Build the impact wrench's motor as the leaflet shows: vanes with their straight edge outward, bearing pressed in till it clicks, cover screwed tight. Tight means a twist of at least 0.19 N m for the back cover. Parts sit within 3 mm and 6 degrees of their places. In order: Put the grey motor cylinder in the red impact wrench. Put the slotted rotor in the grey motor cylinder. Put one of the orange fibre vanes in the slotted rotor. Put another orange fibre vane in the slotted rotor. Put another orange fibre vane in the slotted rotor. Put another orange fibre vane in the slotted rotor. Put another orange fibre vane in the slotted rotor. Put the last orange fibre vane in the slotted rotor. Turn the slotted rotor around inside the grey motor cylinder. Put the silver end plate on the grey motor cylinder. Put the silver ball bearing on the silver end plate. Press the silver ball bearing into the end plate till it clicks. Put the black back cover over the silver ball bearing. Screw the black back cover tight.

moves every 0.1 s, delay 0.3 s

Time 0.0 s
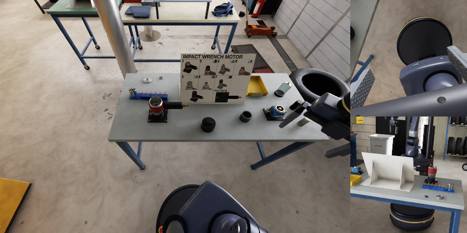C558 R585589289500600500570500429110e540522218 E546557

hold
B501502503
B504506511
R500500500 B508512523
R500500501 B511519534
B514525544
B517530553
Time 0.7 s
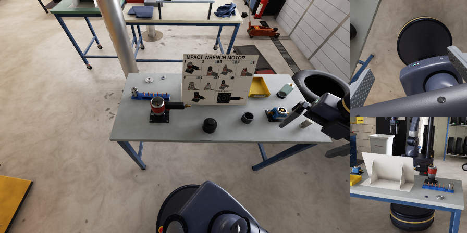C558 R583589292500600500572500430110e539522220 E546557

B519534561
B521538568
B523541574
B523542576
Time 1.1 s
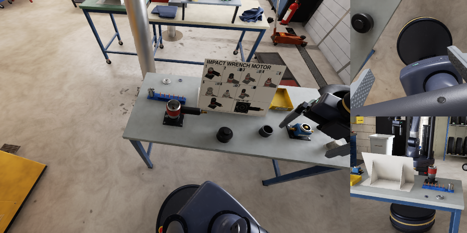C557 R585589294500600500573500432110e542523221 E546557

B523543577
B523543577
B523543576
B522539570
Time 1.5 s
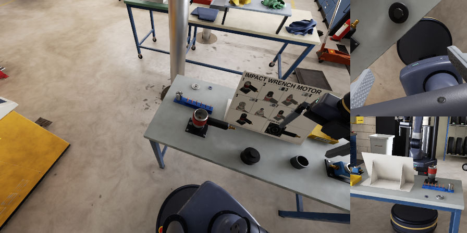C557 R586589293500600499572500431110e544522217 E546557

B521538568
B518533560
B516528551
B513522540
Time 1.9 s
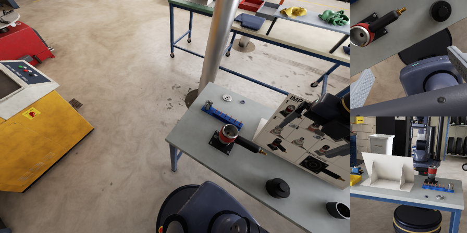C557 R582590297500600499573499432110e540523224 E546557

B510517530
B506511520
hold
hold
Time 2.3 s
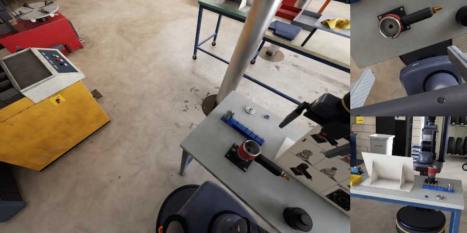C557 R587589294500600499572499430110e544523222 E546557

hold
hold
hold
E494500
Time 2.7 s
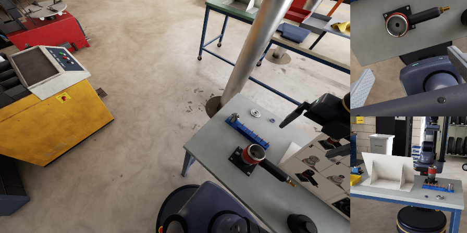C557 R594592290500600500570500429110e549526219 E546557

E475500
E446500
E413500
E383500
E363499
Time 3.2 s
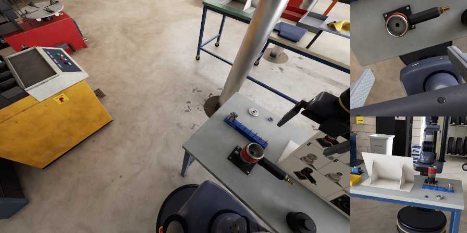C557 R593592291500600500571500430110e549526219 E543557

E353499
E354499
E367500
E389500
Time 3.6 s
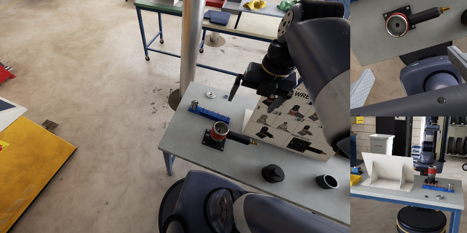C557 R559590321500600500592500461110e544524238 E514557

E419500
hold
hold
hold
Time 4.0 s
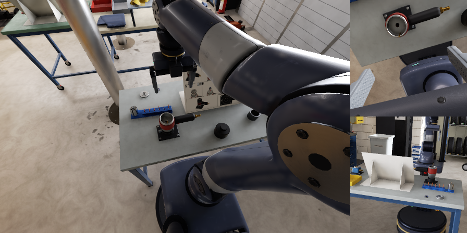C557 R498590337500600500598500522110e535524261 E481557

hold
hold
hold
hold
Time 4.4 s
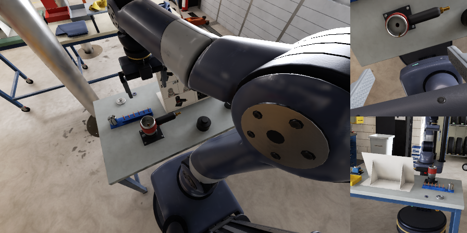C557 R473590330500600500591500542110e525524263 E475557

R509504504500497500500
R518509509500493500497
R528514514500489500500
R535518518500486500497
R539520519500484500500
R539521519500484500497
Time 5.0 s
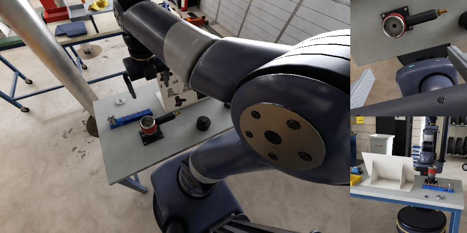C557 R478593332500600500587500549107e524524262 E475557

R539521519501484499500
R539521519501484499500
R539520519500484499500
R538519520500484499496
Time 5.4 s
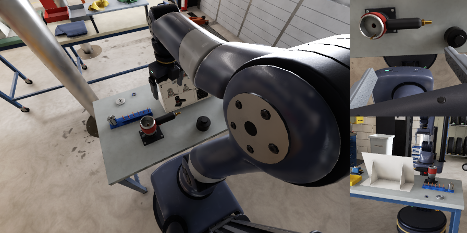C557 R494602340500600500573501568102e521524263 E475557

R539519521501484500500
R540520520501484500500
R542520520500484499497
R542519520500484499495
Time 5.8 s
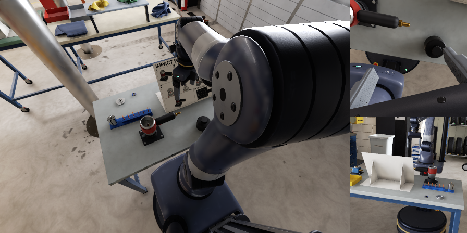C557 R511611349500600500555500584098e519524271 E475557

R540520519501485499500
R539522519501485499500
R539521519500484499500
R538520519500484499495
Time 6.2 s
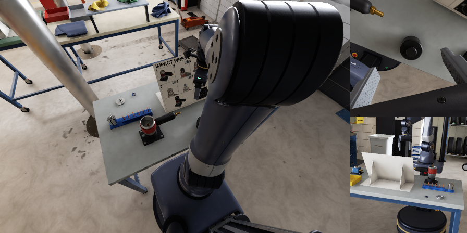C557 R529619357500600500533500594093e521524283 E475557

R538520519501484499500
R540521520501484500500
R539519520500484500500
R539519520500484499496
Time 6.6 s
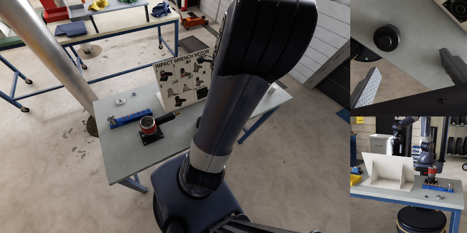C557 R543628364500600500513500599088e525527294 E475557

R539519519501484499500
R540519518501484499500
R538519517500485499500
R535519516500485500496
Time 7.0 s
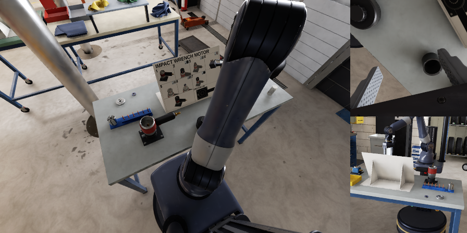C557 R563637374500600500485500599084e536534310 E475557

R529517514501488500500
R521512511501491499500
R510505506
hold
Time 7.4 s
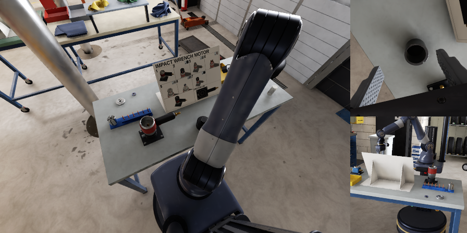C557 R577645381500600500465500594080e544541318 E475557

R500499499500500500500
hold
hold
hold
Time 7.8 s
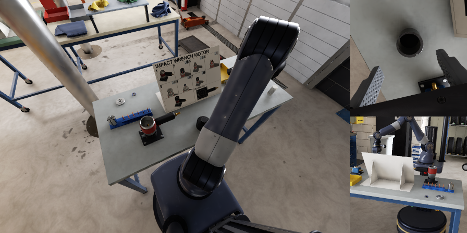C557 R583648384500600500458500591080e547545321 E475557

hold
R499499499
hold
R499499499
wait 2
R500505500500497500500
R500512500500495500503
R500519500500492500500
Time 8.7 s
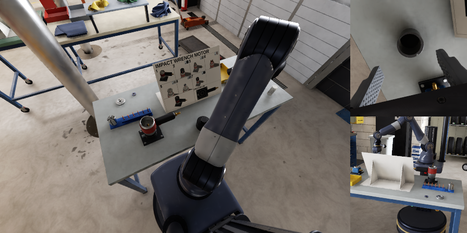C557 R583648384500600500458500591080e547544321 E475557

R501524501501490500495
R502528501500489500500
R503527501500489500492
R502522500501491500500
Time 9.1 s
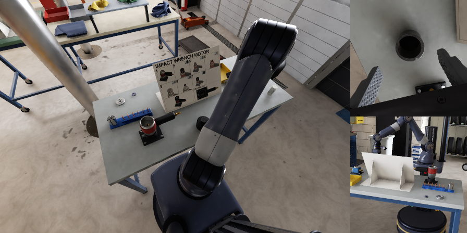C557 R583656384500600501447499585082e549548324 E475557

R501514499501494500500
R500506499500497500500
R500502499
hold
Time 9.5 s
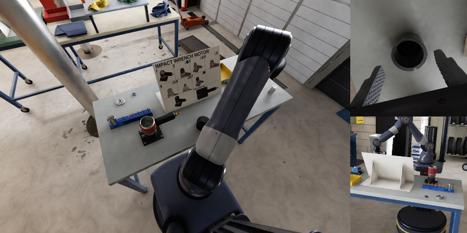C557 R584665384500600501437499578074e551552328 E475557

hold
R500503500500500500503
R499508501500500500497
R499513501
R499516501
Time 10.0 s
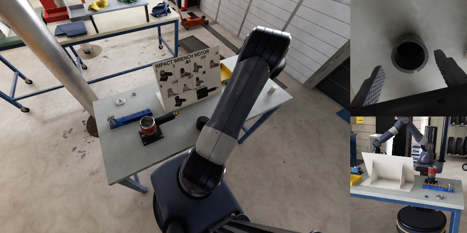C557 R584667384500600500436499577077e552553329 E475557

R498515500
R498510500
R499504499
R500501499500500500503
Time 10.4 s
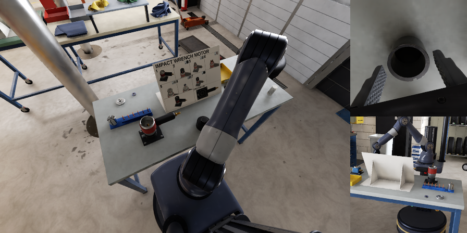C557 R584674385500600500436499577071e553556331 E475557

R500499499500500500460
R500499500500500500460
R500499500501500499460
R499500499501500500460
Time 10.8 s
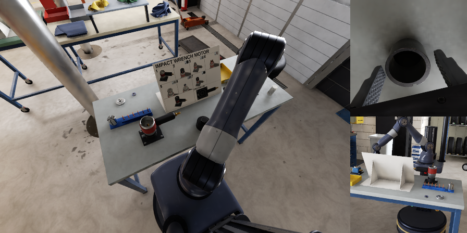C557 R584675385499600500436499577074e554557332 E475557

R499500499500500500490
R499500499500500500490
R499500499500500500490
hold
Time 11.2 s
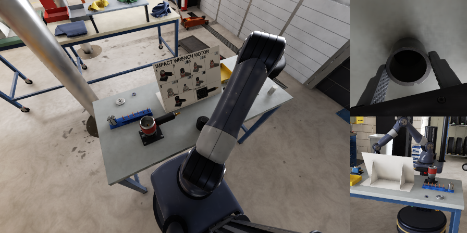C557 R584675385500600501436499577059e554557332 E475557

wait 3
R500490499
R498480498
R493470496500504500500
R486466492500508500500
R476467489500513500500
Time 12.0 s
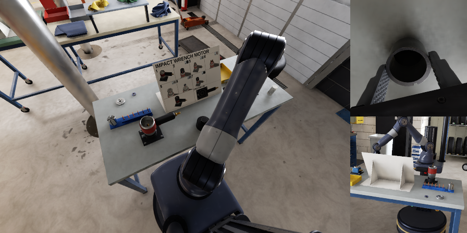C557 R583672385500600501436499577059e553555330 E475557

R467472487500517500500
R464474485500519500500
R464474485500519500500
R462474485500519500500
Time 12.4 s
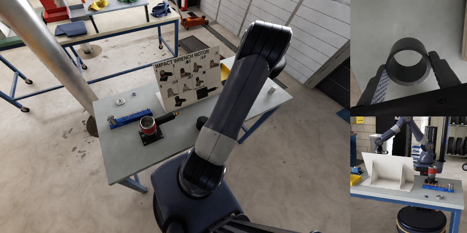C557 R575659381500600501449499586059e544544322 E475557

R463476486500518500500
R465476485500518501500
R466475484500519501500
R465474484500519500500
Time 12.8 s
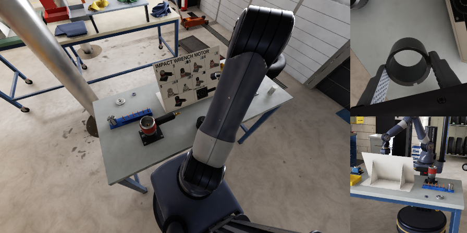C557 R559649375501600501475499597059e534535312 E475557

R464475484500519500500
R463482484500519501500
R463491483499519501500
R463495484499519500500
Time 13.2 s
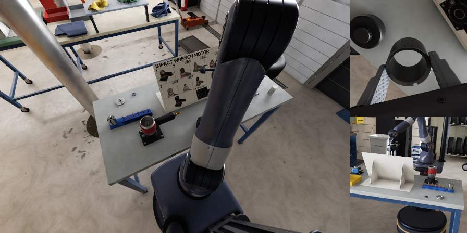C557 R544638368501600501503499600059e526529300 E475557

R463495485500519500500
R463495484500519500500
R463496483500518501500
R462495483500519501500
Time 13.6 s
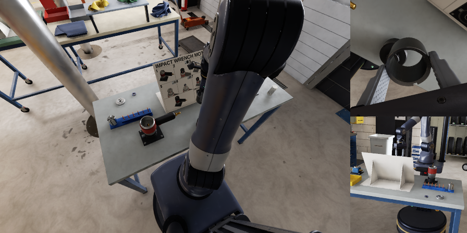C557 R528634361501600500532499595059e520526291 E475557

R463494484500519500500
R463494484500519500500
R464496485500519501500
R464495484500519501500
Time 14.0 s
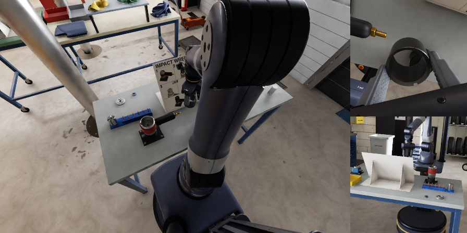C557 R511632354501600500558499581059e517525284 E475557

R465494483500518501500
R464494483500518500500
R465495484500518500500
R472496488500515501500
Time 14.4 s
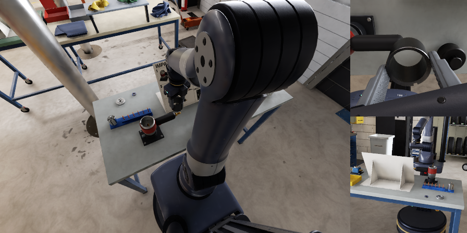C557 R495631347501600500579499562059e516524279 E475557

R480497492499511501500
R489498497499506501500
hold
hold
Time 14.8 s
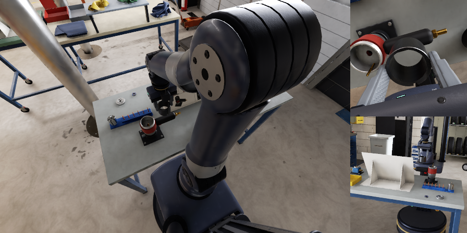C557 R482629341501600500591499541059e515524278 E475557

R501499500
hold
hold
R501499500
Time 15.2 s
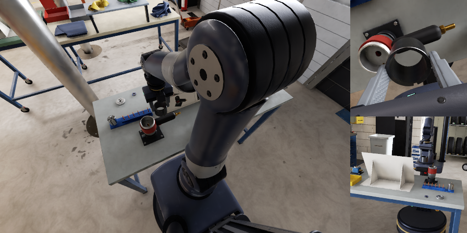C557 R480629340500600500593500538059e515524279 E475557

hold
R502499500
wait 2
R500499500
R497500499
R491501496
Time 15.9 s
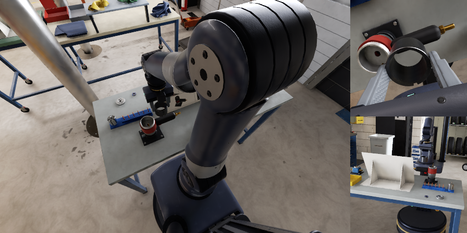C557 R480629340500600500593500538059e515524278 E475557

R484502492
R478503488
R475504487500500500500
R474504487
R477503489
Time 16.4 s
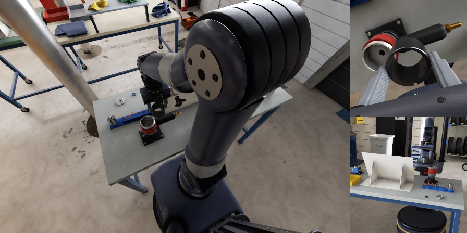C557 R476630338501600500593500538059e514524279 E475557

R483502492
R490501495
hold
hold
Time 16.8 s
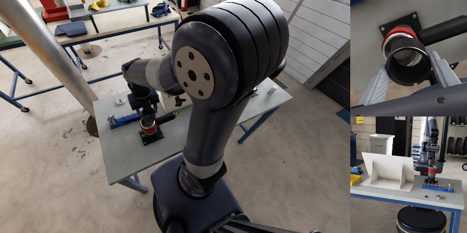C557 R464632333501600500593499538059e510525281 E475557

hold
hold
hold
R502500500500502500500
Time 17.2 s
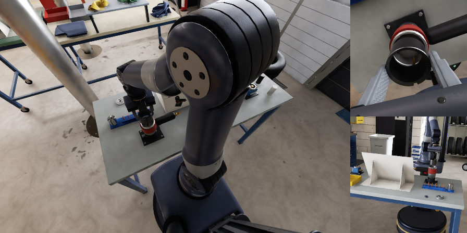C557 R463633332501600500593499538059e509525281 E475557

R502502501500503500500
R502503501500502500500
R501503501
R501503501
R501503501
R501503500
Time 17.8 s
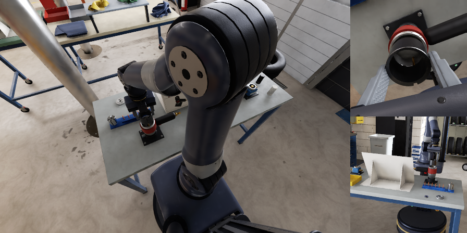C557 R463634332501600500594499535059e509525282 E475557

R501504499
R501504500
R502503500
R502501500
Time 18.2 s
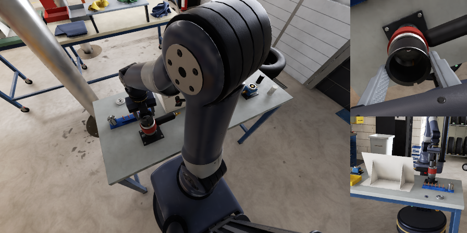C557 R463636332501600500594499535059e508525283 E475557

hold
hold
hold
R501500499
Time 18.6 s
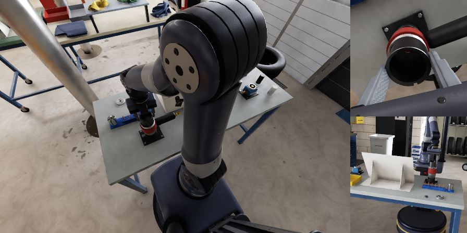C557 R463638332500600500594500535059e507525284 E475557

R501501498
R501502498
R501504499
R501499500500500500500
R501498500
hold
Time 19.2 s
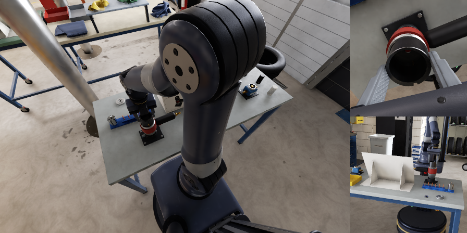C557 R463638332501600501594499535059e507525284 E475557

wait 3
R501499499499500500500
R500499498
hold
R500500499
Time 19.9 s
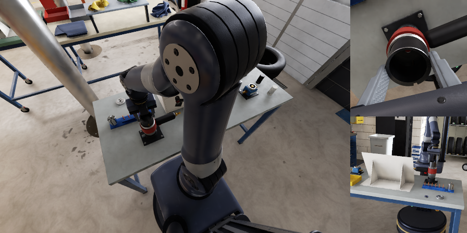C557 R463638332501600500594499535059e507525284 E475557

R500500500499500500500
R500500500
R500500500
R500501500
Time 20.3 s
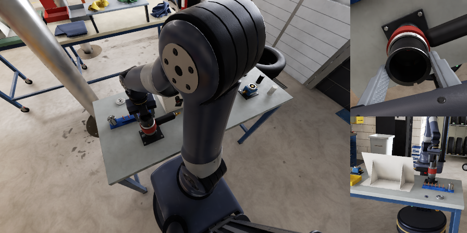C557 R463638332501600499594499535059e507525284 E475557

R500502500
R500502500
R500502500
R500503500
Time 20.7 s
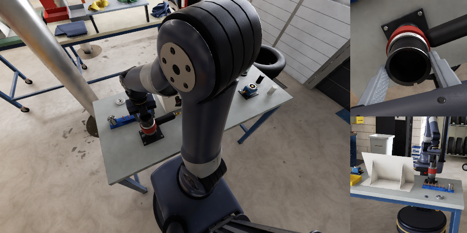C557 R463639332501600499594499535059e506526285 E475557

R501503500
R501504499
R501504499
R500503500
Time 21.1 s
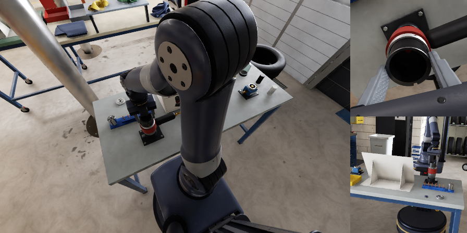C557 R463641332501600499594499535059e505526286 E475557

R500503500
R500503500
R501503500
R501504500
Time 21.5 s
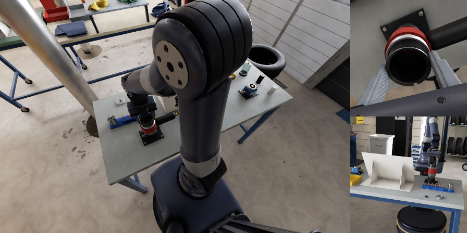C557 R463643332501600499594499535059e504526287 E475557

R501504499
R500504499
R500503500
R500503500
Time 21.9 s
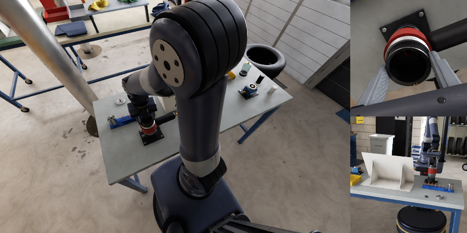C557 R463645332501600499594500535059e503527288 E475557

R500499500
hold
hold
hold
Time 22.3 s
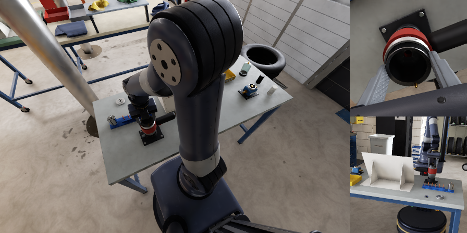C557 R463646332501600499594500535059e503527289 E475557

hold
hold
R500500500500500500514
R500500500500500500510
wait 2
R500498499
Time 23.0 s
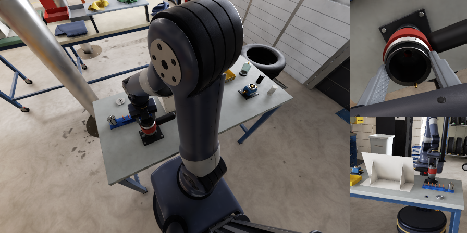C557 R463646332501600499594500535065e503527288 E475557

R500494499
R500488500
R500483501
R501481501
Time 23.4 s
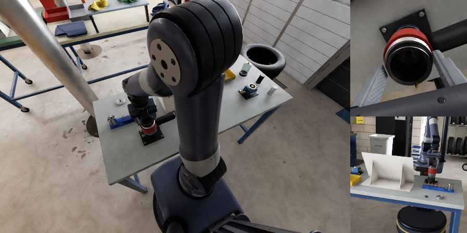C557 R463646332501600499594499535069e503527288 E475557

R501480501501500500500
R502483500
R501488500
R501493500
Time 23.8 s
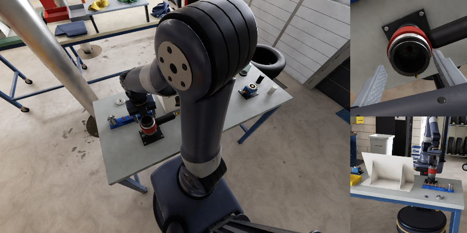C557 R462638332501600499594500535069e507525284 E475557

R500497500
hold
hold
hold
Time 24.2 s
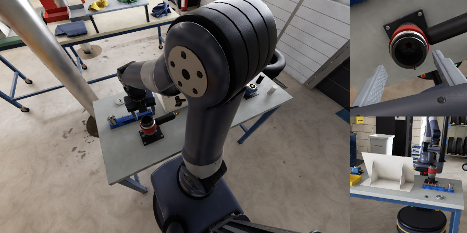C557 R463634332501600500594499535069e509525282 E475557

R492501502500500500496
R482503505500500500487
R472505509
R465506513500500501479
R462507514
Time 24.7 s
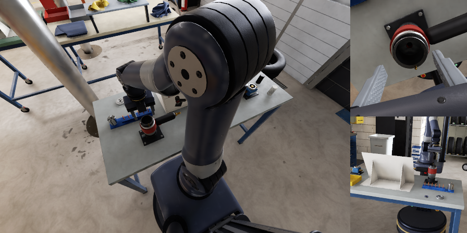C557 R460634332501600500594499535069e506525284 E475557

R463507513500500500482
R465510512
R464513513500499501496
R464516513500498501500
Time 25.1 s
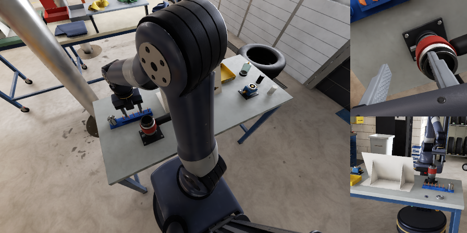C557 R445637338501600499594499535047e494530293 E475557

R465516512501497501497
R465517512501497501500
R465518512500497500496
R466519513500497500500
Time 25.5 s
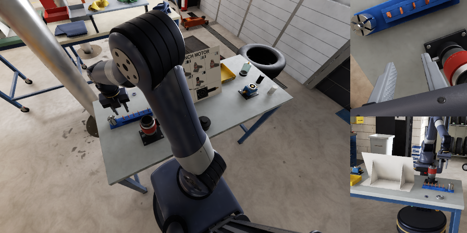C557 R429643343501600499593499537036e481537301 E475557

R469518512
R474515509500498501500
R481510506
R491505503
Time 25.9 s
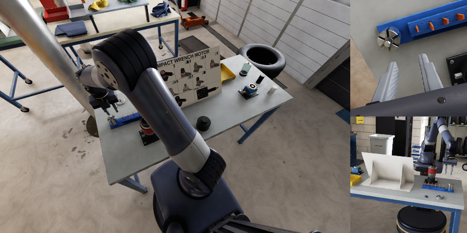C557 R413651349502600500591499541032e469548307 E475557

R499501500501500501503
hold
R501498499500500500495
R501499500
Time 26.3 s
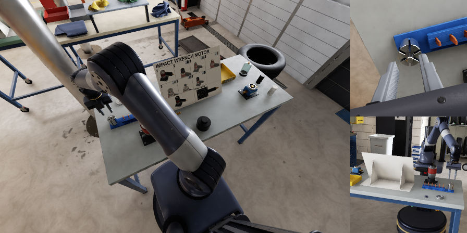C557 R406656351501600500591499542032e465552309 E475557

hold
hold
hold
hold
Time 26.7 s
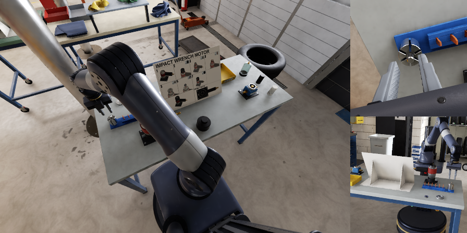C557 R406655351501600500591499542030e465552309 E475557

hold
R502498500
hold
R502499499
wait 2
R502503499500500501503
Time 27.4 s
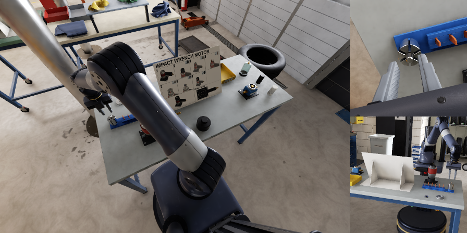C557 R406655351501600500591499542030e465552309 E475557

R502507498500500501494
R503512496
R503516496500500500494
R502517498
R502516499
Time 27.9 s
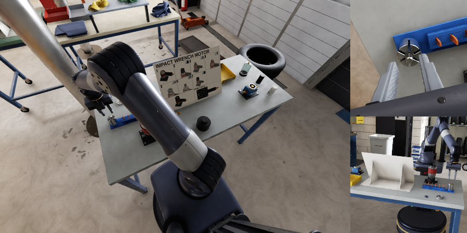C557 R406658350500600500591500542024e465553309 E475557

R502513499
R502508500
hold
R501500500
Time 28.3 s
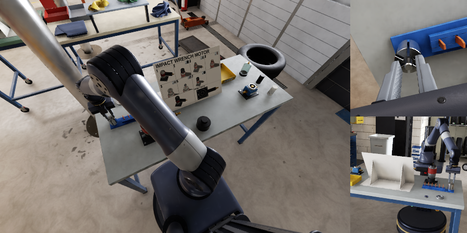C557 R407665349501600500591499542022e462556311 E475557

R501500500500500500477
hold
hold
hold
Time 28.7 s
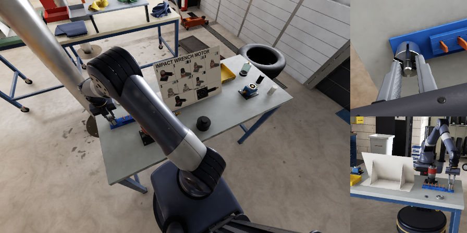C557 R407667350501600500591500542022e462556311 E475557

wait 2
R502494499
R501487499
R500480500
R501479500
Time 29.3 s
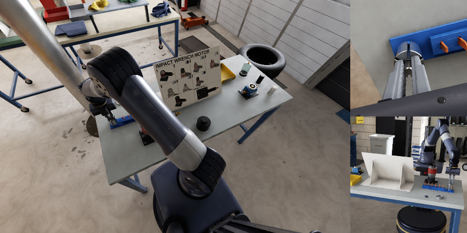C557 R407666350501600500591500542011e462556311 E475557

R505478499
R510477497
R516471495
R520466495
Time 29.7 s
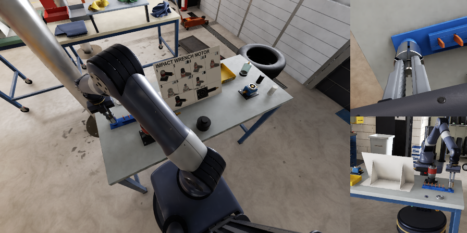C557 R407659349501600500591500542011e465552309 E475557

R522463494
R525465492500502500500
R530469490500504500500
R535472489500506500500
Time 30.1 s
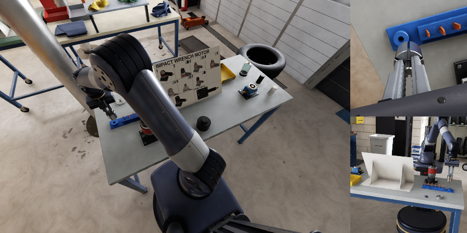C557 R414647348501600500591500542011e474543304 E475557

R538474489500506500500
R537475489500506500500
R535475489500507500500
R535475488500507500500
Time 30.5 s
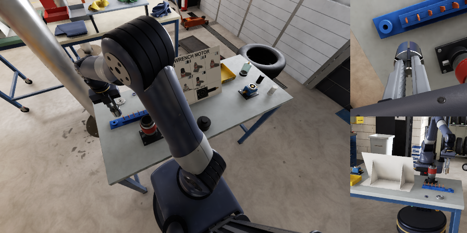C557 R427634343500600500593500536011e488533296 E475557

R536482488500506500500
R539490488500505500500
R541496487500504500500
R540499488500504500500
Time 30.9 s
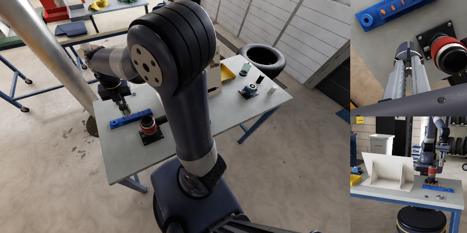C557 R442625339500600500596500527011e501527287 E475557

R532500490500503499500
R523500493500502499500
R511499497
hold
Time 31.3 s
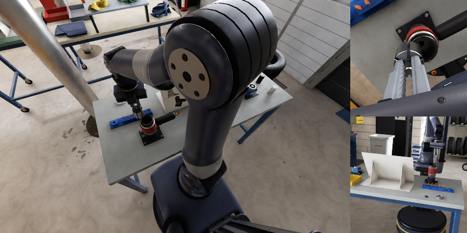C557 R459624333500600500598500521011e512524278 E475557

hold
hold
R501498500
R501499500
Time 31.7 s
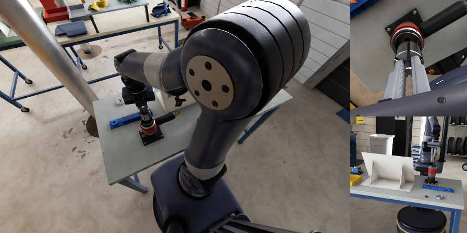C557 R463624332500600500598500520011e513524277 E475557

R500502501
R499505501
R499507501500501500500
R499508501
R500509501
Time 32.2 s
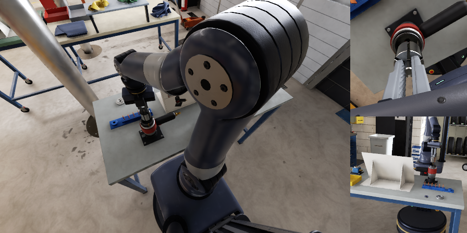C557 R463625332500600500598500520011e512524278 E475557

R500509500
R500506499
R500502499
hold
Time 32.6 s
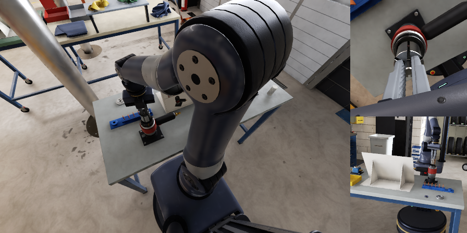C557 R463629333500600500598499519011e510524280 E475557

R501499500
hold
hold
hold
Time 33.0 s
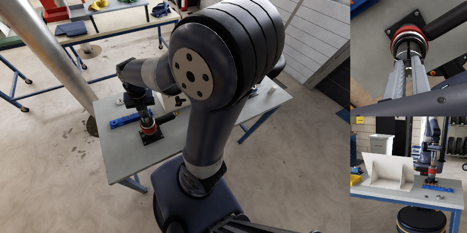C557 R463631333500600500598500519011e510525281 E475557

hold
hold
R500499500
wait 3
R501499500
R500501500
R500503500
R501503500
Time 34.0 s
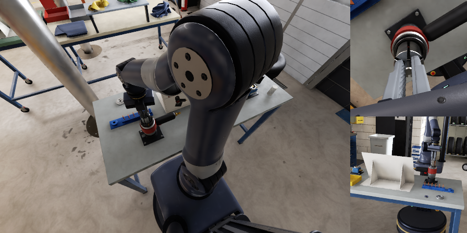C557 R462631333500600500598500519011e510525281 E475557

R502503500
R502503499
R502503499
R502503499
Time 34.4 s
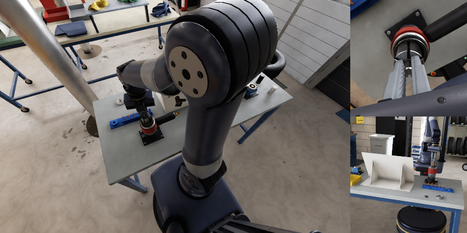C557 R462634333500600500598500519011e509525282 E475557

R501503500
R501504499
R501504499
R501503500
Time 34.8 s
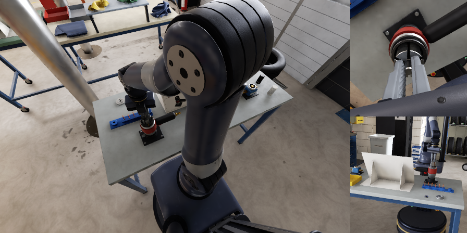C557 R463636333500600500598500519011e508525283 E475557

R501502500
R501501500
R501501499
R501501499
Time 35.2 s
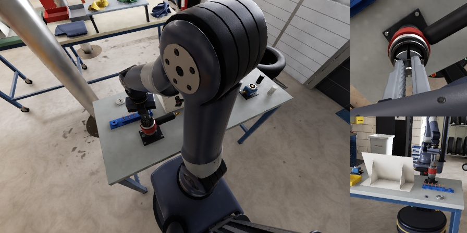C557 R463638332500600500598500519011e507525284 E475557

R500501499
R500501500
R501502500
R502502499
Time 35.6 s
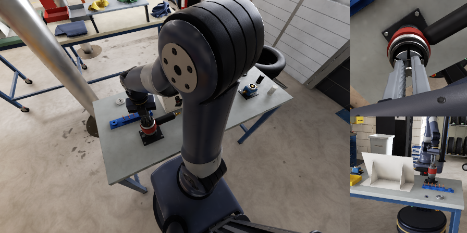C557 R463639332500600500598499519011e507525284 E475557

R501502499
R501502500
R501502500
R501502500
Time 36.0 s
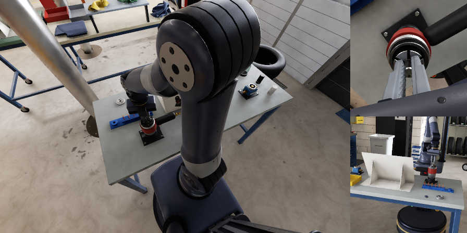C557 R463641332500600500598500519011e506526285 E475557

R501502500
R501501500
R501501500
R501501499
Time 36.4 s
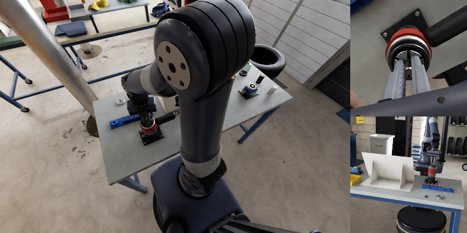C557 R463642332500600500598500519011e505526286 E475557

R501502499
R501498500
hold
hold
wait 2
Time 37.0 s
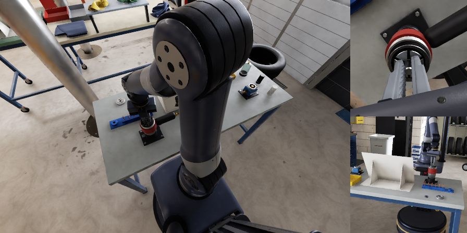C557 R463643332500600500598500519011e505526286 E475557

hold
R500499499
R500501499500500500514
R500501500500500500509
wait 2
R501500500
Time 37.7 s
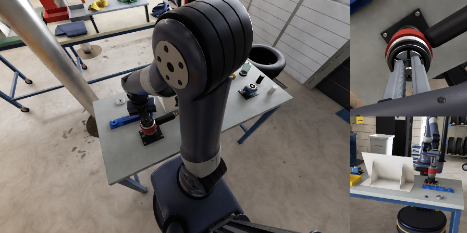C557 R463643332500600500598500519019e505526286 E475557

R501496500
R501491500
R502485500
R502481500500499500500
R501480500500495500500
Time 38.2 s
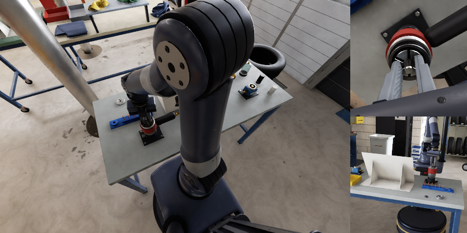C557 R463641332500600500598499519020e506526285 E475557

R501481501499492500500
R500484502499493500500
R500490501500496500500
R500495500500498500500
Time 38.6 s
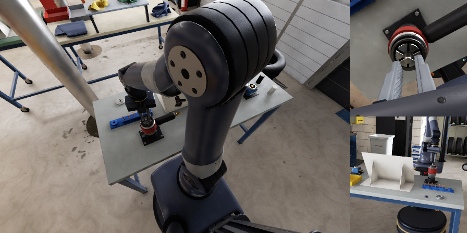C557 R463633332500600500597500525020e510525281 E475557

hold
hold
hold
hold
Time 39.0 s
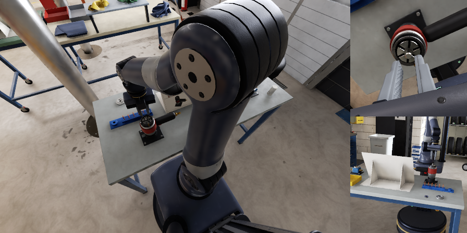C557 R463630333500600500596500529020e510524280 E475557

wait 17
R493503504500499500503
R484506509500498500495
R475508514500498500500
R470509518500498500491
R469512520500498500500
R469515519500498501500
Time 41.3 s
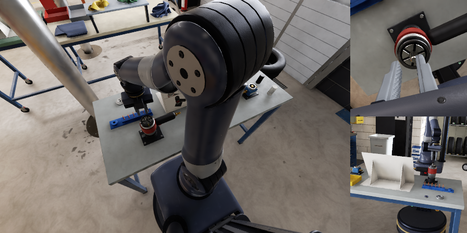C557 R458632335500600500595500531018e505526286 E475557

R471519516501498501500
R473524514501498501500
R474527514500498500500
R475527515500498500500
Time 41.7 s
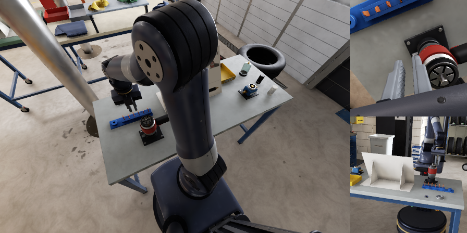C557 R444638344500600500594500534014e492531296 E475557

R475528516500498501500
R476528516500498501500
R478529514
R480530511501499501500
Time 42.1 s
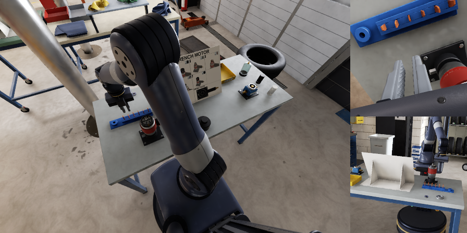C557 R433648349501600500593499536014e483538304 E475557

R487526507501499501500
R494519504
R498510502
hold
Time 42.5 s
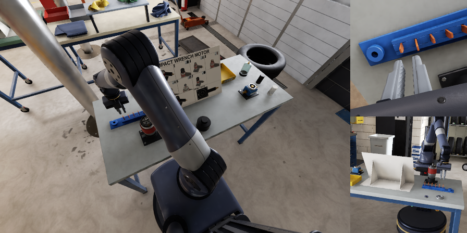C557 R423661355500600500592500538014e472548312 E475557

hold
hold
hold
hold
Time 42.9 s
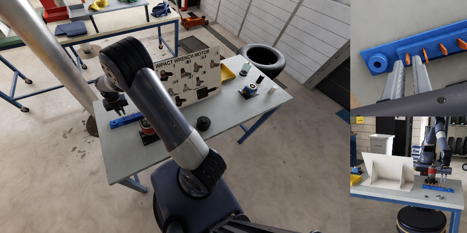C557 R421667357500600500592500539014e469552314 E475557

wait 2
R500502498
R499506497500500500503
R499510498
R500510499500500500497
R500508499
R501507499
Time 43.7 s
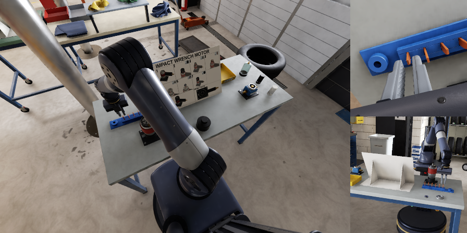C557 R421668356500600500592500539014e469553315 E475557

hold
hold
R501499500500500500489
hold
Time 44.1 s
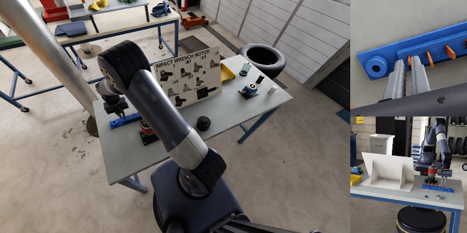C557 R420673356500600500592500539011e467555316 E475557

hold
hold
hold
hold
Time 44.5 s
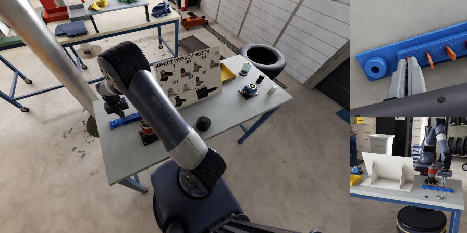C557 R420673356501600500592499539002e467555316 E475557

R501496499
R501492499
R500490499
R500491499
R500491500
R501490500
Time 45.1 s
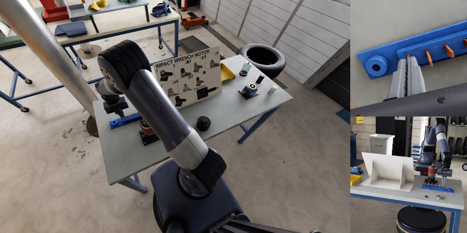C557 R420670356501600500592499539002e468554315 E475557

R505486498500497501500
R509481495500494500500
R512471494500492500500
R514465493500490500500
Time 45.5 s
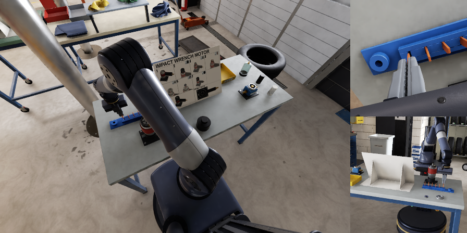C557 R420667356500600500592500539002e469553314 E475557

R517463492500489500500
R521465490500488500500
R524468488500489500500
R526469487500490499500
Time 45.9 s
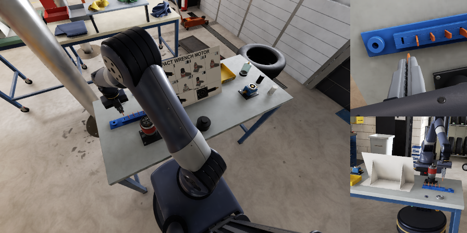C557 R426652352500600500585500553002e478542307 E475557

R527468486499489499500
R527470485499489500500
R528476484500490500500
R530485483500490499500
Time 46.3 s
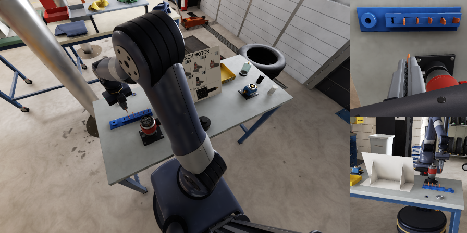C557 R437638347500600500574500567002e489533298 E475557

R533492481500490499500
R534496480500491500500
R527497485500493500500
R519497491499495500500
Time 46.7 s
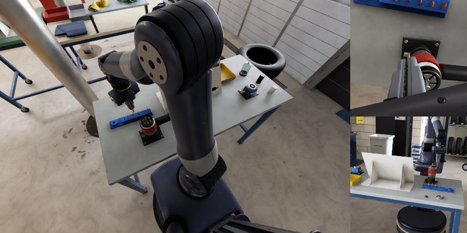C557 R450631339500600500563500578002e501527289 E475557

R511503496
R505508498
R502510500
R501507500
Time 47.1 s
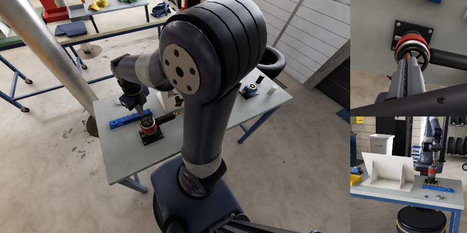C557 R458630335500600500557500582002e507525284 E475557

R500503500501500500500
R500501500
hold
hold
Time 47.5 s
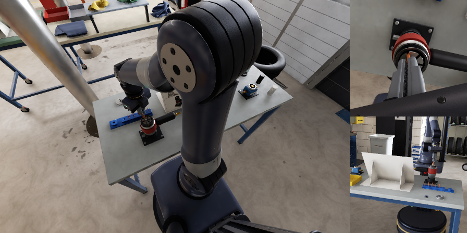C557 R459634335500600500557500582002e506525284 E475557

hold
hold
hold
R500500501
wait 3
R501500499
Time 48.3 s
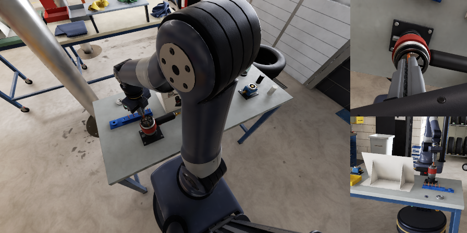C557 R459634335500600500557500582002e506526285 E475557

hold
R500501499
R500502499
R501503499
R501503500
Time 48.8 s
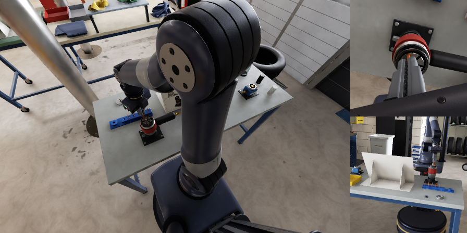C557 R459634335500600500557500582002e506526285 E475557

R501503500
R501502500
R501502500
R501503500
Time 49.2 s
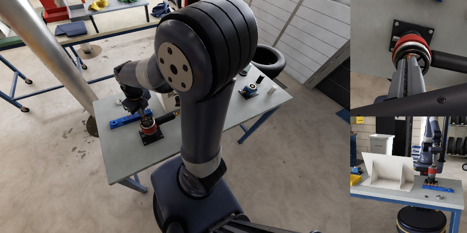C557 R459636334500600500557500582002e505526285 E475557

R501504500
R501504500
R501505500
R501505500
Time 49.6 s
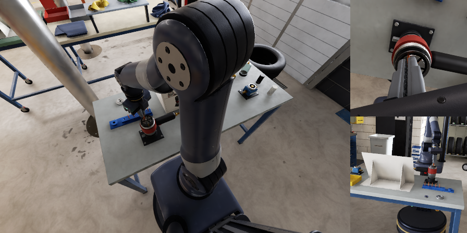C557 R459637334500600500557500582002e505526286 E475557

R501505500
R500505499
R500505500
R501504500
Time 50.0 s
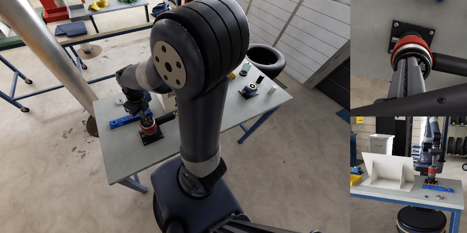C557 R459639334500600500557500582002e504526287 E475557

R501504500
R501504500
R501503500
hold
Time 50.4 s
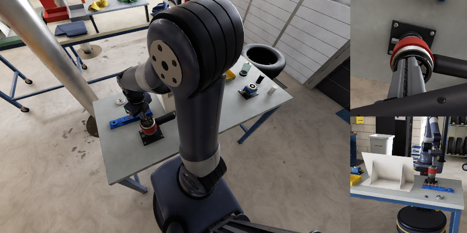C557 R459641334500600500557500582002e503527288 E475557

hold
R501500500
hold
R501500500500500500515
R501500500500500500508
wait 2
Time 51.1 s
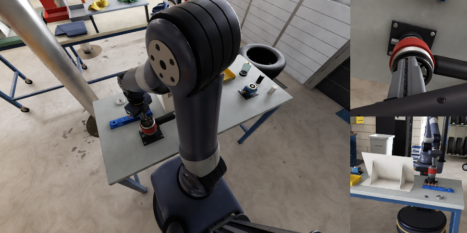C557 R459642334500600500557500582002e502527289 E475557

R501497500
R501493500
R500489499
R500486499500500500505
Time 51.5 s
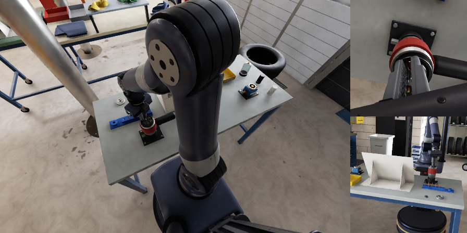C557 R459642334500600500557500582010e502527288 E475557

R500486500500500500504
R501488500
R501492500
hold
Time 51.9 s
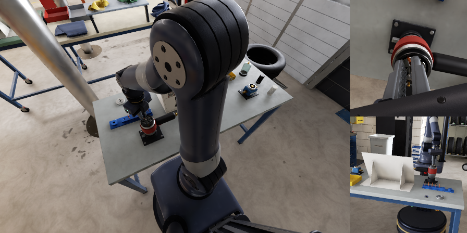C557 R459637334500600500557500582015e505526286 E475557

hold
hold
hold
hold
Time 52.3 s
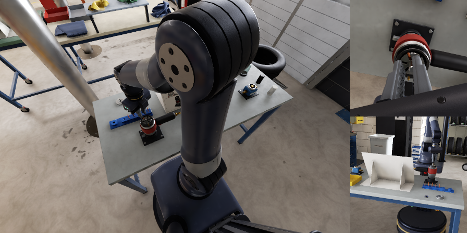C557 R459635334500600500557500582014e506526285 E475557

R495500504500504500500
R488501509500508500500
R479501515500513500500
R474501518500516500500
R473507520500516500500
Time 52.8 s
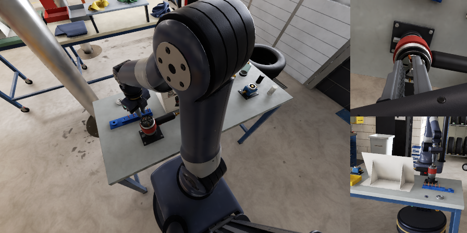C557 R456635336500600500562500579014e503526287 E475557

R475514520500515501500
R478523519500513501500
R479531519500512500500
R478536517500511500500
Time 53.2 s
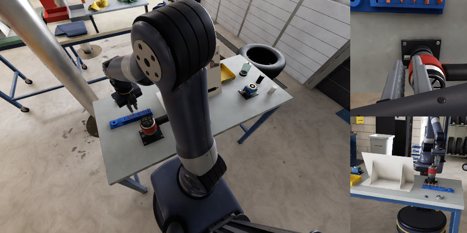C557 R446638344501600500577499564014e496529293 E475557

R477537516501511501500
R478535514501510501500
R479534513500509501500
R486529509500506501500
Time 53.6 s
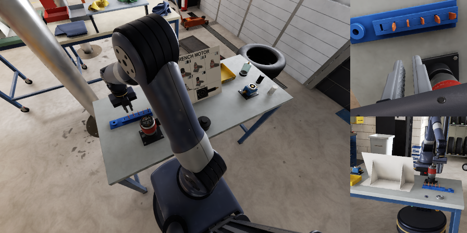C557 R436652351501600499587500549014e484538305 E475557

R494522504
R499511501
hold
hold
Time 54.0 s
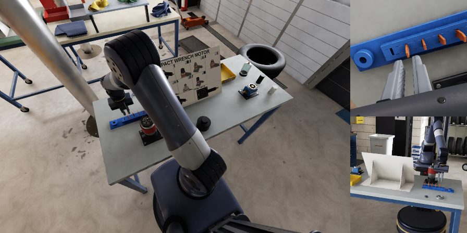C557 R428667356500600499592500539014e473550314 E475557

hold
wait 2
R501502500
R502505500500500500503
R502507500
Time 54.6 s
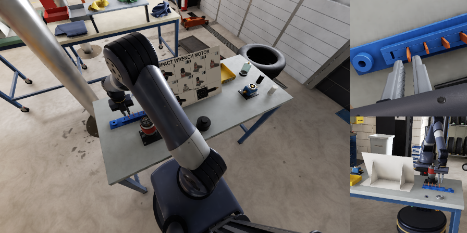C557 R428668357500600500592500539014e473550315 E475557

R502507500500500500495
R501506500
R501505500
R501503500
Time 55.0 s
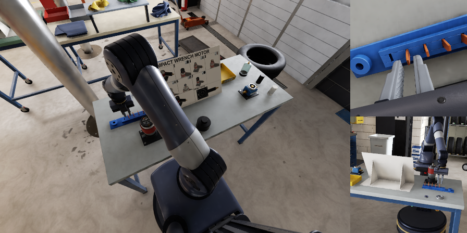C557 R428671357500600500592500539013e472551316 E475557

hold
hold
R501499499500500500489
hold
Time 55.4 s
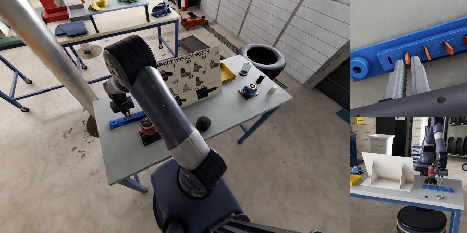C557 R428672357500600500592500539010e471552316 E475557

hold
hold
hold
hold
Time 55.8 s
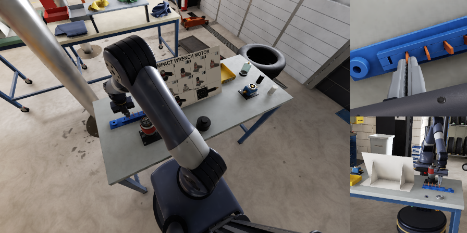C557 R428672357500600500592500539002e471552316 E475557

R500496500
R500492500
R500490499
R501491499
R501491499
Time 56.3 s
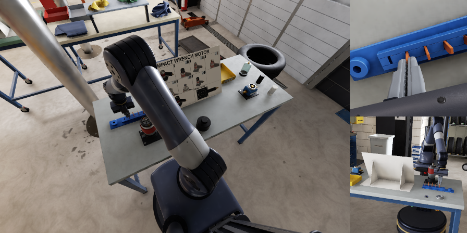C557 R428672357500600500592500539002e471552316 E475557

R501490500
R503487498500502500500
R507482496500505500500
R510472493500507500500
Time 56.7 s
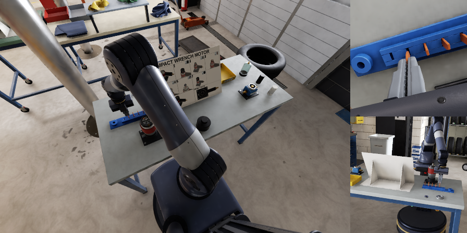C557 R428668357500600500592500539002e472550315 E475557

R513465491500509500500
R516465487500510500500
R518468485500510500500
R520469482500509500500
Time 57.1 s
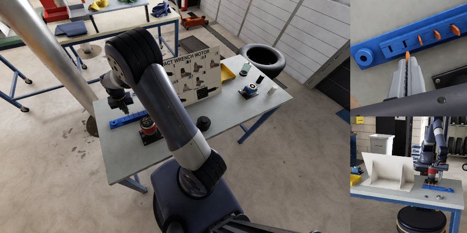C557 R430660355500600500594500533002e477545311 E475557

R522468480500509500500
R523468480500509499500
R524470480499509499500
R527477479499508500500
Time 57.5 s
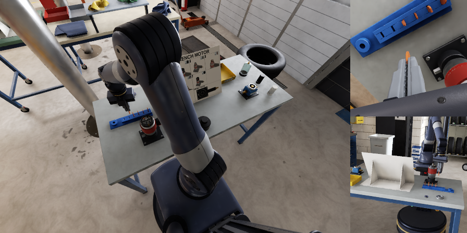C557 R438643348500600500599500517002e490533299 E475557

R529486477500508500500
R531491474500508500500
R531494474500507500500
R527495478499506500500
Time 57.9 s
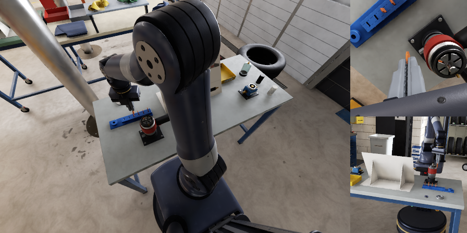C557 R449632339500600500600500504002e502527287 E475557

R519497484499505499500
R509503491
R503509497
R500509500
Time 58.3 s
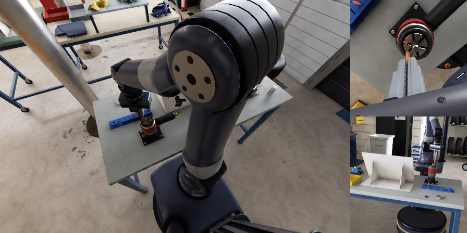C557 R460630329499600500600501494002e511524279 E475557

R500507500
hold
R500501500
hold
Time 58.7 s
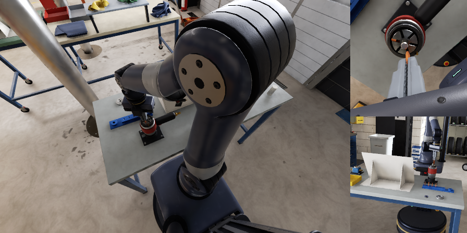C557 R462633327501600500600499492002e511524279 E475557

hold
R501500502
R502501504
hold
hold
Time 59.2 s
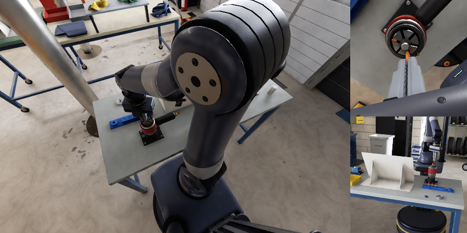C557 R462634327500600500600499492002e511524279 E475557

hold
R500500500
hold
R500501501
R500502500
hold
R501501499
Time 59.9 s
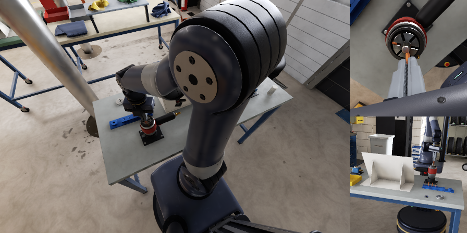C557 R462634328500600500600499492002e510524280 E475557

R501501499
R501502500
R501503500
R501504500
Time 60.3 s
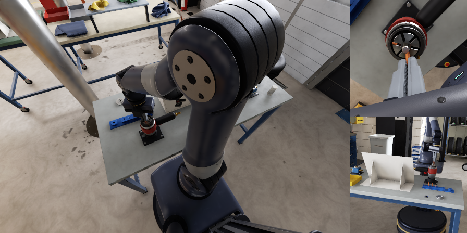C557 R462635328500600500600500492002e510524280 E475557

R501504500
R500505500
R500506499
R500506500
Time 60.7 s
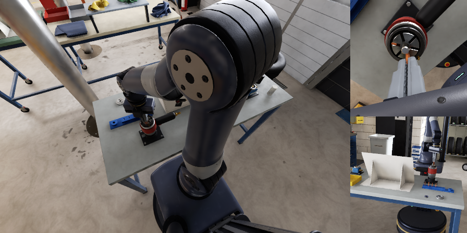C557 R462636328500600500600500492002e509525281 E475557

R500505500
R500504500
R500505501
R500505501
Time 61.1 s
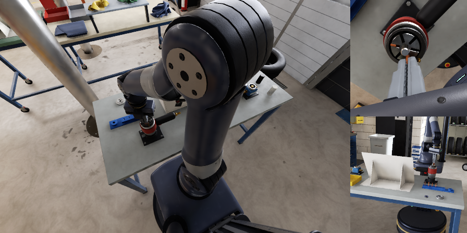C557 R462639327501600500600499492002e508525282 E475557

R501504501
R500498500
hold
hold
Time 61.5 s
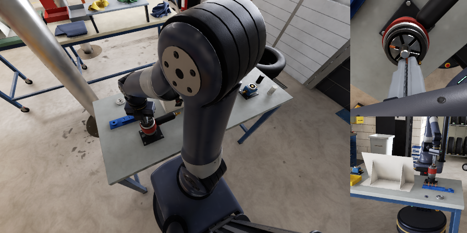C557 R462641327501600499600499492002e506525283 E475557

hold
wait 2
R500500501500500501514
R500500501500500501508
hold
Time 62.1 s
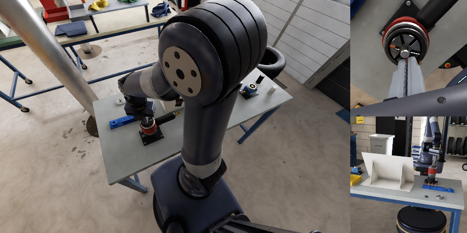C557 R462640327501600500600499492002e507525283 E475557

hold
R501499500
R501496500
R501493500
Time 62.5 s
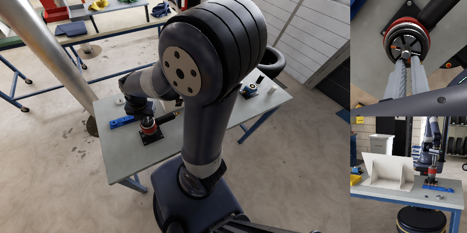C557 R462640328500600500600500492010e507525283 E475557

R501490499
R501489499500500500504
R501490499
R501492500
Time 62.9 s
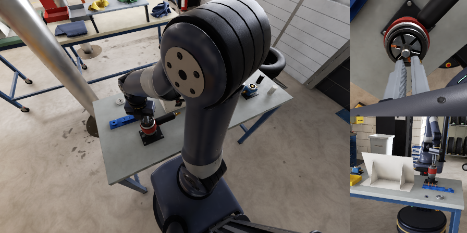C557 R462638328500600500600500492010e509525281 E475557

R501496500
hold
hold
hold
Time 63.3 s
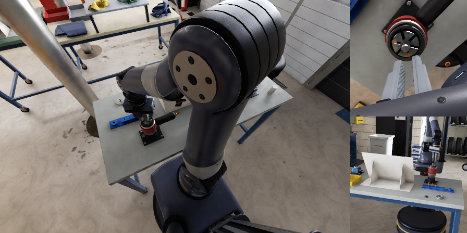C557 R462635327500600500600500492014e510524280 E475557

hold
R494500508500496500500
R487501518500493500500
R479501526500489500500
R474501531501486500500
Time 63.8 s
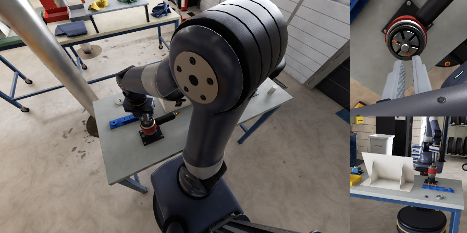C557 R462634328500600500600500493014e510524280 E475557

R474508529501486500500
R477516526500487500500
R478524525500489500500
R478531525500490500500
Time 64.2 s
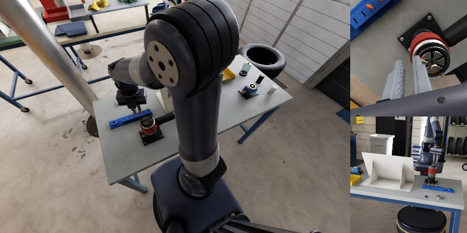C557 R451636341500600500599500513014e499528291 E475557

R480535523500491501500
R481536523501492501500
R482536523501492501500
R484534521500492501500
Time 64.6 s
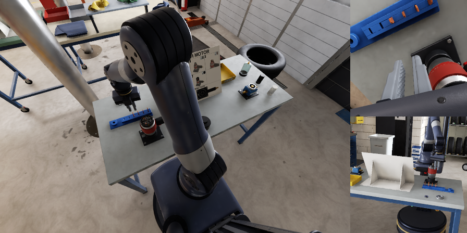C557 R441649351501600499596500529014e486537305 E475557

R490528515500495500500
R495523510
R498512504
hold
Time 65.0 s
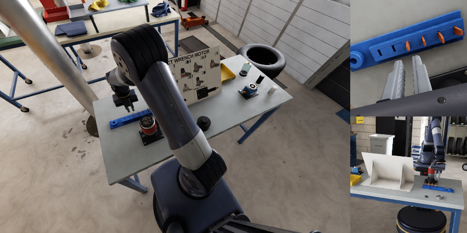C557 R434663360500600499592500538014e478545313 E475557

R501499499
hold
hold
hold
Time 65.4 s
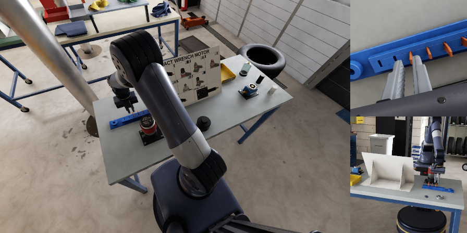C557 R433667361501600500592500539014e475550317 E475557

hold
R502499499
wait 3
R502502500
R503504501500500501503
R503506501
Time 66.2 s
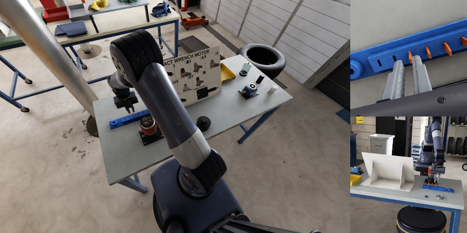C557 R433667361501600500592500539014e475550317 E475557

R503507500500500500495
R502507499
R502506500
R501503500
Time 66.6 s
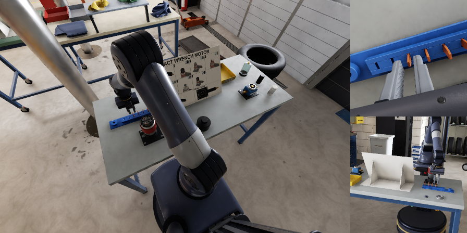C557 R434670362500600500592500539017e475550318 E475557

hold
R501499499500500500489
hold
R501499500
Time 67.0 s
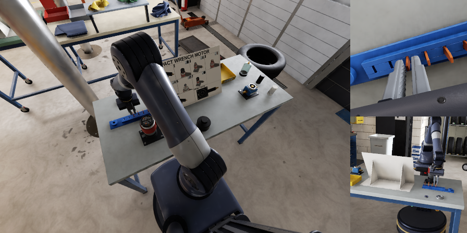C557 R434672362500600500592500539011e474552319 E475557

hold
hold
hold
R501496499
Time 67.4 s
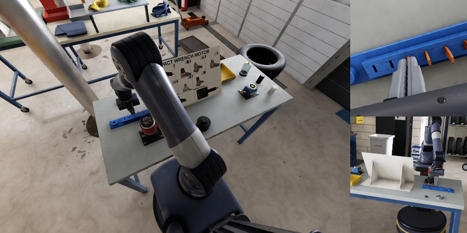C557 R434672362500600500592500539002e474552319 E475557

R502492499
R502490499
R502490500
R501491500
R502490500
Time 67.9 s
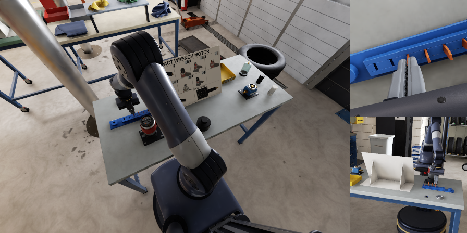C557 R435670362500600500592500539002e475550318 E475557

R504486498500502500500
R507481495500505500500
R509471492500508500500
R511463490500510500500
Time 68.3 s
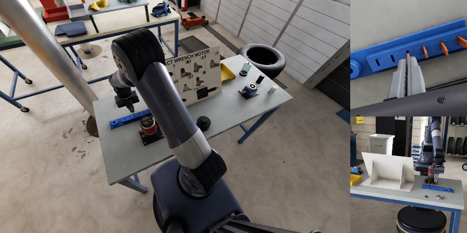C557 R435665361500600500593500538002e477548316 E475557

R516461487500511500500
R520463484500511500500
R521463482500510500500
R521464481500510500500
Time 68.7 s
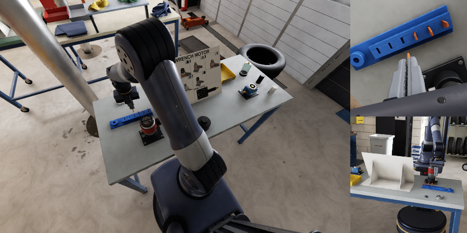C557 R440651357500600500597500524002e485539308 E475557

R523468481500511500500
R525474480499510499500
R529483475499509499500
R532489472500509500500
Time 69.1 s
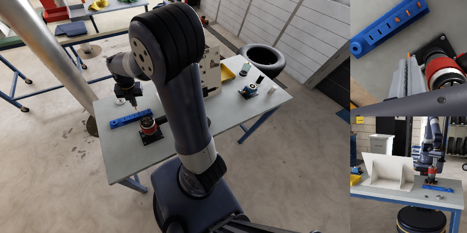C557 R448637350500600501599500510002e494532299 E475557

R528493476500508500500
R519497483499506500500
R509503492
R503507498
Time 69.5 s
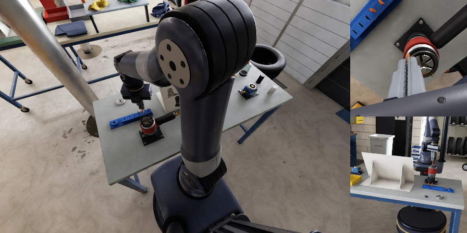C557 R462630338500600500600500495002e508525284 E475557

R500508500
R499507500
hold
hold
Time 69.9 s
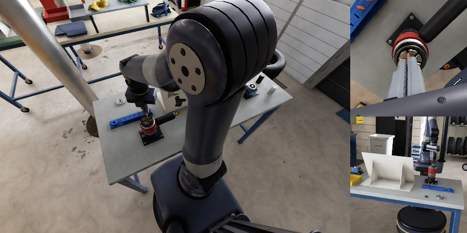C557 R464632337500600499600500492002e509525283 E475557

hold
R501500500
R501501500
R500502500
R500503500
R500503500
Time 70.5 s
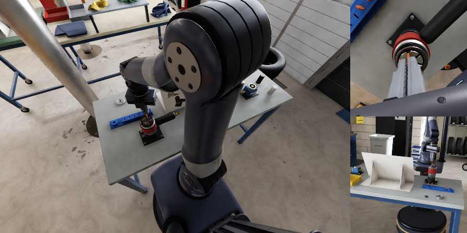C557 R463633336500600500600500492002e508525284 E475557

hold
R501501500
R500502500
R500503501
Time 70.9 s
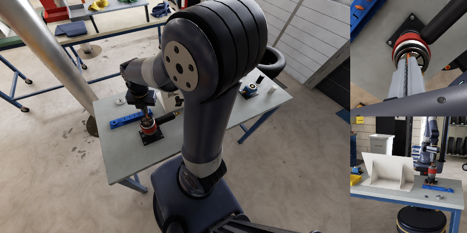C557 R463634336500600499600500492002e507525285 E475557

R500504502
R501504502
R501504501
R502504500
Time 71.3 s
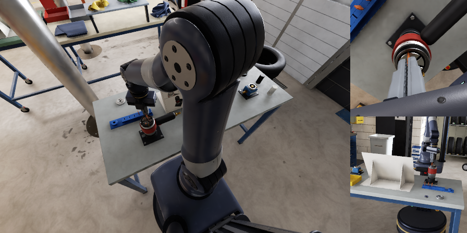C557 R463636337500600499600500493002e507526286 E475557

R502505500
R501505500
R501505500
R500504500501500500500
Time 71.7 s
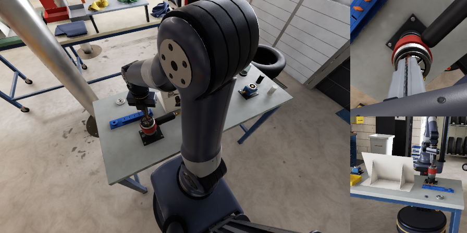C557 R463638337500600499600500492002e506526287 E475557

R500504500
R500504500
R500504500
R501504500
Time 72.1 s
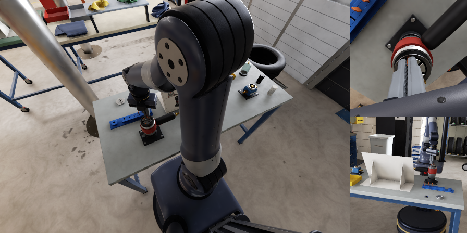C557 R463640337500600500600500492002e505526288 E475557

R501505500
hold
R500501500
hold
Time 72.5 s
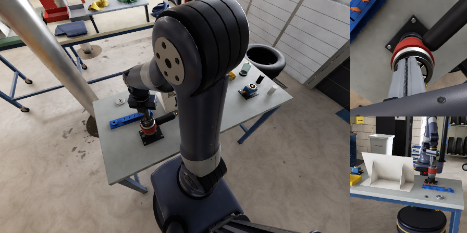C557 R463641337500600500600500492002e504526288 E475557

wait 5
R500500500
hold
hold
R500500500500500500514
R500500500500500500508
hold
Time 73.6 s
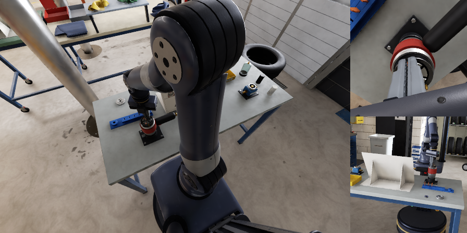C557 R463643337500600500600500492002e504527289 E475557

hold
R501499500
R501496500
R501492500
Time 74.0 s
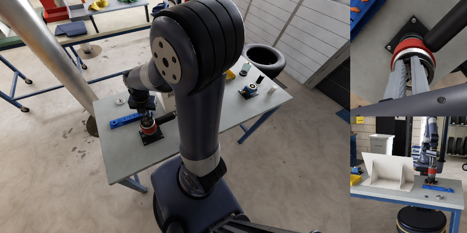C557 R463643337500600500600500492010e503527289 E475557

R501487500500500500505
R501484500500500500504
R501485500
R501488500
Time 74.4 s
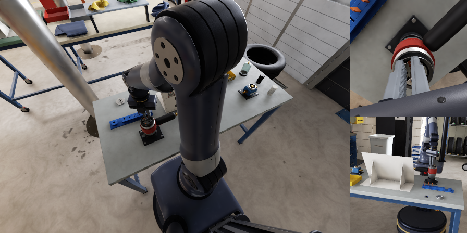C557 R463640337500600500600500492010e505526287 E475557

R501493500
hold
hold
R495500507500497500500
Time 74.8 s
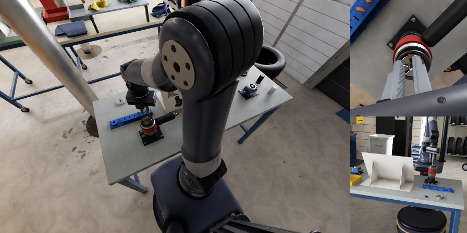C557 R463634337500600500600500492014e507525285 E475557

R489499514500493500500
R483500522499488500500
R480502527500485500500
R480510527500486500500
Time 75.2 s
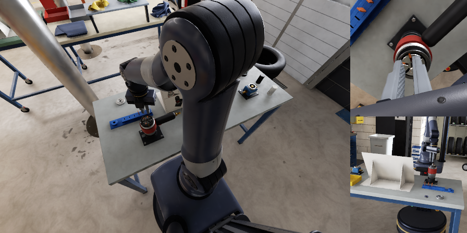C557 R461634340500600500600500496014e505526287 E475557

R482518523500488500500
R482527521500489501500
R482532520501490501500
R484534519501491500500
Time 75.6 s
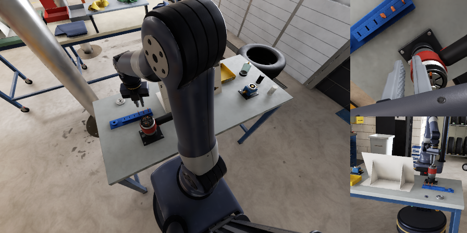C557 R453637350501600500599499516014e496531298 E475557

R486534517500491500500
R487535517500492501500
R489533516501493501500
R493528510
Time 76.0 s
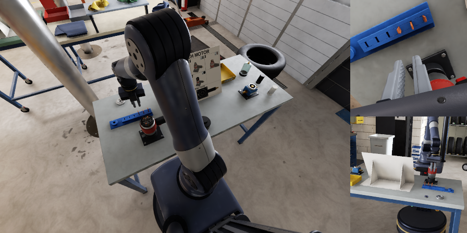C557 R446650358501600500596499529014e488537308 E475557

R498521503
R500511500
R501502499500500500500
hold
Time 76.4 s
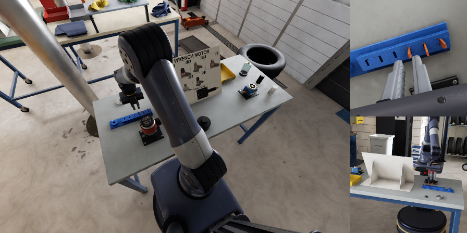C557 R441664364500600500592500539014e480547317 E475557

hold
hold
hold
hold
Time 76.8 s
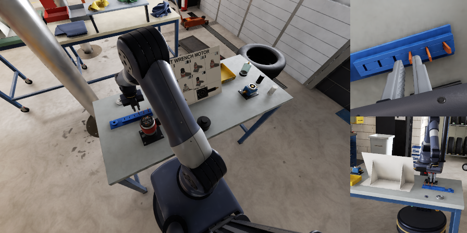C557 R441667365500600500592500539014e479548319 E475557

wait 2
R502502499
R503505499500500500503
R503508500
R503508500500500500494
R502508499
R501506499
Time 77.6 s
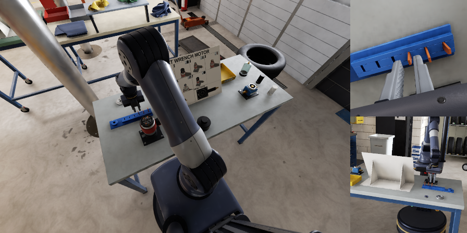C557 R441669365501600500592500539017e479549320 E475557

R501503500
hold
hold
R500499499500500501489
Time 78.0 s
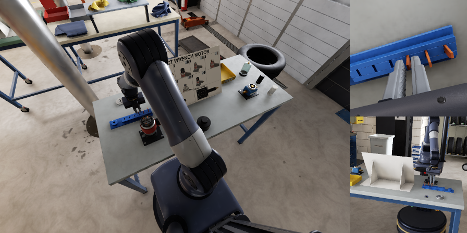C557 R442672364501600500592499539011e478551321 E475557

hold
hold
hold
hold
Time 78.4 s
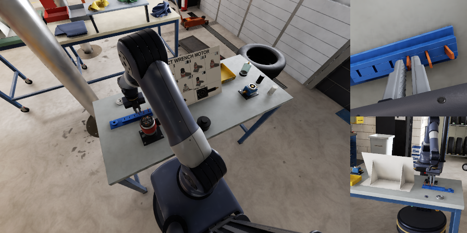C557 R441672364500600500592500539011e478551321 E475557

hold
hold
hold
R501496500
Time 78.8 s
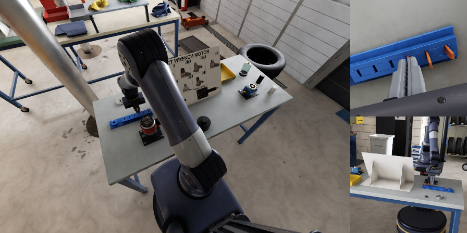C557 R441672364500600500592500539002e478551321 E475557

R501493500
R501491500
R501491500
R501491499
R502490498500499500500
R502489497500496500500
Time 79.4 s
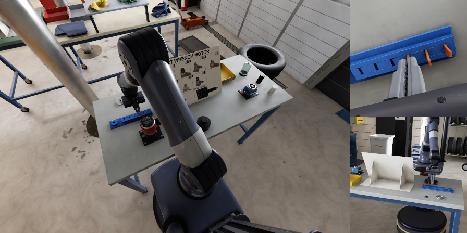C557 R441670365500600500592500539002e479549319 E475557

R502488496500492500500
R503486494500488500500
R503483493500484500500
R503481493500483500500
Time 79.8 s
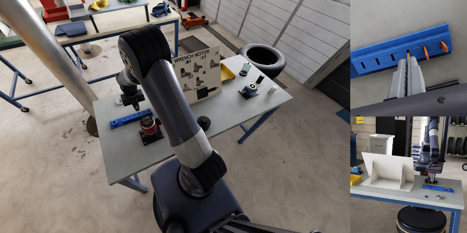C557 R442665364500600500591500542002e481546317 E475557

R503480493500482500500
R504481493500482500500
R505482493500483500500
R506482491500483500500
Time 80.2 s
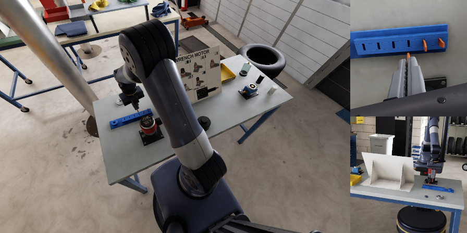C557 R443658361500600500578500563002e484542312 E475557

R507482490500483500500
R508482488500482500500
R508482487500483500500
R507481486500483500500
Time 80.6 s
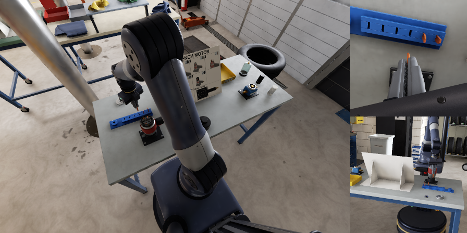C557 R444650358500600500558500581002e488537307 E475557

R507482486500483500500
R507481487500482499500
R507480488500482499500
R507481488499483500500
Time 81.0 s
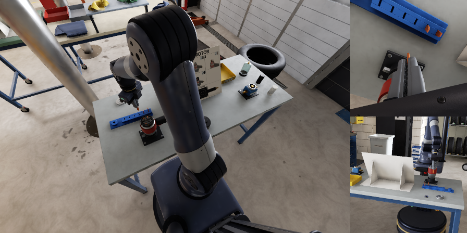C557 R447643353500600500538500593002e492533302 E475557

R507483487499483500500
R509487485500483500500
R511491482500482500500
R511494480500482500500
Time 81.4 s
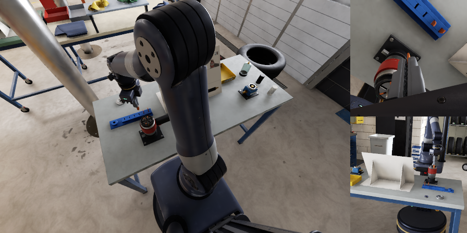C557 R450634347500600500508500600002e499529293 E475557

R510496480500483500500
R510497479500483500500
R510497479499483500500
R509498483499487500500
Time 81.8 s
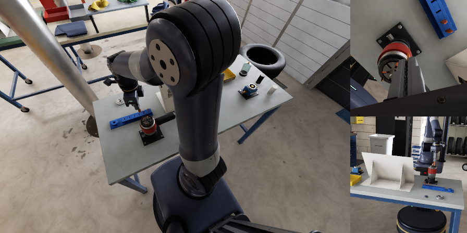C557 R454630339500600501481499598002e504526286 E475557

R506499489500491500500
R503504495500495500500
R502509500
R501510501
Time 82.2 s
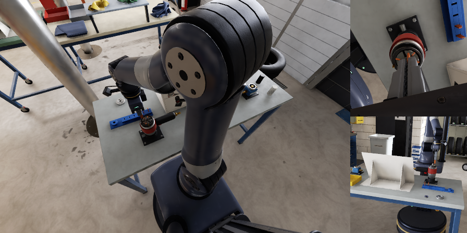C557 R458630331500600500460500592002e509525281 E475557

R500507500
hold
hold
R501500500
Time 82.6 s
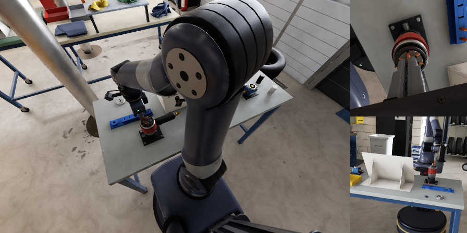C557 R458633330500600500457500590002e507525282 E475557

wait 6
R501500500
R501501500
hold
R501501500
R501501499
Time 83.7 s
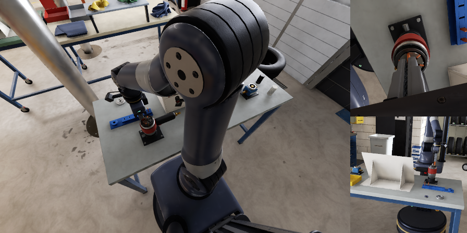C557 R458634330500600500457500590002e507525282 E475557

R500502499
R500502500
R501502501
R501502501
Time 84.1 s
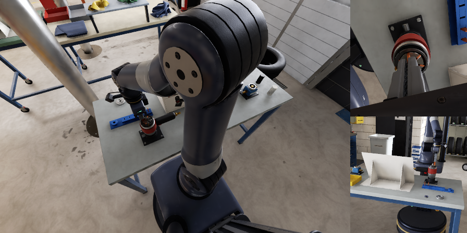C557 R458634330500600500457500590002e507525283 E475557

R501504500
R501505500
R501505500
R501505500
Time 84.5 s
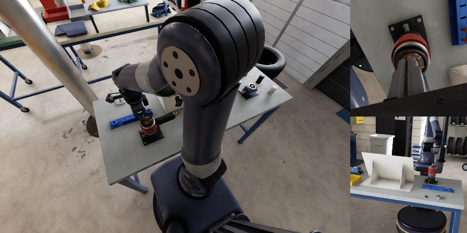C557 R458636330500600500457500590002e506525283 E475557

R501505500
R501505500
R500505500
R500505499
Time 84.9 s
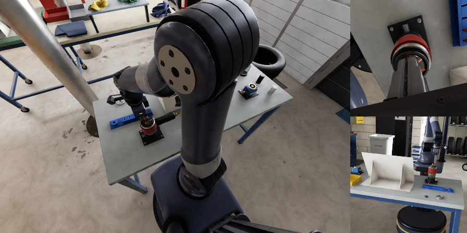C557 R458638330500600500457500590002e505526284 E475557

R501505499
R501505500
R501505500
R501503500
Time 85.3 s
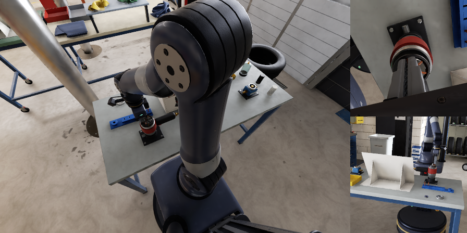C557 R458640330500600500457500590002e504526286 E475557

R501501500
hold
hold
R501500500500500500515
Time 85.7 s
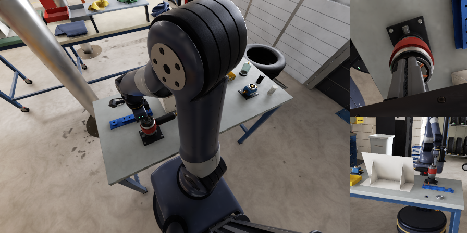C557 R458642330500600500457500590002e503526286 E475557

R501500500500500500508
hold
hold
R501499500
R501495500
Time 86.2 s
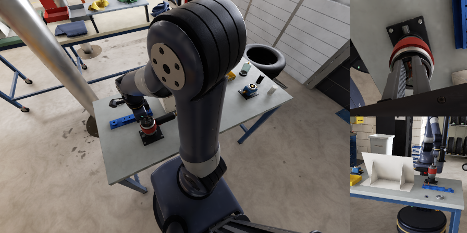C557 R459642330500600500457500590011e503526286 E475557

R501491500
R501488500
R500486500500500500504
R500486500
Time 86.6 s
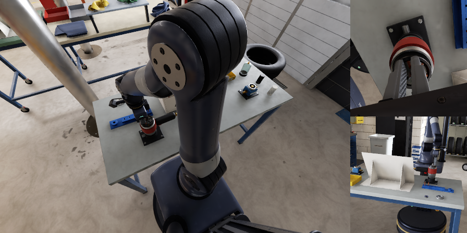C557 R459641330500600500457500590010e504526285 E475557

R500488500
hold
hold
R501500501
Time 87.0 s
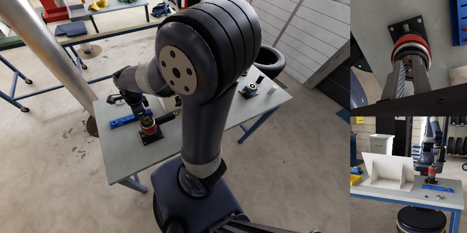C557 R458636330500600500457500590014e506525283 E475557

hold
hold
hold
R500499502500503500500
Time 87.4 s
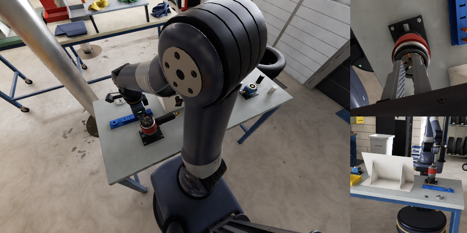C557 R458635330500600500457500590014e507525283 E475557

R499499505500508500500
R498500509500513500500
R497500511500517500500
R497500512500519500500
R497501512500519500500
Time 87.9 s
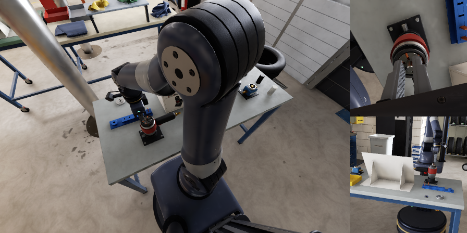C557 R458634332500600500465500594014e506525284 E475557

R497501512500518500500
R497500513501518500500
R497500513501518500500
R497500513500518501500
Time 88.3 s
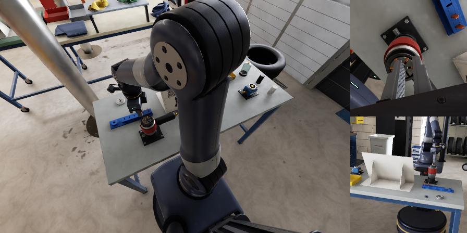C557 R456635337500600500492500600014e503527288 E475557

R498501513500518501500
R498501513500518500500
R498507513500518500500
R497514514500518500500
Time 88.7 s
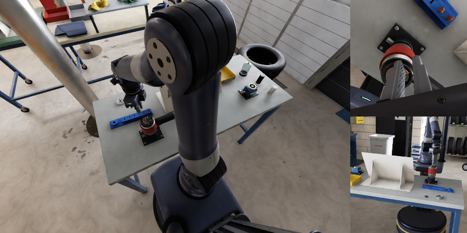C557 R455635343500600500520500598014e501528292 E475557

R497519514500518500500
R497521515500519500500
R497520515501519500500
R498520515501518500500
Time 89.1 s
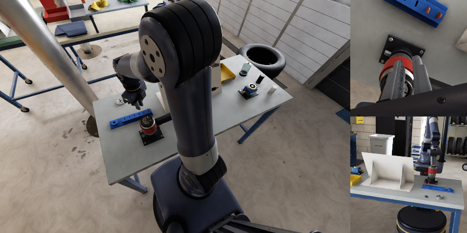C557 R453640349500600500547500589014e496531298 E475557

R497519515500518500500
R495519514500518500500
R495520514501518501500
R496522514501518501500
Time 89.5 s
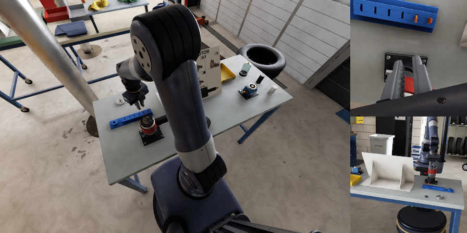C557 R452649355501600500570500572014e491536306 E475557

R497522514500518500500
R498521514500516500500
R498520511500510500500
R499519505
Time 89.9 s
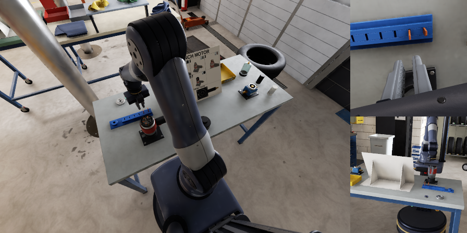C557 R449658362500600500587500550014e486542314 E475557

R500511501
R501503500
hold
hold
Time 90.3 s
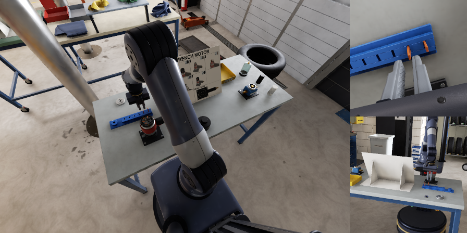C557 R448666366501600499592500539014e483546319 E475557

hold
hold
R501499499
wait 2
R501502499
R501505499500500500503
R501508499
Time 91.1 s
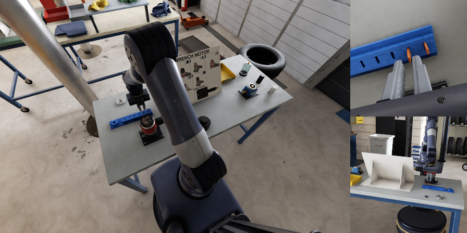C557 R448667366501600500592500539014e483547319 E475557

R501509500501500501494
R502508500
R502506499500500500500
hold
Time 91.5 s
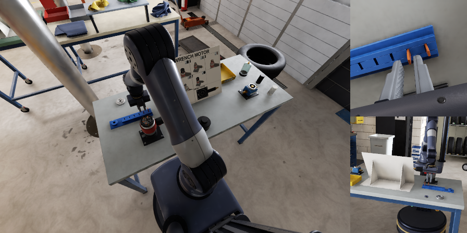C557 R448670366501600500592500539017e482548320 E475557

hold
R501499500500500500489
hold
hold
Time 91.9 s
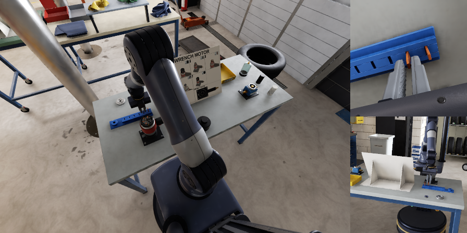C557 R449672365500600500592500539011e482549321 E475557

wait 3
R500496499
R500492499
R501490499
R501491499
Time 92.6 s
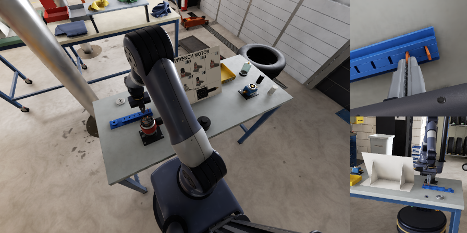C557 R449672366500600500592500539002e482549321 E475557

R501491499
R501490498
R502485496500497500500
R504479493500494500500
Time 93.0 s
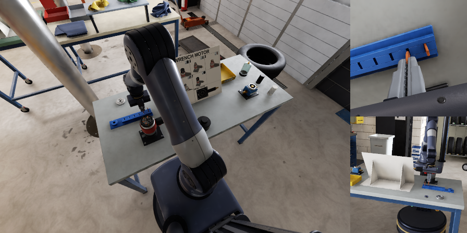C557 R449669365500600500592500539002e483547319 E475557

R507470488500490500500
R509463484500487500500
R510460479500487500500
R511463476499488500500
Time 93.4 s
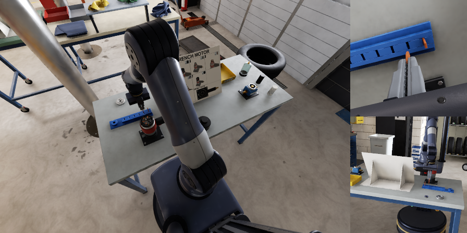C557 R450661363500600500590500544002e487541314 E475557

R512464475499487500500
R513465475500488500500
R515468474500488500500
R517472471500488500500
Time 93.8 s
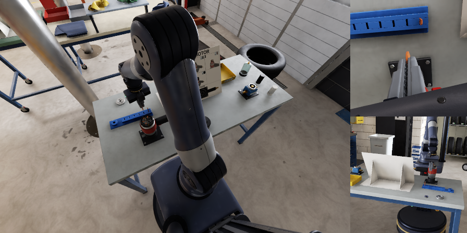C557 R454644354500600500579500561002e496531300 E475557

R518481465499488499500
R519491462499489499500
R515496469500491500500
R511497477500494500500
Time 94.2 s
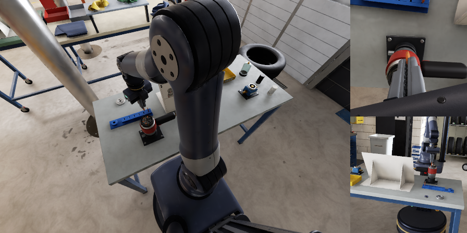C557 R460631342500600501566500575002e507525285 E475557

R506503488499497500500
R503508497
R501509501
R500507501
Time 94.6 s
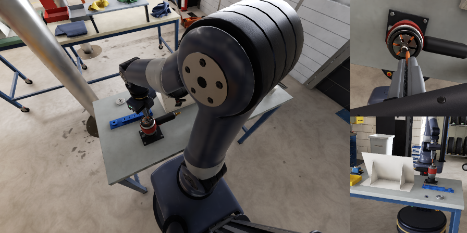C557 R466630330500600501557499582002e513524277 E475557

R500504501
hold
R501500500
hold
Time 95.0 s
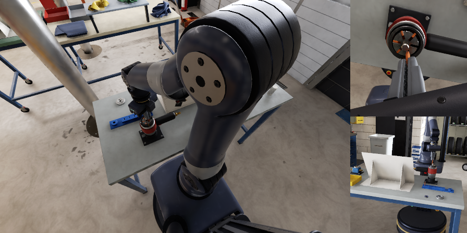C557 R466633329500600500557500582002e512524279 E475557

hold
hold
hold
R500500501
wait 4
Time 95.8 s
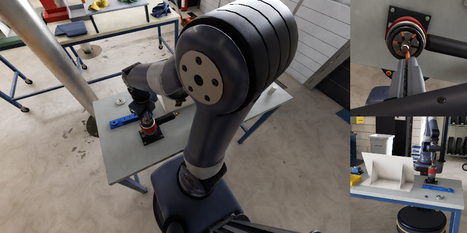C557 R466633330500600500557500582002e512524279 E475557

R501501499
R501502499
R501502500
R501502500
R501502500
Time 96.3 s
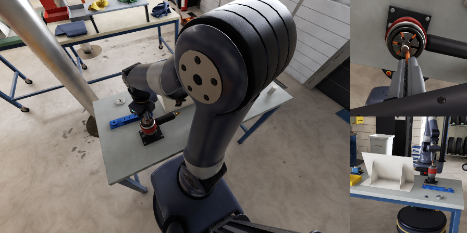C557 R466634329500600500557500582002e512524279 E475557

R501502500
R501502500
R501503500
R501504500
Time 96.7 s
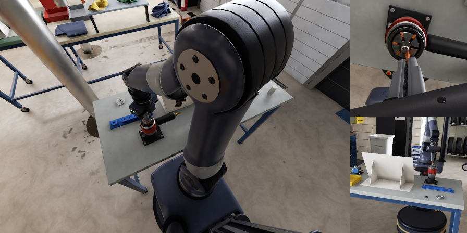C557 R466635329500600500557500582002e511524280 E475557

R501505499
R501505499
R501505500
R501506500
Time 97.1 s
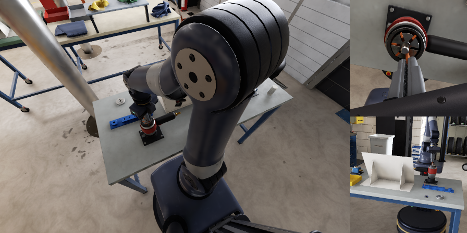C557 R466637329500600500557500582002e510524280 E475557

R501506499
R501505499
R501505500
R501505500
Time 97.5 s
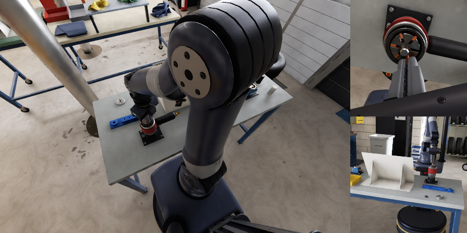C557 R466639329500600500557500582002e509525282 E475557

R501504500
hold
hold
hold
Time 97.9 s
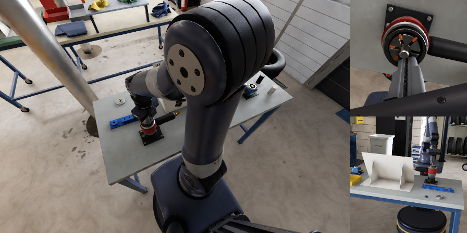C557 R467641329500600500557500582002e508525283 E475557

R500500500500500500514
R500500500500500500508
hold
hold
R499499498
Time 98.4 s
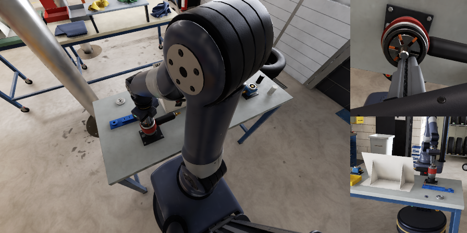C557 R467642329500600500557500582006e508525283 E475557

R499496498
R499492498500500501503
R499487498
R500485498499500500503
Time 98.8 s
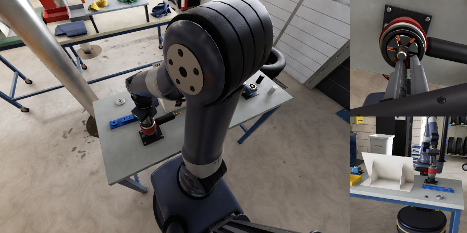C557 R467642329501600501556499583008e508525283 E475557

R501487500
R500491501
R500495501
hold
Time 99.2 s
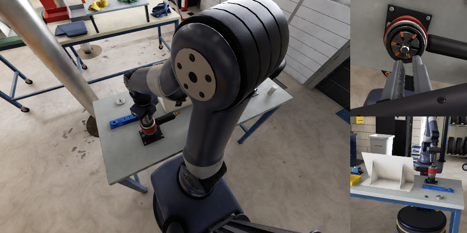C557 R467636329500600500556500583014e511524280 E475557

hold
R499500508500504500500
R496501518500509500500
R492502530500513500500
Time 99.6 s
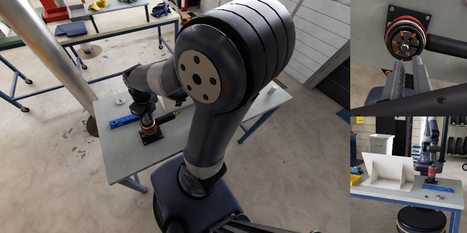C557 R467635329500600500556500583014e511524279 E475557

R489504537500516500500
R488509538500516500500
R488516537501515500500
R489524533501513500500
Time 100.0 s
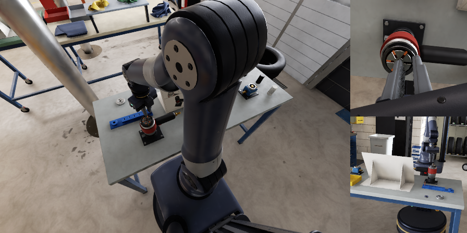C557 R463636341500600499571500571014e505526288 E475557

R491530529501512501500
R492534528501512501500
R492534528501511500500
R492534529500510500500
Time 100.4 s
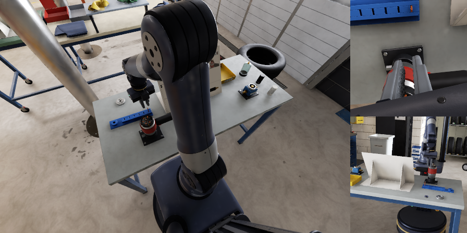C557 R459644354501600500582500557014e498531299 E475557

R492534528500509500500
R495528518501505500500
R497522508501502501500
R499511502
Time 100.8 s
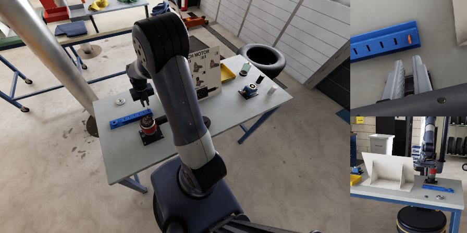C557 R455659367501600499591500542014e490540315 E475557

hold
hold
hold
hold
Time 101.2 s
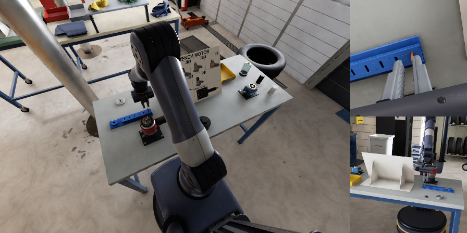C557 R453667371500600500592500539014e486547322 E475557

hold
R501499499
hold
R501499499
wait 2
R503502499
R505505499500500500503
R505508499
R503509499500500500494
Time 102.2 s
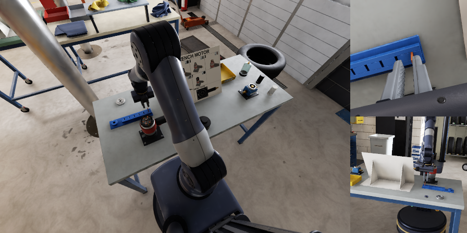C557 R453667371500600500592500539014e486547322 E475557

R502508499
R502507500
R501504500
hold
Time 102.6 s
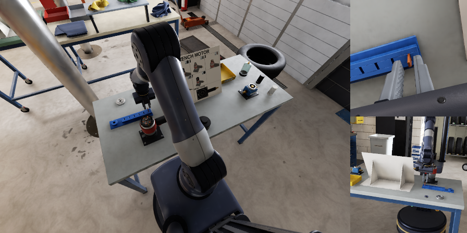C557 R455671370500600500592500539011e485549323 E475557

hold
R501499500500500500489
hold
hold
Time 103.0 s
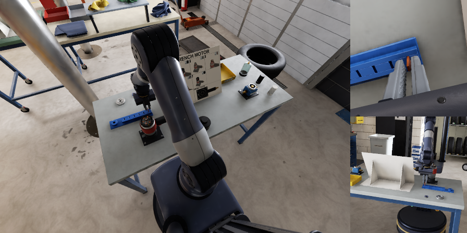C557 R455673370500600500592500539011e485549324 E475557

R501499499
hold
hold
hold
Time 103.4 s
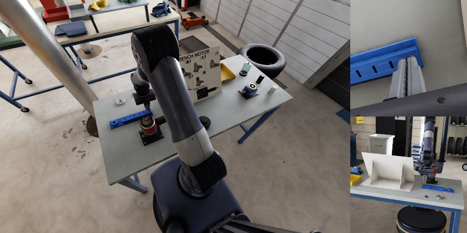C557 R455672370500600500592500539002e485549324 E475557

R501496499
R501493499
R501491498
R502491498
R502491499
R501492500
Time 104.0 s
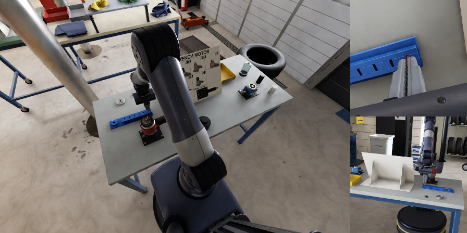C557 R455671370500600500592500539002e486548323 E475557

R501491499500504500500
R502489496500508500500
R503486493500513500500
R503481492500517500500
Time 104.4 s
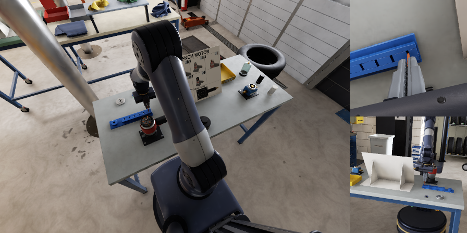C557 R455667370500600500592500538002e487546321 E475557

R503479492500517500500
R502477492500518500500
R503477492500518500500
R504478491500518500500
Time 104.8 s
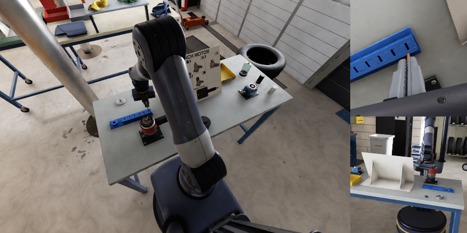C557 R456660367500600500598500518002e490541316 E475557

R504479489500518500500
R505480488500518500500
R506479487500518500500
R507479486500518500500
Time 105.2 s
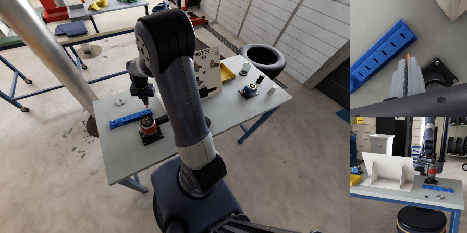C557 R457652364500600500600500494002e493537311 E475557

R506479485500518500500
R506480484499518500500
R505480485499518500500
R505481485500518500500
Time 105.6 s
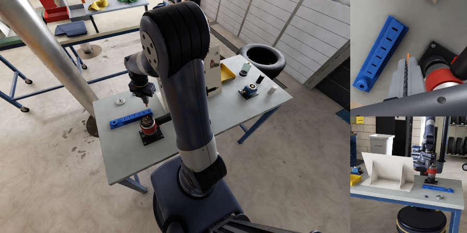C557 R460642358500600500593500463002e499531301 E475557

R505484484500518500500
R507488481500518500500
R508493479500518500500
R508496477500518500500
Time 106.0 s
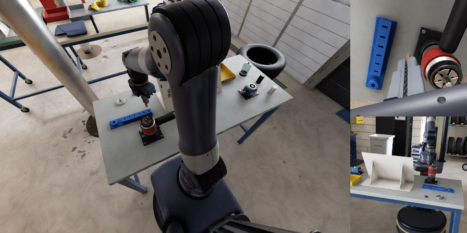C557 R461634352500600500581500442002e502528294 E475557

R508497476500518500500
R508496477500517500500
R506497481499514500500
R504499487499510500500
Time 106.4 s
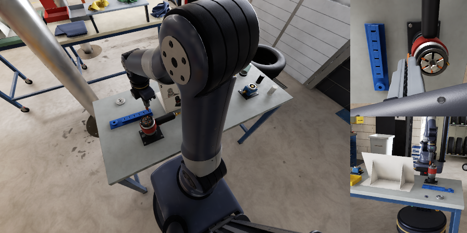C557 R465631342500600500560500420002e509525284 E475557

R502504493500505500500
R501508498
R501509499
R501507500
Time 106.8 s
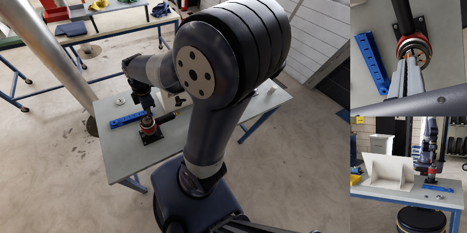C557 R467630335500600500544500410002e511524280 E475557

hold
R501501500
hold
hold
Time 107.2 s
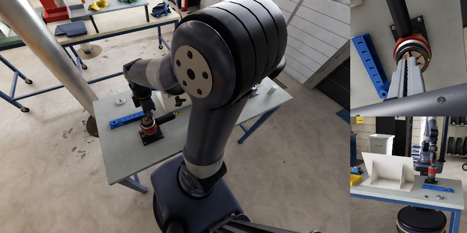C557 R467633334500600500543500410002e510525281 E475557

hold
hold
R500500500
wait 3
R501500499
hold
R501500499
hold
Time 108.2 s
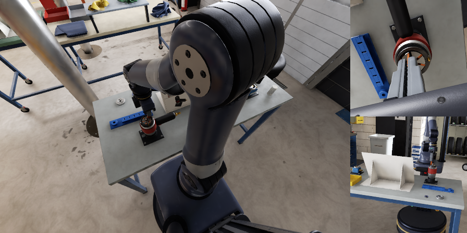C557 R467634334500600500543500410002e510525282 E475557

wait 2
R501500499
R501501499
R501501499
R501502499
R501502499
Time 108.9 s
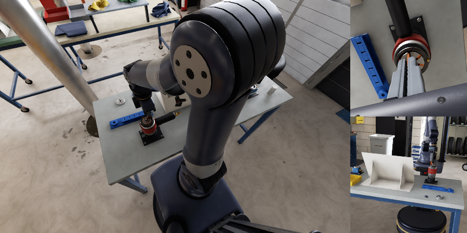C557 R467634334500600500543500410002e510525281 E475557

R501502499
hold
R502502500
R502503500
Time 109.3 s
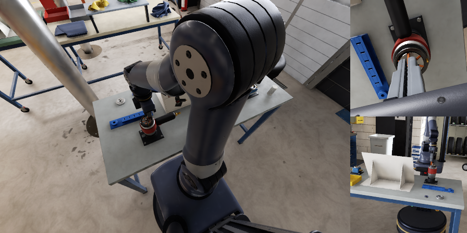C557 R467635334500600500543500410002e510525281 E475557

R502504500
R501505499
R501505499
R500505499
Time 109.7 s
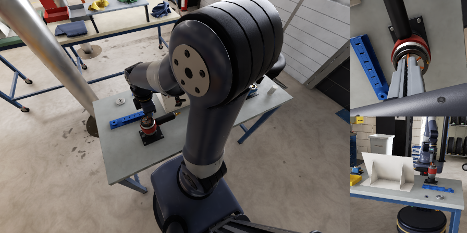C557 R467636334500600500543500410002e510525282 E475557

R500506500
R501506500
R501506500
R500505499
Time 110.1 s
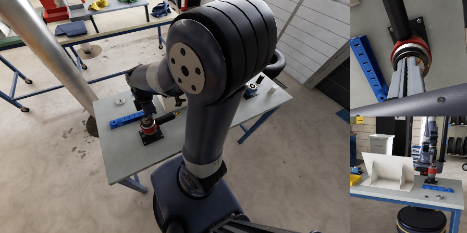C557 R467638334500600500543500410002e508525283 E475557

R500505499
R500505499
R500505500
hold
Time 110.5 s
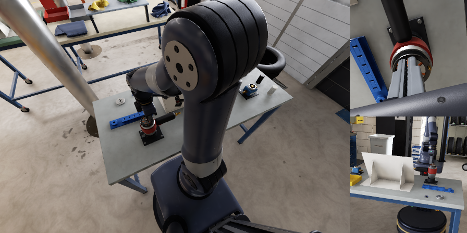C557 R467641334500600500543500410002e507525285 E475557

hold
hold
R500500499500501501514
R500500499500501501508
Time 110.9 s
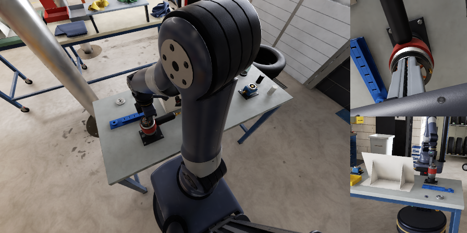C557 R467642334501600500543500410002e506526286 E475557

R501500500500500500500
hold
R501497500
R501494500
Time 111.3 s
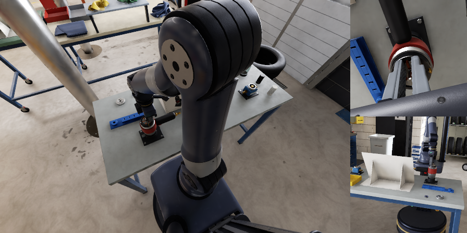C557 R467643334500600500543500410010e507526286 E475557

R501490499
R502487500
R502486500500500500504
R500487500
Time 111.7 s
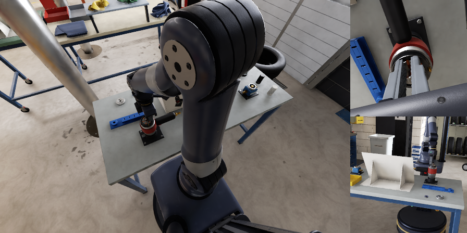C557 R468640333500600500543500410010e508525284 E475557

R500490500
hold
hold
R500500500
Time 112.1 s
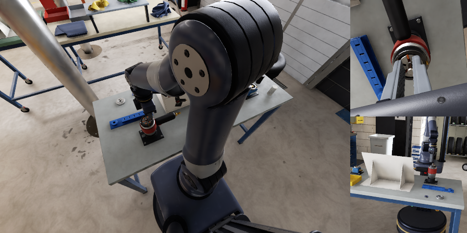C557 R468635334500600500543500410014e510525281 E475557

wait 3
R498501499500500500505
R495503499500500500506
R493504497
R492506496
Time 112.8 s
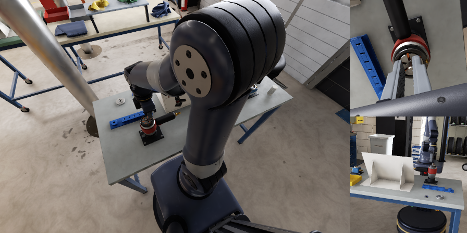C557 R467635334500600500543500410014e510525281 E475557

R493509496
R496511498
R499509499
R500506500
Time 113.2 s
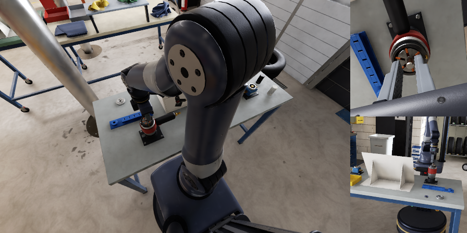C557 R464637332500600500543500410020e507525284 E475557

R500503500
hold
hold
R501500500500500500497
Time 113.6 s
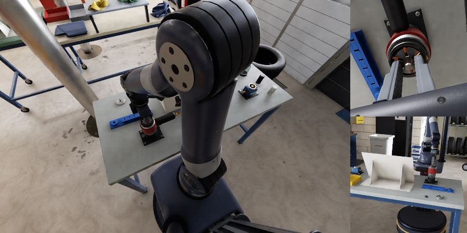C557 R463641332500600500543500410020e506526285 E475557

hold
R501500500500500500497
hold
R500499500500500500497
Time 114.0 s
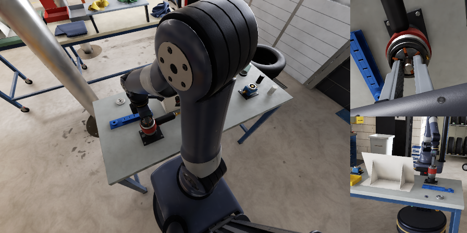C557 R463641332500600500543500410017e506526285 E475557

hold
R501499500500500501497
hold
hold
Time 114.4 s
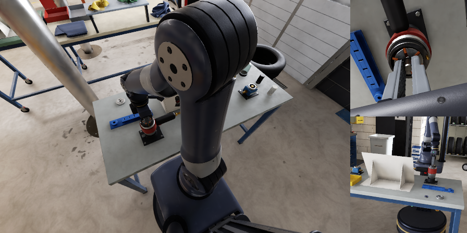C557 R463641332501600500543500410012e505526285 E475557

hold
R500500500500494500500
R500500500500487500500
R501499500500480500500
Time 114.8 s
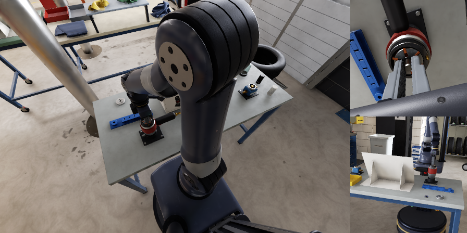C557 R463641332500600500543500410012e506526285 E475557

R501499500500475500500
R501499500500470500500
R501499500500465500500
R501499500500464500500
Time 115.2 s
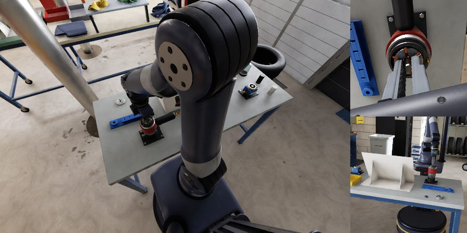C557 R463641332500600500566500425012e506526285 E475557

R501499500500464500500
R501499500500463500500
R501499500500464500500
R501499500500463500500
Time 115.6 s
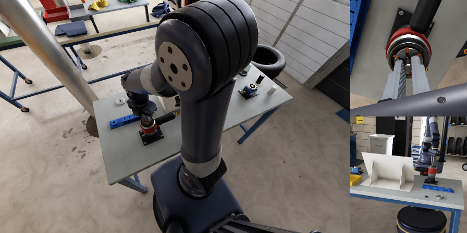C557 R463641332500600500595500470012e506526285 E475557

R501499500500463500500
R501499500500463500500
R501499500500464500500
R501499500500464500500
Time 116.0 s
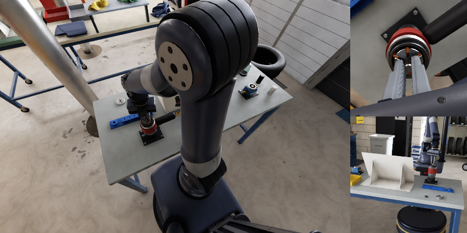C557 R463641332500600500597500526012e506526285 E475557

R501500499500463500500
R501500500500464500500
R501500500500464500500
R501500500500463500500
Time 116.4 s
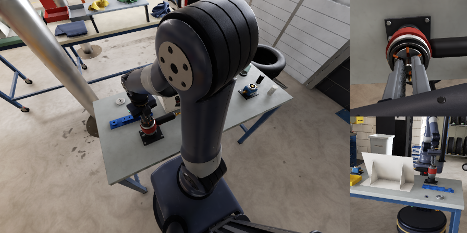C557 R463641332500600500568500573012e506526285 E475557

R501500500500463500500
R501500500500464500500
R501500500500464500500
R501500500500467500500
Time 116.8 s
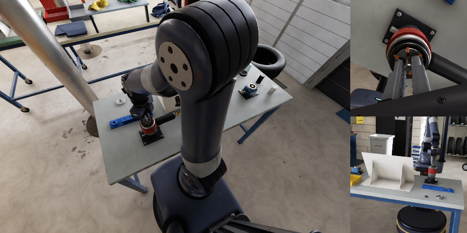C557 R463641332500600500526500597011e506526285 E475557

R501500499500472500500
R501500500500478500500
R501500500500485500500
R501500500500492500500
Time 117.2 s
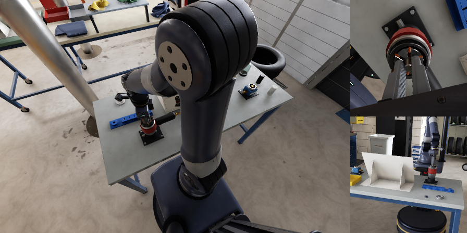C557 R463641332500600500471500596012e506526285 E475557

hold
hold
R501499500500495500496
R501499500500490500500
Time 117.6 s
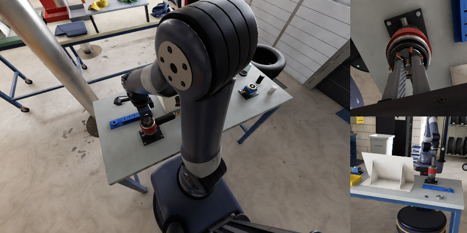C557 R463641332500600500457500590012e506526286 E475557

R501499500500487500500
R501499500500485500500
R501499500500484499500
R501499500500483500500
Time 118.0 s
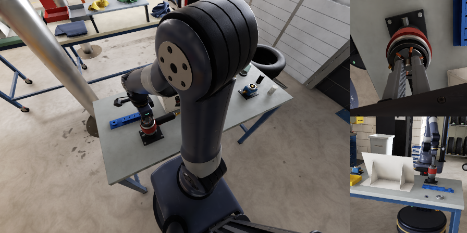C557 R463641331500600500448500585012e506526285 E475557

R500499500500485500500
R500499500500488500500
hold
hold
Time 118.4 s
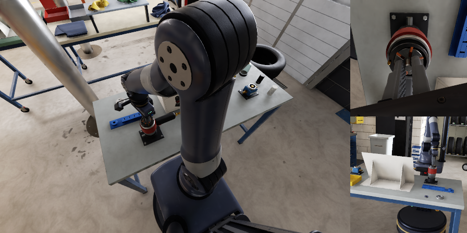C557 R463641331500600500429500570012e506526286 E475557

hold
R501499500500500500514
R501499500500499500508
hold
hold
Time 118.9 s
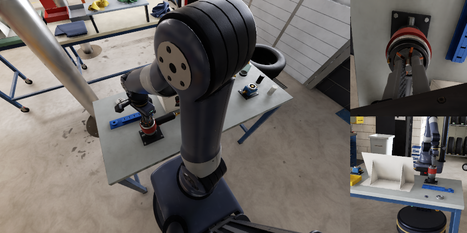C557 R463641332500600500424500565012e505526286 E475557

R501498500
R500495500
R500491499500503500506
R501488499500506500500
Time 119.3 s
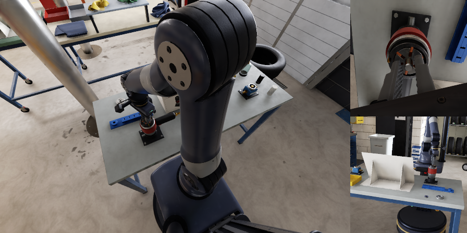C557 R463641332500600500423500564020e506526285 E475557

R502488500500510500512
R502490500500514500500
R501492500500517500507
R500492500500517500500
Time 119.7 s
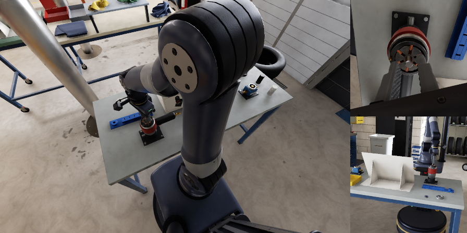C557 R463638331500600500426500567026e507525284 E475557

R499493500500515500504
R500494500500512500500
R501497500500507500500
hold
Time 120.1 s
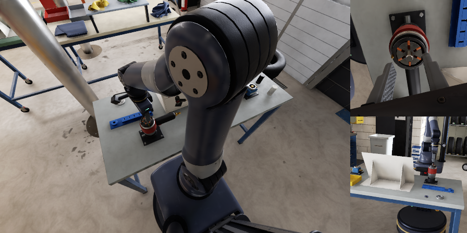C557 R463633331500600500446500584044e509525281 E475557

hold
R496501505500504500500
R491502510500509500507
R485503516500513500500
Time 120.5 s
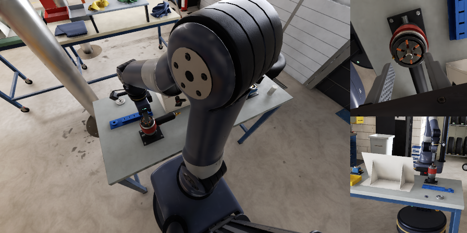C557 R463632332500600500454500589045e510525281 E475557

R482504520500516501509
R480506521500518501500
R480506520500519500504
R481505520500518500500
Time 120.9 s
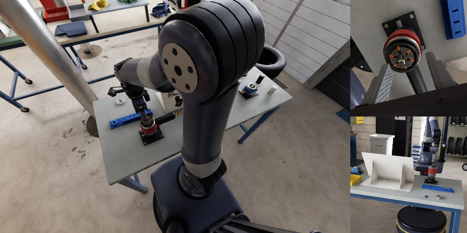C557 R459633336500600500465500594052e506526285 E475557

R482504520501518500505
R483505520501518500500
R483506520500518501500
R482510522500518501500
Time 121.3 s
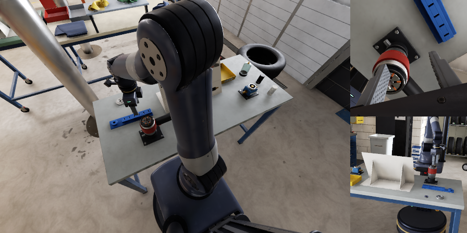C557 R450636345500600500492500600060e498529294 E475557

R480514524500518500503
R477518525500518500500
R476520525501518500500
R477521526501518500500
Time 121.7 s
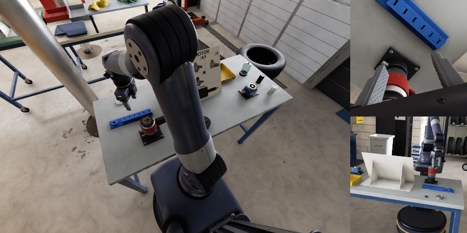C557 R440640355500600500524500597068e488536305 E475557

R477521526500518501504
R476519526500519501500
R476517525501518501500
R477517524501518500500
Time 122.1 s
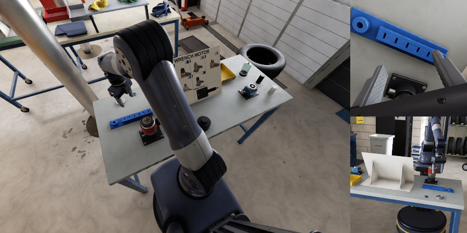C557 R430649367501600500550500587072e478547316 E475557

R478519525500518500503
R477519526500518501500
R476520526501518501500
R478524522501516500500
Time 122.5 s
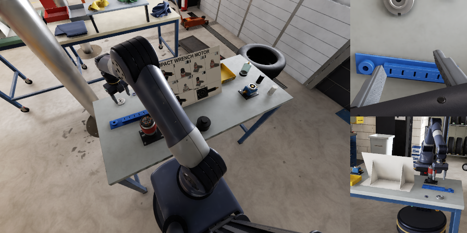C557 R419657378501600500572500569075e469561325 E475557

R482528517501513500500
R487526512501509501500
R493521508500505501504
R497511504
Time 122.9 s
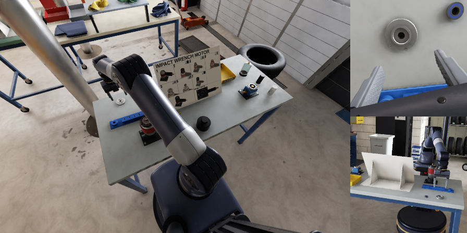C557 R410666388501600500586499551075e463575330 E475557

R500503501
R501499499501500501497
hold
R501499500500500500500
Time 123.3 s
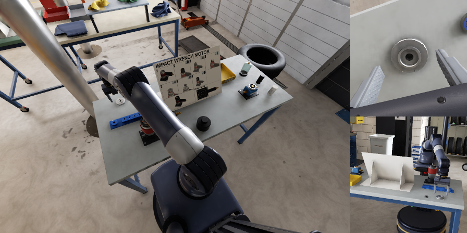C557 R406675392501600499591500542079e460586334 E475557

R501499500
hold
hold
hold
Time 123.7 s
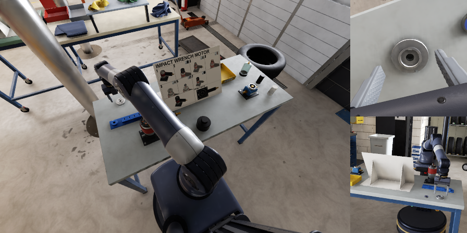C557 R405675392500600500591500542076e460586334 E475557

hold
R502498499
hold
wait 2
R501500500500500500497
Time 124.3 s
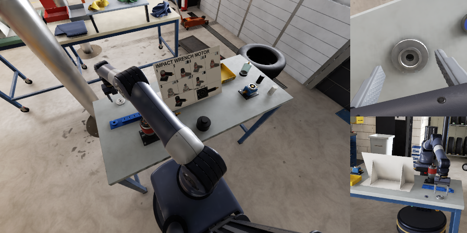C557 R406675391500600500591500542076e460586334 E475557

R501502500500500500507
R502504501500500500505
R502504501
R502504501
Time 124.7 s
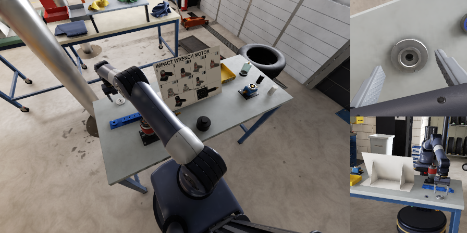C557 R406675392500600500591500542076e460586334 E475557

R501504500
R501504500
R501503500
R502503500
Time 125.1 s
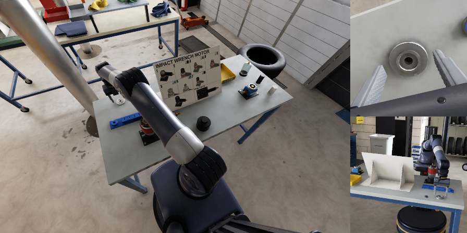C557 R406678392500600500591500542071e460588334 E475557

R502503500500500500503
R502504499
R501504499500500500496
R500503499
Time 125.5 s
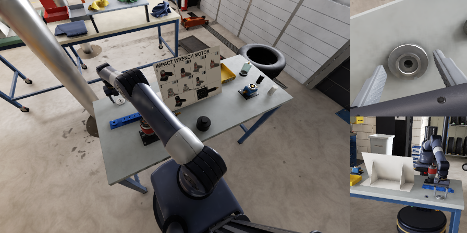C557 R406680392500600500591500542074e460589335 E475557

R500501499
R500501499
hold
R501500500
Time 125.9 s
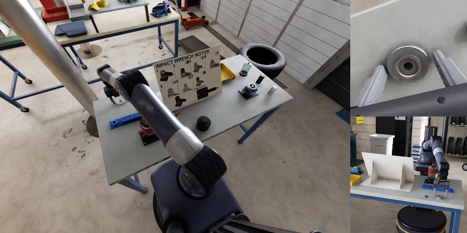C557 R406682392501600500591500542070e460590335 E475557

hold
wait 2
R501500499500500501497
R502501499500500501460
R502500500500500500460
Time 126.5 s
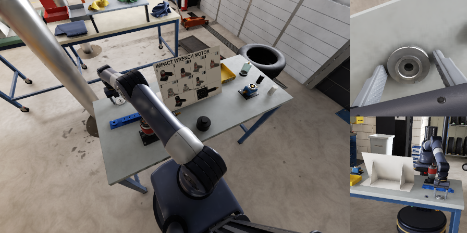C557 R406682392501600500591500542070e459591335 E475557

R502500500500500500460
R501500499500500500490
R501500499500500500490
R501500499500500500490
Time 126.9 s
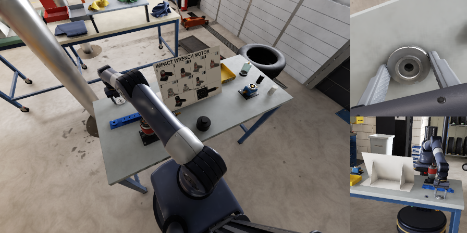C557 R406682392500600500591500542059e460590335 E475557

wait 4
R501495500
R501491500
R501487500
R502486498
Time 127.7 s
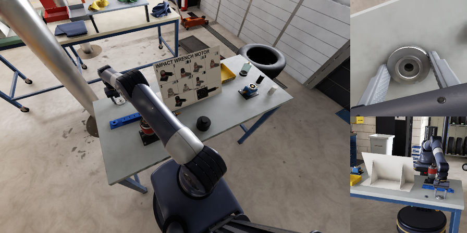C557 R406682392500600499591500542058e460590335 E475557

R505485495
R507482492
R512477488500501500500
R516472485
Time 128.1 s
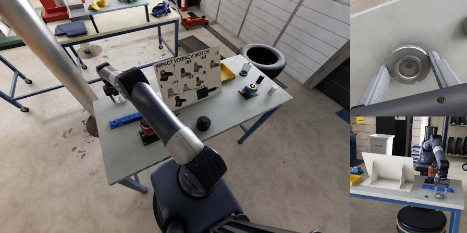C557 R407677391500600500591500542058e461585334 E475557

R517468483500501500500
R517469483500502500500
R518470483
R520471482500501499500
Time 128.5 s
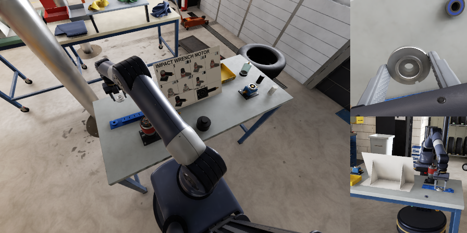C557 R412667386500600500591500541058e464574331 E475557

R521476479500502499500
R521480476
R522481476499501500500
R523480476499501500500
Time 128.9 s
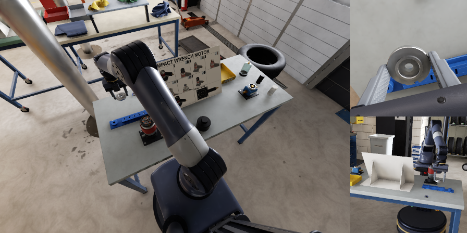C557 R421654377500600501592500539058e472556322 E475557

R524479476500502500500
R523479476
R523479475499501500500
R522481475499502500500
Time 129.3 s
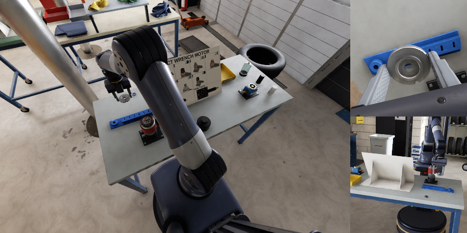C557 R429647368500600500593500537058e478547315 E475557

R522481475
R523483476500501499500
R525489475
R527495472500501500500
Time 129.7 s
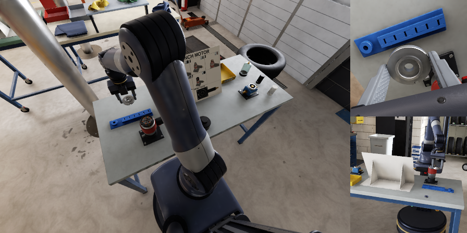C557 R439637356500600500594500535058e490535303 E475557

R527497472
R527497473499501500500
R527497474
R526497474500501500500
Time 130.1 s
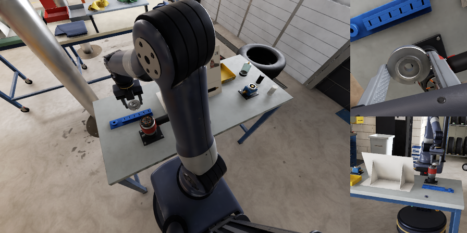C557 R451634345500600501594500534058e499528292 E475557

R521498479
R515500485
R508504492
R502507498
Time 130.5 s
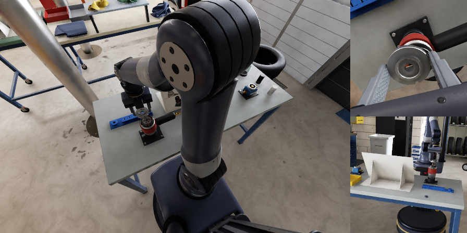C557 R461633334500600501595500532058e508525283 E475557

R500508500
R500506500
R500503500
hold
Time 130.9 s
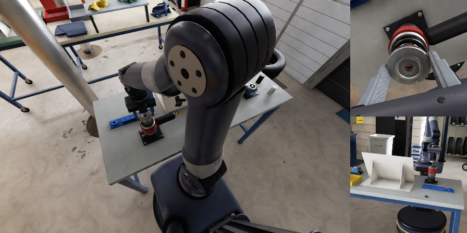C557 R463635332500600500595500532058e509525282 E475557

hold
hold
hold
R501500500
hold
R500500500
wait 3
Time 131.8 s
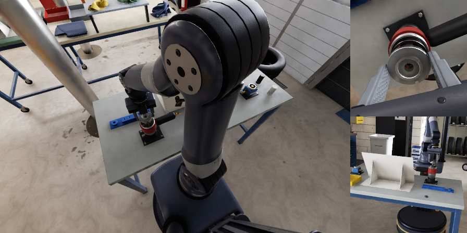C557 R462637332500600500595500532058e508525283 E475557

R502500500
R502501500
R502502500
R502503500
R501503500
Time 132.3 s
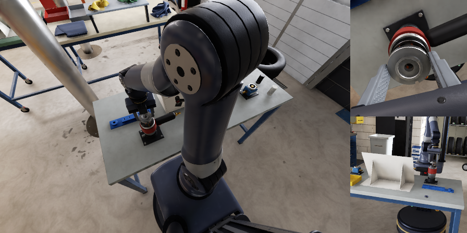C557 R463637332500600500595500532058e507525283 E475557

R501502500
R501502500
R501502500
R501502500
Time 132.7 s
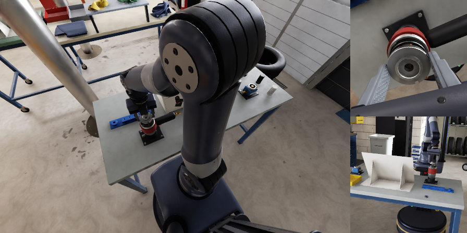C557 R463639332500600500595500532058e507525284 E475557

R502502500
R502502500
R502503500
R502503500
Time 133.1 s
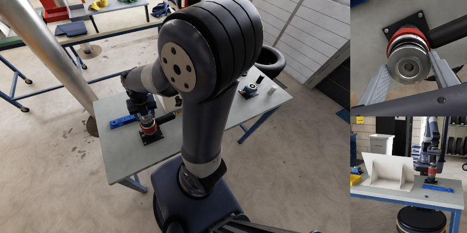C557 R463640332500600500595500532058e507525285 E475557

R501504500
R501504500
R501504500
R501503501
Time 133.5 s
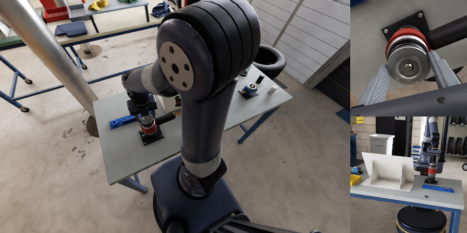C557 R463641332500600500595500532058e506526285 E475557

R501503500
R501502500
R501502500
R501500500500500500500
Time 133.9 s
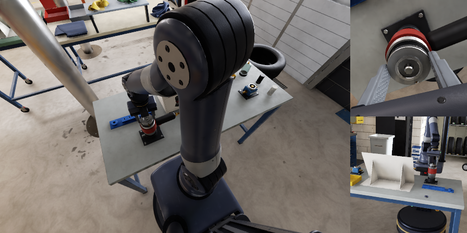C557 R463642332500600500595500532058e505526286 E475557

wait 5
R501500500500500499514
R501500500500500499510
hold
R500499500
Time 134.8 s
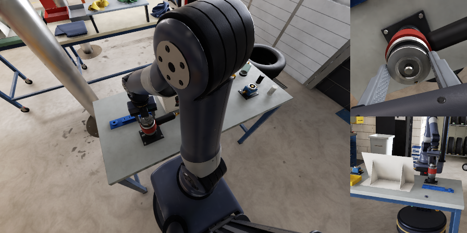C557 R463643332500600500595500532061e505526286 E475557

hold
R500497500
R501493501500500500496
R500489501
R500487501500498501494
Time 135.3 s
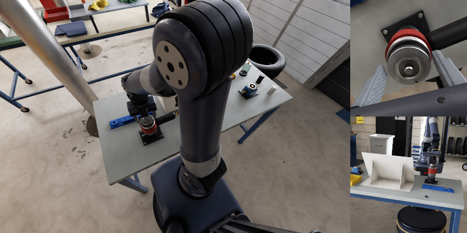C557 R463642332501600500595499532068e505526286 E475557

R501487500500497500500
R502486500500497500497
R501488500499497500500
R500491500499497500500
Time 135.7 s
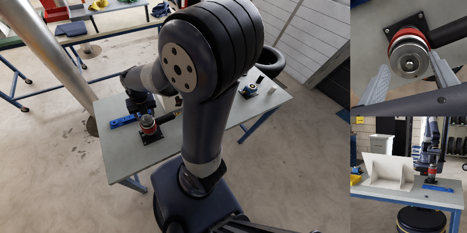C557 R463637333500600500594500534058e507525284 E475557

R500495500
hold
hold
R497502508500500500503
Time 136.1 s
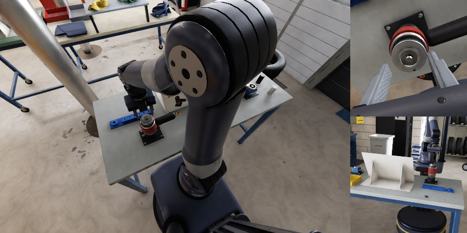C557 R463633333500600500593500538055e509525282 E475557

R492503518500499500496
R487505528
R484505535500499500494
R481504539501498500500
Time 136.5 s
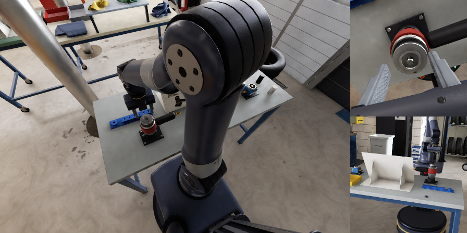C557 R461634336500600500592500538054e506526285 E475557

R481504540501498500500
R483510538
R484516535500499501500
R484519534
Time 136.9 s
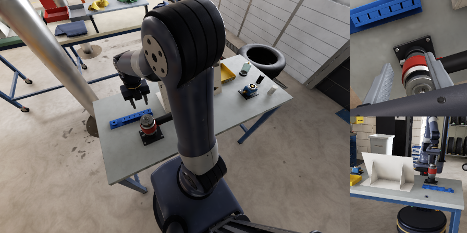C557 R454636351501600500592499540048e500529294 E475557

R484521535501500500503
R484521535501500500500
R484519535501499501495
R485519536
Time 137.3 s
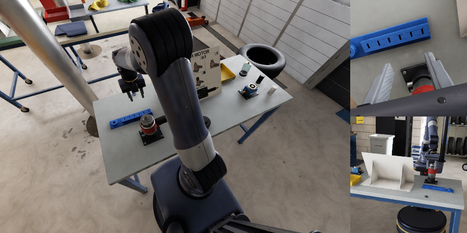C557 R445644368501600500591500541050e488539312 E475557

R486519536
R484520535500500500500
R482520535
R482520535
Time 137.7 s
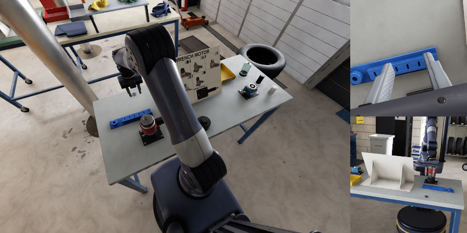C557 R438653384500600500591500542045e481552324 E475557

R483520534
R486525529501499501503
R489529523
R492527516
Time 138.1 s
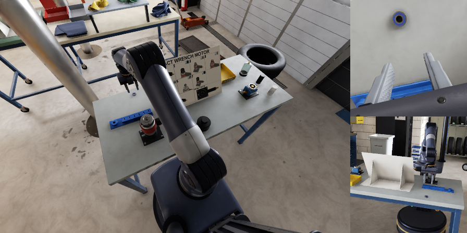C557 R430662399501600499591500542045e474569336 E475557

R495521509501500500495
R499510504
hold
R501499500
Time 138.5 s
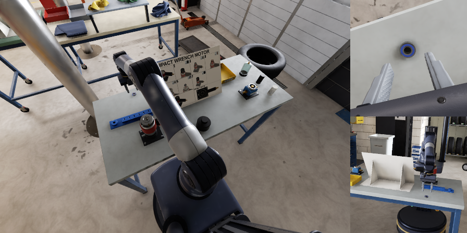C557 R426674407500600500590500543045e471584342 E475557

hold
hold
hold
hold
hold
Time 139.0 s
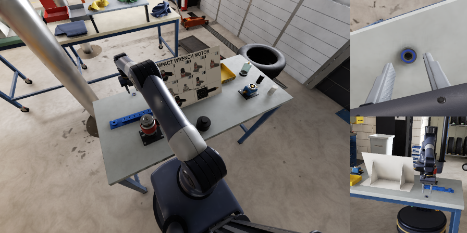C557 R426675408500600500590500543043e471585342 E475557

R501498499
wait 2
R501499499
hold
R501499499500500500503
R500502500
R499506501500500500493
R500509501
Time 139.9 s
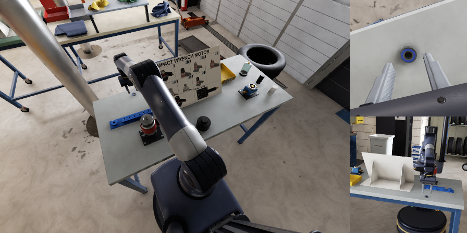C557 R426674407500600500590500543043e471585342 E475557

R501510500500500500495
R501509500
R500508500
R500506500
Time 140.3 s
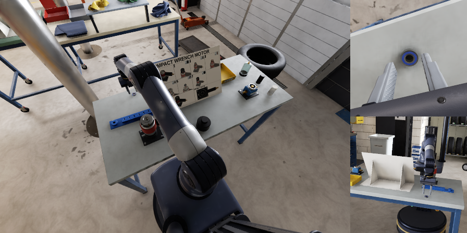C557 R426677408501600500590499543039e470587342 E475557

R501505500
R501502500
R501500500500500501503
hold
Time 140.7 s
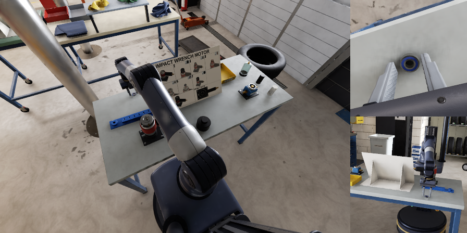C557 R425681408501600500590499543037e470590343 E475557

R501499499500500500496
hold
hold
R501499500
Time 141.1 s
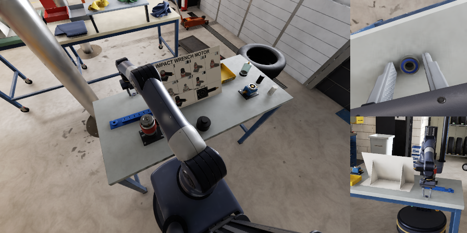C557 R426682408500600500590500543040e470590343 E475557

hold
hold
R501499499500500500464
hold
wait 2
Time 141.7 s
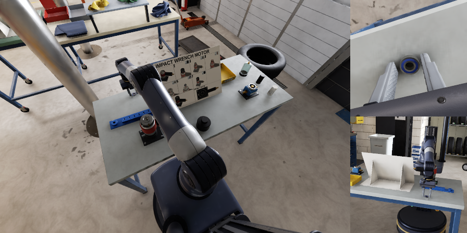C557 R425682408500600500590500543036e470590343 E475557

hold
hold
R501494499
R501489499
R501487499
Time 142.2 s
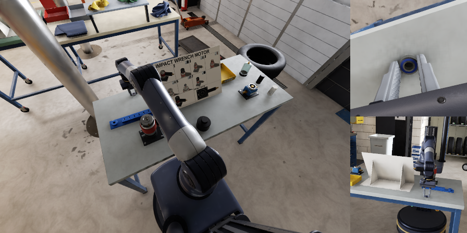C557 R425682408500600500590500543026e470590343 E475557

R502489498
R504487495
R506484491
R508477485
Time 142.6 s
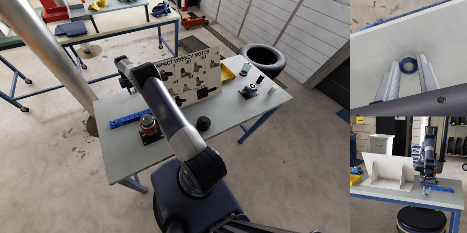C557 R425678408500600500590500543026e470588343 E475557

R510471481
R510468478
R510469478
R511471477
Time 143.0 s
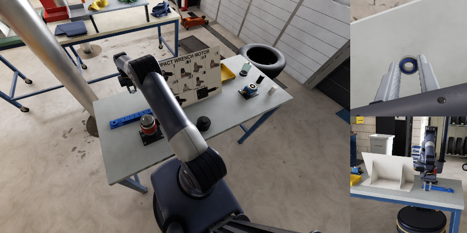C557 R429668402500600500590500543026e473575338 E475557

R513474475
R515477473
R516480472
R516481470
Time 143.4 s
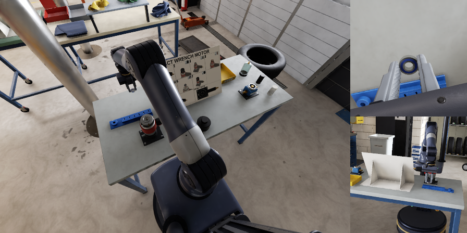C557 R433656392500600500590500543026e477559330 E475557

R515481470
R514480471
R514480471
R515480470
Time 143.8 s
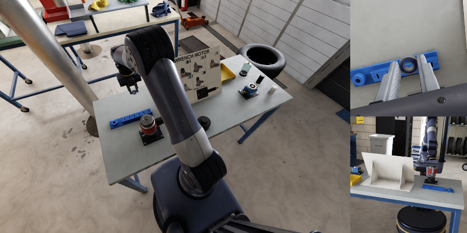C557 R439648381500600500590500543026e482549322 E475557

R516480469
R516481469
R517482469
R517488467
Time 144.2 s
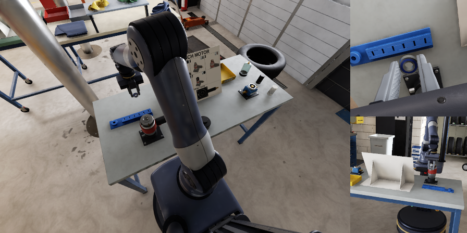C557 R446639367500600500590500543026e490537308 E475557

R517494466
R517496466
R517497466
R518497466
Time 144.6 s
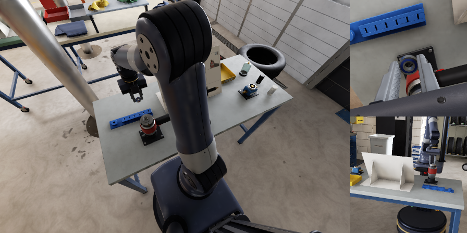C557 R453634352500600500590500543026e498530297 E475557

R518497466
R515499473
R510501481
R505504491
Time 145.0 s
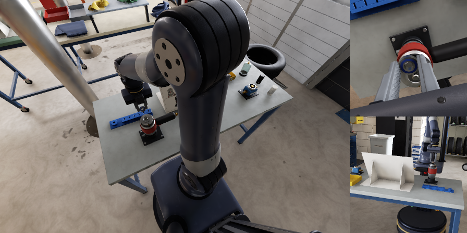C557 R460632337500600500590500543026e507526285 E475557

R502506497
R501507500
R501505501
hold
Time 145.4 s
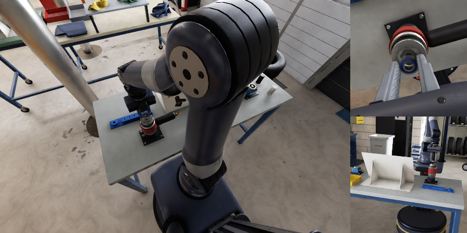C557 R463634332500600500590500543026e509525282 E475557

R500501500
R500500500
hold
hold
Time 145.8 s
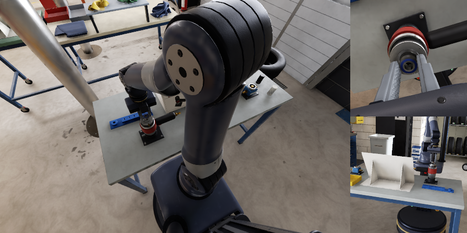C557 R463636332500600500590500543026e508525283 E475557

R501501500
R501502500
R501503500
hold
R500502500
R500503500
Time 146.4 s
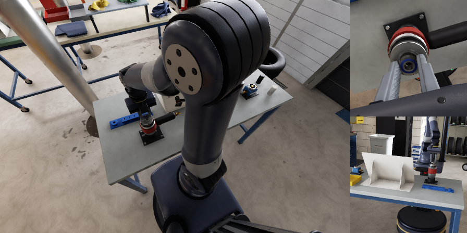C557 R463636333500600500590500543026e508525284 E475557

R501503500
R501502500
R501502500
R501502500
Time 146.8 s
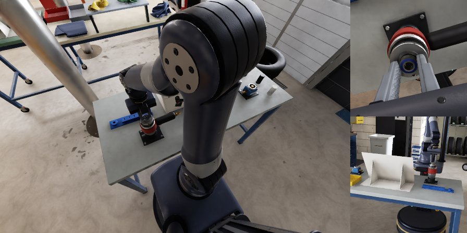C557 R463638333500600500590500543026e507525284 E475557

R501502500
R501502500
R501502500
R500502500
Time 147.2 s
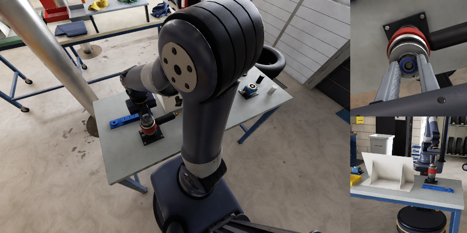C557 R463639332500600500590500543026e507525285 E475557

R501503501
R501503501
R501503501
R501500500
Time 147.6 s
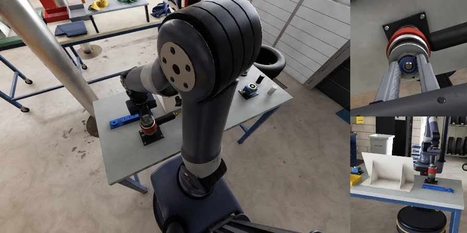C557 R463639332500600500590500543026e506526285 E475557

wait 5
R501500501
R500500502
hold
hold
R501501500
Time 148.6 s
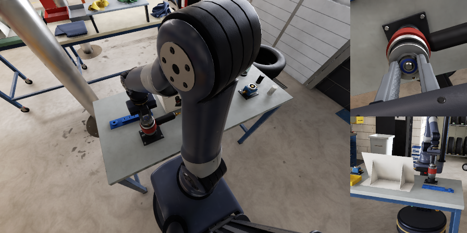C557 R463640332500600500590500543026e506526285 E475557

R501502501
R501502501
R501503501
R500504501
hold
R500505501
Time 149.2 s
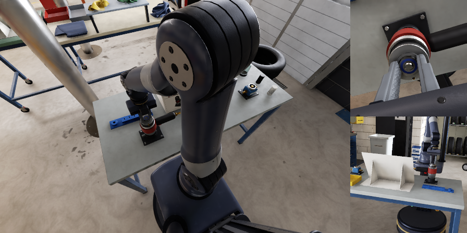C557 R463640333500600500590500543026e506526285 E475557

hold
R500506501
hold
R500507501
hold
R500508501
hold
R500500501
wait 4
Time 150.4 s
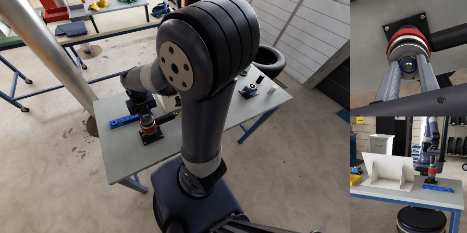C557 R462639333500600500590500543026e506526285 E475557

hold
R501501500500500500515
R501501500500500500507
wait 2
R501500500
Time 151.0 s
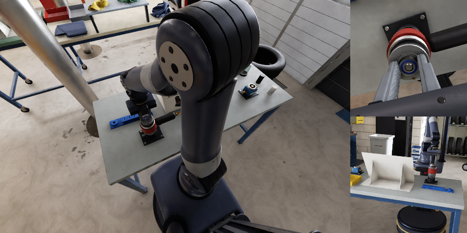C557 R463640333500600500590500543035e506526285 E475557

R501498500
R501496500
R501495499
R501495499500500500503
R501496499500500500503
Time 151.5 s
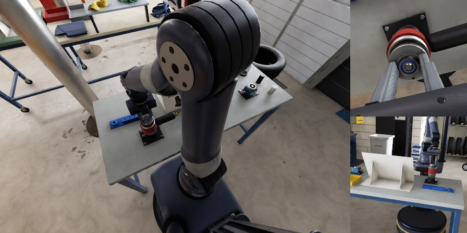C557 R463639333500600500590500543033e506526285 E475557

R501498500500500500503
R501500500500500500496
R500500500500500500481
hold
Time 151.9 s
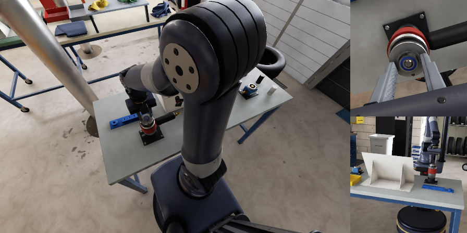C557 R463637332501600500590500543036e507525284 E475557

hold
R501500500
hold
hold
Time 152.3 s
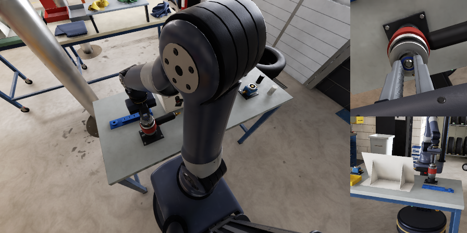C557 R463638332501600500590500543017e507525284 E475557

hold
hold
hold
R501500500
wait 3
R501501500
R501502500
R500502500
R500502499
R500502499
hold
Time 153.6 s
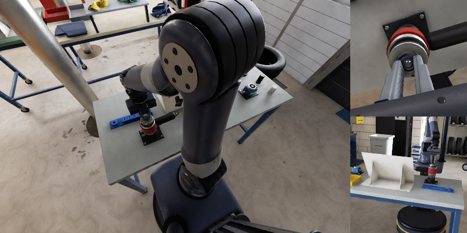C557 R463638332501600500590500543017e507525284 E475557

R500502500
R500503499
R500504499
hold
R501505499
R501506499
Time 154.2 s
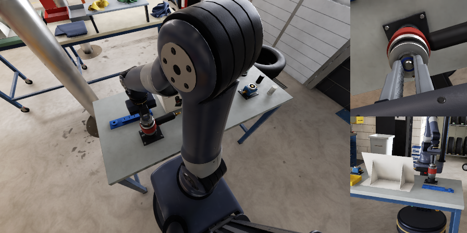C557 R463639332500600500590500543017e506525285 E475557

hold
R501507500
R501508500
hold
R501509500
hold
R501510499
R501511499
R501512499
R501513499
R501514500
hold
R500500501500500500500
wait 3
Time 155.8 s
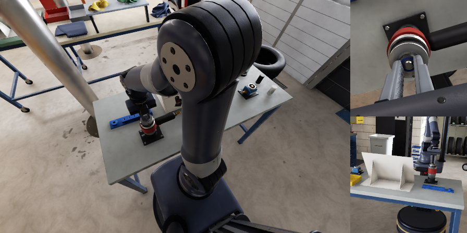C557 R462639333500600500590500543017e506526285 E475557

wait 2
R501500499
R502500499
R501499500500500500517
R501499500
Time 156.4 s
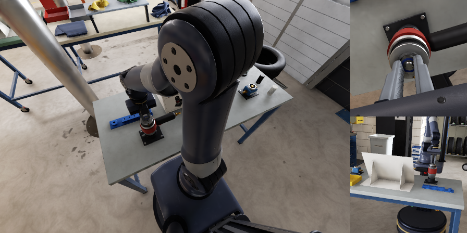C557 R463639333500600500590500543017e507525284 E475557

hold
hold
hold
R501501500
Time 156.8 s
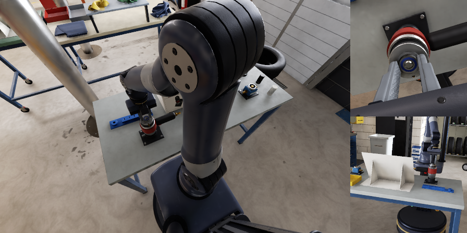C557 R463638332500600500590500543034e507525284 E475557

R502503499
R502503499
R501502500
R500502500
hold
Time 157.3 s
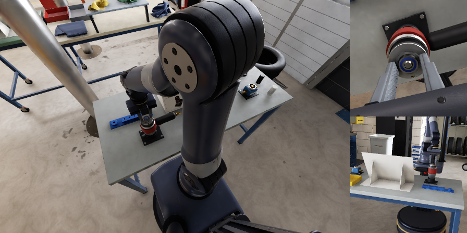C557 R463639332500600500590500543034e507525284 E475557

hold
R501500500
hold
hold
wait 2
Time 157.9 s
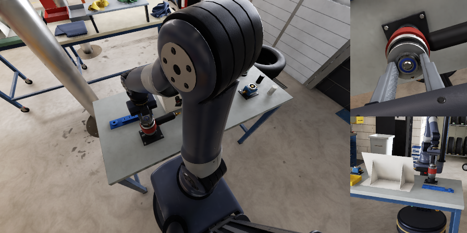C557 R463640332500600500590500543034e507525285 E475557

hold
R500500500500500500494
hold
R501500500500500500494
R501500500500500500494
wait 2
R501500500500500500494
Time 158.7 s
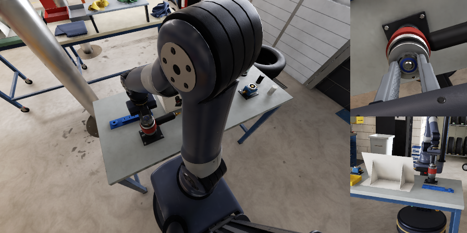C557 R463640332500600500590500543027e506525285 E475557

hold
hold
R501499500
hold
R501498500
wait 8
R501500500
hold
hold
R501500500500500500515
R501500500500500500509
hold
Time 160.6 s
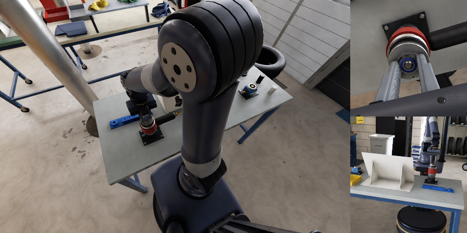C557 R463639332500600500590500543026e507525284 E475557

hold
hold
R501496500
R500492500500500500509
R500486500
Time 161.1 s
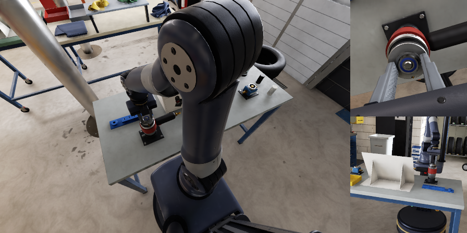C557 R463639332500600500590500543035e507525284 E475557

R501483499500500500513
R501485499
R500489499
hold
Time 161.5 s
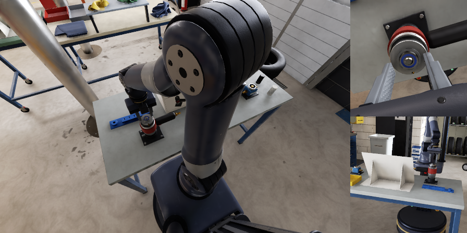C557 R463634332500600500590500543050e509525282 E475557

hold
R501500500
hold
R502499500500500500505
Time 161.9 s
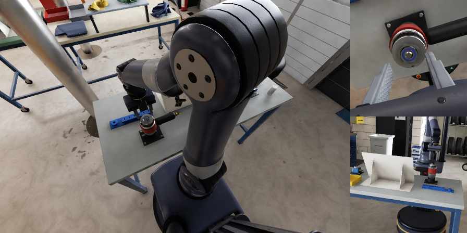C557 R463631332500600500590500543050e510524280 E475557

R507500501500497500500
R513501502500492500505
R520502504500487500500
R525502505500483500504
R528503506500482500500
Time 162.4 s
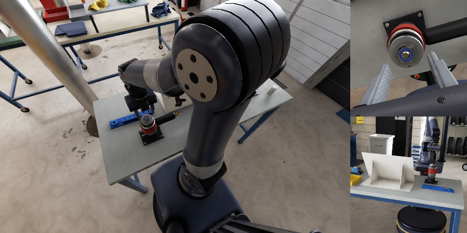C557 R466632332500600500588500548056e511524280 E475557

R529504507500482500504
R528504506500482500500
R528503506500481500504
R528503506500481499500
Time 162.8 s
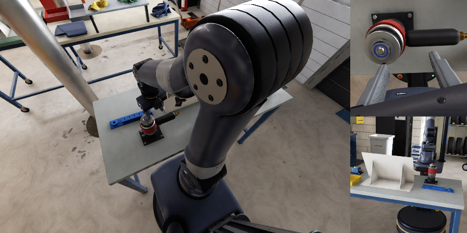C557 R477633335500600500572500569064e515524278 E475557

R529503506500482499503
R527503505500482500500
R527503505501481500504
R528503505501481499500
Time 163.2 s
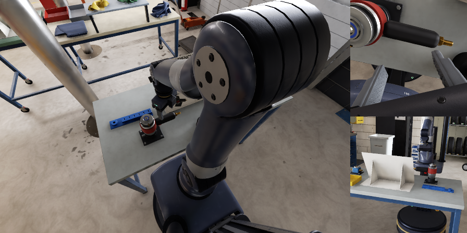C557 R489635337500600500550500587071e516524277 E475557

R529503505500482499504
R529504506500482500500
R528505507500482500504
R527508506500481499500
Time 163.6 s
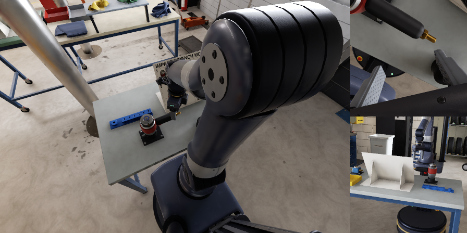C557 R501636339500600500524500597079e518524276 E475557

R527512506500481499504
R526514505500482500500
R526514504500482500503
R526513504501481499500
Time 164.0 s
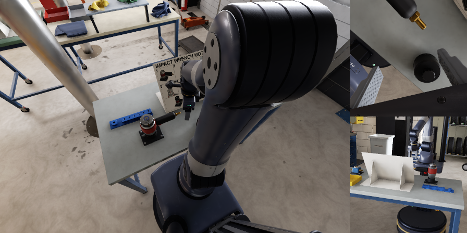C557 R513640342500600500495500600087e518524280 E475557

R525513505501482499504
R525513505500482500500
R525514506500482500500
R524518506501481499500
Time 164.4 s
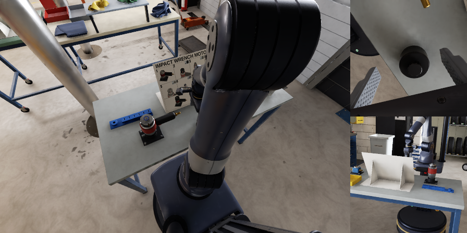C557 R524646344500600500468500595094e520525287 E475557

R522521505500482499500
R517521503500486499500
R511518502500490500505
R505510500500494500500
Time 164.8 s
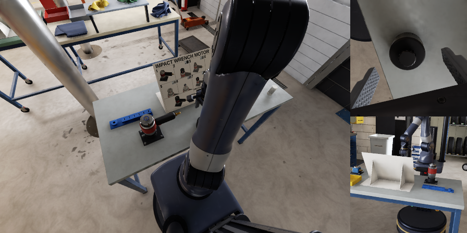C557 R535654346500600500443500582094e524528297 E475557

hold
R500500499500500500497
hold
hold
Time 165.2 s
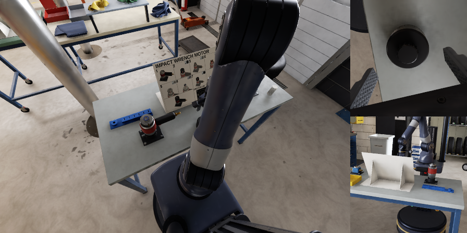C557 R538659347500600500435500576099e527529302 E475557

hold
hold
hold
R499500500
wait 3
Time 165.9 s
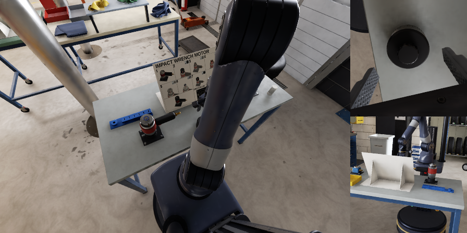C557 R538659347500600500435500576096e527530302 E475557

R500504500
R500510499
R500515499
R500519499
R500521499
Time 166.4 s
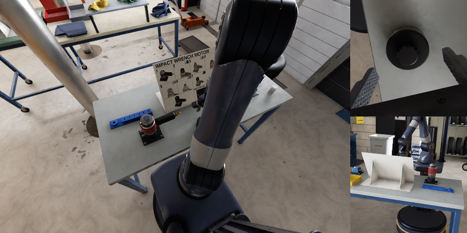C557 R538661347500600500435500576096e527530304 E475557

R500521499
R500521499
R500520499
R500517500
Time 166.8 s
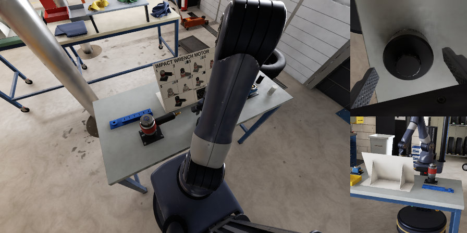C557 R537670347500600500435500576096e529534313 E475557

R500513500
R500506500
hold
hold
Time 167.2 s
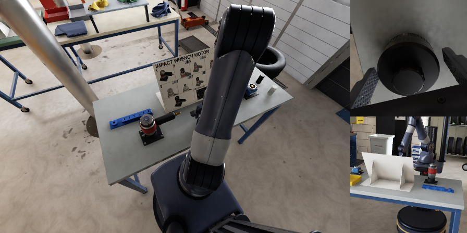C557 R537677346499600499435500576096e531538319 E475557

R500500499501500499494
hold
R499500500501500500494
R500500500500500500494
R500500499500500500495
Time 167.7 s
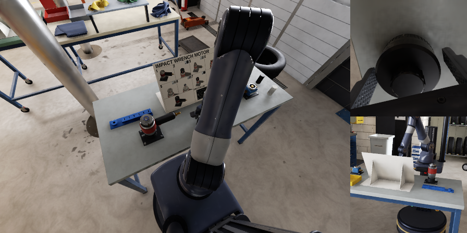C557 R537678346500600500435500576090e531539320 E475557

hold
hold
R500499500500500500494
hold
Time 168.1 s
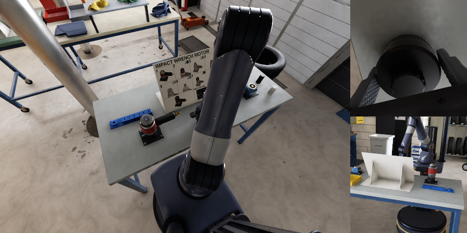C557 R537678346500600501435500576082e531539320 E475557

R500500500500500500494
hold
hold
hold
hold
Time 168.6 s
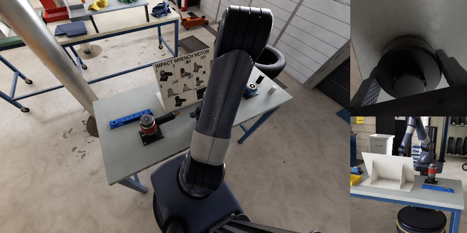C557 R537678346500600501435500576078e531539320 E475557

hold
R499491499
R498481499
R498469499
R498462498500498500500
R493459498500495500500
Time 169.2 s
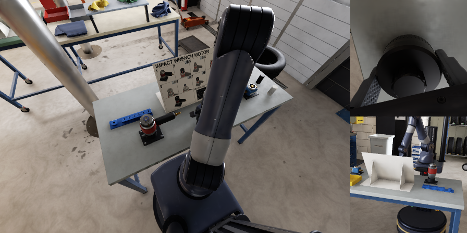C557 R537674346500600501435500576078e530537316 E475557

R487459498499491500500
R485458498499489500500
R485459498499489501500
R481467497499487501500
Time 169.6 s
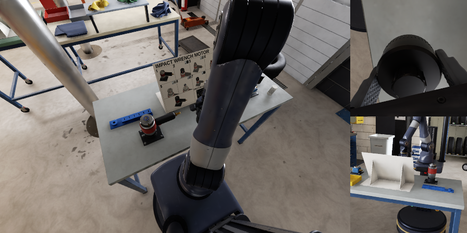C557 R534657346501600501430500571078e524528299 E475557

R474475495500485500500
R469479494500483500500
R467480493500483501500
R467483493500483501500
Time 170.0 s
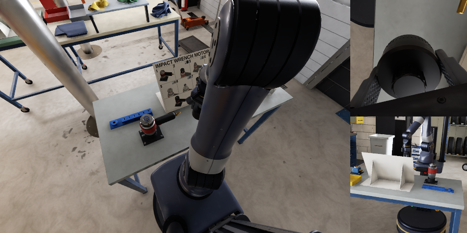C557 R525642344501600500417500556078e520525284 E475557

R466486494500483501500
R464490494499483501500
R464493493499483501500
R463494493500483501500
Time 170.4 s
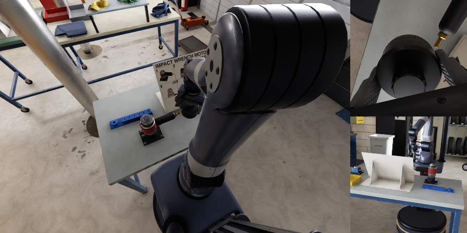C557 R510634341500600501405500532078e518524275 E475557

R463494494500484501500
R461495493500483500500
R460496493500483500500
R459498493500483501500
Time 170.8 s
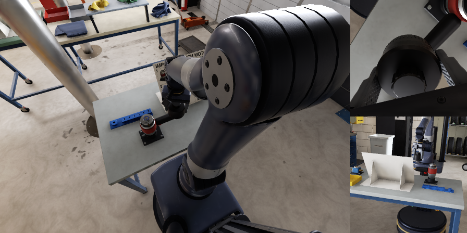C557 R494631338500600500400500507078e518524274 E475557

R460499494499483501500
R461500494500483501500
R464501494500484501500
R470501495500487501500
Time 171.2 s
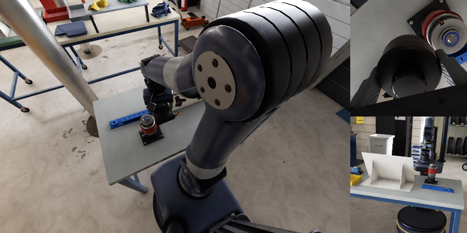C557 R479630335501600500401501484078e516524276 E475557

R478500497500491501500
R489500498500495501500
hold
hold
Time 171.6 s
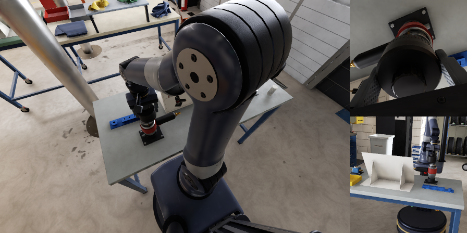C557 R464630333500600500407500463078e511524280 E475557

hold
hold
hold
hold
hold
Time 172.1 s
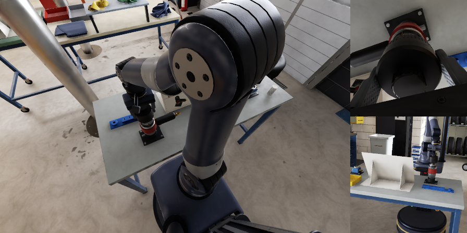C557 R463631332500600500408500461078e510525281 E475557

R502500501
hold
R501499500
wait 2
R501502499
R502503497
R502504496
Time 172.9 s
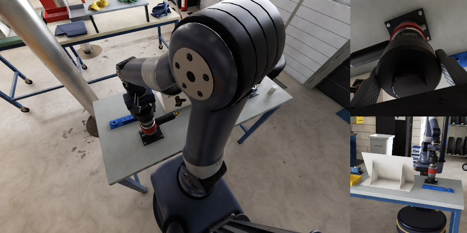C557 R463631333500600500408500461078e510525281 E475557

R501505497
R501506498
R501506499
R501506500
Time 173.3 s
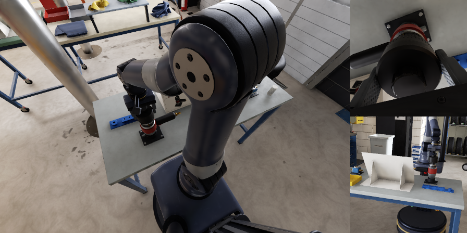C557 R463632331500600500408500461078e510525281 E475557

R500505500
R500504500
R500503499
R500504499
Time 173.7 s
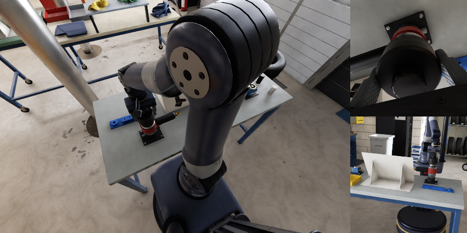C557 R463635331500600500408500461078e509525282 E475557

R501505500
R501505500
R501505500
R501505500
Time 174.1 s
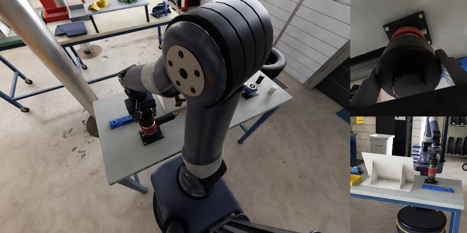C557 R463637331500600500408500461078e508525283 E475557

R501504500
R501502500
R501501500
hold
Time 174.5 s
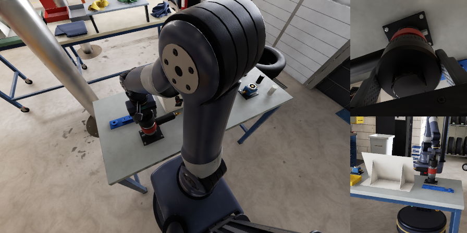C557 R463640331500600500408500461078e507525284 E475557

hold
hold
hold
hold
R501499501
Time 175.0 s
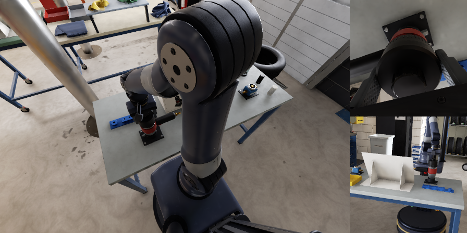C557 R463640331500600500408500461078e506525284 E475557

R501499502
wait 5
R500500500
R500501500
R500501501
R501502501
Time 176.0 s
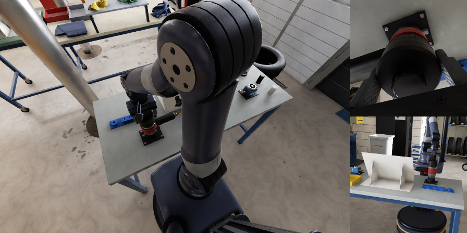C557 R463640331500600500408500461078e506526285 E475557

R501502500
hold
R501501499
R501502500
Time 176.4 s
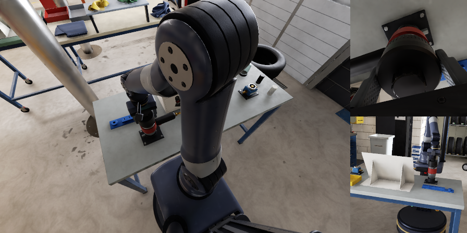C557 R463641332500600500408500461078e506526285 E475557

R501502500
R501501500
R501501500
R501502500
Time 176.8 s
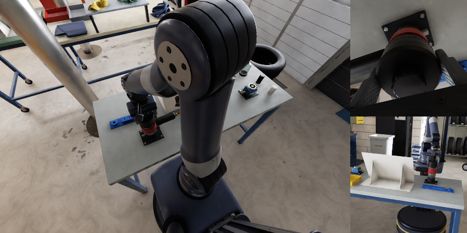C557 R463642332500600500408500461078e505526286 E475557

R501502500
R501502501
hold
R502501501
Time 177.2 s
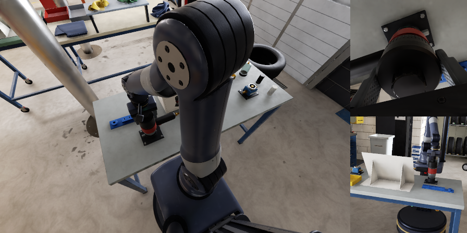C557 R463643332500600500408500461078e505526286 E475557

hold
R501499500500500500500
R501499501
hold
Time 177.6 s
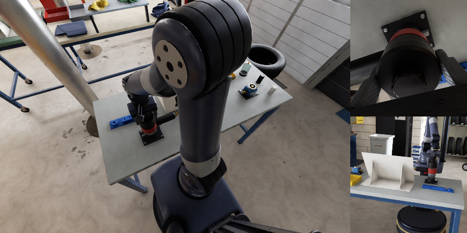C557 R463643332499600500408499461078e505526287 E475557

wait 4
R502500501501503499500
R502501501501508499500
R502501501500512500500
R502501501500516500500
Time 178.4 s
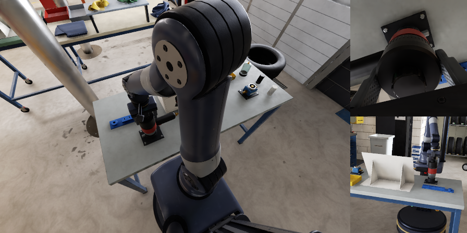C557 R463643332499600500408499461078e504526287 E475557

R502501502500518500500
R502501502500519500500
R502502502500519500500
R502501502500519500500
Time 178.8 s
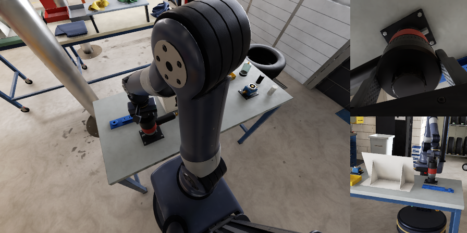C557 R463644332500600500402500480078e504526287 E475557

R502501502500519500500
R502501502500518500500
R502502502500518500500
R503501502500519500500
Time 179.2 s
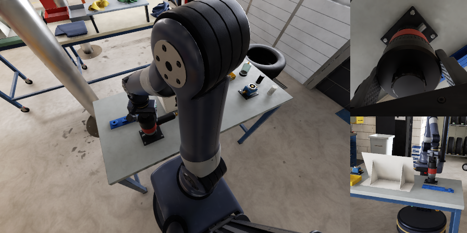C557 R463644332500600500400500505078e504526287 E475557

R503501502500519500500
R503501502500519500500
R503502502500519500500
R503501502500519500500
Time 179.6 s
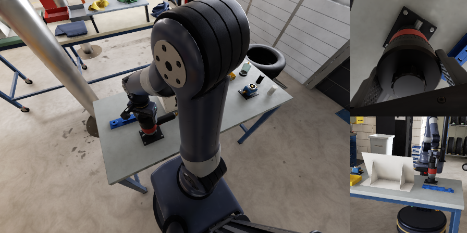C557 R463644332500600500407500536078e504526287 E475557

R503501502500518500500
R503502502500518500500
R503502502500519500500
R503501501500519500500
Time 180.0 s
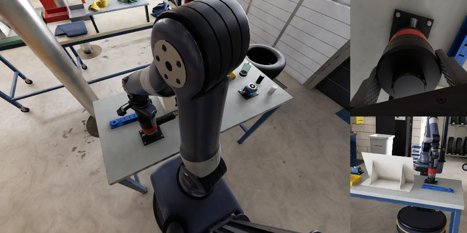C557 R463644332500600500418500557078e504526287 E475557

R503501501500518500500
R503501501500518500500
R503502501500519500500
R503502501500519500500
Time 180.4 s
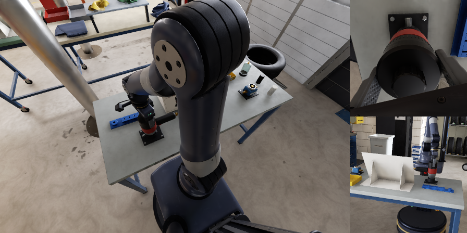C557 R463644332500600500440500580078e504526287 E475557

R503501501500519500500
R503501501500518500500
R503501501500512500500
hold
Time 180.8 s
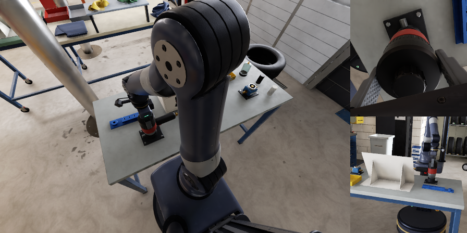C557 R463644332500600500464500593078e504526287 E475557

hold
hold
R503502501500505500500
R503502501500511500500
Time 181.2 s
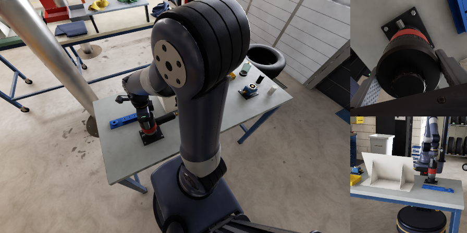C557 R463644332500600500477500597078e504526287 E475557

R503501501500516500500
R503501501500518500500
R503502501500518500500
R503502501500518500500
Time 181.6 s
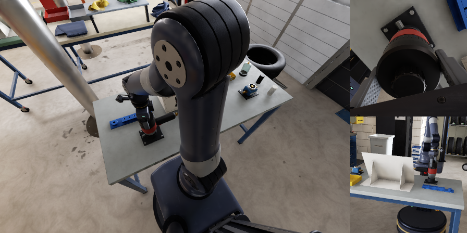C557 R463644332500600500488500599078e504526287 E475557

R503501500500519500500
R503501500500519499500
R503502500500519499500
R503502500500519500500
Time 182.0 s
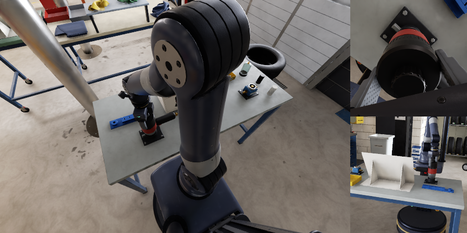C557 R463644332500600500515500599078e504526287 E475557

R503501500500518500500
R503501500500519500500
R503502500500519500500
R503502500500519500500
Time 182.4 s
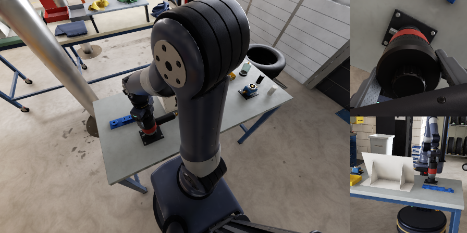C557 R463644332500600500542500591078e504526287 E475557

R503501500500519500500
R503501500500518500500
R502502500500518500500
R502502500500519500500
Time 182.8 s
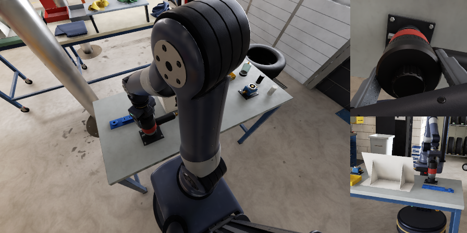C557 R463644332500600500566500576078e504526287 E475557

R502501500500519500500
R502501500500518500500
R502502500500518500500
R502502500500519500500
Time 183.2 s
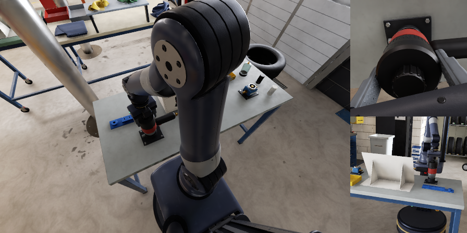C557 R463644332500600500584500554078e504526287 E475557

R502501500500519500500
R502501500500518500500
R502501500500519500500
R502502500500519500500
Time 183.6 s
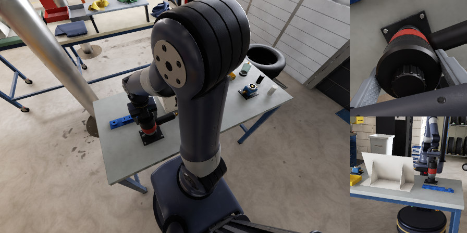C557 R463644332500600500596500530078e504526287 E475557

R502502499500518500500
R502501499500518500500
R502501499500519500500
R502502500500519500500
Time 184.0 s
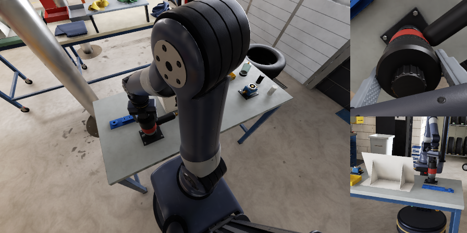C557 R463644332500600500600500502078e504526287 E475557

R502502500500519500500
R501501500500518500500
R501501500500519500500
R501501500500519500500
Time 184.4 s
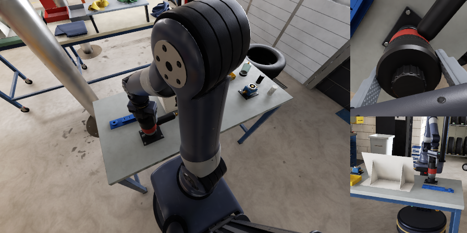C557 R463644332500600500597500478078e504526287 E475557

R501502500500519500500
R501502500500518500500
R501501500500518500500
R501501500500519500500
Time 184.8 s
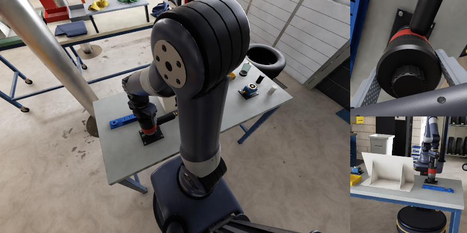C557 R463644332500600500588500452078e504526287 E475557

R501501500500519500500
R501502500500519500500
R501501500500519500500
R501501500500518500500
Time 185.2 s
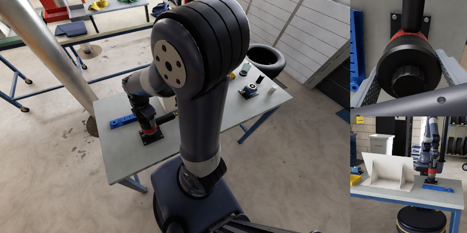C557 R463644332500600500571500430078e504526287 E475557

R501502500500518500500
R501501500500519500500
R501501500500519500500
R501502500500519500500
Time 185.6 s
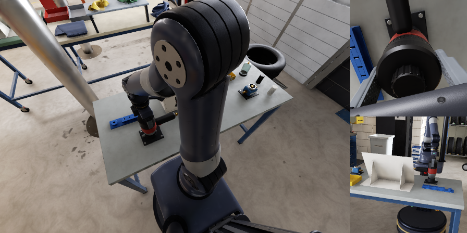C557 R463644332500600500549500413078e504526287 E475557

R501501500500518500500
R501501500500518500500
R501501500500518500500
R501502500500519500500
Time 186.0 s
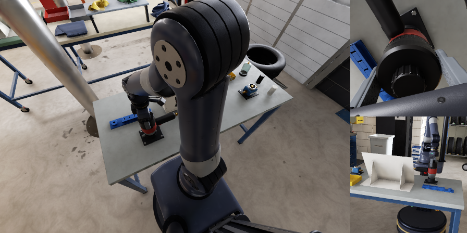C557 R463644332500600500519500402078e504526287 E475557

R501501501500519500500
R501501501500518500500
R501501501500518500500
R501502501500519500500
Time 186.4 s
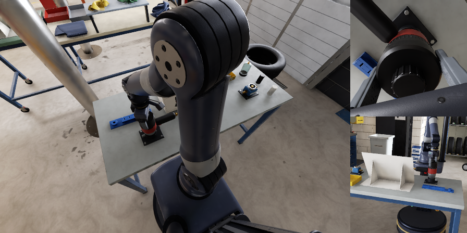C557 R463644332500600500491500400078e504526287 E475557

R501501501500519500500
R501501501500518500500
R501501501500511500500
hold
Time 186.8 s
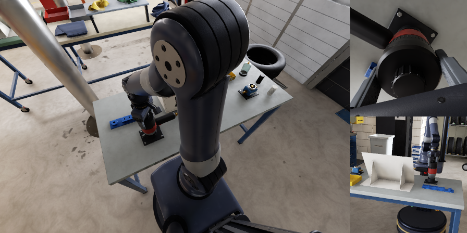C557 R463644332500600500468500405078e504526287 E475557

hold
R501500500
hold
hold
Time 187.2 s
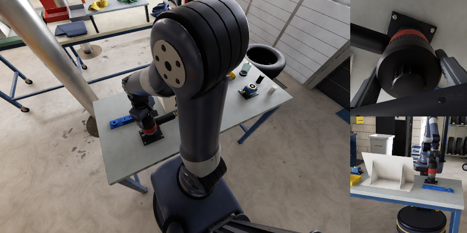C557 R463644332500600500452500412078e504526287 E475557

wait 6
R501500500500500500514
R501500500500500500512
hold
hold
R500500500500496500500
R500501500500489500500
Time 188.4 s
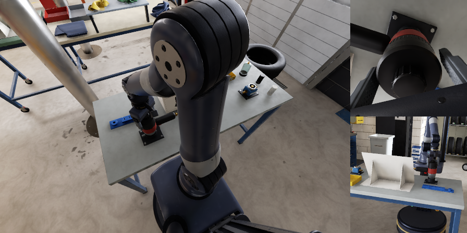C557 R463644332500600500452500412090e504526287 E475557

R500501500500475501500
R501500500500459501500
R501499500500449500500
R501500500500445500500
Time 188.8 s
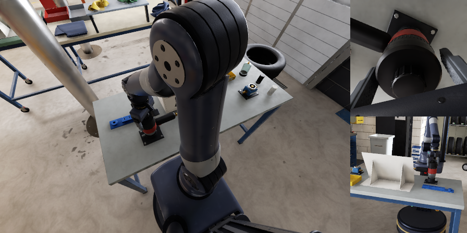C557 R463645332500600500470500405090e504526287 E475557

R500500500500445500500
R501499500500444500500
R501499500500445500500
R501500500500445500500
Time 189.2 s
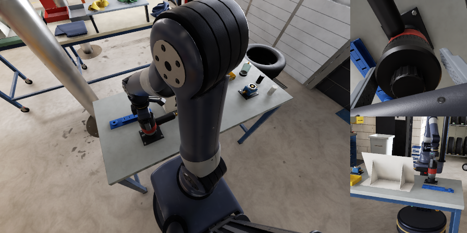C557 R463645332500600500549500413090e504526287 E475557

R501500500500445500500
R501500499500444500500
R501500500500445500500
R500500500500446500500
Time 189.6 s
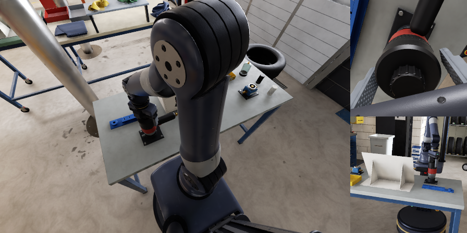C557 R463644332500600500597500478090e504526287 E475557

R500500500500445500500
R501499500500446500500
R501499500500445500500
R501500500500445500500
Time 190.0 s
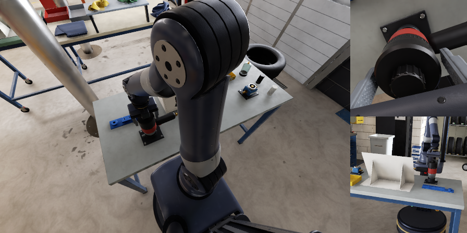C557 R463645332500600500582500557090e504526287 E475557

R501500500500444500500
R501500500500445500500
R501499500500452500500
R501499500500465500500
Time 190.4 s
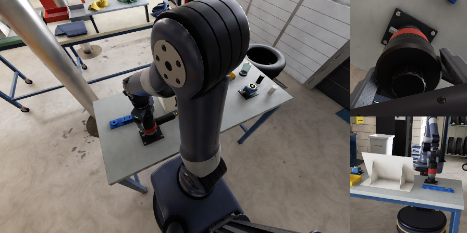C557 R463645332500600500513500599090e504526287 E475557

R501500500500480500500
R500500500500492500500
hold
hold
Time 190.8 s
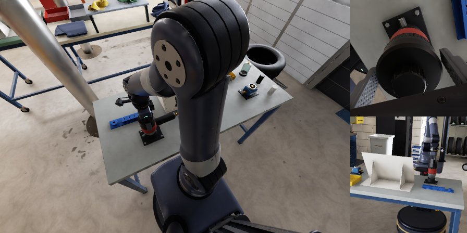C557 R463644331500600500459500591090e504526287 E475557

R501500500500500500494
hold
R501500500500500500494
R501499500500500500494
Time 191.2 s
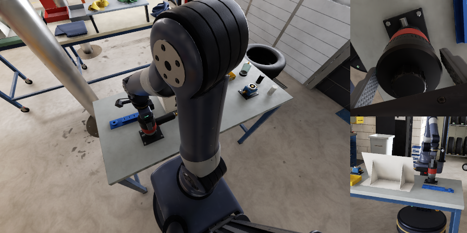C557 R463644331500600500458500591090e504526287 E475557

R501499500500500500494
R501499499500500500494
hold
hold
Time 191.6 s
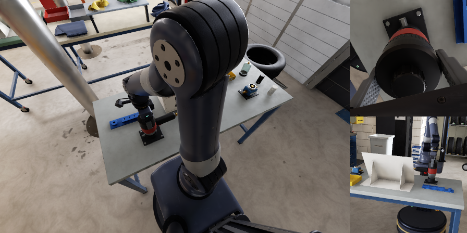C557 R463645332500600500457500590078e504526287 E475557

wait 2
R501500499500502500506
R501500499500504500500
R501501499500508500500
R501501499500512500500
R501501499500514500500
R501500499500515500500
R501501499500516500500
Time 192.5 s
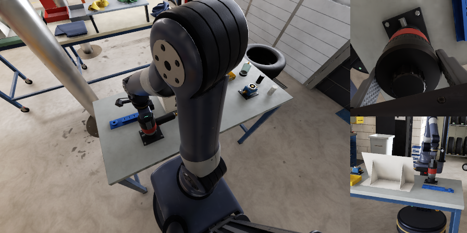C557 R463645332500600500463500593078e504526287 E475557

R501501499500515500500
R501501499500515500500
R501500499500515500500
R501500499500515500500
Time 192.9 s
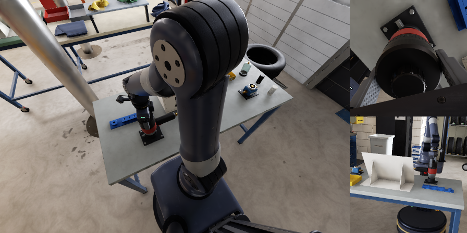C557 R463645332500600500485500599078e504526287 E475557

R501501499500515500500
R501501499500515500500
R501501499500515500500
R501500499500515500500
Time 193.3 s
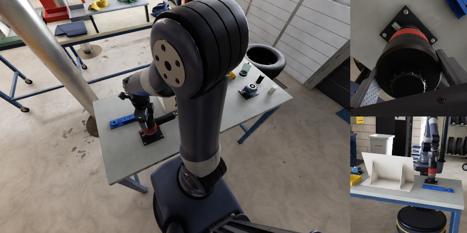C557 R463645332500600500507500600078e504526287 E475557

R501501499500515500500
R501501499500516500500
R501500499500516500500
R501500499500515500500
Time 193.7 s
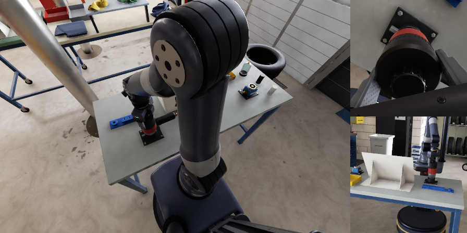C557 R463645332500600500532500595078e504526287 E475557

R501501499500515500500
R501501499500515500500
R501501499500515500500
R501500499500515500500
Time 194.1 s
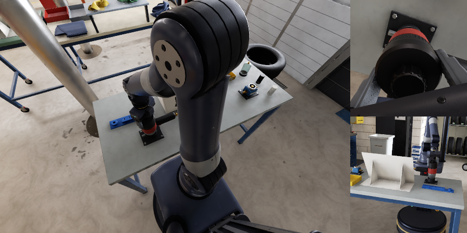C557 R463645332500600500553500585078e504526287 E475557

R501501499500514500500
R501501499500515500500
R501500499500515500500
R501500498500515500500
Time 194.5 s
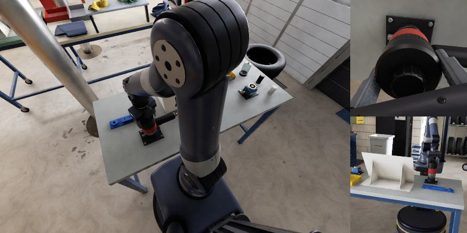C557 R463645332500600500571500571078e504526287 E475557

R501501498500515500500
R501501498500515500500
R501501498500515500500
R501500498500515500500
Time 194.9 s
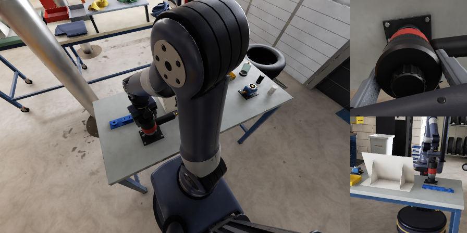C557 R463645332500600500585500553078e504526287 E475557

R501501498500515500500
R501501498499515500500
R501500498499515500500
R501501498500515500500
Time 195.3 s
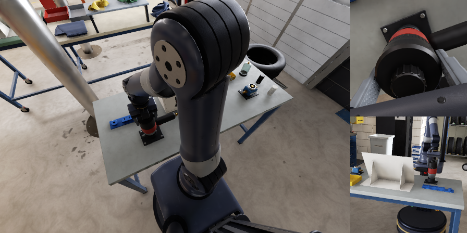C557 R463645332500600500595500533078e504526287 E475557

R501501498500515500500
R500501498499514500500
R500500498499515500500
R500501499500515500500
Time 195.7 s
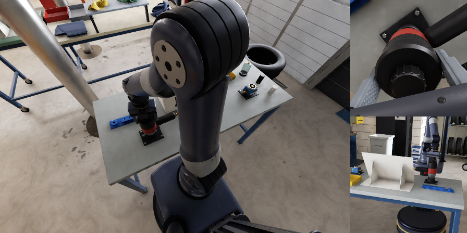C557 R463645332500600500599500513078e504526287 E475557

R500501499500515500500
R500500499500515500500
R500500499500515500500
R500501499500515500500
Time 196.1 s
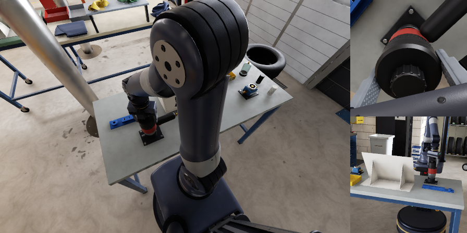C557 R463645332500600500600500491078e504526287 E475557

R500501499500515500500
R500501499500515500500
R500500499500514500500
R500500499500515500500
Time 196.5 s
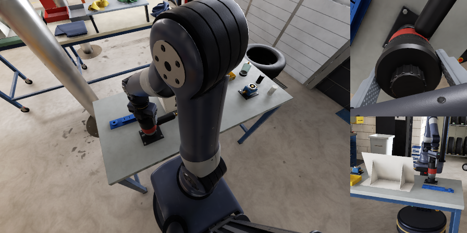C557 R463645332500600500594500466078e504526287 E475557

R500501499500515500500
R500501499500515500500
R500500499500515500500
R500500499500515500500
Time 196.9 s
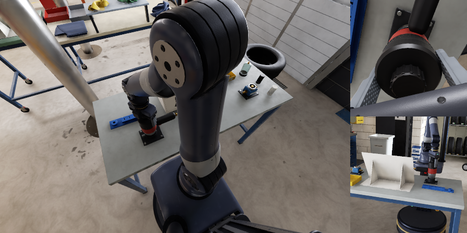C557 R463645332500600500584500446078e504526287 E475557

R500501499500515500500
R500501499500515500500
R500501499500515500500
R500500499500515500500
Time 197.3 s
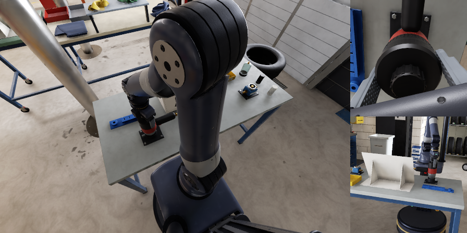C557 R463645332500600500570500428078e504526287 E475557

R500500499500515500500
R500501499500515500500
R500501499500515500500
R500501499500515500500
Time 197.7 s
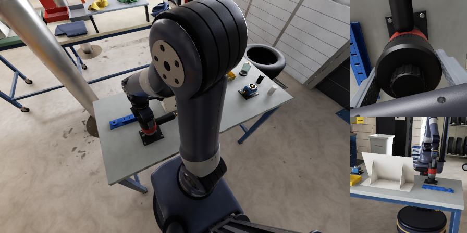C557 R463645332500600500551500414078e504526287 E475557

R500500499500514500500
R500500499500514500500
R500501499500515500500
R500501499500515500500
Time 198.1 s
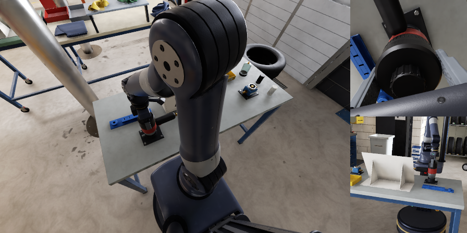C557 R463645332500600500531500405078e503526287 E475557

R500500499500515500500
R500500499500515500500
R500501499500515500500
R500501499500515500500
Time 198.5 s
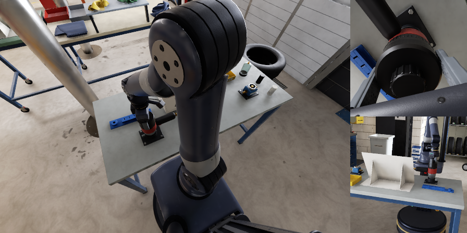C557 R463645332500600500509500400078e503526287 E475557

R500501499500515500500
R500500499500515500500
R500500499500515500500
R500501499500515500500
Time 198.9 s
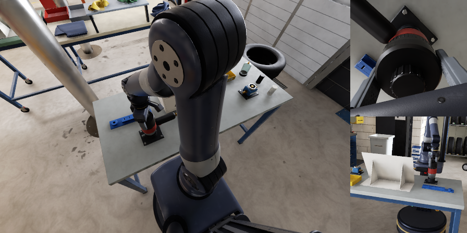C557 R463645332500600500487500401078e503526288 E475557

R500501499500515500500
R500501499500512500500
hold
hold
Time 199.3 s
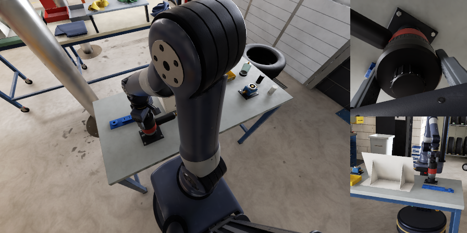C557 R463645332500600500465500406078e503526288 E475557

hold
R500500500500500500514
R500500500500500500511
hold
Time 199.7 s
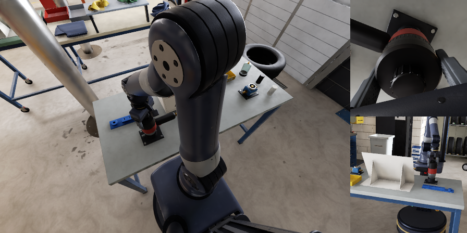C557 R463645332500600500457500410078e503527288 E475557

R501499500
R501499500500496500500
R502499500500489500500
R502499499500475501500
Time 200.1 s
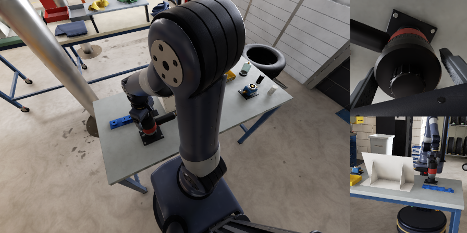C557 R463645332500600500457500410089e503527288 E475557

R501499499500458501500
R501499499500448500500
R500500500500445500500
R500500500500445500500
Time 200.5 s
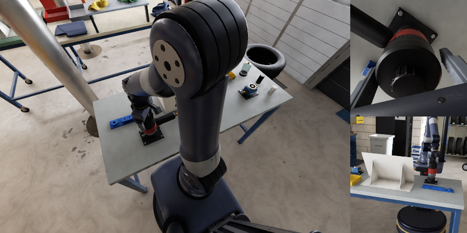C557 R463645332500600500494500400089e504526287 E475557

R501500500500445500500
R501499500500444500500
R501499500500445500500
R501500500500445500500
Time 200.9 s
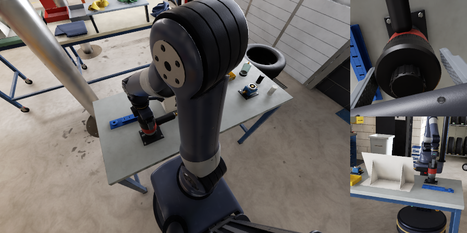C557 R463645332500600500570500429089e504526287 E475557

R501500500500445500500
R500500500500445500500
R500499500500445500500
R500500500500445500500
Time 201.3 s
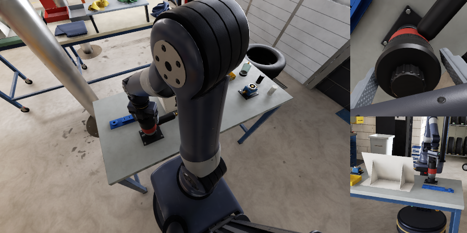C557 R463645332500600500600500505089e504526287 E475557

R501500501500445500500
R501499501500445500500
R501499500500445500500
R501500499500445500500
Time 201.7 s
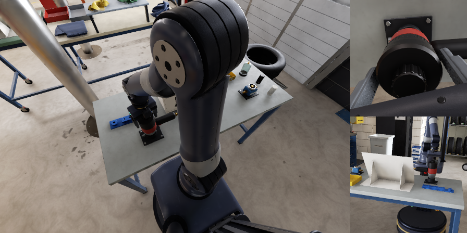C557 R463645332500600500572500570089e504526287 E475557

R501500500500445500500
R501500500500445500500
R501500500500446500500
R501500500500445500500
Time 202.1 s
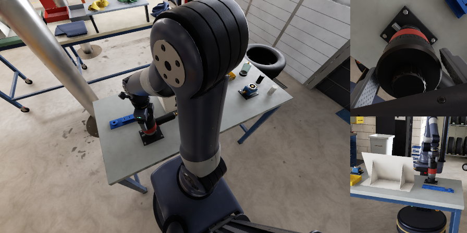C557 R463645332500600500495500600089e504526287 E475557

R501500500500445500500
R501500500500445500500
R501499500500445500500
R501499500500452501500
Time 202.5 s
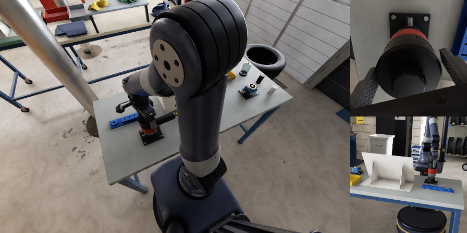C557 R463645332500600500416500555089e504526288 E475557

R501499500500463501500
R501500500501477500500
R501500500501490500500
R501500499500498500500
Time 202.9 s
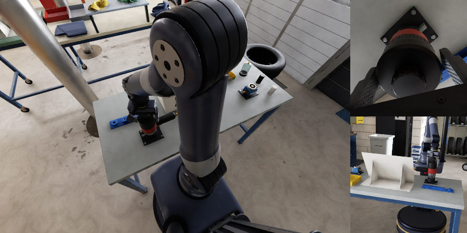C557 R463644332500600500401500487089e504526288 E475557

hold
R500500500500500500496
hold
R501499500500500500496
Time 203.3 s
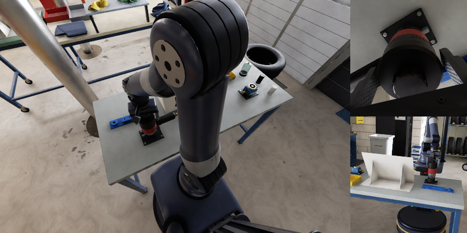C557 R463645331500600500402500478089e504526287 E475557

R501499500
R501500500500500500496
hold
R501500500500500500496
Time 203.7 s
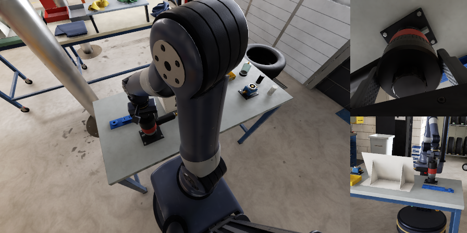C557 R463644331500600500403500478082e504526287 E475557

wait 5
R501500500500502500500
R501500500500506500500
R501501500500511500500
R501501500500515500500
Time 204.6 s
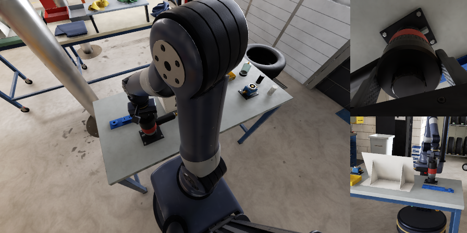C557 R463645332500600500402500478078e504526287 E475557

R501501500500517500500
R502500500500518500500
R502500500500519500500
R502501500500519500500
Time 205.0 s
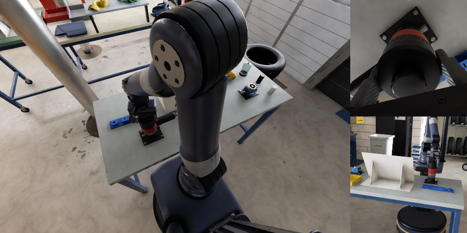C557 R463645332500600500400500496078e504526287 E475557

R502501500500518500500
R502501500500518500500
R502501500500519500500
R502500500500519500500
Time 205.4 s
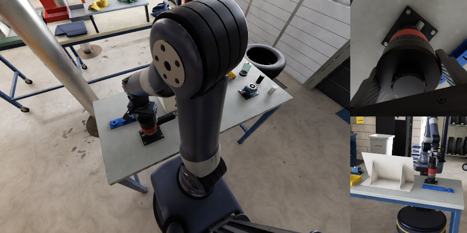C557 R463645331500600500403500524078e504526287 E475557

R502500500500519500500
R502501500500519500500
R502501500500518500500
R502501500500519500500
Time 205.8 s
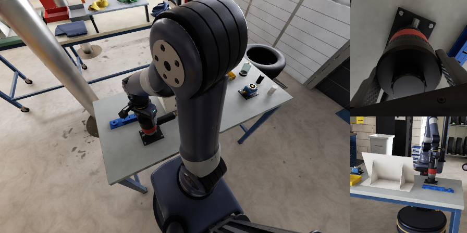C557 R463645332500600500413500550078e504526287 E475557

R502501500500519500500
R502500500500519500500
R502501500500519500500
R502501500500518500500
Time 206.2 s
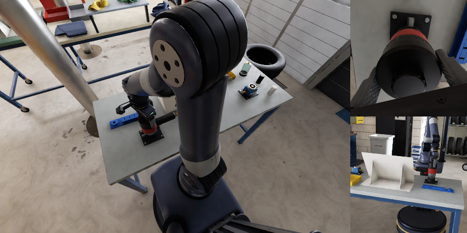C557 R463645332500600500430500572078e504526288 E475557

R502501500500518500500
R502500500500519500500
R502501500500519500500
R502501500500519500500
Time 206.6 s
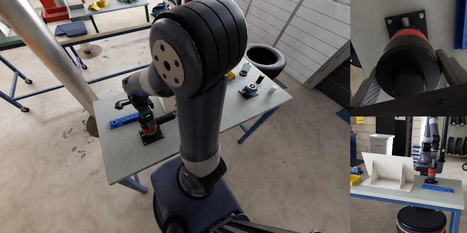C557 R463645332500600500452500588078e504526288 E475557

R502500500500518500500
R502501500500518500500
R502501500500519500500
R502501500500519500500
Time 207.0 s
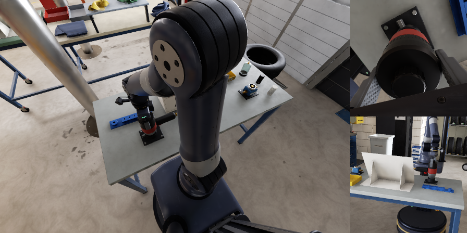C557 R463645332500600500479500598078e504526288 E475557

R502500500500519500500
R502501500500518500500
R502501499500518500500
R502501499500519500500
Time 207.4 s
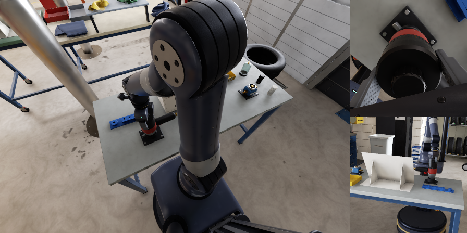C557 R463645332500600500507500600078e504526288 E475557

R502500499500518500500
R502501499500518500500
R502501499500519500500
R502501499500519500500
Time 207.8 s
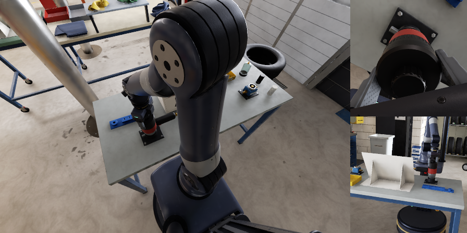C557 R463645332500600500534500594078e504526287 E475557

R502500499500518500500
R502501499500519500500
R502501499500519500500
R502501499500519500500
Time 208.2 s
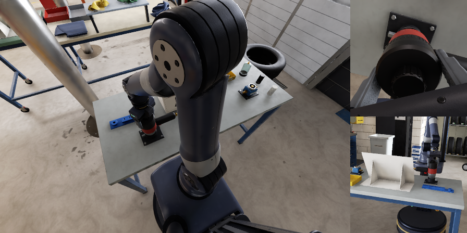C557 R463645332500600500558500581078e504526287 E475557

R502501499500518500500
R502500499500518500500
R502501499500518500500
R502501499500518500500
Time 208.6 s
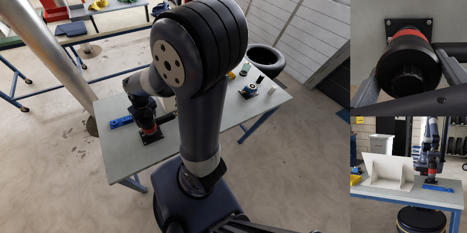C557 R463645332500600500577500564078e504526287 E475557

R502501499499518500500
R502500499499519500500
R502501499500519500500
R502501499500519500500
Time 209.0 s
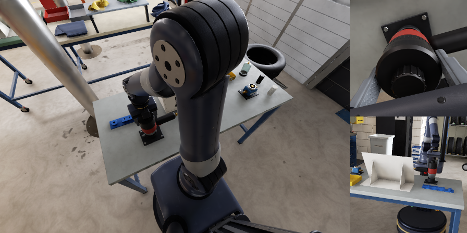C557 R463645332500600500592500538078e504526287 E475557

R502501499500519500500
R502500499499518500500
R502501499499519500500
R502501499500519500500
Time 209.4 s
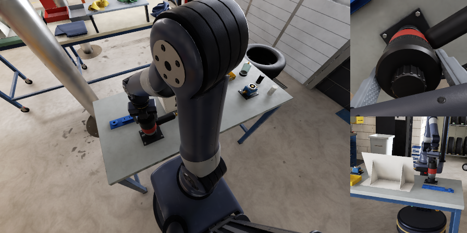C557 R463645332500600501599500511078e504526287 E475557

R502501499500518500500
R501500499500518500500
R501501499500518500500
R501501499500518500500
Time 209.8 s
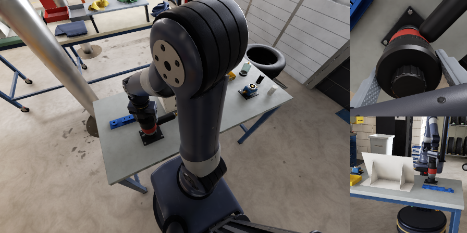C557 R463645332500600500599500486078e504526287 E475557

R501501499500519500500
R501500499499518500500
R501500499499518500500
R501501499500519500500
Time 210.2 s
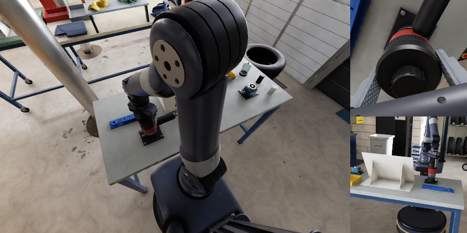C557 R463645332500600500590500456078e504526287 E475557

R501501499500519500500
R501501499500518500500
R501501499500518500500
R501500499500518500500
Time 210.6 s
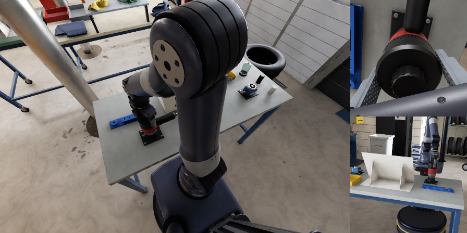C557 R463645332500600500574500433078e504526287 E475557

R501500499500518500500
R501501499500518500500
R501501499500518500500
R501501499500518500500
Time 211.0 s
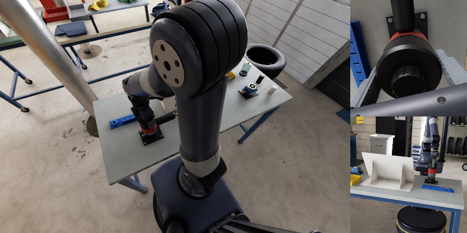C557 R463645332500600500553500415078e504526287 E475557

R501500499500518500500
R501500499500519500500
R501501499500518500500
R501501499500518500500
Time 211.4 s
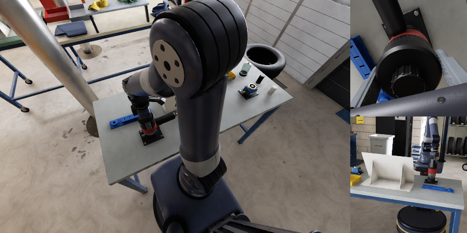C557 R463645332500600500528500404078e504526287 E475557

R501501500500514500500
R501501500500506500500
hold
hold
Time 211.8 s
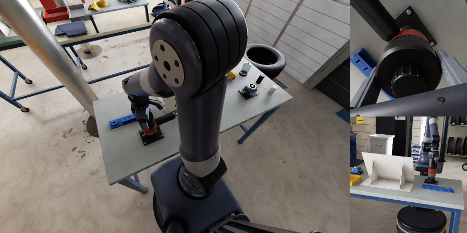C557 R463645332500600500501500400078e504526287 E475557

R501500500500504500506
R501500500500510500500
R501501500500513500500
R501501500500514500500
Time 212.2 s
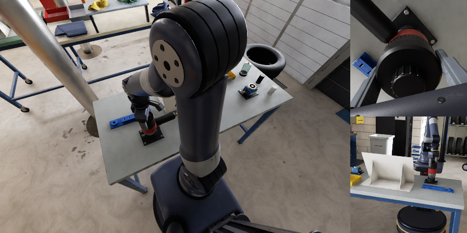C557 R463645332500600500497500400078e504526288 E475557

R501500500500514500500
R501500500500515500500
R501501500500514500500
R501501500500514500500
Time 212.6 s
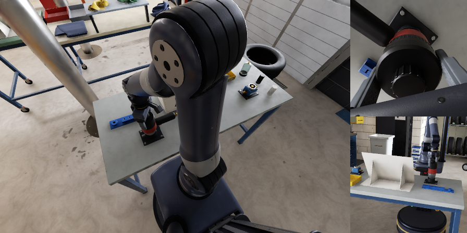C557 R463645332500600500477500403078e504526288 E475557

R501500500500515500500
R501500500500515500500
R501501500500511500500
R501501500500505500500
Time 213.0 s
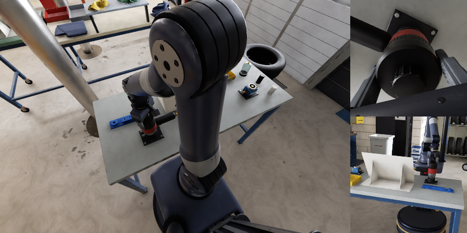C557 R463645332500600500457500410078e504526288 E475557

hold
hold
R501500500500500500514
R501500500500500500511
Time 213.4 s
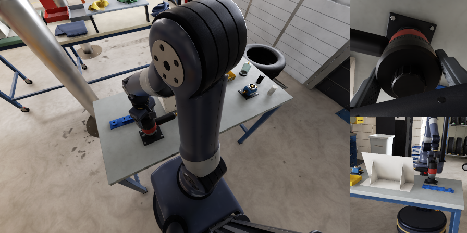C557 R463645332500600500445500417078e504526288 E475557

hold
hold
R500499500500495500500
R501498500500488500500
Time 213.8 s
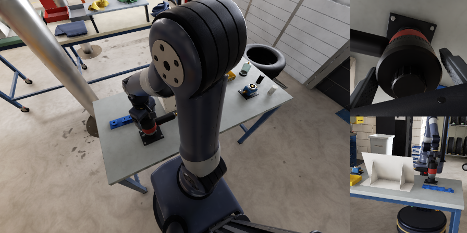C557 R463645332500600500445500417089e504526288 E475557

R501499500500475500500
R501500500500459500500
R501500500500449500500
R501499499500445500500
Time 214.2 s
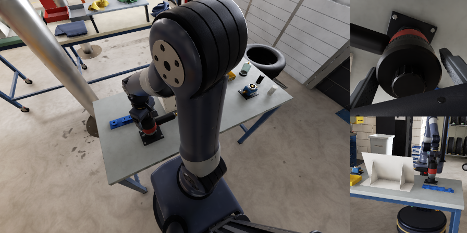C557 R463645332500600500463500407089e504526287 E475557

R501499500500445500500
R500500500500444500500
R500500500499444500500
R501500500499445500500
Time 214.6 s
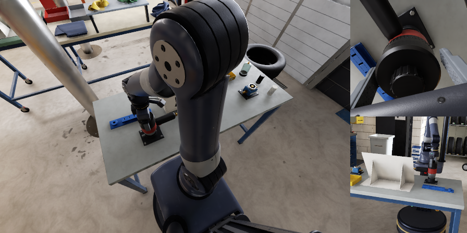C557 R463645332500600500541500409089e504526287 E475557

R501500501500445500500
R501500500500444500500
R501499499500444500500
R501499500500445500500
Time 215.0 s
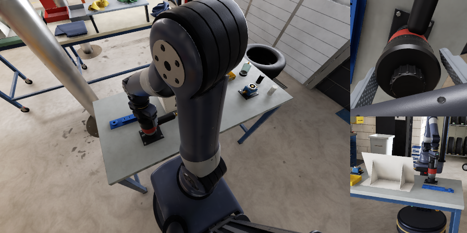C557 R463645332500600500591500459089e504526287 E475557

R501499500500446500500
R501500500499445500500
R501500499499444500500
R500500500500445500500
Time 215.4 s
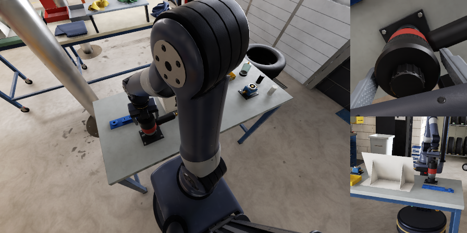C557 R463645332500600500591499541089e504526287 E475557

R500499500500445500500
R501499500500445500500
R501500500500451500500
R501500500500462500500
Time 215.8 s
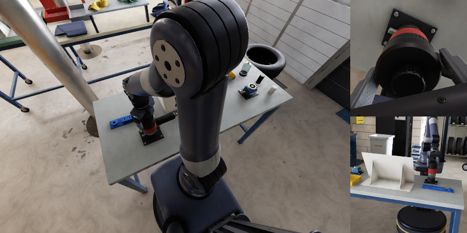C557 R463645332500600500520500598089e504526287 E475557

R500500500500476500500
hold
R501500500500498501500
hold
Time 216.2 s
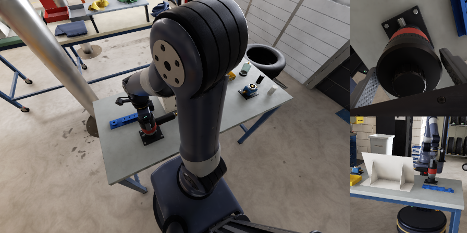C557 R463645331500600500463500593089e504526287 E475557

R501499500500500500496
hold
hold
R501500500500501500496
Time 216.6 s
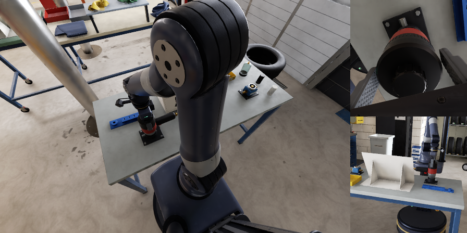C557 R463645331500600500461500592088e504526287 E475557

hold
R501500500500500500496
hold
R501500499500500500496
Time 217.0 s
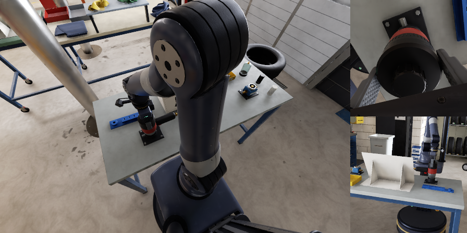C557 R463645332500600500462500592081e504526287 E475557

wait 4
R501500499500501500500
R501500499500504500500
R501500499500508500500
R501501499500512500500
R501501499500515500500
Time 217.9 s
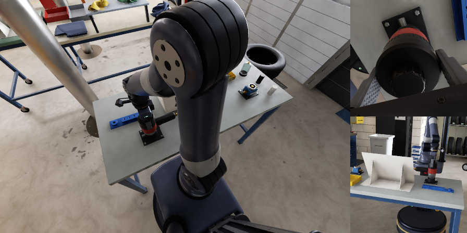C557 R463645332500600500462500593078e504526287 E475557

R501501499500515500500
R501501499500515500500
R501500499500515500500
R501500499500516500500
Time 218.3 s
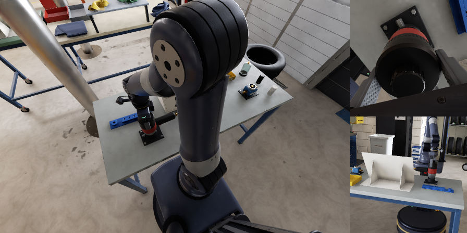C557 R463645332500600500481500598078e504526287 E475557

R501501499500515500500
R501501499500515500500
R501501499500515500500
R501500499500515500500
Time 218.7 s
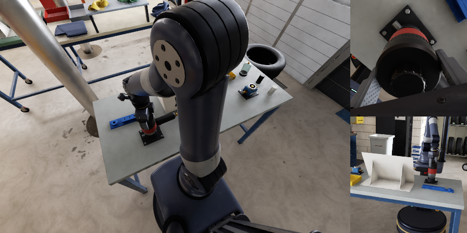C557 R463645332500600500503500600078e504526287 E475557

R501500499500515500500
R501501499500515500500
R501501499500515500500
R501501499500515500500
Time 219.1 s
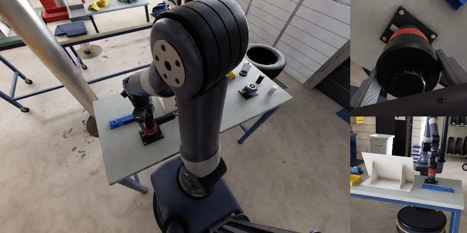C557 R463645332500600500525500597078e504526287 E475557

R501500499500515500500
R500500499500515500500
R500501499500515500500
R500501499500515500500
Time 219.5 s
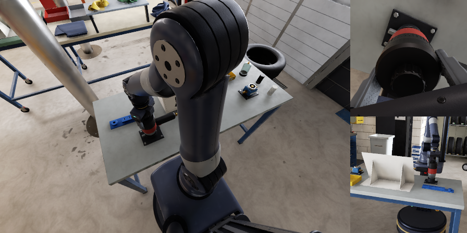C557 R463645332500600500547500588078e504526287 E475557

R500501499500515500500
R500500499500515500500
R500500499500515500500
R500501499500515500500
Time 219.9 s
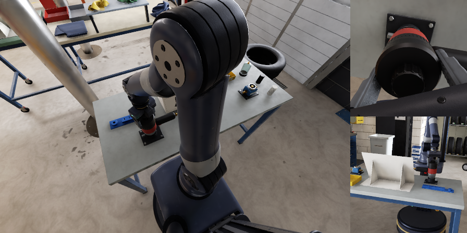C557 R463645332500600500565500576078e504526287 E475557

R500501499500515500500
R500500499500515500500
R500500499500515500500
R500501499500515500500
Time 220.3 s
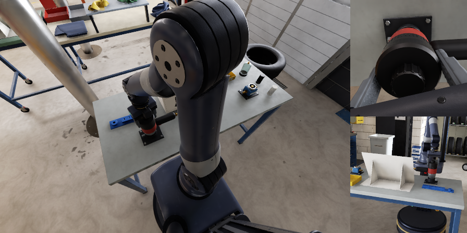C557 R463645332500600500581500559078e504526287 E475557

R500501499500515500500
R500501499500515500500
R500500499500515500500
R500500499500515500500
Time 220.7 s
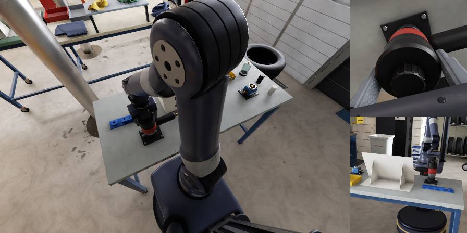C557 R463645332500600500591500542078e504526287 E475557

R500501499500515500500
R500501499500515500500
R500500499500515500500
R500500499500515500500
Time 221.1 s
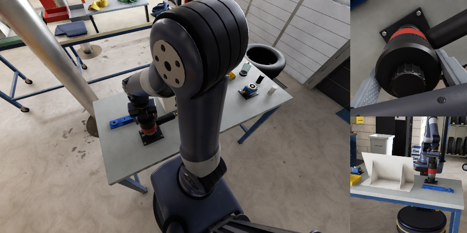C557 R463645332500600500598500520078e504526287 E475557

R500501499500515500500
R500501499500515500500
R500501499500515500500
R500500499500515500500
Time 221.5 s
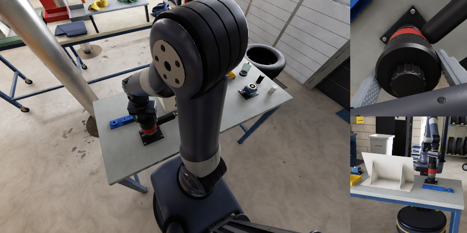C557 R463645332500600500600500498078e504526287 E475557

R500500499500515500500
R500501499500515500500
R500501499500515500500
R500501499500515500500
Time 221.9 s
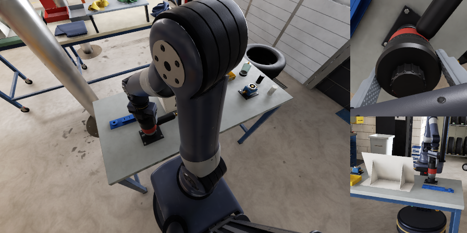C557 R463645332500600500596500473078e504526287 E475557

R500500499500515500500
R500500499500515500500
R500501499500515500500
R500501499500515500500
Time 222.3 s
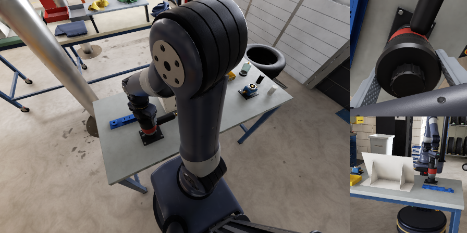C557 R463645332500600500588500452078e504526287 E475557

R500500499500515500500
R500501499500515500500
R500501499500515500500
R500500499500515500500
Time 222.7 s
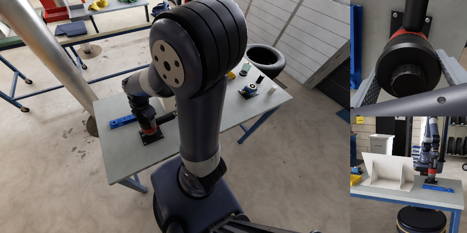C557 R463645332500600500574500433078e504526287 E475557

R500500499500515500500
R500501499500515500500
R500501499500515500500
R500501499500515500500
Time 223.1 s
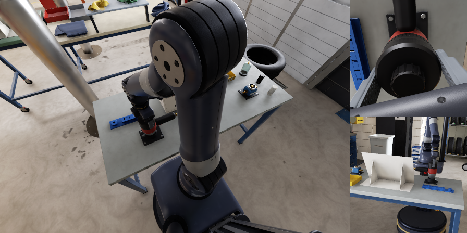C557 R463645332500600500558500418078e503526287 E475557

R500500499500515500500
R500500499500515500500
R500501499500515500500
R500501499500515500500
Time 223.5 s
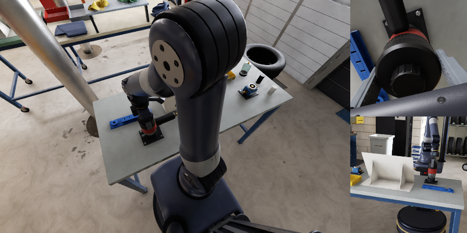C557 R463645332500600500538500407078e503526287 E475557

R500500499500515500500
R500500499500515500500
R500501499500516500500
R500501499500513500500
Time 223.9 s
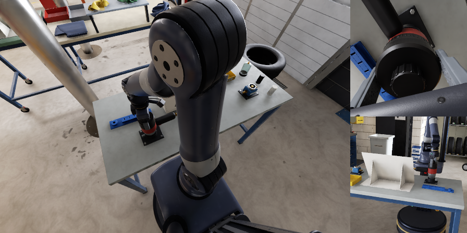C557 R463645332500600500516500401078e503526287 E475557

R500500500500497500500
hold
hold
hold
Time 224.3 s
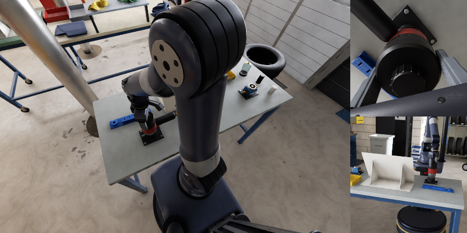C557 R463645332500600500498500400078e503526288 E475557

hold
R501500500500501500500
R501500500500502500500
R500500499500503500500
R500500499500504500500
R500500499500504500500
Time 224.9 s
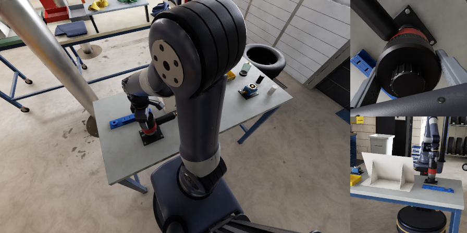C557 R463645332500600500504500400078e503526288 E475557

R500500499500504500500
hold
hold
hold
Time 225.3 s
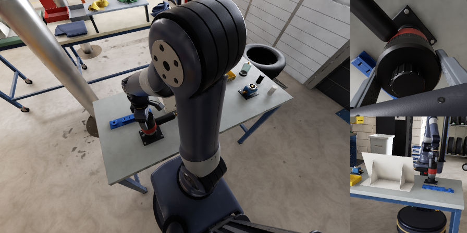C557 R463645332500600500500500400078e503526288 E475557

R500500499500502500500
R500500500500503500500
R500500500500504500500
R500500500500504500500
hold
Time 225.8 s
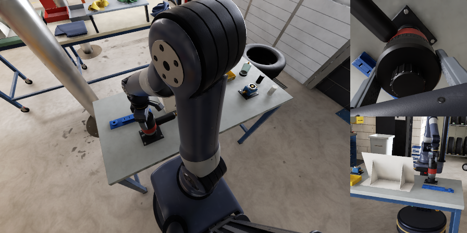C557 R463645332500600500498500400078e503526287 E475557

hold
hold
R500500500500501500522
hold
hold
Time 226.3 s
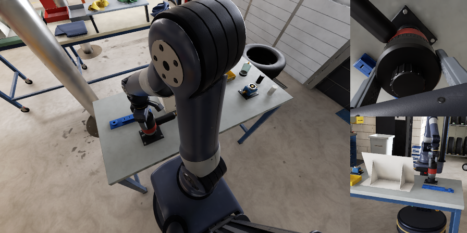C557 R463645332500600500495500400078e503527288 E475557

hold
hold
hold
R501495500
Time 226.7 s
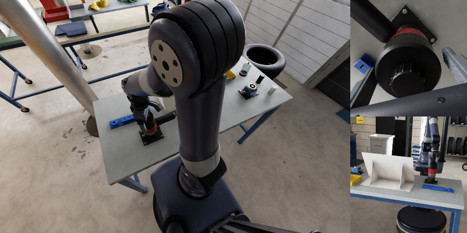C557 R463645332500600500494500400100e503527288 E475557

R501487500
R500478500500500500506
R500470499
R501465498500500500506
R501465498
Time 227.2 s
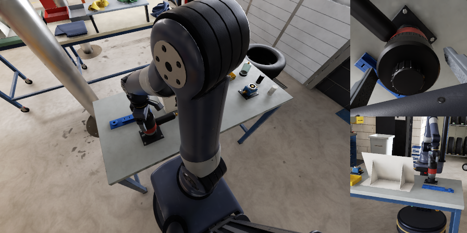C557 R463642332500600500494500400100e505526286 E475557

R503465496
R508467493
R513468489
R515469488
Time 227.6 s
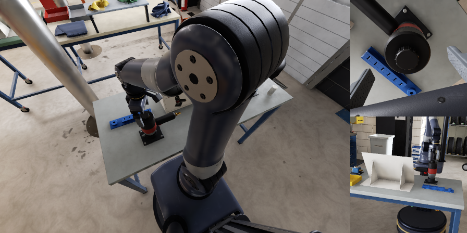C557 R463626331500600500494500400110e513524277 E475557

R514473489
R511480492
R506488495
R502495498
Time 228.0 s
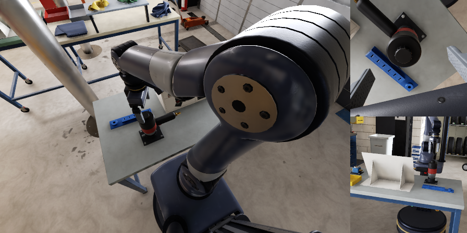C557 R468612326500600500494500400110e522524267 E475557

hold
hold
hold
hold
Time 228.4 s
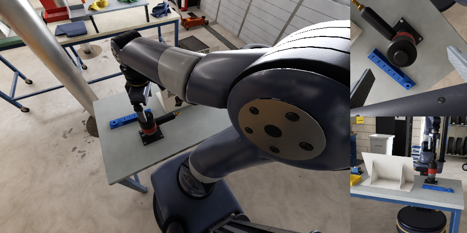C557 R470608325500600500494500400110e524524265 E475557

hold
hold
hold
hold
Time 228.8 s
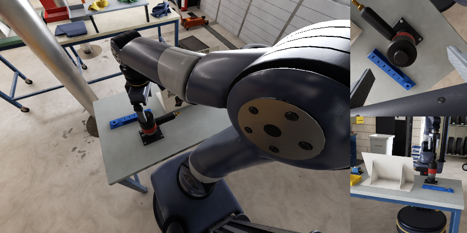C557 R470608325500600500494500400110e524524265 E475557

hold
hold
hold
hold
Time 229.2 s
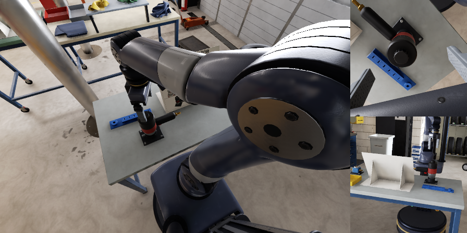C557 R470608325500600500494500400110e524524265 E475557

done
